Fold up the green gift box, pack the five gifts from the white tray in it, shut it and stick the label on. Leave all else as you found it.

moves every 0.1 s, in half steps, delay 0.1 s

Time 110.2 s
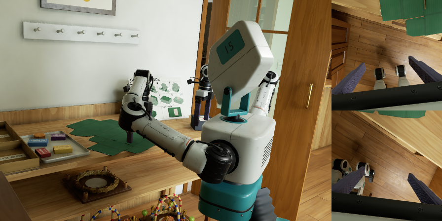C514 R555613644500600500547500588128e630551634 L481618578501600501546499589128e478573506

hold
R500496500 L500496500
R500488500e500488500 L500488500e500488500
R500476500e500474500 L500476500e500474500
R500464500e500464500 L500464500e500464500
R500456500e500460500 L500456500e501458502
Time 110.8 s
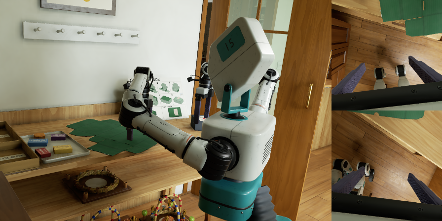C514 R555609644500600500547500588128e630548634 L481614578501600501546499589128e478571507

R500450500e499456498 L500450500e503454501
R500454500e499456498 L500454500e501456502
R500456500e500458500 L500456500e500458500
R500458500e500458500 L500458500e500458500
R500458500e500458500 L502458499e500458500
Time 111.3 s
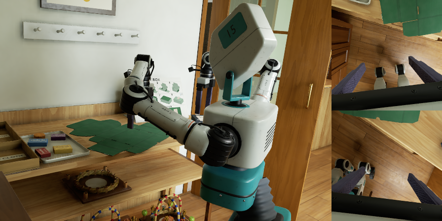C514 R555596644500600500547500589128e630536634 L481601578501600501546499589128e479559507

R500460500e500458500 L500460500e500458500
R500460500e500458500 L500460500e500458500
R500460500e500458500 L500458500e500460500
R500460500e500460500 L500458500e500460500
R500460500e500460500 L500462500e500460500
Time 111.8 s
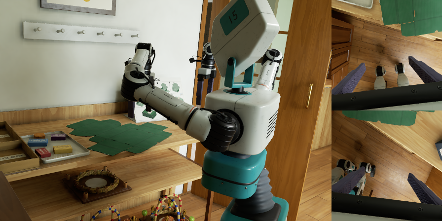C514 R555585644500600500547500589128e630524633 L481589578501600501546499589128e479547507

R500460500e500460500 L500462500e500460500
R500460500e500460500 L500460500e500460500
R500462500e500462500 L500462500e500462500
R500462500e500462500 L500462500e500462500
R500468500e501464502 L500468500e497464499
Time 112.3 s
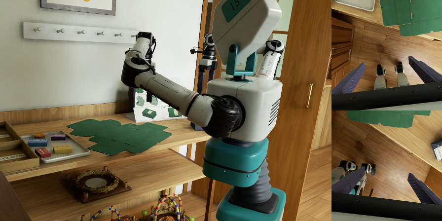C514 R555574644500600500547500589128e630514633 L481579578501600501546499589128e479536507

R500478500e500468504 L500476500e496470497
R500490500 L500490500
hold
hold
hold
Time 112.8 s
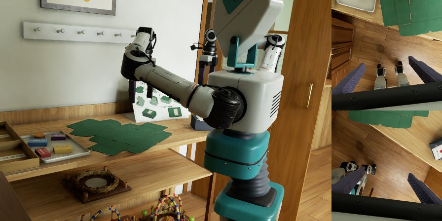C514 R555570644500600500547500588128e630508634 L481575578501600501546499589128e478531506

hold
hold
L501500502
L505502504504498498500
L510504510504494495500
L518506516507490492500e498500496
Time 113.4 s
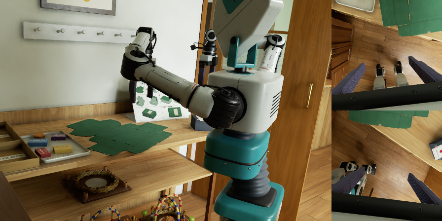C514 R555570644500600500547500589128e630507634 L482575578502600503545497589128e478531506

L526508522509486488500e497500495
L530508527513482486500e494502489
L538510532515478481500e493508490
L544508535516474475500e491510487
L553506539516470471500e491512487
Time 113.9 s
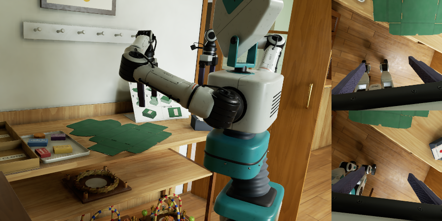C514 R555570644500600500547500589128e630507634 L490577586514598515528482594128e477532505

L560502543515464465500e491512487
L565496544514460458500e490510481
L569488544513456452500e489510479
L571478543510452447500e488514482
L569470544506448440500e487516480
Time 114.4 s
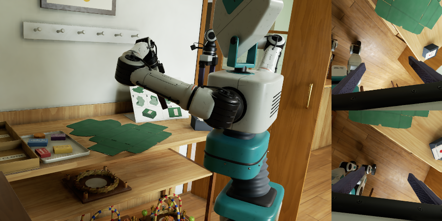C514 R555570644500600500547500588128e630508634 L508576598539585537482468593128e474534501

L565462544501446431500e488514477
L558454544495444423500e489518479
L545448541489442417500e488520477
L533442539486442412500e487520473
L515442540481440406500e488520474
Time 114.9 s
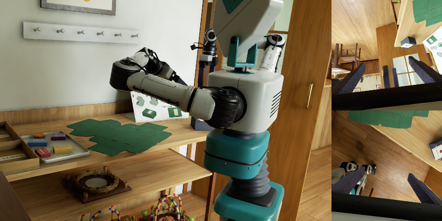C514 R555570644500600500547500589128e630507634 L522564610560551561426507567128e471538495

L496444539475440400500e489522476
L475450534473442396500e489522472
L455460531470442391500
L437464527468444383500
L424466523469446376500
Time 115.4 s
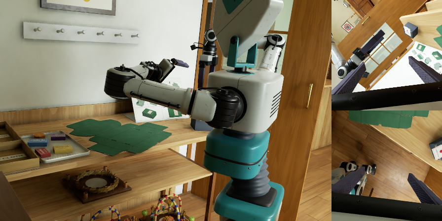C514 R555570644500600500547500589128e630507634 L516551620549513586452587513128e469543488

L412478518469446371500
L407500509468446370500
L405532497466446370500
L409566483465444373500e496514480
L420592466465444380500e499508485
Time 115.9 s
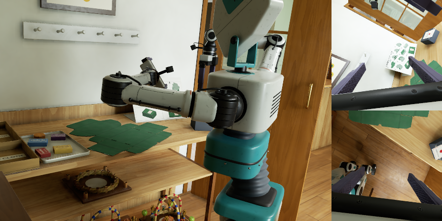C514 R555570644500600500547500589128e630507634 L492553621507507599568572490128e467547482

L438612452464444388500e499508485
L456624435462442396500e499508485
L477630419459440404500e498506483
L497630406457442412500e499506485
Re500496500 L513624395455444422500e500506487
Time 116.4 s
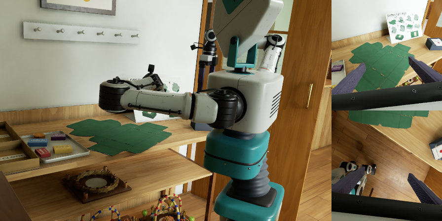C514 R555570644500600500547500589128e630508634 L480582606482544588596490525128e467551477

Re499498498 L526612388455444433500e499506489
L535600383455448442500e499506489
L541582382455452451500
L544566383457456459500
L543552390460460467500
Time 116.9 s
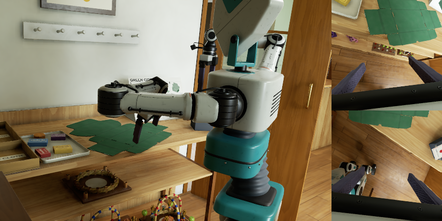C514 R555570644500600500547500589128e630507634 L489612572487587548547463580128e466553473

L539538399461466474500
L535526408463472479500
L531518422469476485500
L525510437475482488500
L519506451480486493500
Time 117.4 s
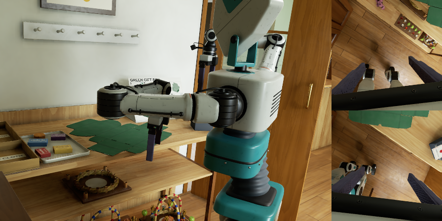C514 R555570644500600500547500589128e630507634 L499620547497599515515486598128e466554471

L512504464485490494500
L507502480491494496500
L504500491
hold
hold
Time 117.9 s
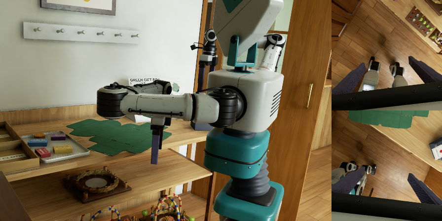C514 R555570644500600500547500589128e630507634 L502621540501600506508494600128e466554470

L498500501
hold
R502500504501502502500
R505500509499506503500e511518503
R508500514498508505500e515526508
R510500518498510508500e523528508
R510502519498514508500e525532509
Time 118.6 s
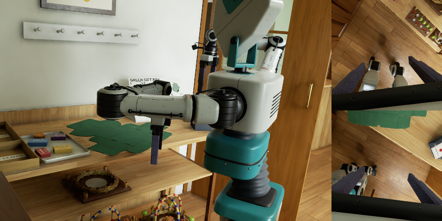C514 R556570645497600499550502587128e632510635 L502621540501600506508494600128e466554470

R512506523496516509500e526540511
R509508525495516512500e527548513
R507510526495518512500e525554516
R503514523495518512500e519562519
R497518520493518513500e513566520
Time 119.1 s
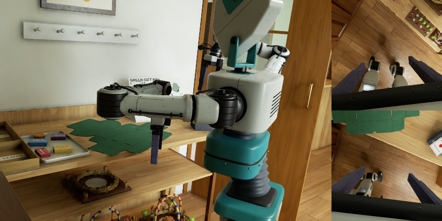C514 R559571652487599496561511578128e640522638 L502621540501600506508494600128e466554470

R491522516491516512500e503570523
R480532513490512510500e492574527
R466546505487506509500e478578530
R452552496487500509500e466578534
R440548487489494506500
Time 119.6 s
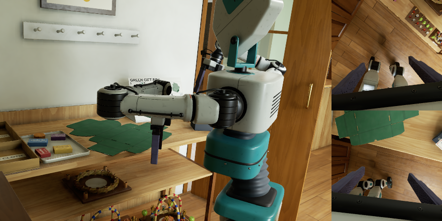C514 R555579656475596489568526568128e639542645 L502621540501600506508494600128e466554470

R428544476493490504500e434564534 Le498500501
R422552465494484501500e429552529
R423556455496478500500e428534523
R428558448496474497500e434526517
R435556442498474496500e432516514
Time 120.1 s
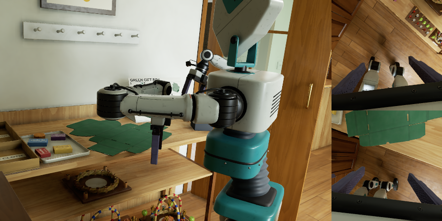C514 R535593648475594478559533574128e622558653 L502621540501600506508494600128e466554470

R439554442503474496500e431510510
R444550444505472497500e431500508
R451546447509472495500e432492505
R458540452511474494500e437492502
R465536460511476494500e443488499
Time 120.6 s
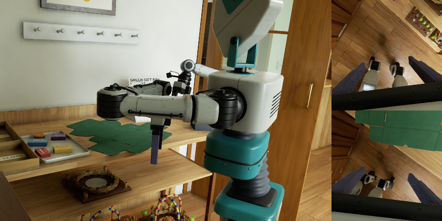C514 R519608633486596476539528588128e602560656 L502621540501600506508494600128e466554470

R470532466512476496500e444482497
R476528472513478495500e452480496
R481526478513480495500e453482494
R485522485514484497500e460478494
R488518491512486498500e465478494
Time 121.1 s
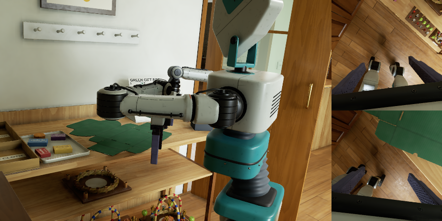C514 R511616624496599485520516597128e587556655 L502621540501600506508494600128e466554470

R490514494510488497500e473486492
R494510497510490497500e478484494
R496508497508494498500e484488495
R496502497504496500500e492494498
Re497498499
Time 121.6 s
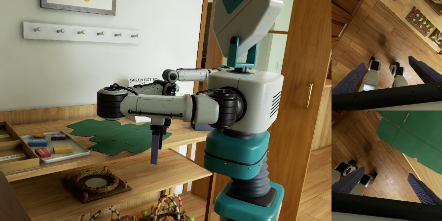C514 R509620622499600495510505599128e580551653 L502621540501600506508494600128e466554470

hold
R500502500
hold
hold
B500500496
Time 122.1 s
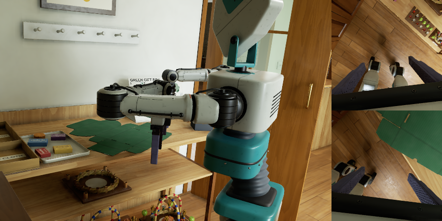C514 R509620622499600495509505599128e579551653 L502621540501600506508494600128e466554470

B500500484
B500500469
R502500504 B500500454
L501500502 B500500443
L501500502 B500500435
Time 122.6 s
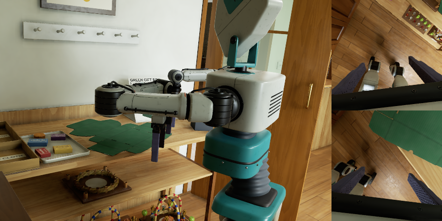C514 R518620628499600496518504598128e591551653 L504621547501600506517494598128e463554480

L501500502500502500500 B500500431
R502500499 B500500430
B500500434
B500500441
B500500451
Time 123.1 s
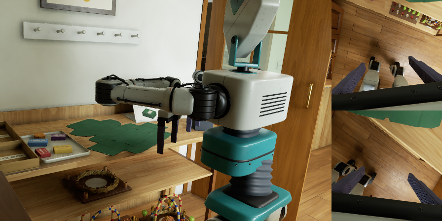C514 R548620641498600496542505591128e625551646 L514621567503600505542494591128e457554513

B500500464
R497500499 L499500498 B500500479
B502500494
L499500498500498500500 B510500502
R498500501 B522500505
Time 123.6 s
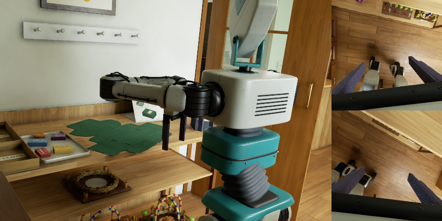C514 R562620644497600496553505585128e639551641 L520621574503600505552495585128e457554528

L497502504500500500500 B535500506
B545500508
B554501509
B560501510
B563501511
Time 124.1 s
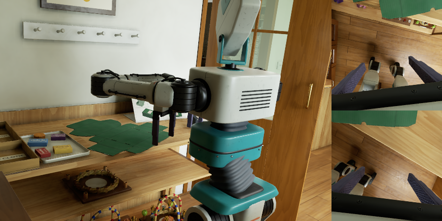C514 R549620657497600496550505586128e624551659 L509621586503600505550494587128e445554540

B562500511
B559500510
B554500510
B546501509
B536501506
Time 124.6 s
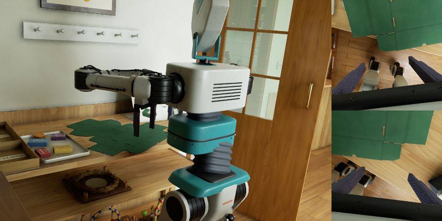C514 R521621685498600496547505588128e598551687 L484621612503600505546494589128e424554561

R501498497 B524500504
B512500502
hold
hold
hold
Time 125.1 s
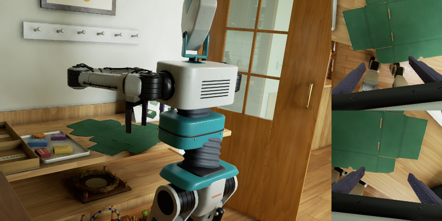C514 R512621694498600496545505589128e589551696 L475621620503600505545495589128e417554568

hold
hold
hold
R496526500500500500488 L496526500500500500488
R488554502500500500469 L492556502500500500469
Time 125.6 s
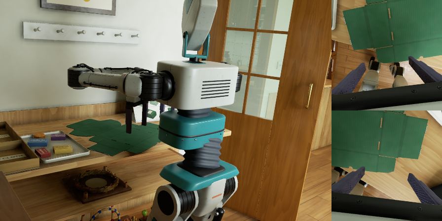C514 R512620693498600496545505589128e589551696 L476621620502600505545494589128e417554568

R483574502500498500500 L487576500
R481580503500498500460 L484582500500498500460
R487572505 L488574499
R493558504 L492558502
R496542502 L496540500
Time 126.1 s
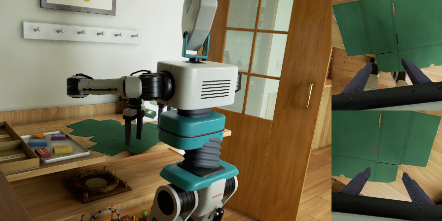C514 R508637694498600496545505589094e584559696 L473638620503600504544495590088e417565566

R497530499e497508499 L497530499
R499524498e497506499 L497526499
R500522500e497506499 L500524500
R500516500 L501514502
hold
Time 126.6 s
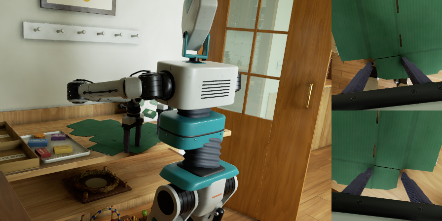C514 R508647694498600496545505589088e582562696 L472648620502600505544495590088e417569565

hold
R497504495 L504506507
R494502489 L507502512
R490500485 L509500516
R489500483498498501500 L510500518
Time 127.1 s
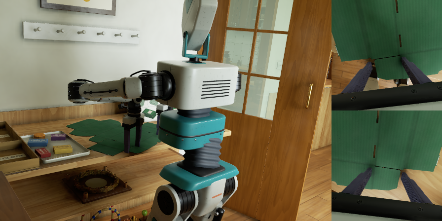C514 R507648694498600497545503589088e582562696 L472648621502600504544496590089e418569566

R493492490502498499500 L507494512498500501500e507492521
R497482495505500497500 L505486509495500503500e507484526
R497472490510500497500 L506476511491500505500
R495468487511500494500 L508468511491500505500
R493466483511498494500 L509464516491500505500
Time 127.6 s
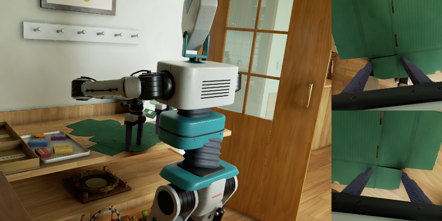C514 R506644692501600503545497589089e579560696 L473646623499600498544502590089e420567573

R494470485507498496500 L509470516493500504500
R503494501496500502500 L498492501504500498500
R510520518484500509500 L489516483516500491500
R510534522481500508500 L488530477518500490500
R505536513484500509500 L493532488516502491500
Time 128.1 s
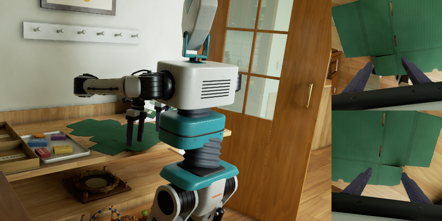C514 R506641692501600504544496590088e579559696 L473642623499600498544503590088e420565573

R502528504491500505500 L498526496
R500514496 L501514502
R493506488 L505506509500498500500
R491500484 L507500512
R490484485498500501500 L507484512502500499500
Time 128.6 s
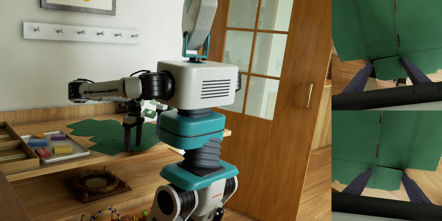C514 R507647692498600496544504590088e582563696 L473648622503600505544495590088e418569567

R489466483e496484502 L508466514
R488458477495500503500e499478503 L511458521506500499500
R484458470493498504491 L515458528507500496491e501476515
R482462467493498504500 L519460535507500496500e504478520
R480470463493498504476 L520466537507500496476
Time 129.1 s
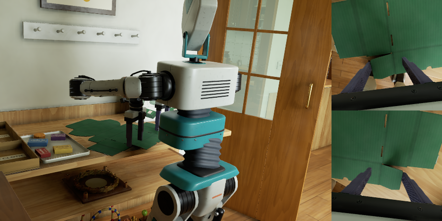C514 R505638689497600495545505589090e581559696 L474640625503600506543494590090e418565570

R482482462491500505500 L520480537509502495500
R482494462489500506478 L519492540512502493487
R484504466485500506500 L518502538516500491500
R483510468480500509494 L516508534520500491494
R483518468479500511500 L515516533522500490500
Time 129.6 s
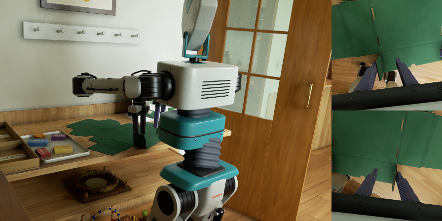C514 R500634680493599487544515589054e579559696 L479635635508599514543484589054e420564574

R484522470481500510500 L515522533519500490500
R487528473488500507500 L514530529512500493500
R490534478 L511534524
R494532485 L508534514
R498528492 L506528506
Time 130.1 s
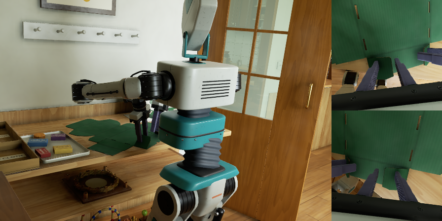C514 R496641672487596474542529586048e579565695 L483641643514595527542470586048e421571572

R501516497 L503516501
hold
hold
R505488504501500497500 L499488494496500500500
R507470510505500497506 L495468487492500502507e498474508
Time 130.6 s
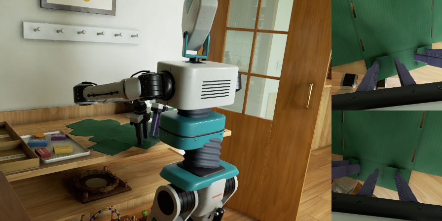C514 R495644671486596475542529586048e579566695 L484644644513595527542470585048e422573573

R510458522511500494500 L488458477489500506500e495462507
R514456534514500492516 L483460468486500508516
R517468539518500490500 L479472461481500508500
R519478544519500490509e499472503 L478480460480500509526
R517468543514500492500e496468502 L475468461484500509500
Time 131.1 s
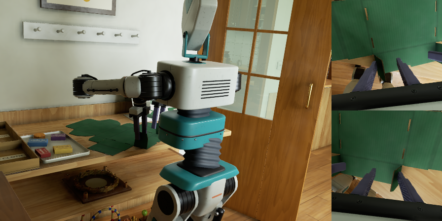C514 R499635678492599485544517588064e579560696 L480636637508598516543482588064e420565574

R507450546512500496511 L469452469490500507510
R485450556510500501500 L446452479495500507500
R458464566510500506500 L421464493499500510500
R432484568509500509500 L403482510502498512500
R414500567508502511504 L397498524503498514504
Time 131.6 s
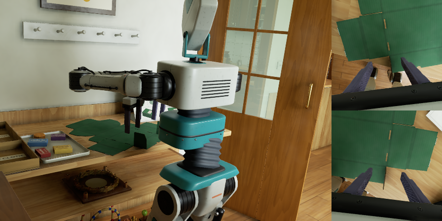C514 R497624692494600496544506590084e576553696 L467625630500600508544492589084e417557569

R407510564508502514500e439504488 L395506532504498516500e491488480
R409514563508500514500 L396508536506500515500
R411524562509500513500 L401518536508500514500
R415540557508502511500 L405536531507500512500
R431558544507502508500 L422558529
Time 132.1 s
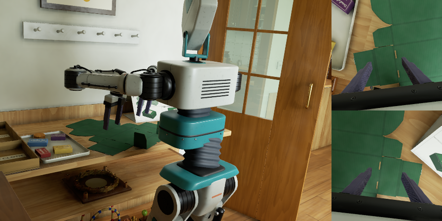C514 R473626710483598503544505590088e558556693 L439627638488598513544494590088e415556563

R450570529 L445572525502500504500
R470564516 L469566519
R483550507 L484552513e505520509
R492540502 L496542509e505516509
R498534501 L503534505e505514509
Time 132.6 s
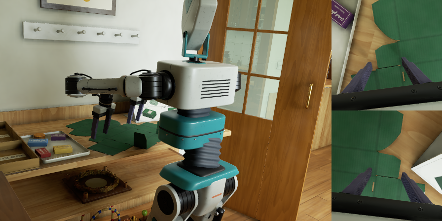C514 R461642717480598505545504589088e544565686 L425643644484598514544494589088e416563564

R500520500501500502500 L504520503
L500506500
hold
hold
R496500497 L502502504
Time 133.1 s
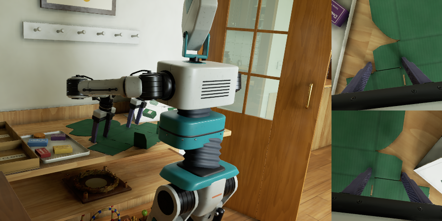C514 R461646717479598506544504589088e544567685 L426648644484598514544494589088e417565565

R493502492 L505504509
R493504488 L507504512
R493504488 L509502516502500499500
R493494492504500498500 L508496514498500501500
R493484490507500496500 L506486511495500503500
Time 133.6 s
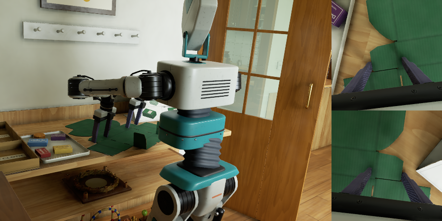C514 R460647716480598507545503589089e543568684 L426648646483598513544496590089e417565567

R493474488509498495500e492472502 L504474512491500505500
R494470485509498495500e496472502 L506466515491500505500
R490468482509500495500 L510466518491502505500
R491472484507500496500 L510470518493502504500
R497492499496498502500 L500492500504500498500
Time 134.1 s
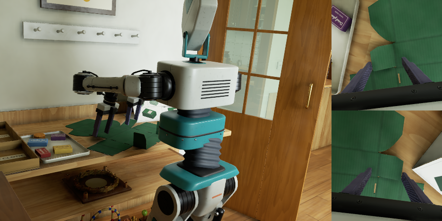C514 R459639714485597517545491589089e542562685 L427641648478598503544508589089e420562575

R507516517486498508500 L489516483516500491500
R510534519482500510500 L486532478519500490500
R507536512484500509500 L494534485516500491500
R503526505491500505500 L500526496509500495500
R499514498 L502514504
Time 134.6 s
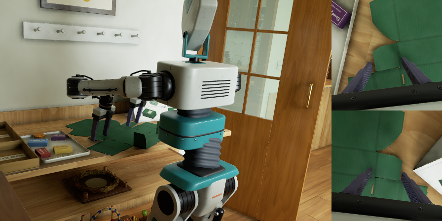C514 R460645717479598506544504590088e544566685 L425646644484598514544495590088e417564565

R495506491 L505506509
R493500488500500500500 L508498514e505494518
R493484488498500501500 L509482516e503486514
R490468485 L509466516503500501500e500482509
R488458477496500502500 L516458521506500499500
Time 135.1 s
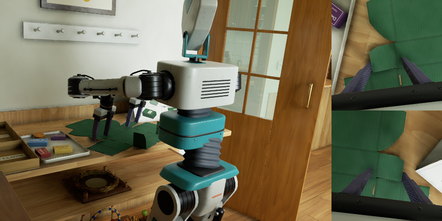C514 R460645715479598506544504590089e543566685 L426646646484598513544495590089e417564567

R484456470495500503491 L520458528507502496491
R483462464492498502500 L523460533507502496500
R480470463490498503477 L524466537507502496477
R480482463491500505500 L525480539508500493500
R481492465489500506487e497496499 L519490535511500494487
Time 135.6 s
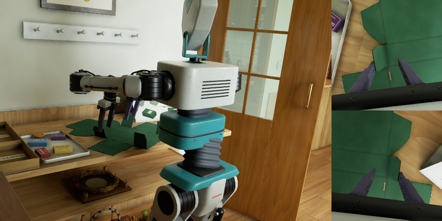C514 R456634709478598503544508589067e543562686 L430635653485597518544491589067e418560570

R484500466486500508500 L516502534514500492500
R485510467482500510494 L516510534518500490494
R485520467478500510500 L515518533522500490500
R485524467480500509500 L513522532520500491500
R486530469488500507500 L511530528512500493500
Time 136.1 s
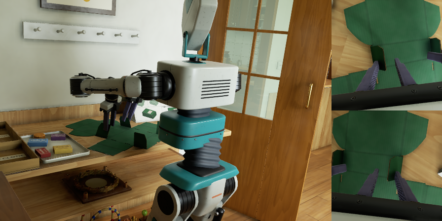C514 R451636699470595487543525587048e543564685 L435637663493594533542473587048e419564571

R491536475 L511534524
R494536485 L506534515
R496528493 L502530508
R498516496 L499518503
hold
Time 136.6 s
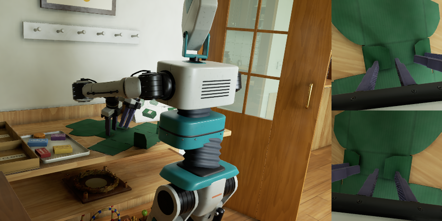C514 R449643694468594484543529586048e542570683 L437644667495593536542469586048e421569573

L500508500
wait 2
R502488504502500499500 L498490496498502501500e497486504
R503468510505500497506 L494470489493502504506
R509454525511500494500 L488456477489500506500
R514456531516500491516e501462506 L485458467486500508516
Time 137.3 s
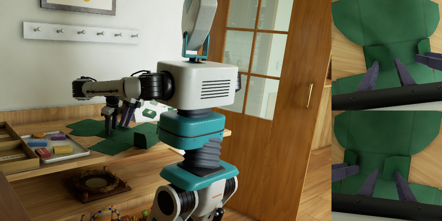C514 R450640695469594486543526586048e543568684 L437641666494594533543472586048e420566573

R519470540518500490500e501462506 L480470459481500508500
R522480545518500490504 L476478456480500509520
R526470543514500492500 L481470456484500509500
R530452538511500494507 L489456454489500506507
R551454539505500493500 L497454436490500499500
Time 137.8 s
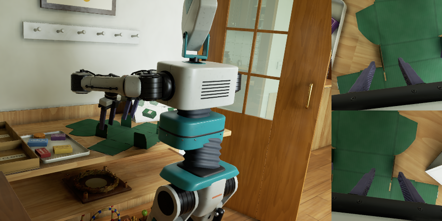C514 R455631706477597501544510589068e544559686 L432632656486597519544489589068e419559572

R573468542501498488506 L503464417489500492506e479476445
R586488542496498484500 L515484406489500488500e479488432
R592502539493500483509 L524500401491500484509e481496424
R598516538491500484500 L525514400491500484500
R596526539491498484500 L523522403491500484500
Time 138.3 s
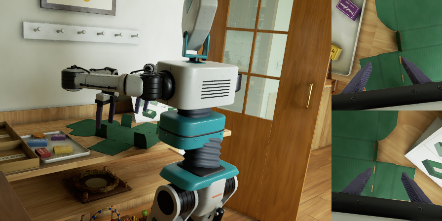C514 R474624717488599501544505589090e554555691 L434625633493599511544493590090e413555556

R580546534493498488500 L519546413492502486500
R558564528495500491500 L513568427495502491500
R539568522e510524501 L509568450495500496500
R523556517 L506554469
R511530512 L504532486
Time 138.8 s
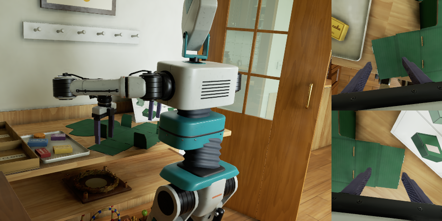C514 R494638725497600495544506590090e562560694 L438638612503600506544493590090e412560538

hold
R500500500
hold
R500504500 L500502500
R496514502500498500500 L503514501500498500500
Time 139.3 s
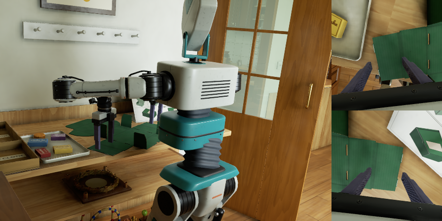C514 R495641727497600495544506590090e563562693 L439642610503600506544494590090e413562537

R493526504 L505528502
R493528504502498499500 L502528504500498500500
R496522502 L500522504
R498514496500500500500 L503514505
R498506492 L504508507
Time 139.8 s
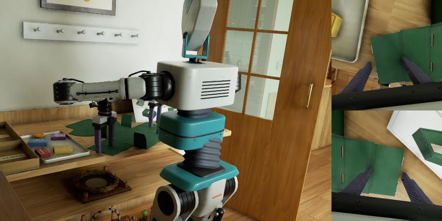C514 R494647727498600496543505590090e560565692 L439647611503600506543494590090e413565539

R496504488 L507506512
R495506487 L509506516
R494506485 L511506521e501498518
R492504486 L510504522
R493504488
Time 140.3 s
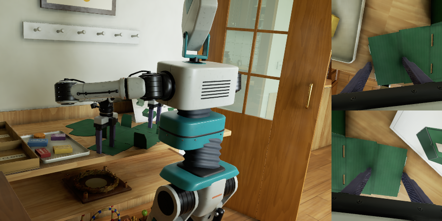C514 R493647725498600497543504590091e560565692 L440648613502600504543496590090e413565543

R494502489 L503504510504500498500
R494498489500500500500 L503500510500500500500
R494494489505500497500 L503496510495500503500
R495490491511498494500 L502492508489500506500
R494488489516498491500 L501490506484500509500
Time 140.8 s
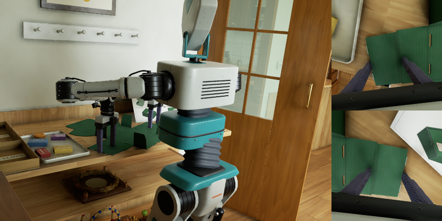C514 R494647725500600501544500590091e561564693 L441648614500600501543499590091e413564546

R493488490519500490500 L502486508481500510500
R493488490518500490500 L505486509481500510500
R493492490511498494500 L504492507489500506500
L504496507498500501500
hold
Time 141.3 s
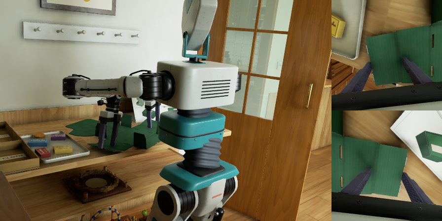C514 R493644724509598517543481588091e558561692 L441645614492598484542518589091e415563559

hold
R501500502491500505500 L497498495507500496500
R504500512486500508500 L494498485514500492500
R506498515482500510500 L493498483519500492500
R506498511481500510500 L494500489520500491500
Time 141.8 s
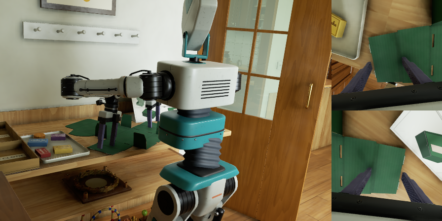C514 R494644725506599513543486589090e559561693 L440645612494599488542513590090e414563554

R507502508479500511500 L495502496521500489500
R504504507480500509500 L496502497519500490500
R502510504488500507500 L499510498512500493500
R499520498 L501518502
R497518495500500500500 L503518505
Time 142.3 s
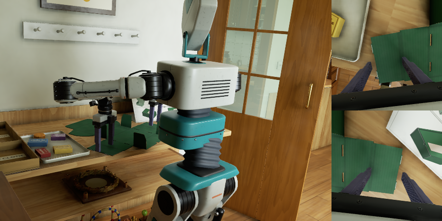C514 R495645727497600495543505590090e561564693 L439646611503600505543494590090e413564539

R493510492 L505510509
R493504490 L506504511
R493502488 L507502512
R493502488 L505502513
R496500488500500500500 L506502515
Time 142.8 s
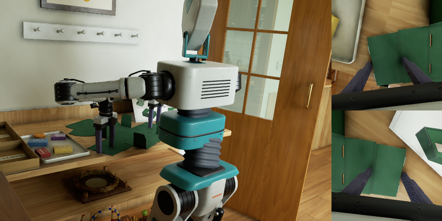C514 R493647725498600496543505590090e560566692 L440648613502600505543495590090e413565541

R497494490505500497500e504486503 L504494512495500503500
R495484491511500494500 L504484512491500505500
R493474490509500495500 L506474511493500504500
R492468486 L508464511e499478519
R489454479495498503500 L511450517507500496500
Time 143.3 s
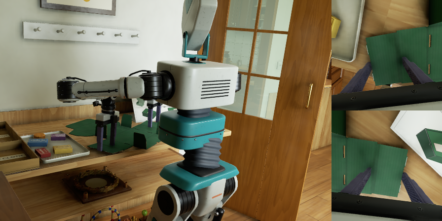C514 R493644725502600503544496590091e561562693 L440645614499600497542503591091e413564548

R483440473488498507500 L516440525513502495500
R478428464486498508500 L519430535513500495500
R476424456488500507500e504466503 L521424543511500494500
R476428447 L522424549507500496500
R476430438496500500490 L525430555504500498490
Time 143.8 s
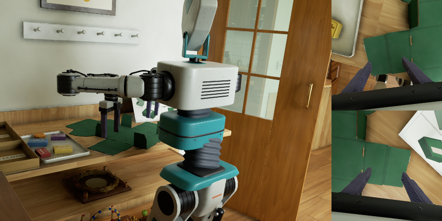C514 R489628717498600497543504590090e562556694 L444629621502600505543495590090e412557550

R470438432494500501500 L532442560504500498500
R466444434493500504478 L535452565507500496478
R466458434489500506500 L534466570511500494500
R465472430487500505466e483492493 L531476574512500493472
R462488430485500506500e478498494 L532488576515500494500
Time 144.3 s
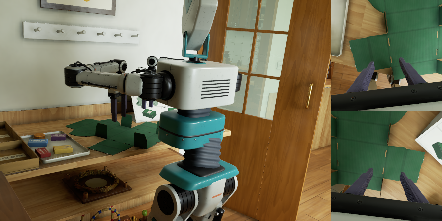C514 R481612700495599491543510590069e559549693 L453614638505599510542489590068e416552565

R464496433485500506500e483502493 L532498571517500493500
R479500457489498506500e492506498 L521502543e506502519
R492500486 L508502514e502498504
R498500501498500501500
R500502500 L501502497502500499500
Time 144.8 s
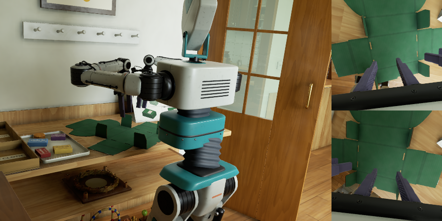C514 R474610686490598482542521588056e556550692 L459612652509598519541479588056e419552573

R500500500
L500500500
R503500505 L498500496
R514498529 L486496471
R527490558 L472488445
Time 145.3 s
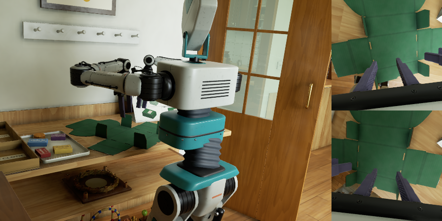C514 R474610687491598481542521588056e556550692 L459612651510597520541478588056e418553572

R537470576 L464470429
R533454578503500501497 L467458427499500503497
R505470563508502502507 L495476441500500513507
R467498545515502506490e477490492 L530502459500498525490
R436522528518502508495e460494485 L552520479500496534496
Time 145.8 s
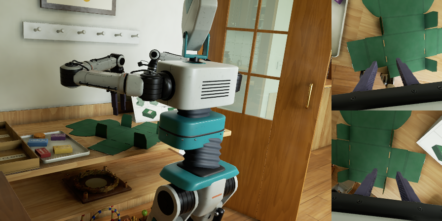C514 R481603705489598483542520588053e559547693 L453606634506598521542478588053e413550555

R421530518522502511492e455506484 L562530489502496538492
R416536514522502511500e450510479 L568536491502496538500
R417538511522502511492e454516477 L569538490502496538494
R422542511523502513500e456520478 L572542490504496537500e581480633
R429548507520502512500 L569546492505498534500e598480626
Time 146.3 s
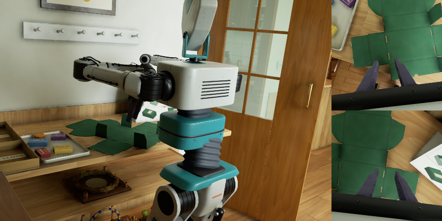C514 R461611710481598501543508590047e546549688 L469614630472593523544492589040e422547580

R450558504515502508500 L545552491502498524500e577504588
R470562500509500504500 L521552493501498511500
R486542499 L509534495
L504512498
hold
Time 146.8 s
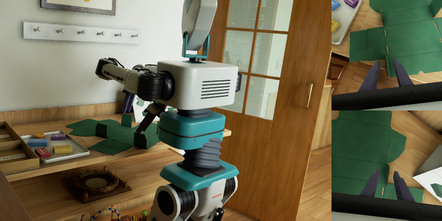C514 R449625711476596512543500590040e539555683 L480627628454586524543498590040e439548600

hold
R521488500496500497507 L486488492498500496500
R543478499493500492526 L470478482497500495508
R567492502490500485500 L443488479497500490500
R584518504485500481533 L417508477495500487516
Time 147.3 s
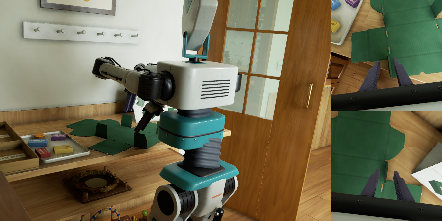C514 R454622711478597510543501590046e542554686 L477624627456587523543498590040e435547596

R589534513485500481500 L403524473493502483500e417498372
R587540521487498484504 L404532470491502480528
R585544531491500487500 L414538467490500473500
R581546540495500491507e545514516 L426544468487500468513
R570546546496500493500 L437546468486500466500
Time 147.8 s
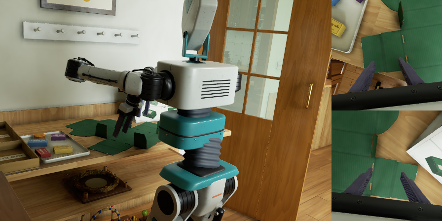C514 R477630716493600499543505590083e553558691 L453631619473595517544496590069e415548561

R562544548495500496500 L448544467486502466508
R551538540495500496500 L460536472489502472500
R541526530498500496500 L469528480493500479500
R524514514 L484514491496500488500
R507504505 L495504496
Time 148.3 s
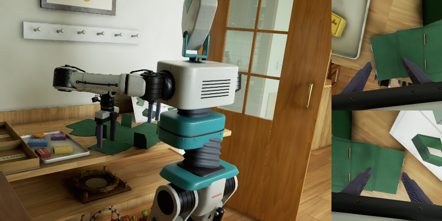C514 R493641727497600495543506590090e560562693 L440641611501600507543493590090e412553540

hold
hold
R498512501 L501516502
R498526501 L500528504498500501500
R498528501 L499530503
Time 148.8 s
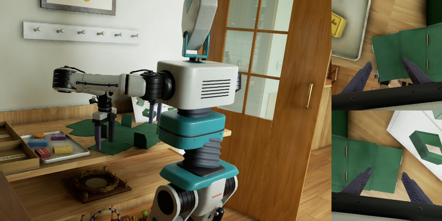C514 R494642728497600495543506590090e560563693 L439643611503600506543493590090e412554540

R499522498 L499522503
R498512496 L502514504
R497506495502500499500 L506508506
R495504491 L507506510
R493504488 L509506513e499498512
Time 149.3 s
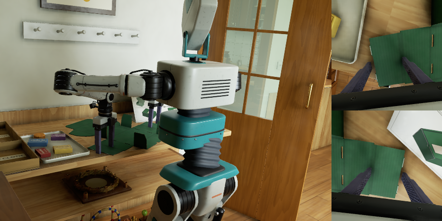C514 R493647727497600496543505590090e559565692 L439648612502600505543495590091e412556543

R493504488 L511504517e500498513
R495504487e501496502 L511504517e500500509
R496502488 L507504512
hold
R495498491500500500500 L505500509500498500500
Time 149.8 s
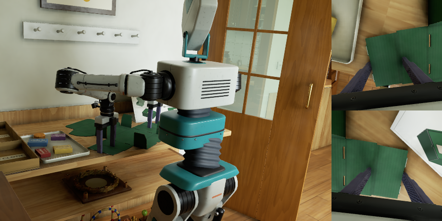C514 R493648725498600497543503590091e559565692 L441648614502600504543496590091e412555547

R495494491505500497500 L505496509495498503500
R495490491512498493500 L505492509488498504500
R495490491516498491500 L504490507483500507500
R495488491518500490500 L502488508482500510500
R494488489519500492500 L502488508482500510500
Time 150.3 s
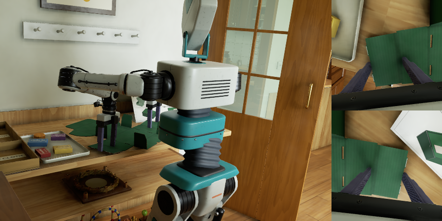C514 R493646725503600507543492590091e559562692 L441647614497600494542507590091e413554554

R494490489516498491500 L503488510482500510500
R494492489514498492500 L505490509484500509500
R493496492509500495500
L504498507500500500500
R496500493
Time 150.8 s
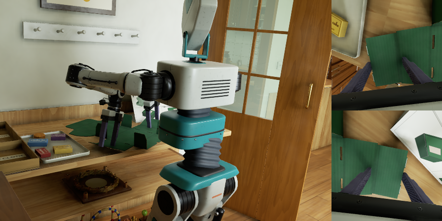C514 R492643724511597523542474587091e556560692 L441644614490597478541524588091e416553567

hold
R497502495496498502500 L500498504
R503502505491498505500 L497498495509500495500
R509502516484500509500 L492500486517500493500
R510500518478500510500 L491502484522500490500
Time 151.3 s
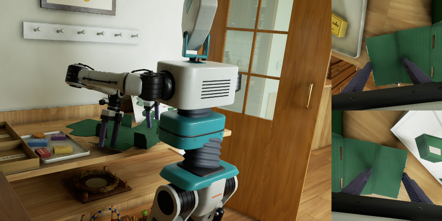C514 R493643725510597521541477588090e557560692 L441644614491598480541522588090e416553565

R505500513474500512500 L494502489525500487500
R503502510474500514500 L496504493526500486500
R501504506474500514500 L497506495526500488500
R501514502484500509500 L500514496517500493500e499506455
R497522499 L500522500e501504493
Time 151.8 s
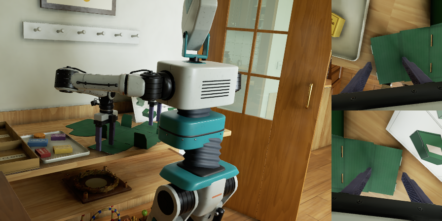C514 R494644728499600497543503590090e560563692 L439645611501600503542497590090e412554543

R497516499 L499516503
hold
hold
hold
hold
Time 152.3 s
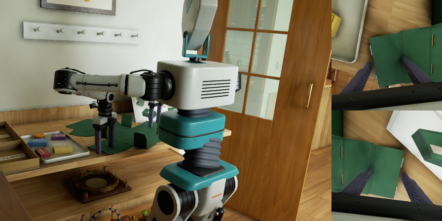C514 R494647728497600496543505590090e559565692 L439648611502600506542494590090e412555542

R498504496 L502504504
R497508490 L504506507
R496506488 L507506512
R494504489 L509506516
R492502489 L508506519
R491502487 L505506518
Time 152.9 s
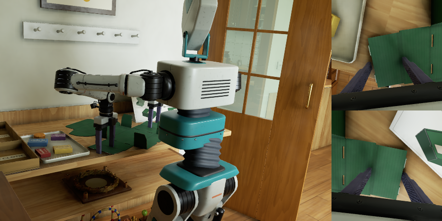C514 R493647726497600496543504590091e559565692 L440648612502600504542496590091e412555545

R495502491 L505504513
hold
R496498493499500498500 L503500510502500499500
R496492493502500499500e499490503 L506496511500500500500
R496488493505500497500e504482503 L505492509496500502500
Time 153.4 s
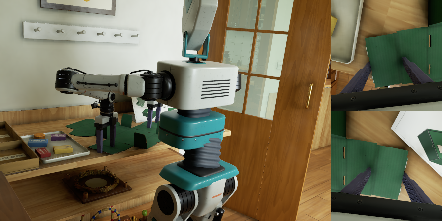C514 R493647725498600497543503590091e559565692 L441648614502600503542496590091e412555547

R497484490507500496500 L503484510495500503500
R496480488505498497500 L503476510495500503500
R495472487502498499500 L504470512
R492460481495500503500 L507456517505500497500
R487444475488500504500 L509440525511500494500
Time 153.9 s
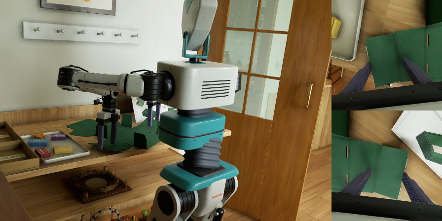C514 R493642724501600504543496590091e560561693 L441643615499600498542503591091e413553551

R482430467487500505500 L515430533513500495500e500470491
R478422460489498506500 L520426541512500496500e504466512
R472424449493498504500 L530424554
R467432438495500503489 L536424567504500498489
R466440432495500503500 L535434570505500497500
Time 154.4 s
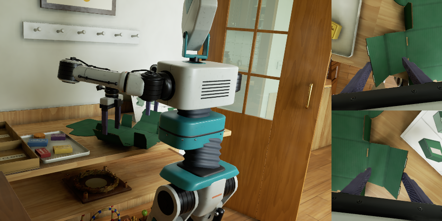C514 R488624715498600496543504590091e561553694 L445625624502600505542494590091e413545553

R467448431492500502477e485476494 L533448569509500495478
R468458429488500504500e485478494 L533462569511500494500
R468472424485498506474 L535474572514500492472
R467486427483498507500 L536488574517500493500e515502540
R466494434484500509500 L533498569517500493500e513504536
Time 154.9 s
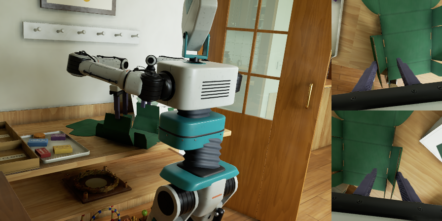C514 R479611696494599489543513590057e558548692 L455612642507599512542486590057e418541567

R477500458489500506500 L520502541e507502517
R492502486 L508502514e502502504
L501500502502500499500
hold
hold
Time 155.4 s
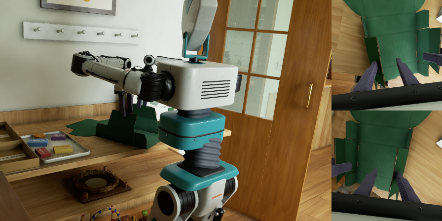C514 R475610687491598481542521589056e556549692 L460611652510598519541478588057e419542572

hold
R513498527 L486498469
R529492557 L471490434
R537474573 L461472416
R532460576500500500496 L465458414501500502496
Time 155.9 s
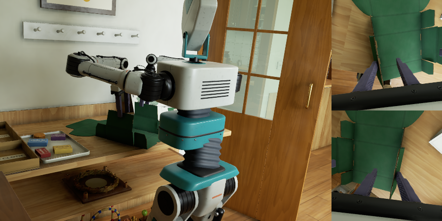C514 R479609695491598481542521588056e558549693 L455610643510598520541478588057e417542565

R499472562506502503500 L493474433500498513500
R464500542515502506492 L527500458500498525492e505470502
R436522525521500509500 L553522480500496534500
R423534517522502511496 L564534492502496538488
R422538515522502511500e454506482 L568538495502496538500
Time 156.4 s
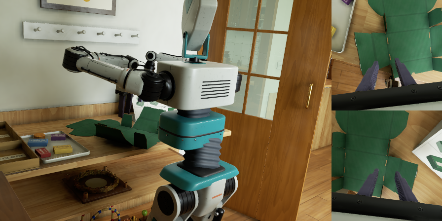C514 R472607708485599491541514590044e555547691 L460609630489597522543485589045e416536558

R424538519522502511495 L565538494504496537495
R424540514522502511500 L566540496504496537500
R427548508520502512500 L564544497503496535500
R447554506515502510500 L546550498502498524500
R472556506507502505500 L527552499501500511500
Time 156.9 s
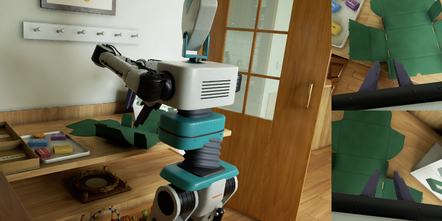C514 R452618711476597509542502591039e542551685 L478620629457587524543497590040e436533594

R488538502 L511534499
R496514500503500501500 L503512501
R499500498
hold
hold
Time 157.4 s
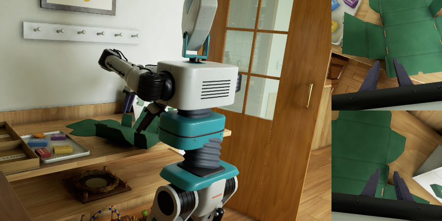C514 R450624712475596512543500590039e539556684 L480626629454586524543498590040e442538601

hold
R500524500500500500495 L501522497500500500494
R502546499 L500544496
R502554499 L500552500e509528513
R500546500500500500505 L499548503500500500504e511524512
R500528500 L501530502
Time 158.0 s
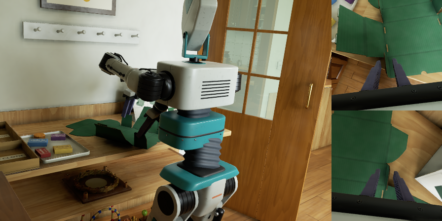C514 R450632712476596512543500590039e539560683 L479634629454586524543498590034e443542602

R500510500 L500510500
hold
R500500500500500500466 L499500498500500500466
hold
R500500500
hold
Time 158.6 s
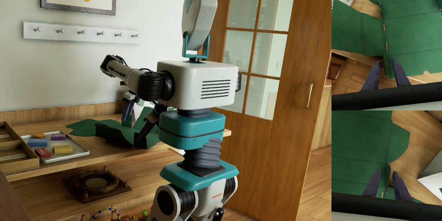C514 R450636712475596512543500590034e539562683 L479638629454586524543498590034e444545603

hold
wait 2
L500500500
hold
hold
R504496500506500511500 L495496503492500486500
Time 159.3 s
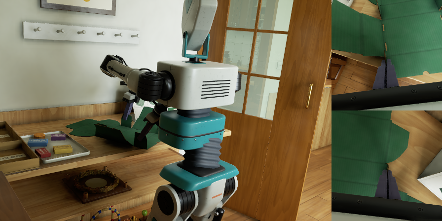C514 R450636711475596512543500590002e538562683 L479638629454586524543498590002e444545603

R508492498510500519500 L489492506485500472500
R508490498510500522500e567488536 L486490508485498467500
R508492498510498522500e556492529 L486492508485498467500
R510492497510498522500 L485496506485500467500
R512492496510500522500 L487498505485500467500
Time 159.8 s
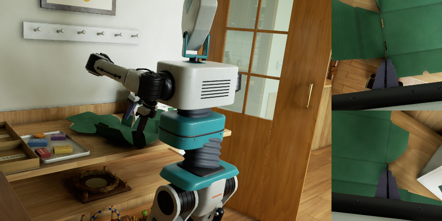C514 R452634711459589520543499590002e552560690 L476635631479597512543499590002e431543591

R512494496510500522500 L486498508485498467500
R511494494510498522500 L485498510483498468500
R511494494510498522500 L484500509485498467500
R511494494510498522500 L483502507485498467500
R511494494510500522500 L481504506485500467500
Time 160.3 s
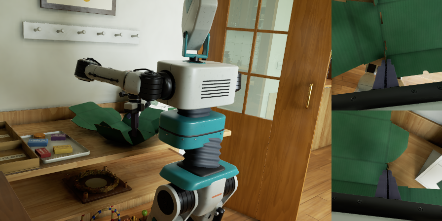C514 R455632709442576528543499590002e566562694 L473634633510599497542499591002e422548579

R510494493510500522500 L479504507484500470500
R511494492510498522500 L481506508484498470500
R514496492510498522500 L484508509484498470500
R514498492510498522500 L486508508484500470500
R511498492509496520500 L488508507486500474500
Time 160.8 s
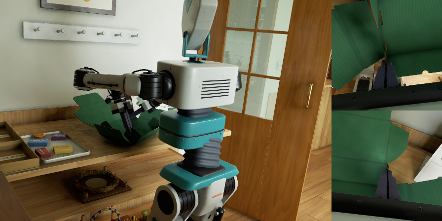C514 R459630708429560536544499590002e578571694 L468635635541589481542499591002e421558577

R506498494507496512500 L493506504491498484500
R503500496503498505500
hold
L500504500501500502500
hold
L498504501501500502530
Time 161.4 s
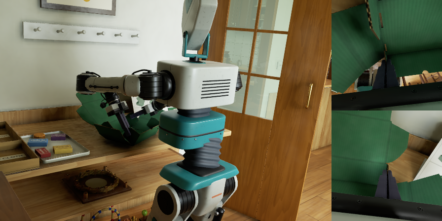C514 R460630707424553537544499590002e583577693 L466635635550583477542499591002e423562579

hold
hold
hold
hold
hold
L498498501
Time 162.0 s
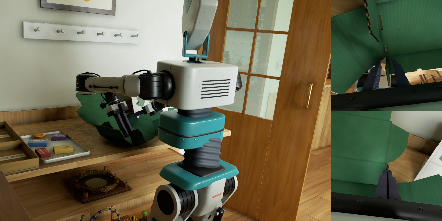C514 R460630706424553537543499590002e583576693 L466636635550584477542499591032e423563579

L484496509504500512500e497478499
Re499496503 L470494516509500520500
L457494521513500527500
L448494526514500531500
L445492528515500533500
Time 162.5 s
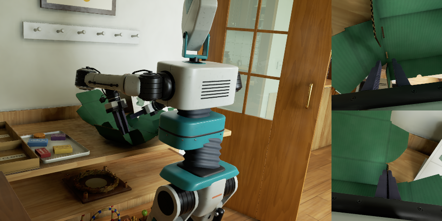C514 R460630706424553537543499590002e583576693 L459635639536592484542500591032e422557579

L446490530518500533500
L445492528518500533500
L444498526515500533500
L445504528515500533500e502472499
L446506527515500533500e503474501
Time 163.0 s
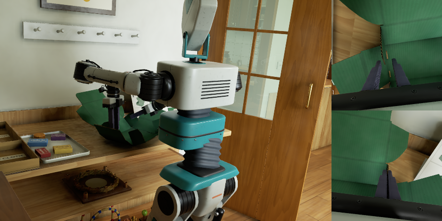C514 R460630706424553537543499590002e583575693 L444633647506600499542499591032e421550577

L455504522514500529500
L464504517511500521500
L478502510507500512500
L490500503
hold
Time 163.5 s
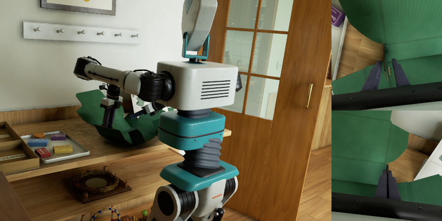C514 R460630706424554537543500590002e583576693 L434635651486599508543498590032e421546578

L500500500500500500468
hold
hold
hold
hold
hold
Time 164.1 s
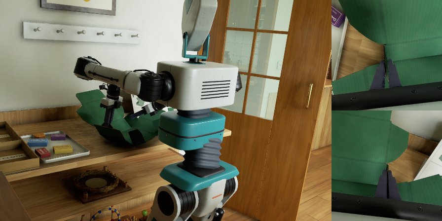C514 R460630706424553537543500590002e583576693 L434635651486599509543498590009e421546578

hold
hold
R500498500501500502530
hold
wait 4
R516498491498500496500 L500500500
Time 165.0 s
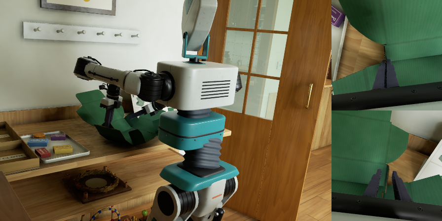C514 R460630706424553537543499590032e583576693 L434635651486599508543498590002e421546578

R544492476495500491500
R571488464495500487500
R592488455493500483500e563460502
R602498449490500482500
R607510446490500481500
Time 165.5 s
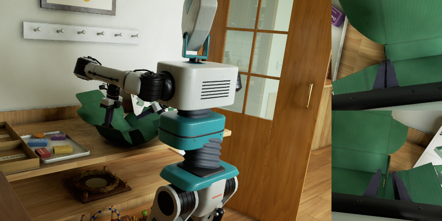C514 R474628699429561535543499590032e593570694 L434634651486599508543498590002e421546578

R599522451492500481500
R578524463494498485500
R548520476494498489500
R520510491
hold
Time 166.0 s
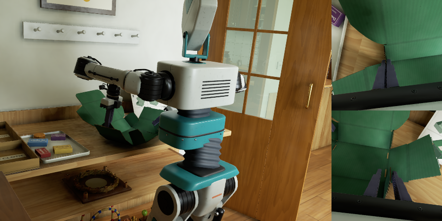C514 R496632688437572530543500590032e608566691 L434634651486599508543498590002e421546578

R500500500499500498500
R499498498499500498468
R500500500
hold
hold
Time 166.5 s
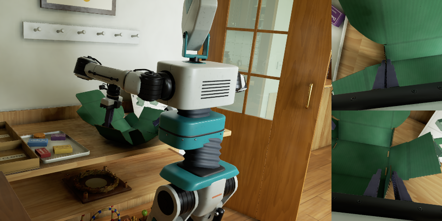C514 R497632688438573529542500591028e608566691 L434634651486599508543498590002e421546578

hold
R499500498500500500500
hold
hold
R494502501496500493500 L502500499503500505500
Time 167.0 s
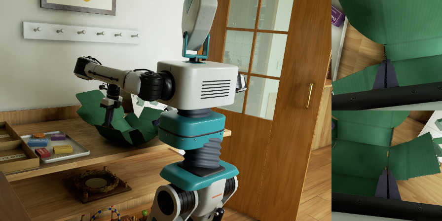C514 R497632688439573530543499590002e608566691 L434634651486599508543499590002e421546578

R490504503492500486500e466482514 L505500497506500511500
R489506506490500482500 L505500497507500512500
R489506506490500482500 L505498497506500511500
R489506506491500484500 L504498498505500509500
R492506507491500484500 L504500500506500511500
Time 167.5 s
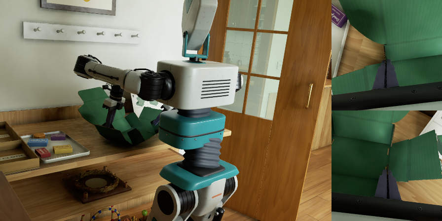C514 R495632689449582525543500590002e600562694 L435634650479597512543498590002e422544578

R492508507491500484500 L504502500506500511500
R492508507492500481500 L504500500506502511500
R490510507492500481500 L504500500506502511500
R491510509491500484500 L504500500507500512500
R493512508491500484500 L506500499507500512500
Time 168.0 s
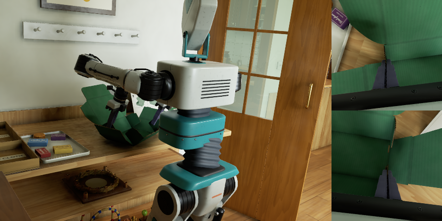C514 R493633690464592517543500591002e589559696 L436634650470594517543498590002e422544579

R493512508493500483500 L506500499506500511500
R494512506492500481500 L506500499504500512500
R494510506492500481500 L506500499506500511500
R494510506493500483500 L506500499506500511500
R492510507493500483500 L505498497506502511500
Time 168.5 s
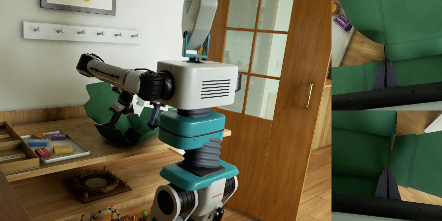C514 R490635692479597509542500591002e578558696 L438635649460589521543498590002e424543581

R492512507492502481500 L505500497507502512500
R494512506492502481500 L504502498505500513500
R493512504493500483500 L503502496504500512500
R493512504493500483500 L503500496506500511500
R496512505492500481500 L503502496506500511500
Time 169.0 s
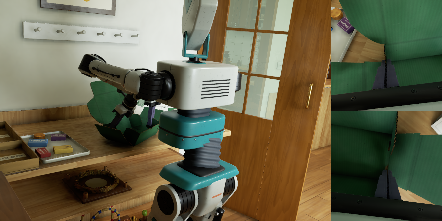C514 R488637693496600501543501590002e565558694 L439635649452584525543498590002e425544584

R496512505492500481500 L504502498505500513500e512500518
R496512505493500483500 L505502497505500513500
R496514505493502483500 L504502500505500513500
R497514504492502481500 L504504500506500511500
R497514504492500481500 L504504498506500511500
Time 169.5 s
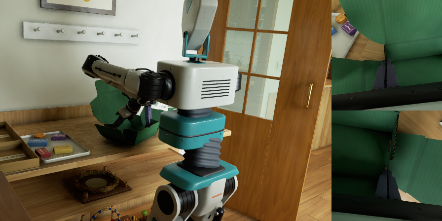C514 R486639694513599493543501590002e552560690 L440635648443577529544498590002e428545588

R496512502493500483500 L505502497507500512500
R496510502493500483500 L505502497506500515500
L505504497508500519500
R501504502 L507508496511500524500e534522538
L509510495513500527500
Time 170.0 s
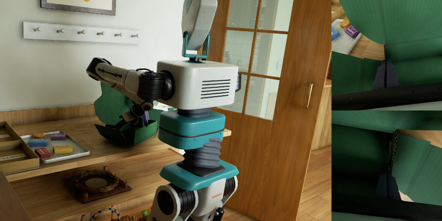C514 R485641694527595486543501590002e538563682 L442637647434568533543498590002e432549593

L509508495513500527500
L505504497509500516500
hold
hold
R503502501499500498524
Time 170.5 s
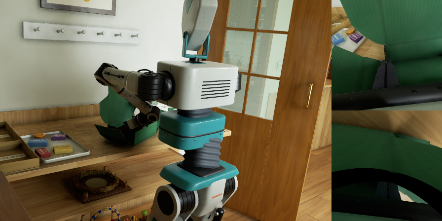C514 R485641694527595486543501590002e539563683 L443638647425554538544498590002e439554600

hold
hold
R500502500
R498496501501500502504
R498472501504500507500e521474518
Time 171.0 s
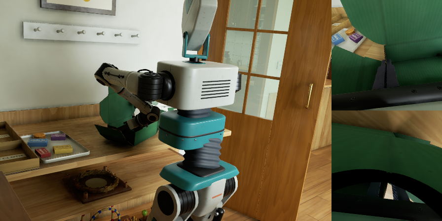C514 R486641694528595486543501590026e538563682 L443638647425554538544498590002e439554600

R500442504507500512500e544456531
R501420506508500519500e558448537
R505412513506500524505
R511426542501502527500
R518448570495502528500
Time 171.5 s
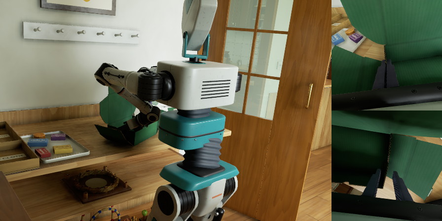C514 R486625696514599492543501590035e551553690 L443638647425554538544498590002e439554600

R517464586493502529500
R517472591492504527505
R519476590490504528500
R522480591490504528500
R521488593494504531500
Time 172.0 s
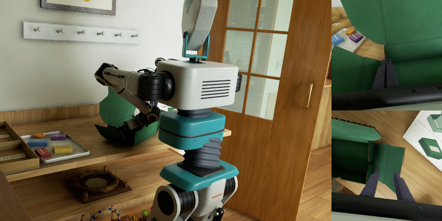C514 R491615718487598486543519588040e568552695 L443638647425554538544498590002e439554600

R517500593497506531500e524512503
R510514590499510532500
R501528581502512533500
R487554560504512532500
R474572532504512525500
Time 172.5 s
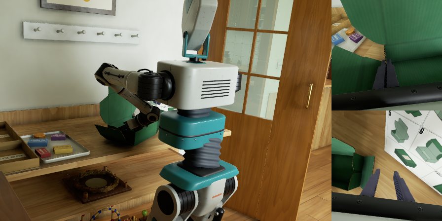C514 R495616742457589484541535585040e574557696 L443638647425554538544498590002e439554600

R459566492499506514500
R449548461494500506500
R454524448494496501500
R469508451
R485500472e513498502
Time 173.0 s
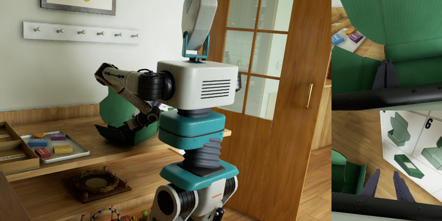C514 R485630739446583484539542582040e572567694 L443638647425554538544498590002e439554600

Re505494502
R499500498
hold
R500500500
R498496496
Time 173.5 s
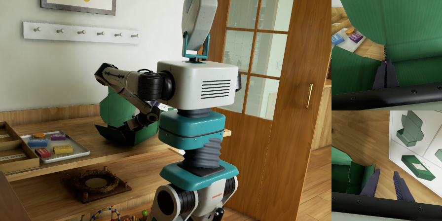C514 R483630735446583483539542582040e574567695 L443638647425554538544498590002e439554600

R487472475
R474450453500500500512
R466446434
R466460425498500501526
R465476423e506486503
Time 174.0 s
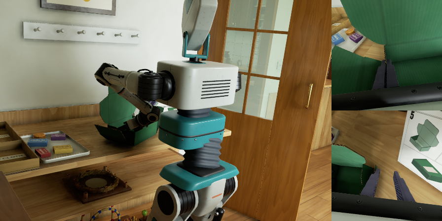C514 R478621726446583484539541582040e577564695 L443638647425554538544498590002e439554600

R464492426499500498540e498488501
R465510430e488502499
R467522438e487508498
R476532456502498499500
R482532471505498497486
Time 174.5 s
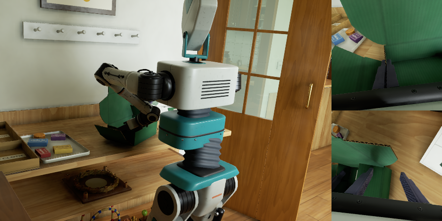C514 R469621707447583484540541582080e577562696 L443638646425554538544497590002e439554600

R484532475505498497500 L503506501500502504500
R483528473504498498473
R486520478504500498500
R489514488508500498500
R493518499518502495500
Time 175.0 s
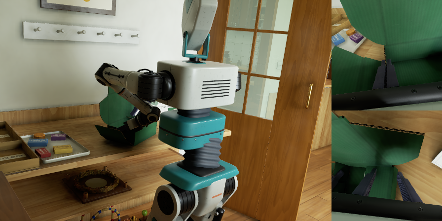C514 R464627700448585487540537584053e573564695 L443638646424553538544498590002e439554600

R496528502530502493495
R499532507537502493500
R504534507538502498494
R505536509536502503500
R506538511533502510493e509514500
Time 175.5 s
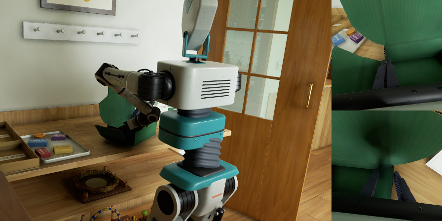C514 R463633700452587508542515589043e571563695 L443638646424553538544498590002e439554600

R504530512526502518500
R506524511518502524489
R507512512513500525500
R509508509510500522490
R508506511510502518490
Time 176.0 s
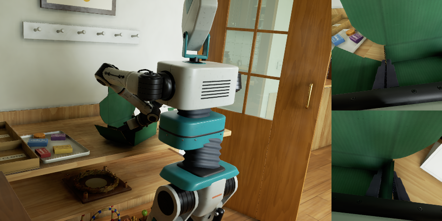C514 R465639702437572530542500591027e578569695 L443638646424553538544498590002e439554600

R509504516510502515490
R509506516508502511490
R508508514508502507490
R507510512508502502490 L500506500
R507510512505502497490
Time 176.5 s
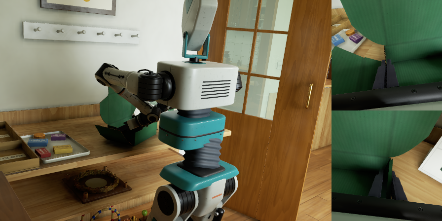C514 R466638702427559533542502591019e586576693 L443638647424553539544498590002e439554600

R506512511504502495491
R506512511504502495491
R506512511503504496492
hold
hold
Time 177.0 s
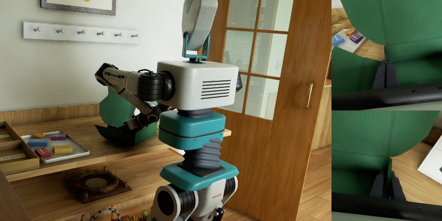C514 R466638703426558533542502591016e586577692 L443638647424553539544498590002e439554600

R505506509
R505502509
R505498509
R504496507
R503496505503500496490
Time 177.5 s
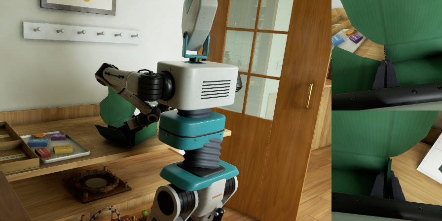C514 R466637703426559534543501590014e587577692 L443638647424553539544498590002e439554600

R501498506
hold
hold
hold
hold
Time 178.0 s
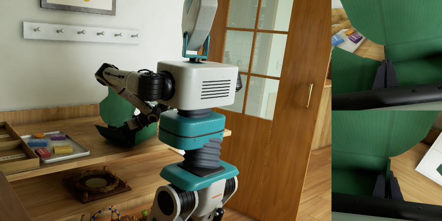C514 R467637704428559535543499590009e586576693 L443637647425553539545498589002e439554600

hold
L499506498498498501525
hold
hold
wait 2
L499502498501500502500
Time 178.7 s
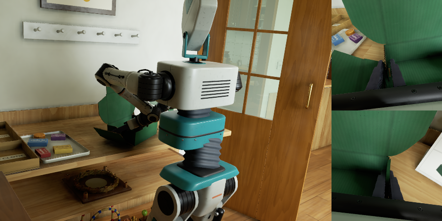C514 R467637704428559535543499590009e586576693 L443638647424553538544498590027e440555600

L504482495
L513452491e499466498
L513428482500500496500
L510416472500500491500
L499426455501502481504
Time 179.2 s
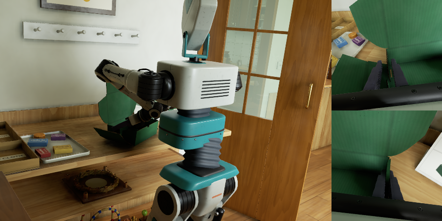C514 R467637704427559535543499590009e586576693 L445629644425553539544497590027e438548599

L484448436502502470500e428438400
L473468426500500466510e420448373
L474476427495498466500e433462364
L480482438492496468500e451472372
L485484451489494472500
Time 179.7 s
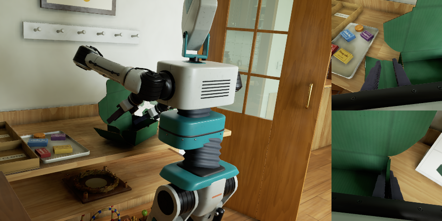C514 R466637704427559535543499590009e586576693 L442616630439569540543487589035e421534571

L485486460487496473503
L484488463489500472500
L479494457494504469500
L475500450500508466500
L467508443510510467500e520554323
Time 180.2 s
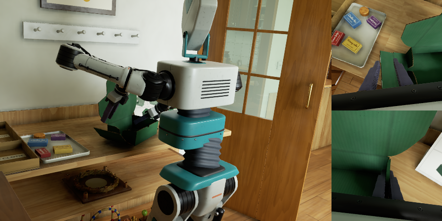C514 R467637704427559535543499590009e586576693 L437612616464588532538483591040e414533539

L457516441518510474500
L454530450523508483500
L456560469523500497500
L465578498521494505500
L487572539515496506500
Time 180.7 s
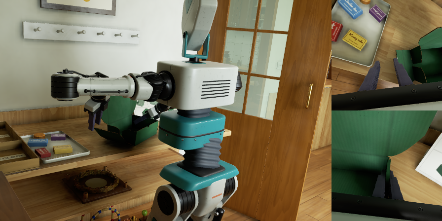C514 R467637704427559535543499590009e586576693 L426619603484586548539461583040e425552498

L506554561506498503500
L516530555e457492576
L513510536e476500552
L506502515e490498524
hold
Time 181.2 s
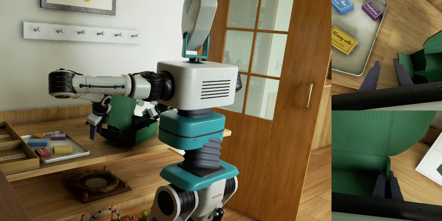C514 R467637704427559535543499590009e586576693 L427631614481583553538457582040e418551511

hold
hold
L510472527
L521446555500500500512
L529446571500500500500
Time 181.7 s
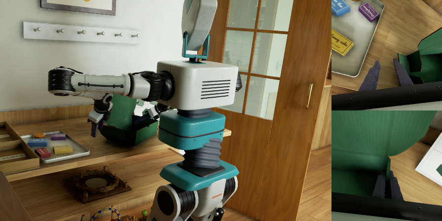C514 R467637704428559535543499590009e586576693 L428627618481582553538456582040e417550514

L533458573500500500526
L537476573e486472601
L539492572500500500528e492480598
L535512570e498496592
L528526564e503508585
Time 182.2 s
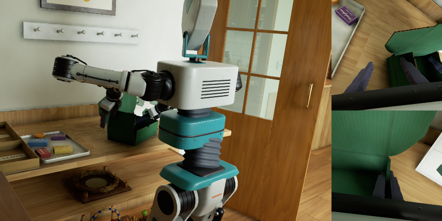C514 R467637704427559535543500590009e586576693 L438620638480583553538457582080e413543539

L519532547498500501500e505510568
L512532530495502503486
L511528528495502503500
L511524533496500502473
L510516527496500502500
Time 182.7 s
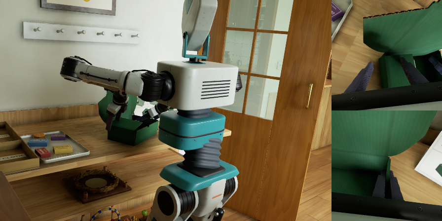C514 R467637704428559535543499590009e586576693 L442628649479584550539460583080e414545557

L505510518493500504500
L500516504484500513500
L497524499476498520494
L496532497473496526500e535492581
L498540496474498528492e545500587
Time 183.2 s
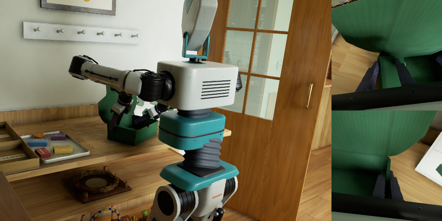C514 R467637704428559535543499590009e586576693 L443632652469587538541476588048e418545571

L498538492480498531500
L499536489486498533487
L495528487491500534500
L496522488494502535500
L493514483496502534500
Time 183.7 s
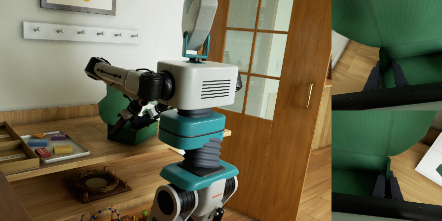C514 R467637704428559535543499590009e586576693 L442640650443578526543502590029e430547591

L491506480498502533500e541512542
L491502480498502530500e533514532
L491502480498502526500e527518524
L490502482498500517500
hold
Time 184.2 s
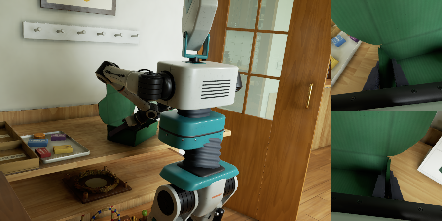C514 R466637702427559534542500591009e586576693 L441640647425560528544513589029e440552601

hold
hold
L493498490
L493494490
L493492492
L493494492
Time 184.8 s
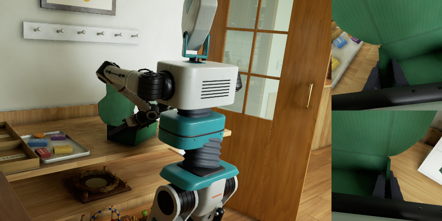C514 R466637702427559534542500591009e586576693 L441640646424559528544514589029e440552601

L493496492
hold
hold
R510502518 L493502492
R512502523 L491504491
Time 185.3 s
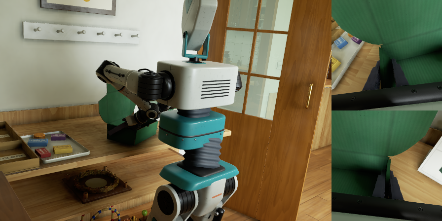C514 R466637702427559533542501591009e586576693 L441639646424559528544514589029e440551601

R513504527 L490506490
R513502527 L488504486
hold
R510500518 L492502489
hold
hold
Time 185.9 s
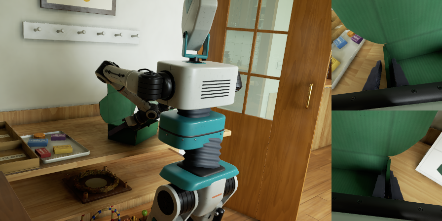C514 R467637704427559534542500591009e587576693 L441639646424559529544514589030e440551601

R510508518 L492506489
R511514517502502499519 L492510489
R511514517
R511514517502502499500 L491506491
hold
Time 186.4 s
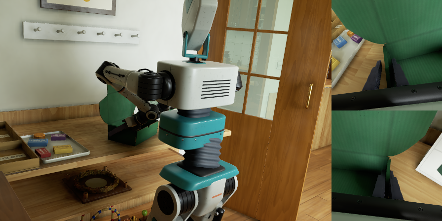C514 R467637704427559534542500591009e587576693 L441640646424559529544513589029e440552601

hold
hold
hold
hold
hold
hold
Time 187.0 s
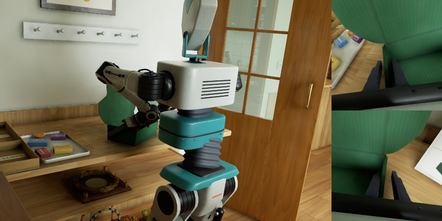C514 R467639705427559534542500591028e587577692 L440640645424559527543515589029e440552601

R504504507502500499500 L496502497
R504502507512500496500e494498501
R504500507521500493500e488498502
R504502507522500490500e484504500 L495504496
R502508508519502492500e485510497 L495508496499500503500
R502514508514502497500 L495512496500500504500
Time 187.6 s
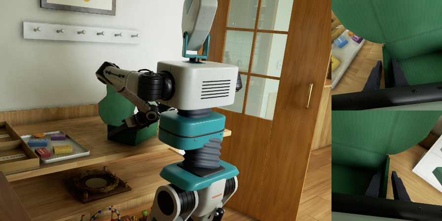C514 R467639705429558541541486590028e585577693 L440641646424558527543515589028e440553601

R503520510507502501500 L494518497500500504500
R502520512505502504500 L494520497501500506500
R500526513506500506500 L492524498502500508500
R499530514507500508500 L491528496501500511500
R499536514507500508500 L489530497502502512500
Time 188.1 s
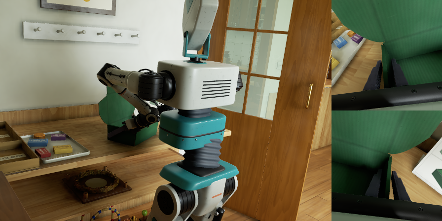C514 R467640705428554543541482590028e584579692 L440642646423556529543514589028e441555602

L489530497
R501536515505502509516 L488530495501500515516
hold
R501534515503502510500
Le526528518
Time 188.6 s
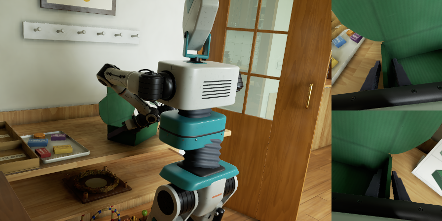C514 R467640705428554544540481590036e584580691 L440643646423557529544513589044e441555601

hold
hold
hold
hold
L486524496502500517500
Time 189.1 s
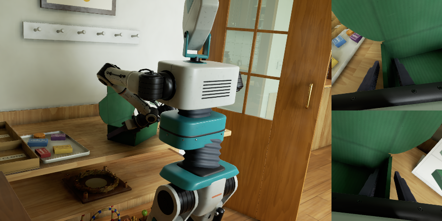C514 R467640705428554544540481590044e584580691 L440643646424557529544513589044e441554602

R500528513500502509500 L489520497501500515500
R502522512500502504500 L489512497500500513500
R502516512500502504500 L489508497501500511500
R501510511503502505500 L489504497501498511500
R499514512505500509500 L489510497502500512500
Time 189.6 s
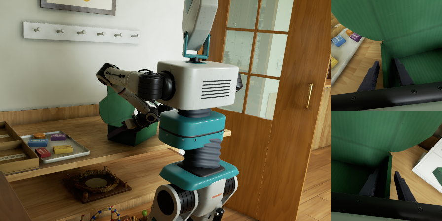C514 R467641705430558543541482590044e583579692 L440643646424559528544514589044e440554601

R497520511507498512500 L488518499505502513500
R498528513507498512500 L488526499505502513500
R499536510505498513500 L487532498504502516500
R499538512 L489534497
hold
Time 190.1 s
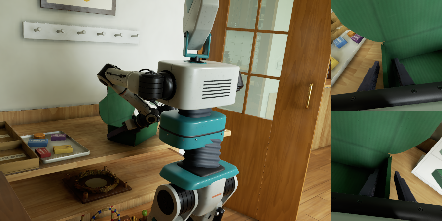C514 R467640705428554544541482589044e584580691 L440642646422556529544514589044e441555602

hold
L486530496
hold
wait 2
R499514507497504504500 L489502497499500510500e512504509
R501488502493506495500e504514495 L495474498496498500500e499472498
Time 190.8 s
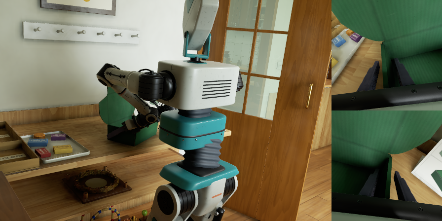C514 R467640705428554544540480589044e584580691 L440643646424558529544513589044e441555601

R500444496490504494500e497452515 L502432499501496493500e482444483
R511416487485502490500e491408525 L518404495501496481500e467426464
R517408489482502483500 L522400495501496472500e463422449
R521416493478502480497 L519404494500496470500
R529422507478502480500 L503410480501490472500
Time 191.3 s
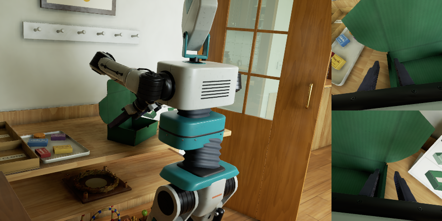C514 R468628704436566540542486590044e582565695 L442628645432569525543510590044e433539593

R541436521479502482489 L484420463502480474508
R552464542482502484500 L467436443501472477500
R561490562487500489490 L456450431501470481512e462476414
R562504573490500490500 L450456425500468484500e467480411
R560506572491500491496 L450458425500466484505e471490409
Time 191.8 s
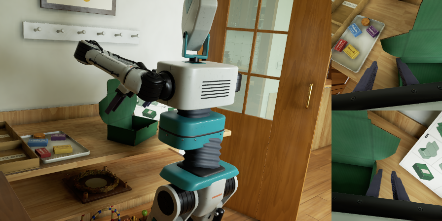C514 R481612712449582526542497591026e590553696 L438605633448584515526499596056e422529571

R553510560493500492500 L446464429499468482500e476500410
R543510545494502494500 L437472439499468482504e482506416
R525506525 L423486458500468484500e486514432
L411504475500468484504e490518453
L407528500500474487500
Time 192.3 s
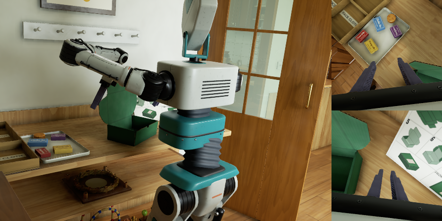C514 R493614726454586521542500591022e597553695 L421596616461592502496496600065e416529547

L408546523500482491500
L414556538500486496500
L421556547501490497503
L426558549501492497500
L426560549501492497500e505530559
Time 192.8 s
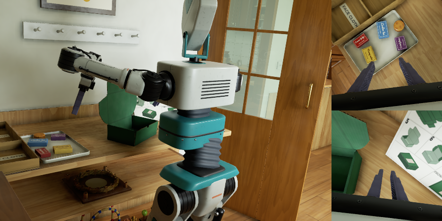C514 R493614726455586521542500591022e597553695 L397607622470595495477498597072e414536551

R500502500 L427564546501492497500e509530559
L427562542504494498500
L438554536502494499500
L453540530502496499500
L475522521
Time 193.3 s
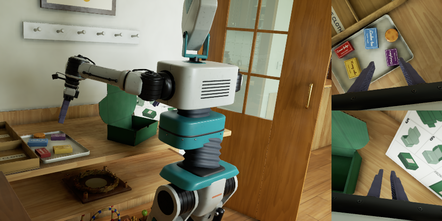C514 R493614726455586521542500591022e597553695 L378623633475597493469499595072e417546567

hold
L500500504502500504500
hold
hold
L503530501
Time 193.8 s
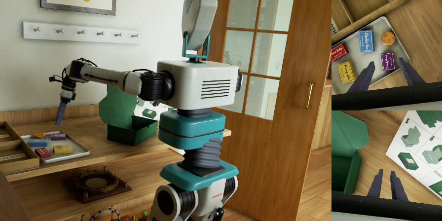C514 R493614726454586521542500591022e597553695 L375626635475597494468498595072e418548571

L506558499
L506570499500502500500
L504566500
L502558499e504524512
L498546501
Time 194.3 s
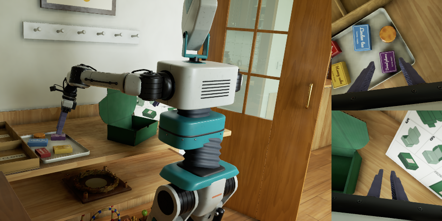C514 R493614726455586521542500591022e597553695 L376639635475597494469498595072e418555572

L498526501
hold
L500500500500500500500
L500500500500500500496
hold
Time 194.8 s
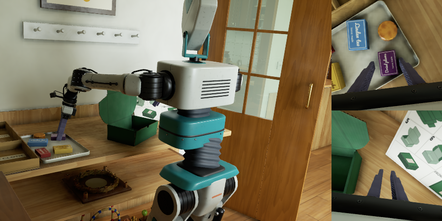C514 R493614726454586521542500591022e597553695 L376646635475597494469498595072e419558573

hold
L500500500500500500496
hold
L500500500500500500496
hold
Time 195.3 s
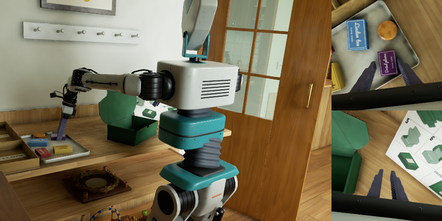C514 R493614726455586521542500591022e597553695 L376646635475597494469498595060e419558573

L500500500500500500496
hold
L500500500500500500496
hold
L500500500500500500496
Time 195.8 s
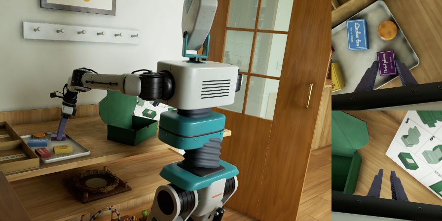C514 R493614726454586521542500591022e597553695 L376646635475597494469498595052e419558573

hold
L500500500500500500496
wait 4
L500476500
L500448500
L500430500
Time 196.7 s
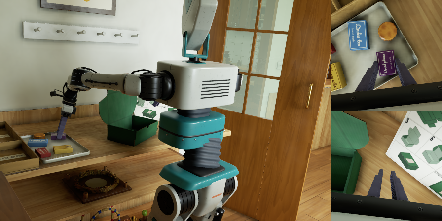C514 R493614726455586521542500591022e597553695 L376642635475597494469498595049e419557573

L500426500
L500434500
L503446501
L503470501e501480502
L500490500
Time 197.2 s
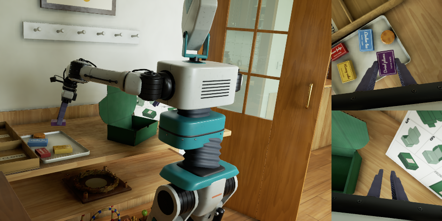C514 R493614726454586521542500591022e597553695 L376625635475597494469498595049e418549570

hold
hold
L525494484500504500500
L554484469500510500500
L572476456500514500500
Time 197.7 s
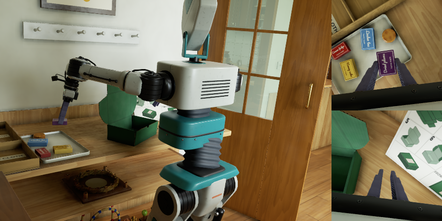C514 R493614726454586521542500591022e597553695 L380624633474596494471498596049e417547568

L583474452499516498500e486474432
L589472450499516498500e491474432
L591472446499516498500e494478439
L593472449498516496500
L595474457498516496500
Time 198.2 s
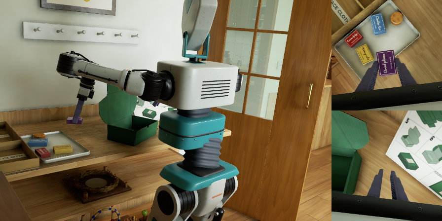C514 R493614726454586521542500591022e597553695 L403617620473596499487497599049e413540549

L600480480499518498500
L606486502497518499500
L602492529497518499500e508482557
L594498551499518498500e515480578
L586502570499518498500
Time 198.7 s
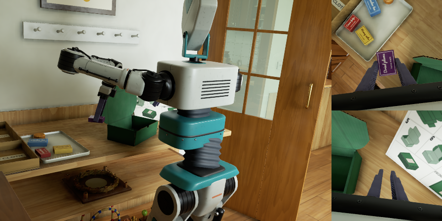C514 R493614726455586521542500591022e597553695 L430612620474596502503498600049e414536550

L576504582501516497500
L561508592502516499500
L550508596502518499500
L544508599502518499500e544502585
L543508600503518501500
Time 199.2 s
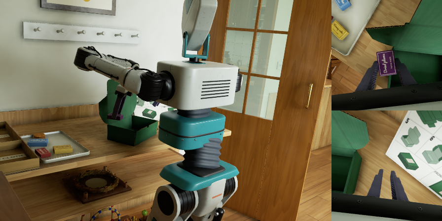C514 R493614726455586521542500591022e597553695 L448614643475597505519499598049e422536576

L541510601503518501500
L538510600503516501500
L536508601503516501500
L534510600503518501500
L533526594503516501500e569526560
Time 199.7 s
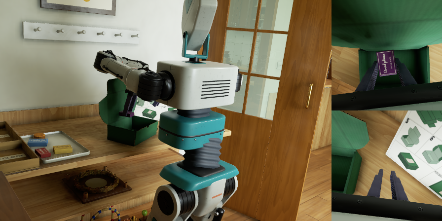C514 R493614726455586521543500591022e597553695 L459617670476597509534499594049e437540597

L532550580503514501500e567536552
L518578550e546548534
L503598519
L496592502
L496574497
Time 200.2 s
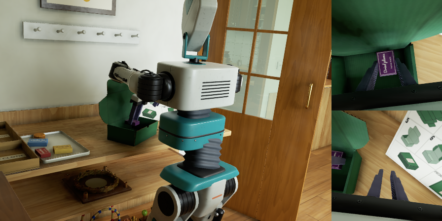C514 R493614726455586521542500591022e597554695 L464636684477597512541499591049e452552609

L499552498
L502534499
L499516498
L499506498
hold
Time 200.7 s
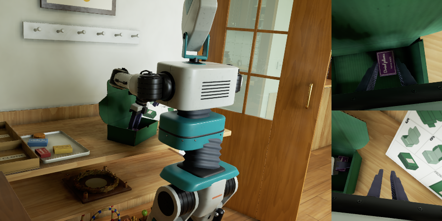C514 R493614726454586521542500591022e597553695 L464646684477597512541498591050e453559609

hold
L500502500500500500514
L500502500500500500509
hold
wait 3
L500482500
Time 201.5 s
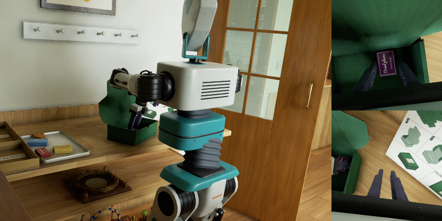C514 R493614726455586521542500591022e597553695 L464646684477597512541498591058e453559609

L498452501
L498424501e489452497
L503404501e493440495
L499402485499498498505e482438487
L483412464499492498500
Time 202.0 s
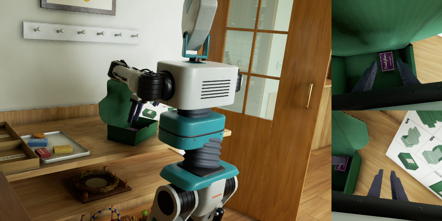C514 R493614726454586521542500591022e597553695 L465628684477597513541498591058e451550608

L468434440500486500500
L463466422498480501500
L459488411498478501511
L457496405497476499500
L458494398497476499500e441480429
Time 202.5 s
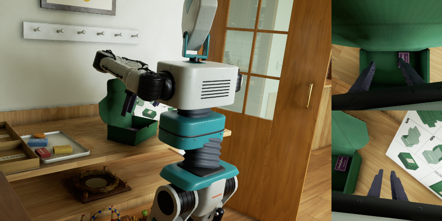C514 R493614726454586521542500591022e597553695 L456616665475596509526498596070e437540596

L458490393497476499500e445480423
L459490395498476501506e450484420
L459492399497476499500e457488421
L456492403497476499500
L453496400497474499500
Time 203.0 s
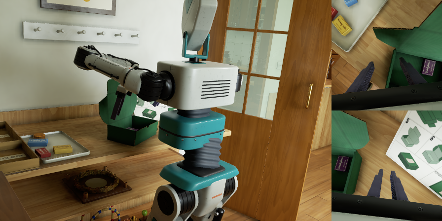C514 R493614726454586521542500591022e597553695 L444613637474597504505497600076e422535575

L445500403497474499503
L436504407497474499500
L428510414498474501503e481508406
L421516422498472501500e488510411
L417518431498472501504e493516420
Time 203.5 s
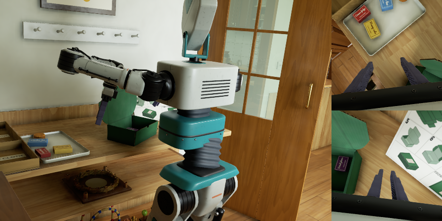C514 R493614726454586521542500591022e597553695 L427614612474597497481497598082e414537549

L415520439497474499500
L415520444498474501503
L414520446498474501500
L411518448500474500503
L408522452500474500500e504512466
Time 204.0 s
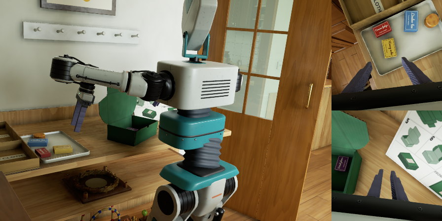C514 R493614726454586521542500591022e597553695 L404620597477597490457499590092e413542531

L408524452499474503506e504508478
L407522450499474503500e503510480
L415520453501476502500e502510483
L431516465501482502500
L455512479499488503500
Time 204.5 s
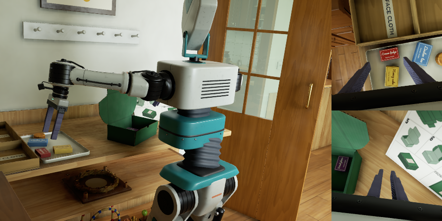C514 R493614726454586521542500591022e597553695 L380626584480597485436498577097e414545523

L480504493
hold
L500498500500500500500
L501500502
hold
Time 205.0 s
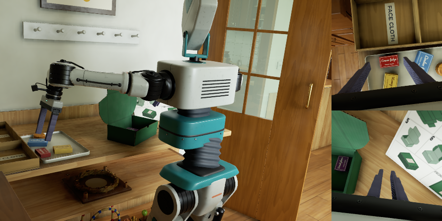C514 R493614726455586521542500591022e597553695 L375626582480597484433499575097e414546524

L501516502
L498542501
L498562501
R500500500 L499568503
L499562503
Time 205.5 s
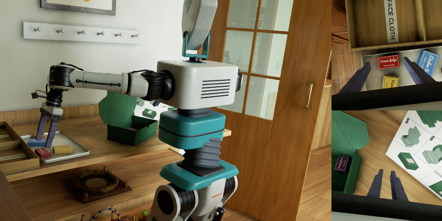C514 R493614726455586521542500591022e597553695 L375636582480597484433499575097e414548525

L499554503
L497536504
L499516503
hold
hold
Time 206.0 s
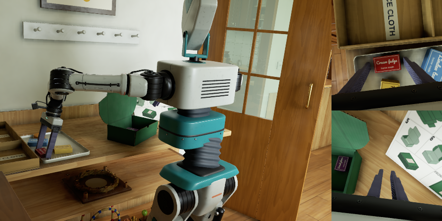C514 R493614726455586521542500591022e597553695 L375646583480597484434499575097e413553529

L500500500500500500496
hold
hold
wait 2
L500500500500500500496
hold
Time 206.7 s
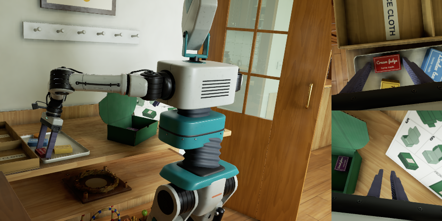C514 R493614726454586521542500591022e597553695 L375646583480597484434499575093e413553529

L500500500500500500496
hold
L499500498500500500496
hold
L500500500500500500496
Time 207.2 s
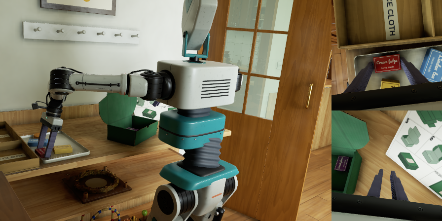C514 R493614726455586521542500591022e597553695 L375646583480597484434499575082e413553529

hold
L500500500500500500496
hold
L500500500500500500496
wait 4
Re501500502 L500476500e502486495
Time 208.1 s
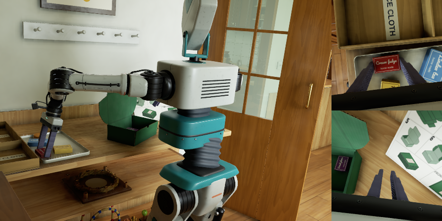C514 R493614726454586521542500591022e597553695 L375646583480597484434499575075e413553529

L502450499e503474489
L503426501e504478482
L501418502e505478484
L500430500
L501448497
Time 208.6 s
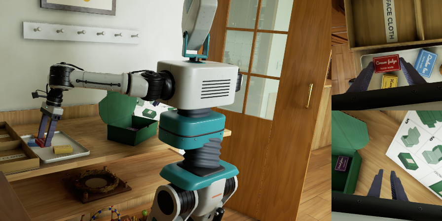C514 R493614726454586521542500591022e597553695 L375632583480597484434498575075e414547525

L499470498
hold
hold
hold
L527494517500504500500
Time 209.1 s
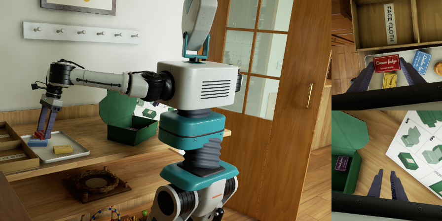C514 R493614726455586521542500591022e597553695 L375625583480597484434499575075e414546524

L558488532500508500500
L579484541501510502500
L590484544500510500500e497488520
L593482545499510498500e496482527
L591482546499512498500e496484539
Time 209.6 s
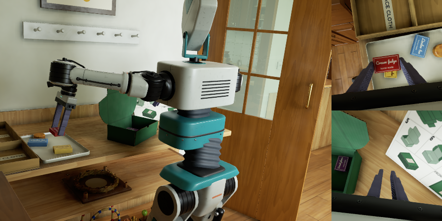C514 R493614726455586521542500591022e597553695 L391622591478596486439498579075e414544527

L590484549499512498500e496484543
L591488551501510497500e498482556
L591486551501510497500
L589482552500512500500
L588484553500514500500
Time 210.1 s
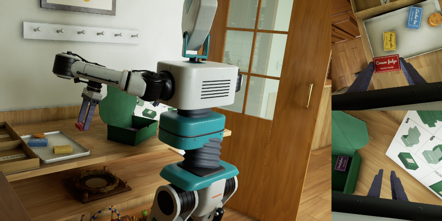C514 R493614726455587521542500591022e597553695 L416618604477597488448498585075e413539540

L585488556499516498500
L586492562501520497500e518484584
L587494569502524499500e525482589
L585500572502526499500
L577506574500530500500
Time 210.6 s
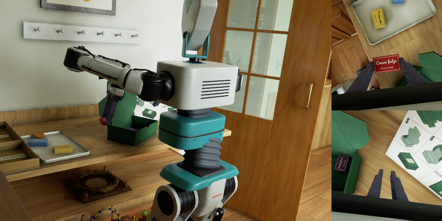C514 R493614726455586521542500591022e597553695 L440615620475596492463498593075e417535563

L568508579500534500500
L561506583502536499500
L555506584502536499500e543502567
L550506584502538499500
L553506585502538499500
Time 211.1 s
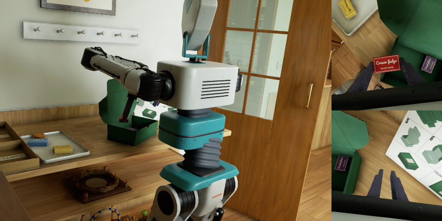C514 R493614726455586521542500591022e597553695 L459616642474597499494499600075e428536586

L557508585502536499500
L556510583502536499500
L555516580502536499500e554514548
L553530572503534501500e553518544
L547546561503530501500
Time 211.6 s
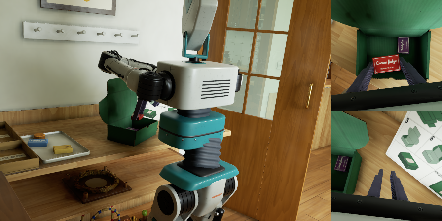C514 R493614726455586521542500591022e597553695 L474619664476597508528500596075e443540602

L527572538503518501500
L508592514
L496590502502500499500
L494572501e503534501
L496552502
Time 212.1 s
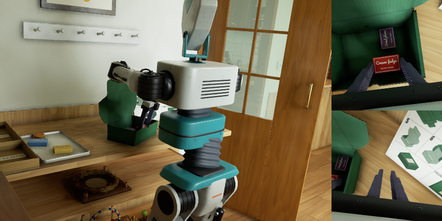C514 R493614726455586521542500591022e597553695 L480639673477597512541499591075e451553609

L496534502
L497516499
L497504499
hold
hold
L500502500500500500514
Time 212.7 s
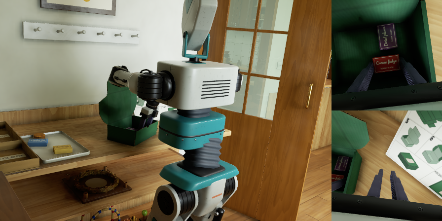C514 R493614726454586521542500591022e597553695 L480647673477597512541498591075e452557609

L500502500500500500511
hold
hold
hold
hold
L500482500
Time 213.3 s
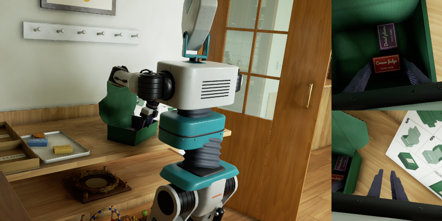C514 R493614726455586521542500591022e597553695 L480647673477597512541499591086e452557609

L499450498
L500420500
L500404504e495444496
L492404498
L478416480500502500500
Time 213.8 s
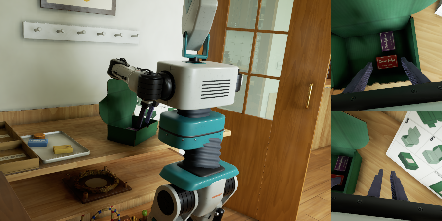C514 R493614726454586521542500591022e597553695 L479629674477597512541498591086e450548608

L459444458500506500500
L440478439500508500500
L427500428497510499504e422488428
L419506426497510499500e424490418
L419506426498510501500e431492415
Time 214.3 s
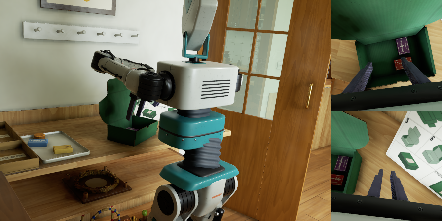C514 R493614726454586521542500591022e597553695 L465619659478597514548498588086e435540595

L421504425498512501500e437498409
L422504424498512501500e443502403
L424508423498514501500e452500399
L426508426498516501504
L424508427497516499500
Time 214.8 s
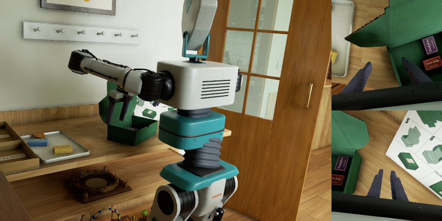C514 R493614726454586521542500591022e597553695 L443621638480596517559498581094e418539569

L424508427497518499500
L426506426500520500500
L428506430500520500505e495510389
L423506433498522501500e504510402
L422506435498522501500e510514406
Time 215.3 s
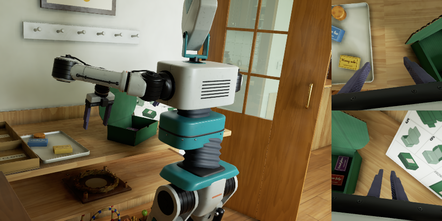C514 R493614726454586521542500591022e597553695 L423623619484597520573497569099e413543538

L423508433498522501500
L422508431498522501503
L419508430500522500500
L424508436501522502500
L437508450499518503500
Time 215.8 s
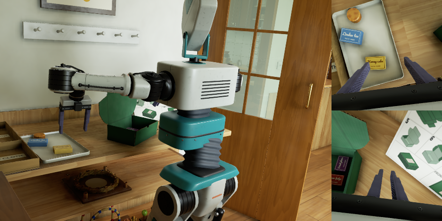C514 R493614726454586521542500591022e597553695 L401625600489597523585497552102e417548513

L456506469498512501500
L479502486
hold
hold
hold
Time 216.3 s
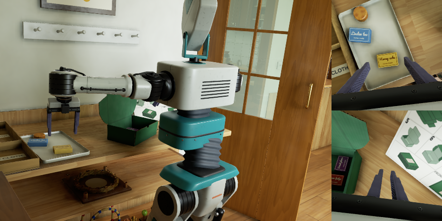C514 R493614726454586521542500591022e597553695 L393626594490597524589498545102e420550507

hold
L501530502
L500560504
L498570501e494504515
L497564499e495500512
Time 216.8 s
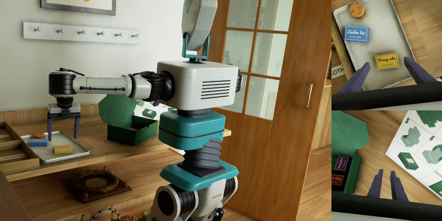C514 R493614726454586521542500591022e597553695 L393632595490597524589498545102e419551509

L497556499
L498548496
L498528496
hold
hold
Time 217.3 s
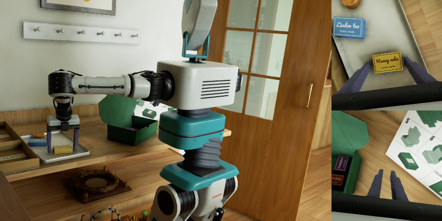C514 R493614726455586521542500591022e597553695 L393646594490597524589498545102e418552512

L501500502500500500496
hold
hold
hold
L500500500500500500496
hold
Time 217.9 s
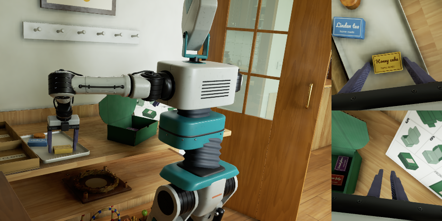C514 R493614726454586521542500591022e597553695 L393646594490597524589498545098e418552512

L500500500500500500496
hold
L500500500500500500496
hold
L500500500500500500496
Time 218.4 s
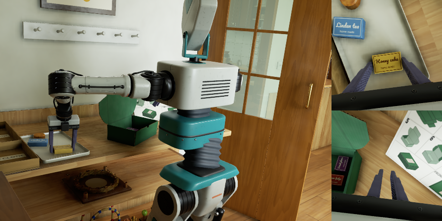C514 R493614726454586521542500591022e597553695 L393646594490597524589498545086e418552512

hold
L499500498500500500496
hold
L500500500500500500496
hold
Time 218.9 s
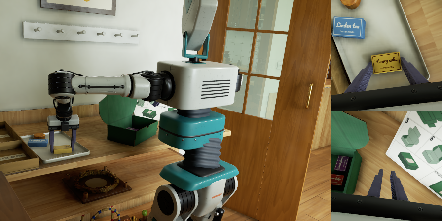C514 R493614726454586521542500591022e597553695 L393646594490597524589498545080e418552512

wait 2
L498474501
L499448503
L501426502
L504420498
L503430496
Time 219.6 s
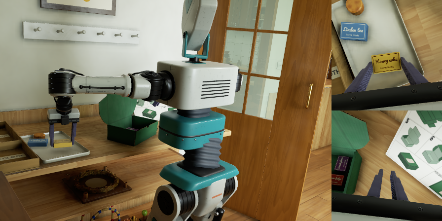C514 R493614726454586521542500591022e597553695 L393636594490597524589498545080e419551509

L501448497
L500472500
hold
hold
L500500500
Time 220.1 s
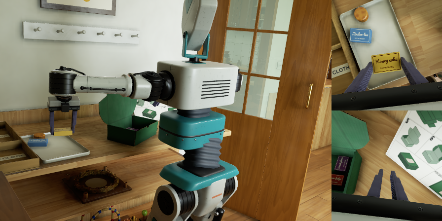C514 R493614726454586521542500591022e597553695 L393624594490597524589498545080e420550507

L504500503
L526496513500492500500
L554494528500482500500
L577492538501474502500e488486529
L589492543500470500500e482480551
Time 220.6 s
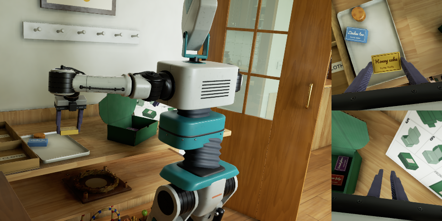C514 R493614726455586521542500591022e597553695 L401624598488597523585498553080e419549509

L590492549499470498500e478476564
L589494552501470497500
L587492555502470499500
L585492561500472500500
L579494566499476498500
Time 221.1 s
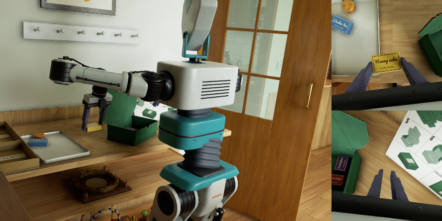C514 R493614726455586521542500591022e597553695 L425621612481596518566499575080e414543528

L573496572501478497500e505480618
L564496579502482499500
L554494587502486499500
L548498592502488499500
L543498595502488499500
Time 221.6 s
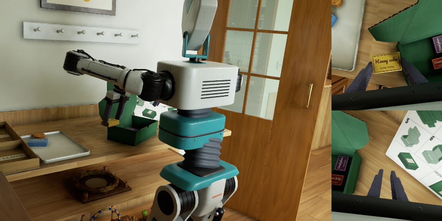C514 R493614726455586521543500591022e597553695 L443620634479597514552499586080e416539561

L540498594502490499500e545498596
L538500595503492501500
L534516588503492501500
L527538574502494499500
L515566544
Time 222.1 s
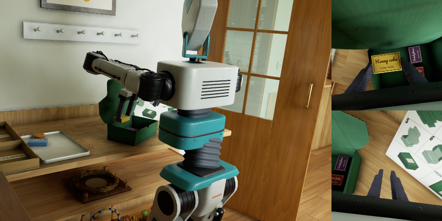C514 R493614726455586521543500591022e597553695 L454623659478597512543499590080e428541587

L506588515503500501500e515542524
L501586502
L498570501
L496550502
L496534502
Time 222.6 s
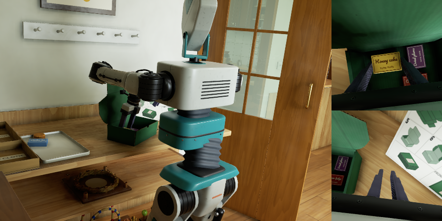C514 R493614726455586521542500591022e597553695 L455643663478597512543498590080e433552595

L498516501
hold
L500500500
hold
L500500500500498500514
L500500500500498500506
hold
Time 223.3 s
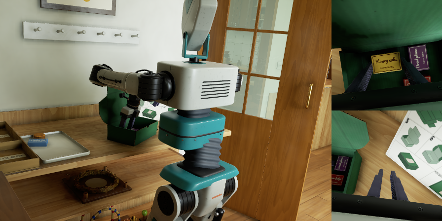C514 R493614726455586521542500591022e597553695 L455646663478597513542498591080e434555595

hold
hold
hold
L500494500
L500468500
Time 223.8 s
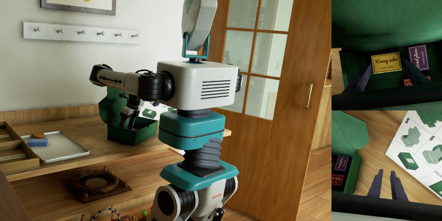C514 R493614726455586521542500591022e597553695 L455646663478597512542498591086e434555595

L503436501
L504412500e496446493
L501402493
L493404474498502501500
L481418453
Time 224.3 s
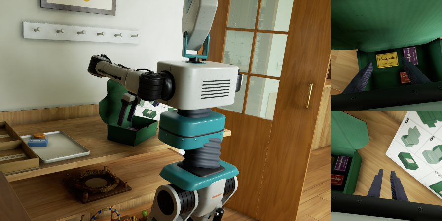C514 R493614726454586521542500591022e597553695 L455625662477597513542498591086e432545593

L469446430501502502500
L461472412501504502500
L455482404501504502500e454480407
L451482406499504503500
L449486407499504503500
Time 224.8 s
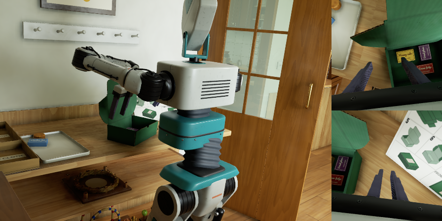C514 R493614726454586521542500591022e597553695 L446614641476596515545497589086e421536573

L444490410499504503500
L431494415499506503500
L421496425499506503497e485510385
L409502449502506504507e495514403
L400510475502508504500e499520428
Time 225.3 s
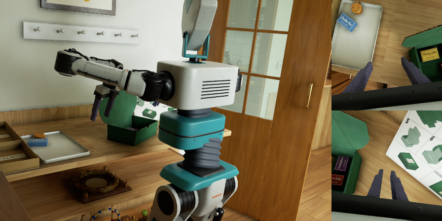C514 R493614726454586521542500591022e597553695 L427611619475595518550497586086e413537542

L392520495500508504500e499522453
L390524507503508505500e500520475
L392524520504508507500e499514494
L394522528504508507496
L397522533503508505500
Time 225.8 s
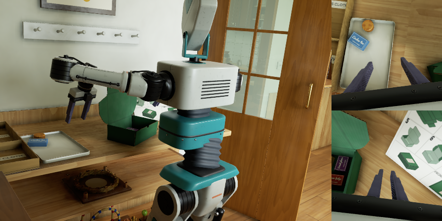C514 R493614726454586521542500591022e597553695 L398617619473594522557497582083e413543531

L399522532503508505500
L399520528504508507500
L397520524506508506500
L397520524505508504500e497516540
L399522528503508505500e499516553
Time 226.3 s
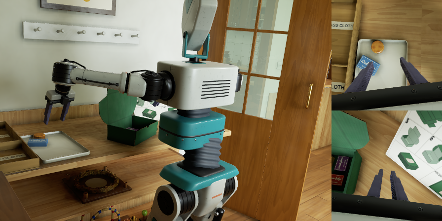C514 R493614726455586521542500591022e597553695 L370623626472592526564498577079e412547538

L411518525504508507500e502514549
L433512518503506505500e503516539
L463504511
hold
hold
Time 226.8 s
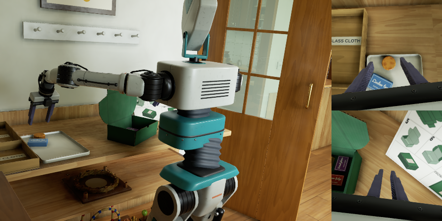C514 R493614726454586521542500591022e597553695 L352626630471591529568498574079e412551549

hold
hold
hold
L501530502
L501558502
L501570502
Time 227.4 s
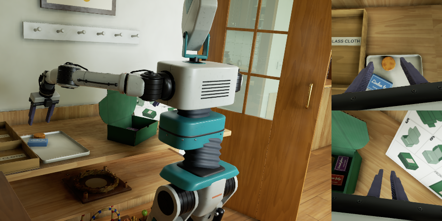C514 R493614726454586521542500591022e597553695 L352628631470591529567498574079e412552550

L499564503
L498556501
L498544501
L498524501
hold
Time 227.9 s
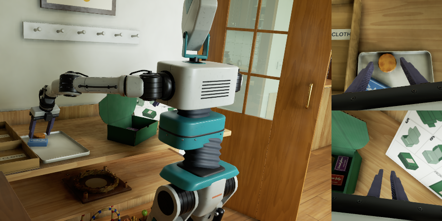C514 R493614726455586521542500591022e597553695 L352645631470591529567498574079e413560553

hold
L500500500500500500496
hold
hold
hold
L502500499500500500496
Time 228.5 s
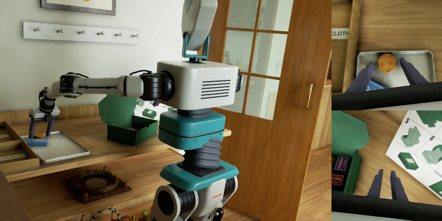C514 R493614726454586521542500591022e597553695 L352646631470591529567498574074e413561554

hold
L499498498500500500496
hold
L498500501500500500496
hold
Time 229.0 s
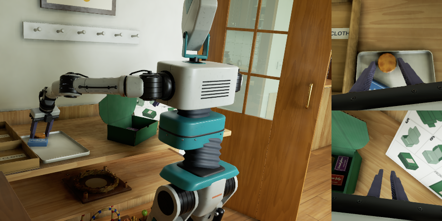C514 R493614726454586521542500591022e597553695 L352646631470591529568498574066e413561553

L500500500500500500496
L502500499
L500500500500500500496
hold
L500500500500500500496
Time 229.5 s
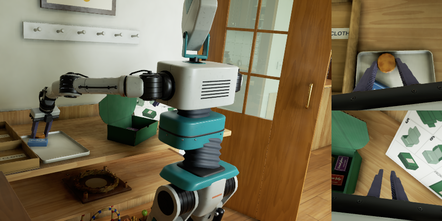C514 R493614726454586521542500591022e597553695 L352646631470591529567498574055e413561554

hold
L500500500500500500496
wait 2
L502476499
L501450497e495470487
L499426498e496460484
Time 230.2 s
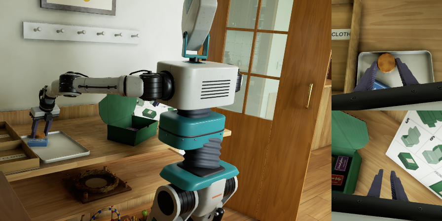C514 R493614726455586521542500591022e597553695 L352642631470591529568499574054e413560553

L500420500e496462488
L499430503e500470491
L501450502e501480493
L501474502e502488495
hold
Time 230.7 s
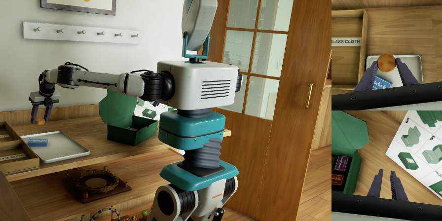C514 R493614726455586521542500591022e597553695 L352626631470591529567498574054e412551550

L500500500
hold
L504498500
L530496493500498500500
L559492484
L582486476500496500500
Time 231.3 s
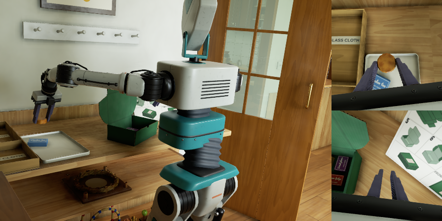C514 R493614726455586521542500591022e597553695 L357624630470591529567499574054e412550548

L595484474502494499500
L604484473501494497500e504480448
L607484474499494498500
L607482476499494498500
L610482477499496498500
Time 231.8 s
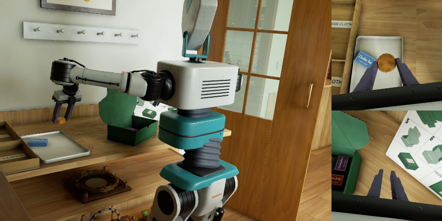C514 R493614726454586521542500591022e597553695 L384620623468590528563498578054e413545532

L608482478499496498500
L605484479499494498500
L605482479499494498500e502482508
L606482481499494498500
L607488492497494499500
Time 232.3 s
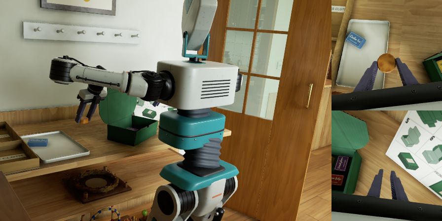C514 R493614726455586521542500591022e597553695 L413615617466590527559498581054e414543528

L608492505497494499500
L604498519499492498500
L598500533499492498500e507480610
L589504552499492498500e518482625
L581508565499490498500e529490630
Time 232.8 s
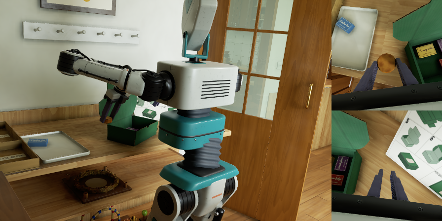C514 R493614726455586521542500591022e597553695 L441614622465591523553499585054e414538549

L573512576502490499500e540498624
L569512581502492499500e549504615
L569514581502494499500e555510605
L567518577502494499500e558518594
L559532571502492499500e557522580
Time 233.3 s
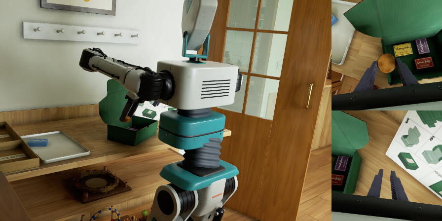C514 R493614726455586521543500591022e597553695 L458617641463591520546499589054e426538583

L549548560502494499500
L530572538
L510592515
L496590502
L495574498
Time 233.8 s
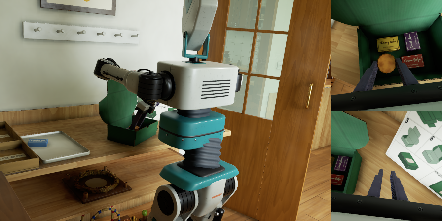C514 R493614726455586521542500591022e597553695 L469635654462591518542499591054e437548598

L495552498e505524504
L497536499
L498518501
hold
hold
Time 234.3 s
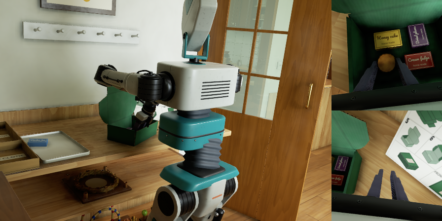C514 R493614726455586521542500591022e597553695 L469646654463591519542498591054e438555599

hold
L499500498500498500514
L499500498500498500511
L500500500
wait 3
L500484500
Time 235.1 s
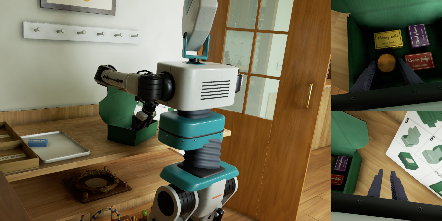C514 R493614726455586521542500591022e597553695 L468646653463591519541498591065e438556599

L497454499
L497424499
L502406499e493446490
L495404491e489442483
L477410478500496500500e479446470
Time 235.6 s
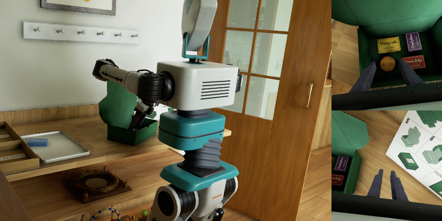C514 R493614726454586521542500591022e597553695 L468631653463591519541498591065e436547597

L456432460499490498500e465460453
L438462440498484496500e450476434
L429484427500482496504e446490422
L427490424500482496500
L427492424497480495500
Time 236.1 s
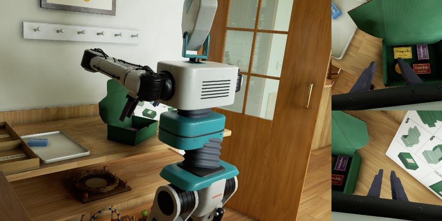C514 R493614726454586521542500591022e597553695 L456616641463592516532497595065e425538582

L426492426497480495500
L423494430498482496500
L422496435498482496500e475500409
L418502445498482496503e483502414
L412504455498482496500e488512423
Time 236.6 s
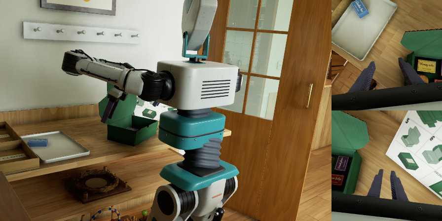C514 R493614726454586521542500591022e597553695 L435614621466594509515496599069e415539556

L405510463498482496500e492516431
L399514468498482496500e496514443
L397518478499484498500e499512460
L399518494501486497500
L400518500501486497504
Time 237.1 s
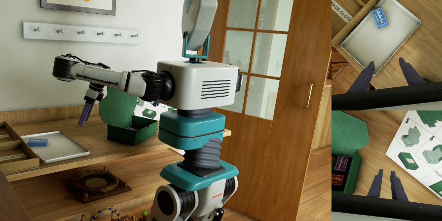C514 R493614726454586521542500591022e597553695 L412616612469595503500497600072e413542538

L402518499499484498500
L402520496499486498500
L403520493501486497500
L401520494501486497500
L401518497500486500500e500504534
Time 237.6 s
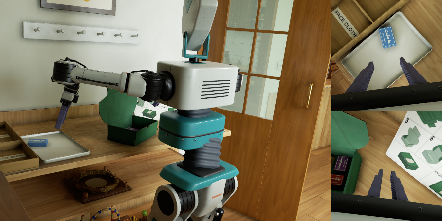C514 R493614726454586521542500591022e597553695 L382622611473596498485498599076e412546539

L409514499500488500500
L426510502500490500500
L451508502500494500500
L477502503
L496500505501500502500
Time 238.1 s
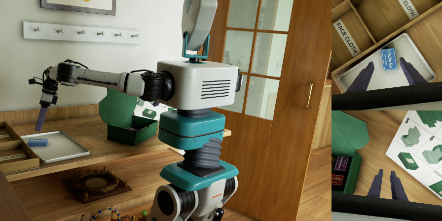C514 R493614726455586521542500591022e597553695 L360626610475597494474499597076e412549549

L502498504
hold
L501516502
L501544502
L500564504500502500500
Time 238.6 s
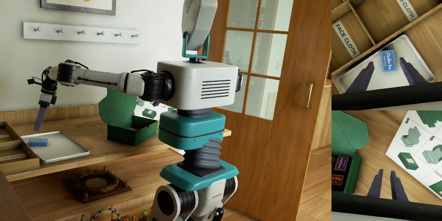C514 R493614726454586521542500591022e597553695 L359627610475597495474498597076e412549550

L500570504
L500564504
L499556503
L499538503
L500518500
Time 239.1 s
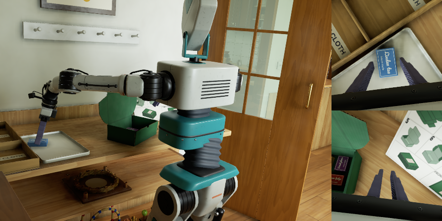C514 R493614726455586521542500591022e597553695 L359643611475597495475499597076e413558553

hold
hold
L500498500500500500496
hold
hold
hold
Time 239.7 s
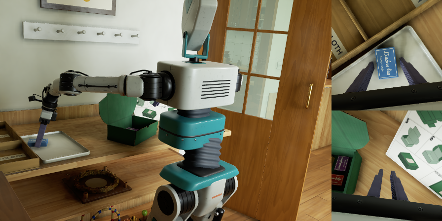C514 R493614726454586521542500591022e597553695 L359646611475597495475498597076e413559554

L499500498500500500496
hold
L500500500500500500496
hold
L500500500500500500496
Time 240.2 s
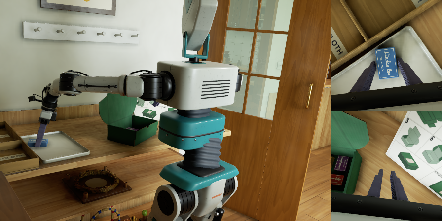C514 R493614726454586521542500591022e597553695 L359646611475597495475498597064e413559553

hold
L500500500500500500496
hold
L500500500500500500496
hold
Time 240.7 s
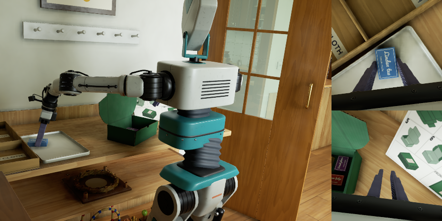C514 R493614726454586521542500591022e597553695 L359646611475597495475498597056e413559554

L500500500500500500496
hold
L500500500500500500496
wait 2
L500476500e498484496
L500448500e497470490
L500426500e496464488
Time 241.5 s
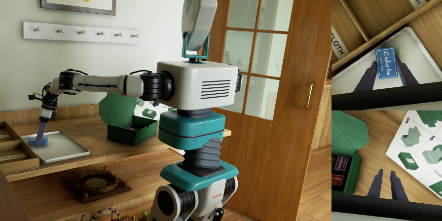C514 R493614726455586521542500591022e597553695 L359643611474596495475498597054e413557553

L502420499e498466488
L503428501e501468488
L502446499
L502472499
L500490500
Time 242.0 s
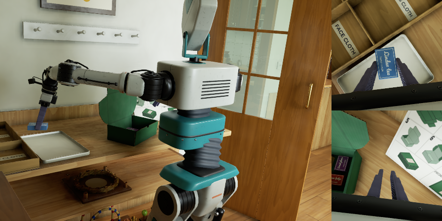C514 R493614726455586521542500591022e597553695 L359625611474597495475498597054e413549550

hold
hold
L533500498500504500500
L565500494500508500500
L589494493500512500500
L604490494499514498500
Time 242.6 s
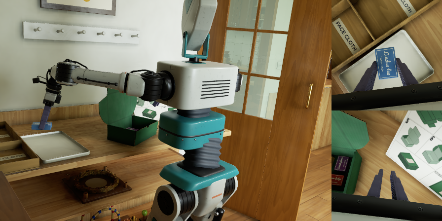C514 R493614726454586521542500591022e597553695 L366625610474596496478498598054e412548545

L609492495499514498500e502488465
L607494496499514498500e502490474
L607496496499514498500e501494481
L606494497501514497500e501494490
L605494496501514497500e502492495
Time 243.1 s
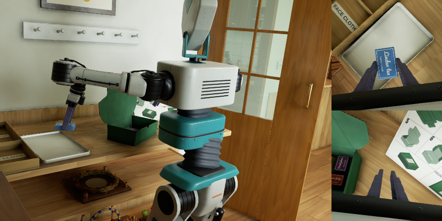C514 R493614726454586521542500591022e597553695 L395623609473596499491498600054e412545536

L607496496498514496500
L607496508499514498500
L605498522499516498500
L600498541499518498500
L591498558499520498500e507486589
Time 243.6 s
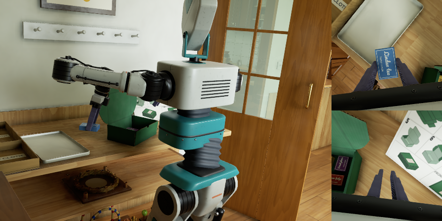C514 R493614726455586521542500591022e597553695 L424621610474596503505498600054e412544540

L576496573499520498500
L562494585500518500500
L550498591502518499500
L544502594502518499500
L540498599502518499500e536500583
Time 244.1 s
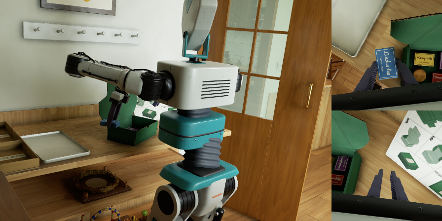C514 R493614726455586521542500591022e597553695 L443620631475597507523499597054e417542566

L538496600502518499500e540498578
L536494601502518499500e545500575
L535502595503516501500e547508570
L526540570503512501500e538524552
L515578540503508501500
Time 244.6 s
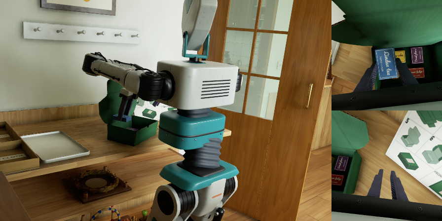C514 R493614726455586521543500591022e597553695 L453620655477597510537499593054e429543589

L502584517
L498570505
L498552501
L498536501
L498518501
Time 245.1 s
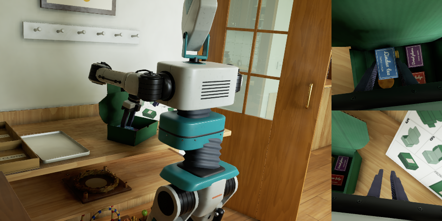C514 R493614726455586521542500591022e597553695 L456638663477597512541499591054e433554594

hold
hold
hold
hold
R496470502500490500505 L499500498500500500514
R490438503499480503511 L500494500500500500509
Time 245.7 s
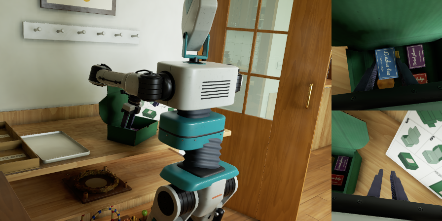C514 R493614726455587521542500591022e597553695 L456641663477597512541498591054e433555594

R485414506500472504500e496474500 L500470500
R485402510500468504518e483470502 L501440502
R482394510497468504500e476470502 L504414498
R483394507497468504507e465472503 L512404493
R485392506498468505500e458466502 L535416481
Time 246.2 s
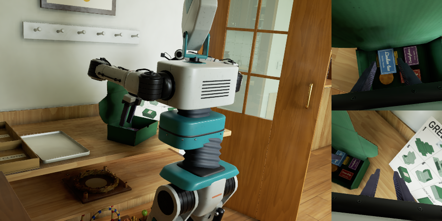C514 R489588728447585506515502599047e594547695 L457626663477597513541498591063e432548593

R489392506498468505507e453464501 L558438469
R488394504500468504500e444460497 L560456468
R488402502500468504504e434454492 L550470475
R488418504499474503500 L530486484
R488436504499480503500
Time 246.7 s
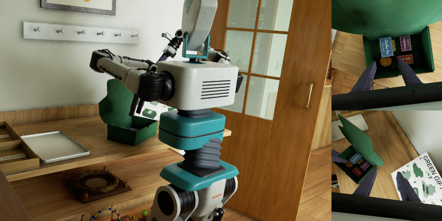C514 R486560729444582488484504599058e580536695 L470613656477596513541498591063e434539593

R493466504501490502500
hold
R501500502
R500500500500500500500
hold
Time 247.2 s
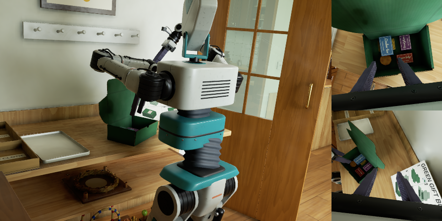C514 R485553729444582484478503597058e571531693 L470612655477597512541498591063e434539594

hold
hold
B500500504
B500500511
R500502500 L500500500 B500500519
B500500527
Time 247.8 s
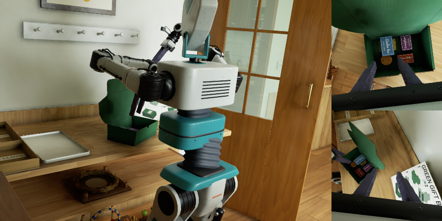C514 R483553729445582483476504597058e569531693 L469612654477597512540498592063e434539592

R497500499 B500500535
L499500498 B501500542
B501500549
B501500555
B501500561
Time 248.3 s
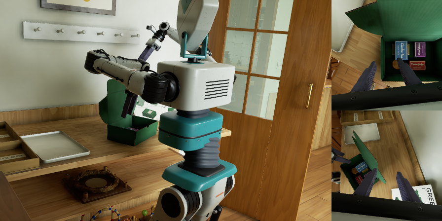C514 R460553719448582476463504593058e551531695 L458612643475597508526498596063e432539576

R499500498 L499500498 B501500566
B502500570
B502500574
B501500578
L500500500 B501500580
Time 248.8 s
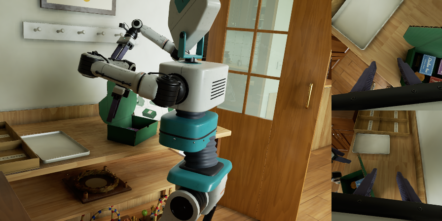C514 R425553693456582463440504580058e519531694 L441612619474597502501498600063e433539548

R499498498 B502500581
B502500582
B502500582
B501501582
B501501580
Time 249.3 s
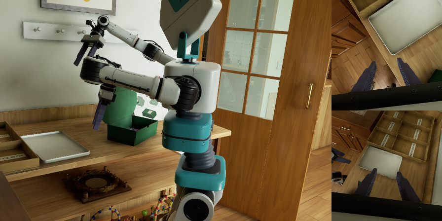C514 R392553651469582451419504558058e481531680 L431613586475597494470498595063e445539515

B501500578
B502500574
B502500571
B501500566
B501500561
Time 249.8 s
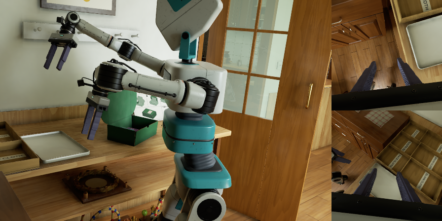C514 R375553604485582445405504532058e451531658 L430612553478597487444498583063e464539489

R502498504 B501500555
B501500549
B501500543
B501500536
L499500503 B500500528
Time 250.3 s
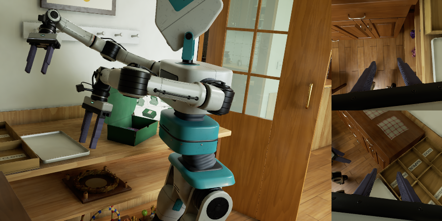C514 R371553570496582443401504512058e435531638 L436612531481597483428498570063e482539475

R499500503 B500500520
B500500512
R499500503
B494500499
B485500496
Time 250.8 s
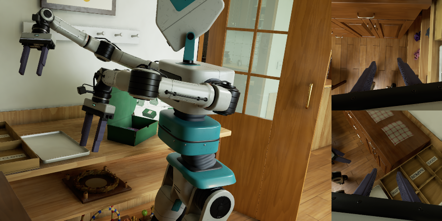C514 R371553558500582442400504505058e431531631 L439612524482597481424498565063e488539472

R504498503 B474500495
B465500493
B456500491
B449501489
B443501488
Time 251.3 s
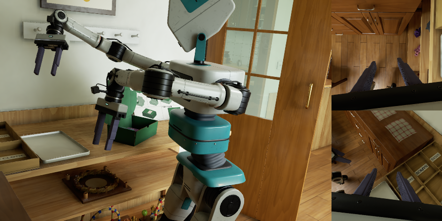C514 R385553568499582442400504508058e446531640 L451613532482597482425498567063e500539479

B438501488
B435500487
B433501486
B433501486
L500500500 B434501487
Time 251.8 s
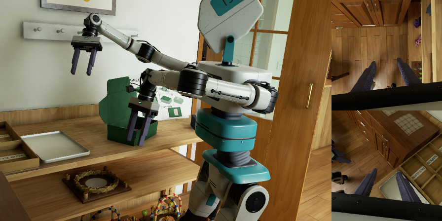C514 R417553589496582442401504513058e481531657 L481612550481597483429498570063e527539495

B437501487
B442501488
B448500489
B455500491
B463500492
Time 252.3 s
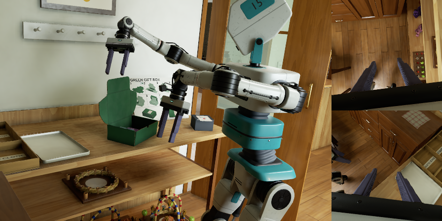C514 R449553608493582443402503517058e516531673 L511612566480597484432498573063e554539508

B472500494
B482500496
B492500498
B500500495
B506500485
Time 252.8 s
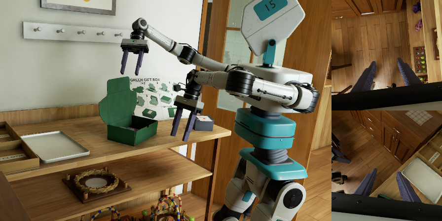C514 R462553615491582443402503519058e531531679 L524612572479596484434498575063e565539513

B510500473
R500500504 L499500503 B514500461
R500500504 B517499450
B520499440
R499502503 L499500503 B523498433
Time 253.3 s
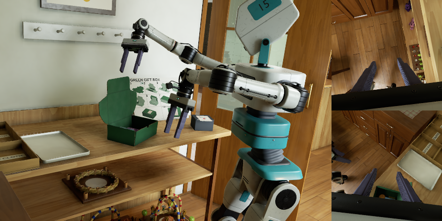C514 R458553634485582444405503531058e534531689 L515612583478597487443498582063e549539520

B525498428
B526498425
R501500502 L500500500500502500500 B526499424
B526498426
B525498429
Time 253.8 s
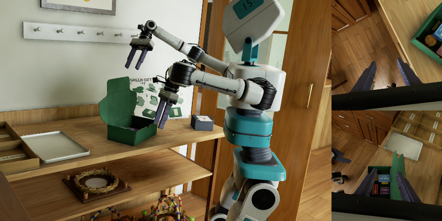C514 R460553678470582450417504555058e548531710 L500612614475597493468499595063e516539544

B523499434
R500500500 B520499441
B517499450
B514499461
R499500498 B510500473
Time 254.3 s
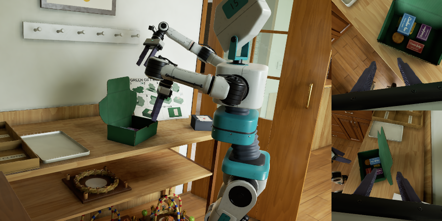C514 R470553715459582459432504574058e564531725 L494612643474597499491499600063e493539571

R498500496 L499500498 B505500485
R497498495 L500500496500498500500
hold
hold
R500502500
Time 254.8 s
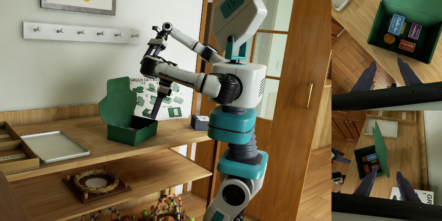C514 R473553722457582461436504577058e567531727 L494612649474597500496499600063e489539578

hold
hold
hold
R499530498501494502503 L489480517504506498496
R497560495499490503509 L479460537508514498500
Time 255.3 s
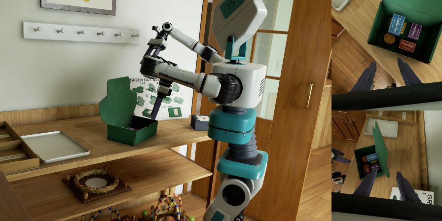C514 R473554722457582461436503577058e567531728 L494612649474597501496498600063e489539578

R494584494497486504500 L471442552510518497500
R493594492498484505506 L469434560512522498496
R494600494498484505500 L465430565512524498500
R495598496500484504503e502546508 L466432566512522498496
R498588496500486504500e504534507 L464434567514522497500
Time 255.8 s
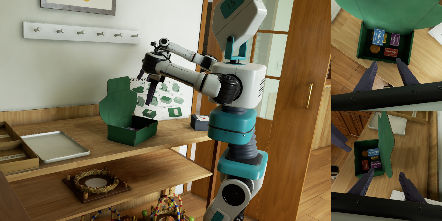C514 R472578720460580454426501567076e569545732 L485595665479597515515488598052e490536580

R499568498499488503500e503532501 L466436566514524497496
R500538500 L466434564514522497500
L470432562513522500496
L472430561513522500500
L474432562515522499496
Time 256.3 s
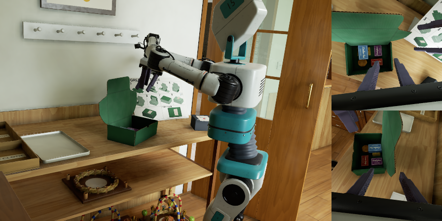C514 R472590720462579451421500562076e569551732 L477579680486595529533477592044e495532589

L476442552517518502500
L477456537516512505496
L485474519512506505500
L495492507504502503496
hold
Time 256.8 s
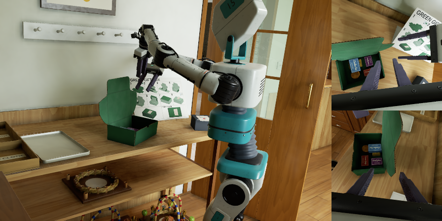C514 R472590720462579452421500562076e569551732 L471565692491590542546466582032e501529598

L500500500500500500496
hold
L500500500500500500496
hold
L500500500500500500496
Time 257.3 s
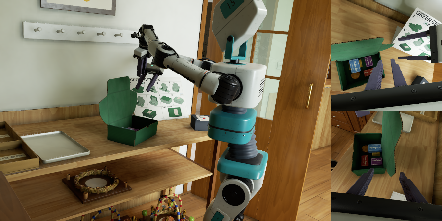C514 R472590720462579452421500562076e569551732 L471565692491590542546467582024e501529598

hold
L500500500500498500496
hold
L500500500501500502496
hold
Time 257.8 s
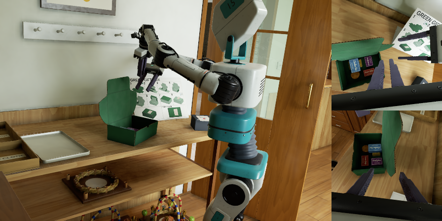C514 R472590720462579452421500562076e569551732 L471565692490590542546467582012e501529598

L499500498500500500497
hold
L501500502500500500497
hold
R499504498
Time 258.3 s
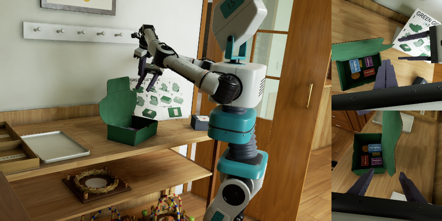C514 R472590720462579452421500562076e569551732 L471565692490590542546467582000e501529597

R490520490
R479536482500498500500
R475542479
R478538480
R489522488
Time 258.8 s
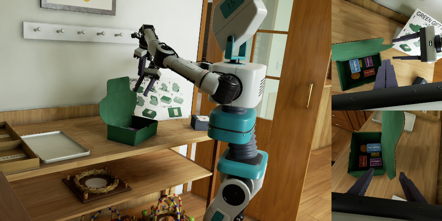C514 R468598716463579451421500561076e566554730 L471565692490590542546467582000e501529597

R497506495
hold
R500500500500500500460
R500500500500500500460
R500500500500500500460
hold
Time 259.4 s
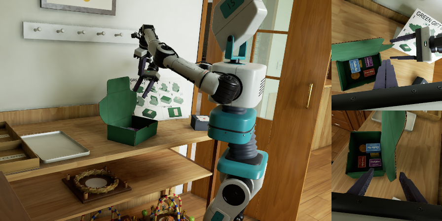C514 R467600715463579451421500561076e565556730 L471565692490590542546467582000e501529597

R500500500500500500460
R500500500500500500464
hold
hold
hold
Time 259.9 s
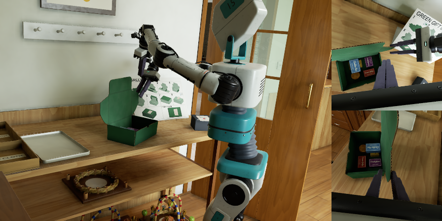C514 R467600715463579451421500561015e565556730 L471565692490590542546467582000e501529597

R498500501500500500500
hold
hold
hold
hold
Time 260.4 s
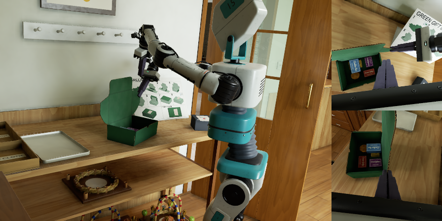C514 R467600715463579451420501561002e564556729 L471565692490590542546467582000e501529597

R510504497508502514500
R522508490513502527500
R533512489515500533500e601518552
R532512487514498531500 L501504502
R528514485514498529500 L499518503498500496500
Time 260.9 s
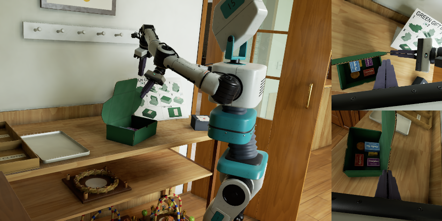C514 R472601712448574458423480560002e579559737 L471565692490590542546467582000e501529598

R525514487513498527500 L499532503497502495500e500508509
R516510491507498517500 L501550502494502494500e499516507
L505560497493500492500
R501502497 L521548489494500494500
L537528480
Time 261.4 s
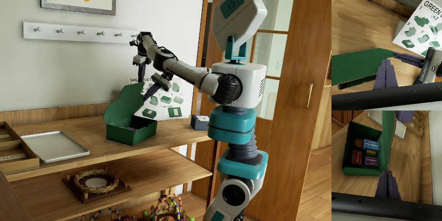C514 R476602710437568464427463558002e593561742 L473577692495592539545468583000e501533599

L543526479499500503500
L544538481501502506500
R497500504499504498500 L537552484504502507500
L527560487504502507500e478522464
L515564494505500509500e484524475
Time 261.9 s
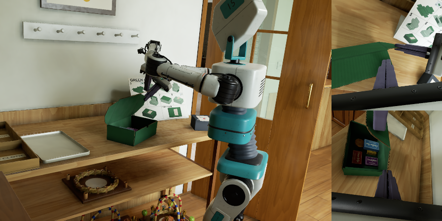C514 R476603710436568463427462556002e594562742 L482586687489591541547468582000e493538588

L503564501503500510500e491522487
L491556505504502512500
L484546509505502513500
L481540510505500513500
L476538511506500515500
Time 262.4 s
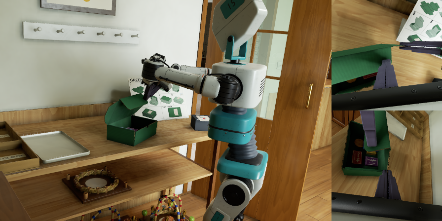C514 R476603710436568463427462557002e594561742 L480599688478586546551470580000e490543583

L471532514506500515500
L468526513508500514500
L466520514509498516500
R500502500 L466514514507498517500
L473508513505500513500
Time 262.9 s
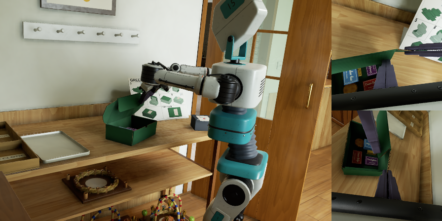C514 R476602710436568464427463558002e593561742 L473605691465578552556472578000e489547582

L478504510503500510500
L483502507
hold
hold
hold
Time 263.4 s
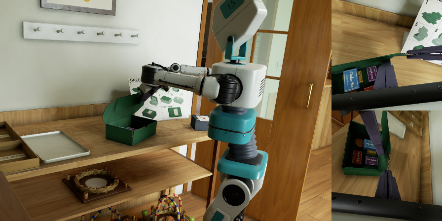C514 R476602710436568464428463558002e593561742 L470605693462575554557474578000e489548583

L511498492495498491500
L530494484491498480500e501484497
L536484483489500476500
L537474484489500476500
L535462485490500478500
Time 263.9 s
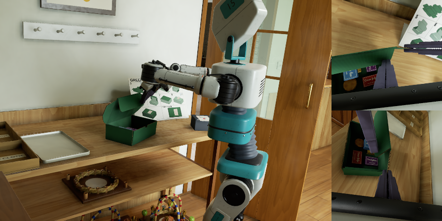C514 R476602710436568464428463558002e593561742 L477603690473583549553471580000e490546583

L531452486489500479500
L525440491490500481500
L519432492493500483500
L502444470495502491500
L482462446499504498507e486480453
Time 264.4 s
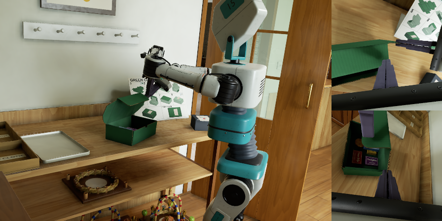C514 R476603710436568464427463558002e594561742 L484588686488590542548469582000e491540585

R496500500497498495500 L468470433503510505500e480486429
R492498502495498491500 L461470432503520510509
R490498503494500489500 L458476443503528514500
R490498503493500490500 L457482455502532517505
R490498503492500489500 L457486459502532517500
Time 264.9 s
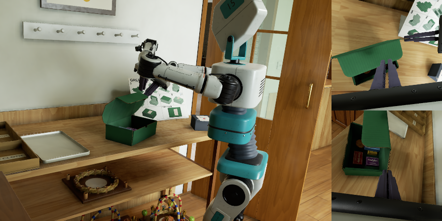C514 R474602711441571462425469559002e590560741 L475581669488588546564472572013e487538568

R490498503494500489500 L458486461504532516505
R494500501496500493500 L460488460504532516500
L462486459505532518505
L462486459505534518500
L460482460505534518505e501508456
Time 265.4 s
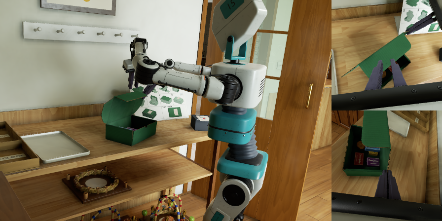C514 R473601712445573460423476559002e584560739 L463577658489584553586481547023e485541554

L463484461504532516500e502504462
L466486462502532517505
L466494462503532519500
L461500462505532518505
L459510458505532518500
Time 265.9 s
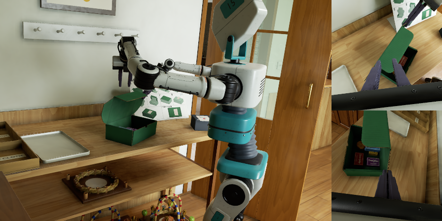C514 R473601712445573460423476560002e585559739 L453574647493580559598496518038e486544543

L463522456505534518504
L464532458505534518500
L460540460505532518508
L458552461504532516500
L459562463502532517500
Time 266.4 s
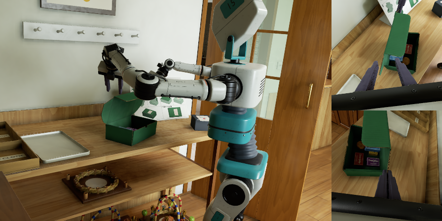C514 R473601712445573460423476560002e585559739 L442582635500576565598512487050e487552536

L469560469504528516500
L478548476502520512500e502516495
L487526484501510506500
L495508496
hold
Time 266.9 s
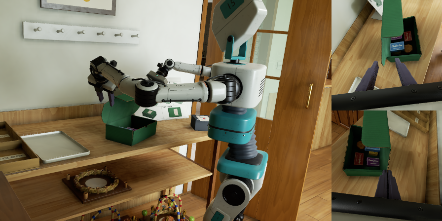C514 R473601712445573460423476560002e585559739 L436593629505575566593522469050e487559535

hold
L493518520500504500500
L487534539500506500500
L484542550500506500500
L483536544499506503500
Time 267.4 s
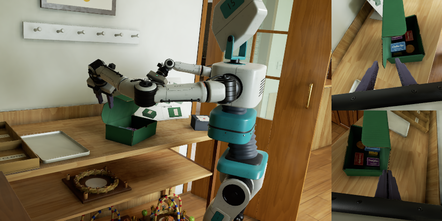C514 R473601712445573460423476560002e585559739 L434598634507575566592521466050e486560540

L489522526
L496508509500500500500
hold
L500500500500500500496
hold
hold
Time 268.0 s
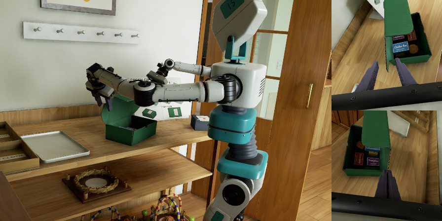C514 R473601712445573460423476560002e585559739 L432602639508575565591522464050e485562548

hold
hold
L500500500500500500496
hold
L500500500500500500496
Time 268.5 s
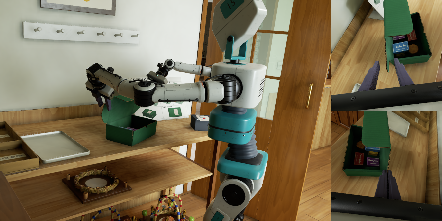C514 R473601712445573460423476560002e585559739 L432602639508575565591522464042e485561548

hold
L498500501500500500496
hold
L500500500500500500496
hold
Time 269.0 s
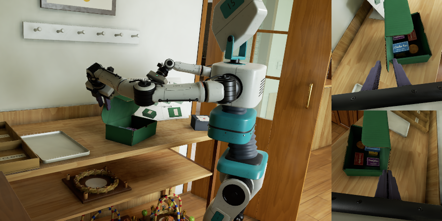C514 R473601712445573460423476560002e585559739 L432602639508575565591522464034e485561548

L500502500500500500496
hold
L500500500500500500496
hold
L498500501500500500496
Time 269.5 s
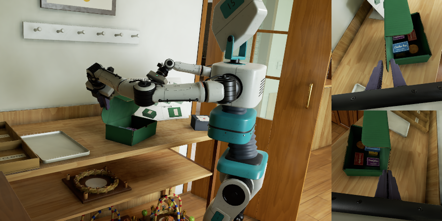C514 R473601712445573460423476560002e585559739 L432602639508575566591522464022e485562548

hold
L500500500500500500496
hold
L500502500500500500496
hold
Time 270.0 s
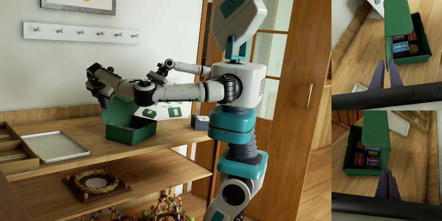C514 R473601712445573460423476560002e585559739 L432602639508575566591522464010e485561548

L500500500500500500497
hold
L498500501500498500497
hold
hold
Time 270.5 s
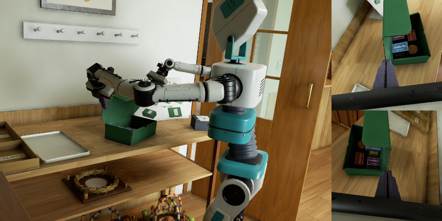C514 R473601712445573460423476560002e585559739 L432602639508575566591522464002e485562548

L499500498500500500500
hold
L500500500500500500506
hold
L498498501
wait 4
R503504496498508501500 L504500498502490499500
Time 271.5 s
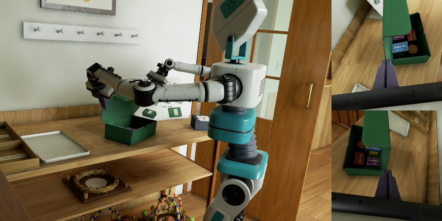C514 R473601712445573460423476560002e585559739 L432602639508575565590522464002e485562548

R506504494496518502500 L507500496504484498500
R508504493495522503500 L509502495504482498500
R507504496496524502500 L510502497504480495500
R506504494496528500500 L512502496504474495500
R508506493494530501500 L516502496507468496500
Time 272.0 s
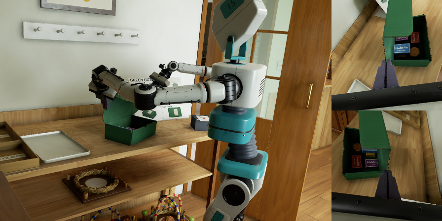C514 R474601710438571466434476572002e591559741 L434603638500573568595522477002e487564540

R508506493495532503500 L519504497507466496500e516498446
R509506491494534501500 L517504498508466493500
R506506490494534501500 L515504499508464493500
R506506490494532501500 L518504499508464493500
R506506490494532501500e495500498 L519504501508464493500
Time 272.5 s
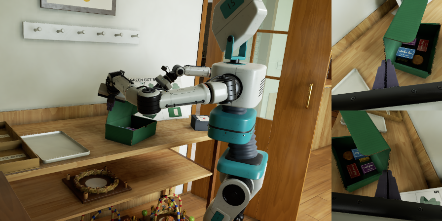C514 R476602707428567482460480589002e596559743 L439604638480569570598519510002e491564527

R503506489494534501500e487500498 L515504503508466493500
R503506489493534499500 L515504506508466493500
R502506487493532499500 L515504508508464493500
R502506487494532501500 L515504508508464493500
R502506487492534502500 L514504508508466493500
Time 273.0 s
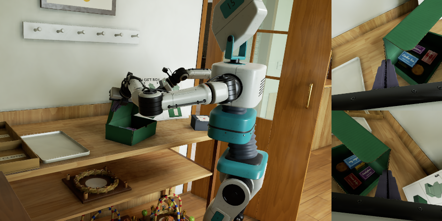C514 R477603704423564501489486598002e593561742 L443605639459564565589513543003e492565524

R500506487491534500500 L512504509508466493500
R498504488493532499500 L513504511508466493500e490514535
R498504488494532501500 L513502511508466493500e488512541
R497504486492534502500 L512502514509466495500e489516547
R495504487492534502500 L512500514509466495500
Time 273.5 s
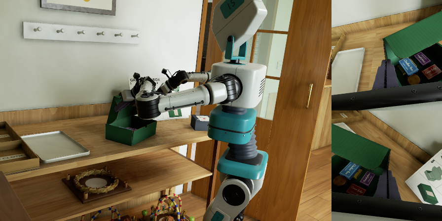C514 R477603700424561520520492598002e582566738 L447605642442562553570506571002e490570532

R495504487492532502500 L511502512509466495500
R498506488494532506500e450512470 L511504512510468497500
R502510487496530509500 L512506509511472503500
R508518486502522517500 L517514502514480513500
R516524487509512525500 L520522496516488521500
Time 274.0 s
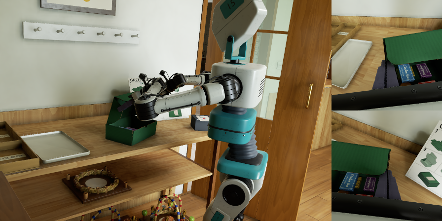C514 R476604696429558539549500587002e568570730 L450606645428558537545498589003e488576547

R521530489515504528500 L522526490517496527500
R522530490517500527500 L521528489516502530500e519538472
R519532492517498527500e510534493 L517530489514504531500
R514530492518498524500 L513528491513504527500
R513530495517498523500 L511528492513504527500
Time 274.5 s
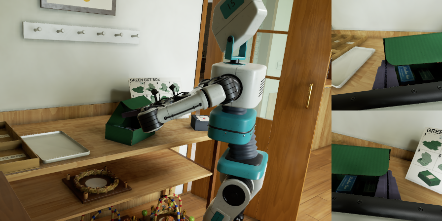C514 R481611693418531548551503586002e570581727 L455613643415531542543495590002e493587543

R512528496516496521500 L511526492512502526500
R508518498509498513500 L511516494506502515500
L505506497502500504500
hold
L501500502
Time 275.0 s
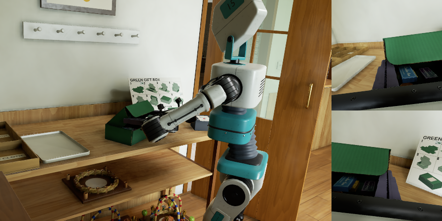C514 R484616691413512548548502587002e572588725 L457618642412512546546496589002e498594540

R500500500499502498520
hold
hold
hold
hold
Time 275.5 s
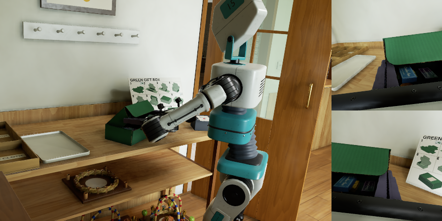C514 R484616691413512548549502587012e571588725 L457618642412512545545496589002e498594541

hold
R504500498
R526496488
R550492482e509504504
R565488503499498494500e529486525
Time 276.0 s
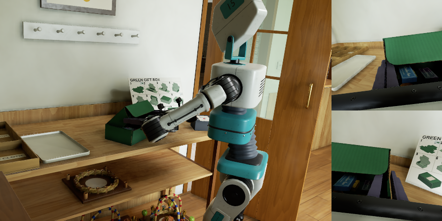C514 R486616690413512548549502587022e572588724 L457618642412512545545496589002e498594541

R566480533498496488500e556464549
R544462544492492481500e566440560
R514444542488490477500e560420556
R485430531486494474500e530416538
R466426516485496472500
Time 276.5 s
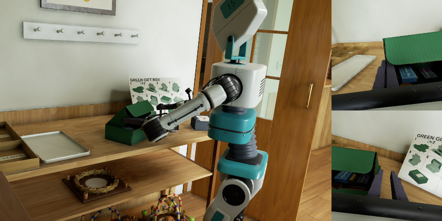C514 R499608697413527542544501590022e585576736 L457618642412512545545496589002e498594541

R458434502482490476500
R456450494481482481500
R439472483480482484500
R420494470480484484500
R415512460482488483500e437486477
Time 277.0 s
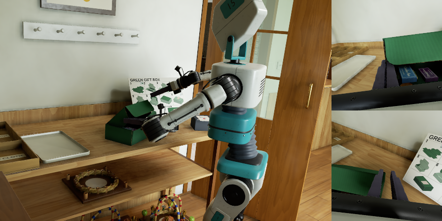C514 R486592698418550527535507594022e586560740 L457618642412512545545496589002e498594541

R426522460484492484500e439488476
R463532465490494490500
R500536475495496496500
R513528486
R509514495 L500500500500502500520
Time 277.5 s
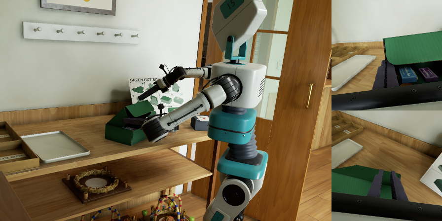C514 R472598688423562514529515595022e574559735 L457618642412512546545496589002e498594541

R504508500499500498500
L500500500502500499500
R503504501
hold
hold
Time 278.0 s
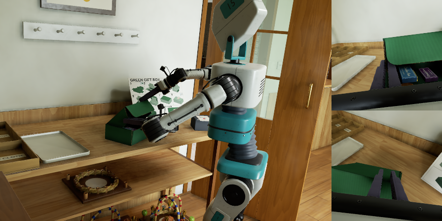C514 R473600688423562513528515595022e574560735 L457618642412512546546496589019e498594540

L504500498
L524498489
L549496478499500498500e507506487
L562494468493502490500e504496482
L562494468485502481500e498490480
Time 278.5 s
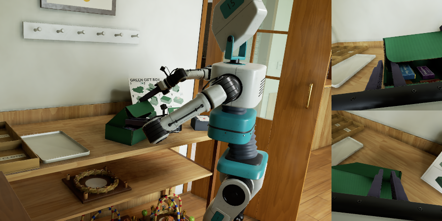C514 R474600688423562513529515595022e575560735 L463618639412513546546495589022e499595539

L555494475483504473500e494486489
L546492489484504470500e488484502
R504504498 L528486510484504470500
R507508496 L514480529486506469500
R509512495 L507476537486506466500
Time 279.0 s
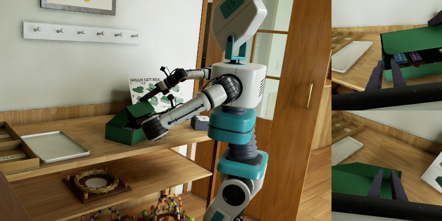C514 R474600688423563513529515595022e575560735 L476616634419537546548497588022e496591538

R507512496 L505476538486506466500
R505508497 L505478538487506468500
R502504499 L506478536488506470500
L507480530490506473500e484470538
L505486522493504479500e488472529
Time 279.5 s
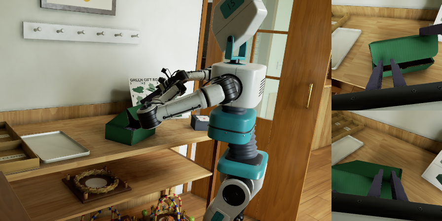C514 R475602687423562513529515595022e575562735 L478609645439566543552492585022e491583550

L502492512496502488500e494486515
hold
hold
hold
hold
R498502501 L488516504
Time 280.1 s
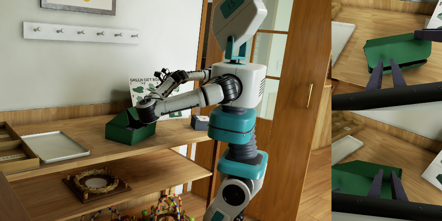C514 R475602687423563513529515595022e575561735 L479607648447574542553490584022e489580554

R496504505 L480530509
R496506502 L479532511
R500508500 L482530510
R507512496 L489530506
R511518494 L496532502
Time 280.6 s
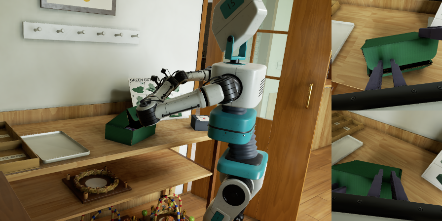C514 R475603687423563513529515595022e575562735 L475613650447574542552490585022e490582553

R512522493 L501530502
R512524493 L501528502
R513524495 L501522502
R513526495 L501516502
R512528493 L502510499
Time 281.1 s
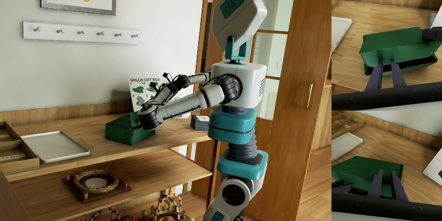C514 R478608685423562513528515595022e576565735 L475621650447574542552490585022e492586552

R511528494 L504508498
R507518496
hold
hold
hold
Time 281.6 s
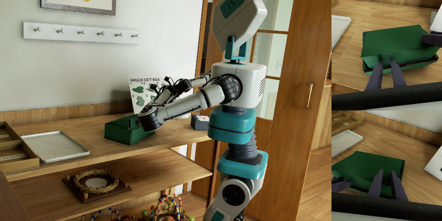C514 R480613684423562513528515595022e577568735 L476623650447574542552490585022e492587551

R504516498e500500500 L518500490
R507530496e502510499 L534496479
R504534495e501516497 L531488469
R503534496e500516496 L515476465
R503528496e501512497 L501468468
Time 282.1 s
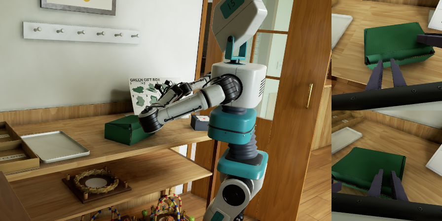C514 R481619684423562514529515595022e577570735 L481621645446573542553490584022e493588549

R504524498 L494472472
R504522500 L493482483
R503518501
R501514502
R501512502
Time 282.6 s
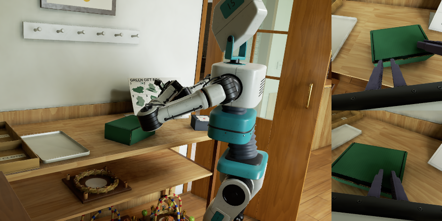C514 R482624683423562513528515595021e578573734 L480615640447573542553490584022e492585544

R500508500
hold
hold
R512480514501500497500
R528458526503502496500
R557460530510504490500
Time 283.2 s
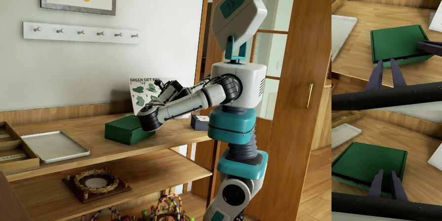C514 R482625683423562513528515595022e579573735 L480616640447573542552490585022e492585544

R588482523519508481500e511470512
R598500513523510476500e492480502
R599510506524510473505e475492491 L497500504499500498500
R590514506524512473500e464498488 L483494527494500494500
R579512512524512473500 L467486552490498490507
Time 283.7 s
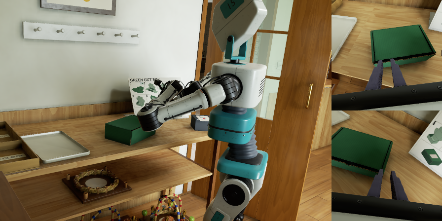C514 R505619689436571529535494593022e581567737 L480616640447574542553490585022e492584545

R568512513523514471500 L458476573487496484500e482462592
R564512513521514472500e448496471 L454470584485496481511
R560512515522510474500e451482472 L449470582484498479500
R559510516523508476500e449464473 L449474578482498480507
R552508517523506479500e452456474 L453474573486498483500
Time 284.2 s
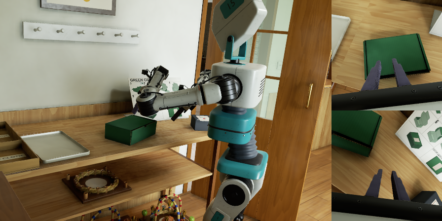C514 R524623692458576550540466585027e569565731 L469609659458586530549494587033e489574569

R544508519520506482500e458452477 L458472569488498486500
R544508517517506482500e460452472 L463474561489498488500
R546506514517506482500e457458467 L470476553492498489500
R549506514518506479503 L476482540493498492500
R550508516522508477500 L485490522
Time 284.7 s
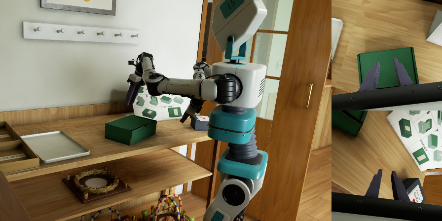C514 R536625697472571564536446576027e557554723 L459603676471594518547497588040e496558596

R553510519522510474500e454472450
R556506520524510473500e457480446 L496500500501500502500
R558504519524512473500e465500453 L497500499
R560506518523510476500e469514455
R557506517522510474500e472516453
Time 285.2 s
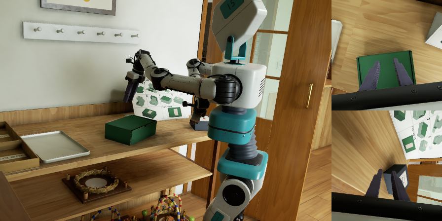C514 R552627702495558582526422557027e546550711 L457601680473595516546498589040e500555602

R553506514524512473500e469508451
R552504515522512474500e473510446
R547504515519512476500e477508453
R541504512516512480500e483510461
R526502506511508487500e488506474
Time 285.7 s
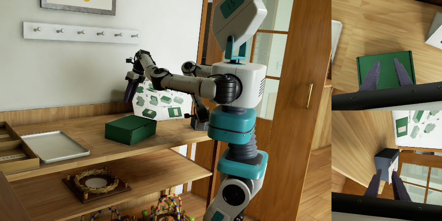C514 R566629707515537591510407536030e539553698 L457601680473595516546498589040e500555602

R513502502505504493500e492500481
Re497498490
hold
R500500500
hold
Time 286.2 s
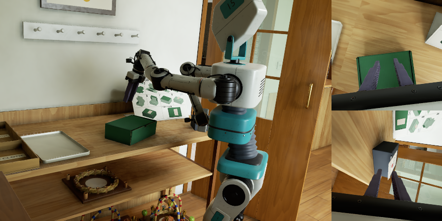C514 R570629707521531593505405530030e537554693 L457601680473595516546498589040e500554602

R502500504500500500496
R509502520500498500500
R513502536501496502500e517510539
R510502544501496502506e529518566
R509502543e534518566
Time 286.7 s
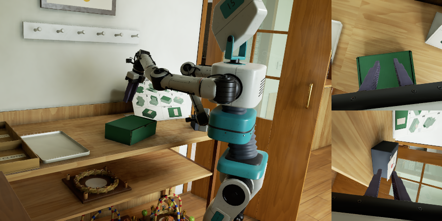C514 R571629712520531593505405530026e538555697 L456601680473595516546498589040e500554602

R504500525e522510540
R501498506
hold
R500500500500500500474
hold
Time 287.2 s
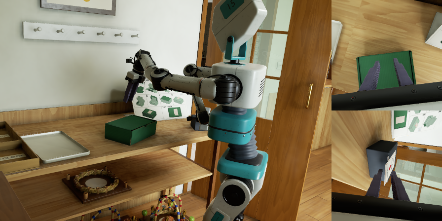C514 R572629717519531593505405530026e543557706 L456601680473595516546498589040e500555602

hold
hold
hold
hold
hold
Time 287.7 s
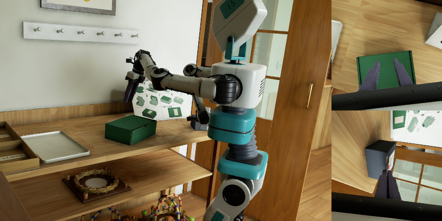C514 R572628718519529594504404529002e543557706 L457601680473595516546498589040e500555602

hold
R499484494e493466492
R499460489e486430478
R499442485e485418465
R492442486e490418460
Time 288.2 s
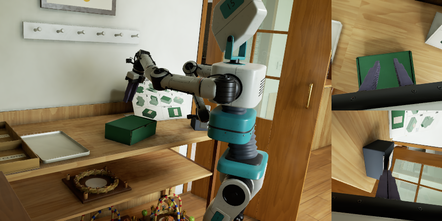C514 R572624717519530593504405530000e541551703 L456601680473595516546498589040e500555602

R467456481501494502500e489432454
R439470472503484501500e483448432
R413482461505476502500e481468426
R395492457505474502500e485486438
R390498457505472502500
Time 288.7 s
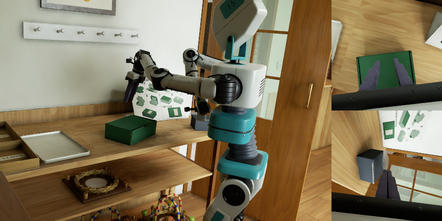C514 R560613710508529595502404529000e537535688 L457601680473595516546498589040e500555602

R393496458505470502500
R391494454505470502500
R390494453505470502500
R390496453504470503500e495506466
R391498450504470503500e495516478
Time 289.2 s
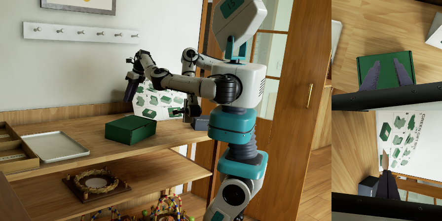C514 R530612697483524595496403524000e535534674 L457601680473595516546498589040e500555602

R391498450505470502500e493524488
R389498451506468503500e494526497
R390498453504468503500e496526500
R392498452504468503500e496522497
R391500450505468502500e495534498
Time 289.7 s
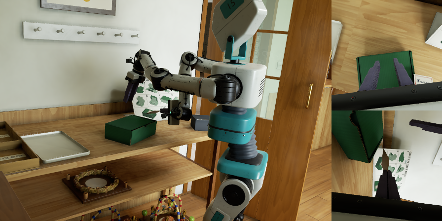C514 R501611683457520588492402518000e533539671 L456601680473595516546498589040e500555602

R392504447505470502500e495542507
R405504456504474503500e496544509
R426502468504478503500e499532514
R458500482e499518507
R485500494500494500500e500504504
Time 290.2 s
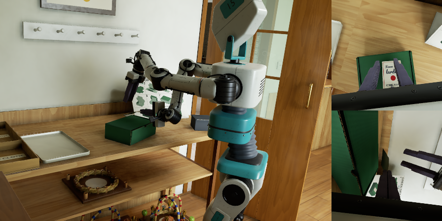C514 R475611671437515577490401512000e532549671 L456601680473595516546498589040e500555602

Re500500504
hold
R501504502 L500502500
R500510504500498500500 L497514504503502505500
R499516507e500518513 L495526507506504511500
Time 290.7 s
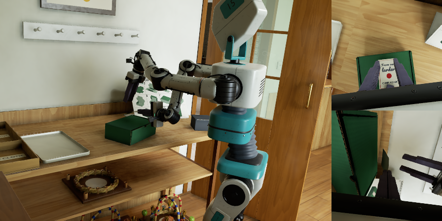C514 R473611670436515575490401511000e532549672 L457601680473595516546498589040e500555602

R499524507e501532518 L495542507505504509500
R503528505e501534511 L498552505e494522494
R504532500e502538508 L501556502e500526496
R505532497e504542507 L500556500e503534496
R505532497e504536503 L500558500
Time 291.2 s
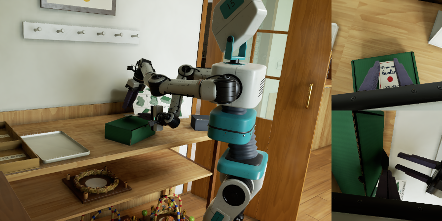C514 R473618671435515575490401511000e533557675 L456613681468593519548499588040e498562598

R504526498 L498552501
R502516499 L496540502
L497530499
R500500500 L499522498
L502514499
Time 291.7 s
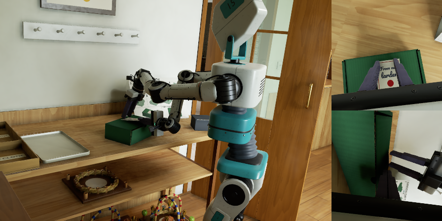C514 R474623671435515574490401511000e533563675 L455625681469593519548498588040e499569598

L502508499
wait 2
R500500500500500500514
R500500500500500500509
L500504500
hold
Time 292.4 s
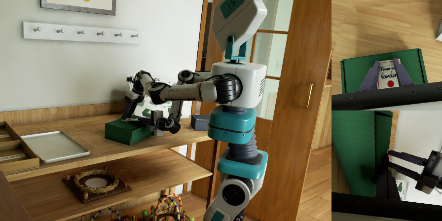C514 R474623671435515574490401511000e533563675 L455627681468593519548498588040e499570598

hold
hold
R511498494
R532492483
R550486487e496478488
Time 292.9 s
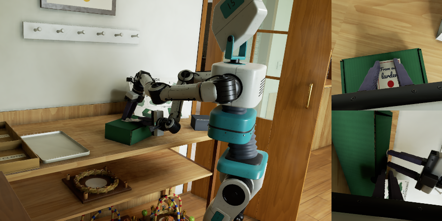C514 R475623671435515574490401511009e533563675 L456627681469593519548498588040e499570598

R563482507e494450485
R561482542e496440502 L500496500
R556484570e502446524 L501484502499500498500e501498497
R552484579e506456540 L512478496497500495500e497488504
R546484577e509466541 L533484485494500489500
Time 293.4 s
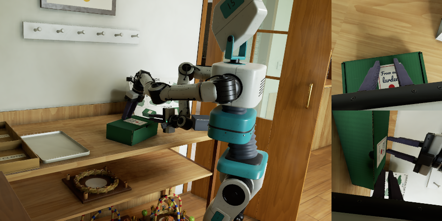C514 R490619677434515574490401511008e533552676 L455626681469593519548498588040e499570598

R541488567500504500500e509474543 L534500484495500491500
R533490553e509482534 L518526490
R522492536e506484519 L504528498
R510496518 L500514500
L500496500499500498500
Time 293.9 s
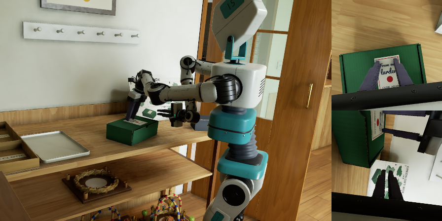C514 R500616693435515574490401512008e535544685 L461627679474595516548498588040e498571596

L500484500498500496500
L512478493497500495500
L534486479495500491500
L535504476495500491500
L517526489
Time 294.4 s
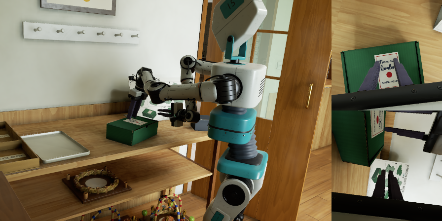C514 R500616693435515575490401511008e535544685 L464624677478596514548498588040e498569596

L504528498
L500514500
L501498502499500498500
L503484501498500496500
R500500500 L515476494497500495500
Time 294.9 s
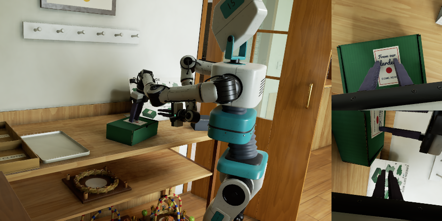C514 R500616693436515575490401511008e535544685 L467627675480597513548498588040e498572595

L539484479495500491500
L539504476495500491500
L518526488
L504530498
L500516500
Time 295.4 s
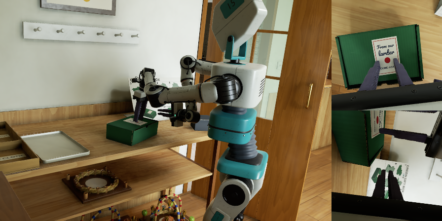C514 R500616693435515575490401511008e535544685 L473627671486598510548498588040e497573593

hold
hold
L498492501
L500478500501502502500
L513478495
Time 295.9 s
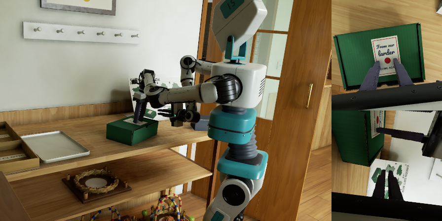C514 R500616693436515575490401511008e535544685 L473627671486599509548498588040e497573594

L523492488499500498500
L515514490
L504526495e498508492
L501520497
hold
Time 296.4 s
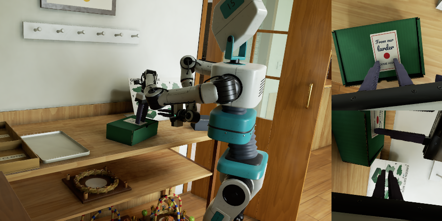C514 R500616693435515575490401511008e535544685 L476628670486599509548498588040e496575591

L500502500
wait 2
L498474496500500500503
R501498502500500500508 L495448487
R505496504 L486442462
R506494506500500500518 L477454433500500500507
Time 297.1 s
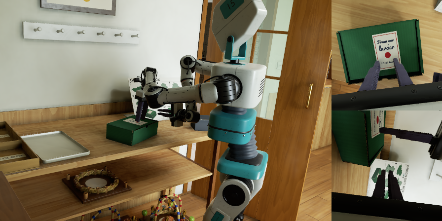C514 R500616693436515575490401511008e535544686 L476622668486599509548498588040e495572590

R505492509 L467466413
R506490511500500500509 L461474407499500498503e472494419
R507490512 L462478409e473478412
R506492511500500500510 L462478409499500498504e478476414
R506492511 L461478407e485474413
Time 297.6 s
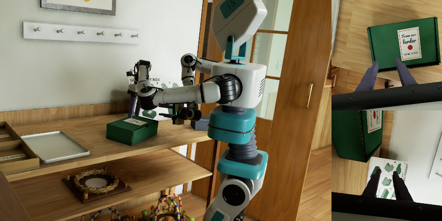C514 R502613696435515575490401512036e536542688 L467613646486599510548498588050e488570570

R506490511500500500509 L463480406500500500506e490470410
R506492511 L463478406
R506492511501500502505 L465476410
R505494509 L472480427
R504496507 L478488446497500499500
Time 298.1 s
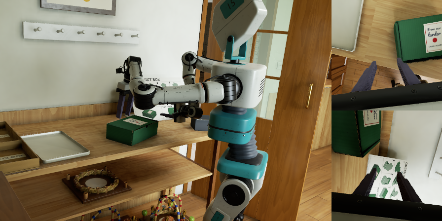C514 R503611698435515575490401511060e537539690 L457607621486598511548498587060e486564546

L489496472
hold
L500500500
hold
hold
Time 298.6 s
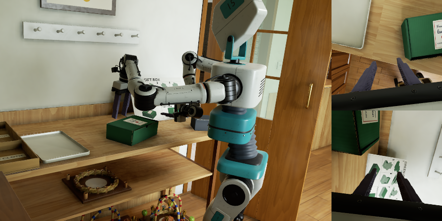C514 R504611699435515575490401511060e537539691 L454605614486599510549498587060e486564541

hold
hold
hold
hold
hold
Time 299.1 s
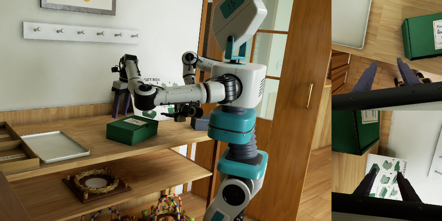C514 R504611699435515575490401511060e537539691 L454605614486599509548498587060e486563541

hold
hold
hold
hold
hold
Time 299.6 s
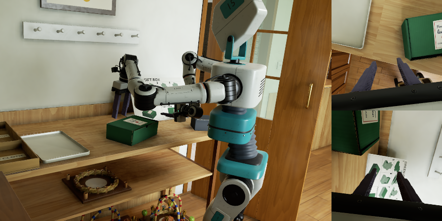C514 R504611699435515575490401511060e537539691 L454605614486599509548498587060e486563541

done
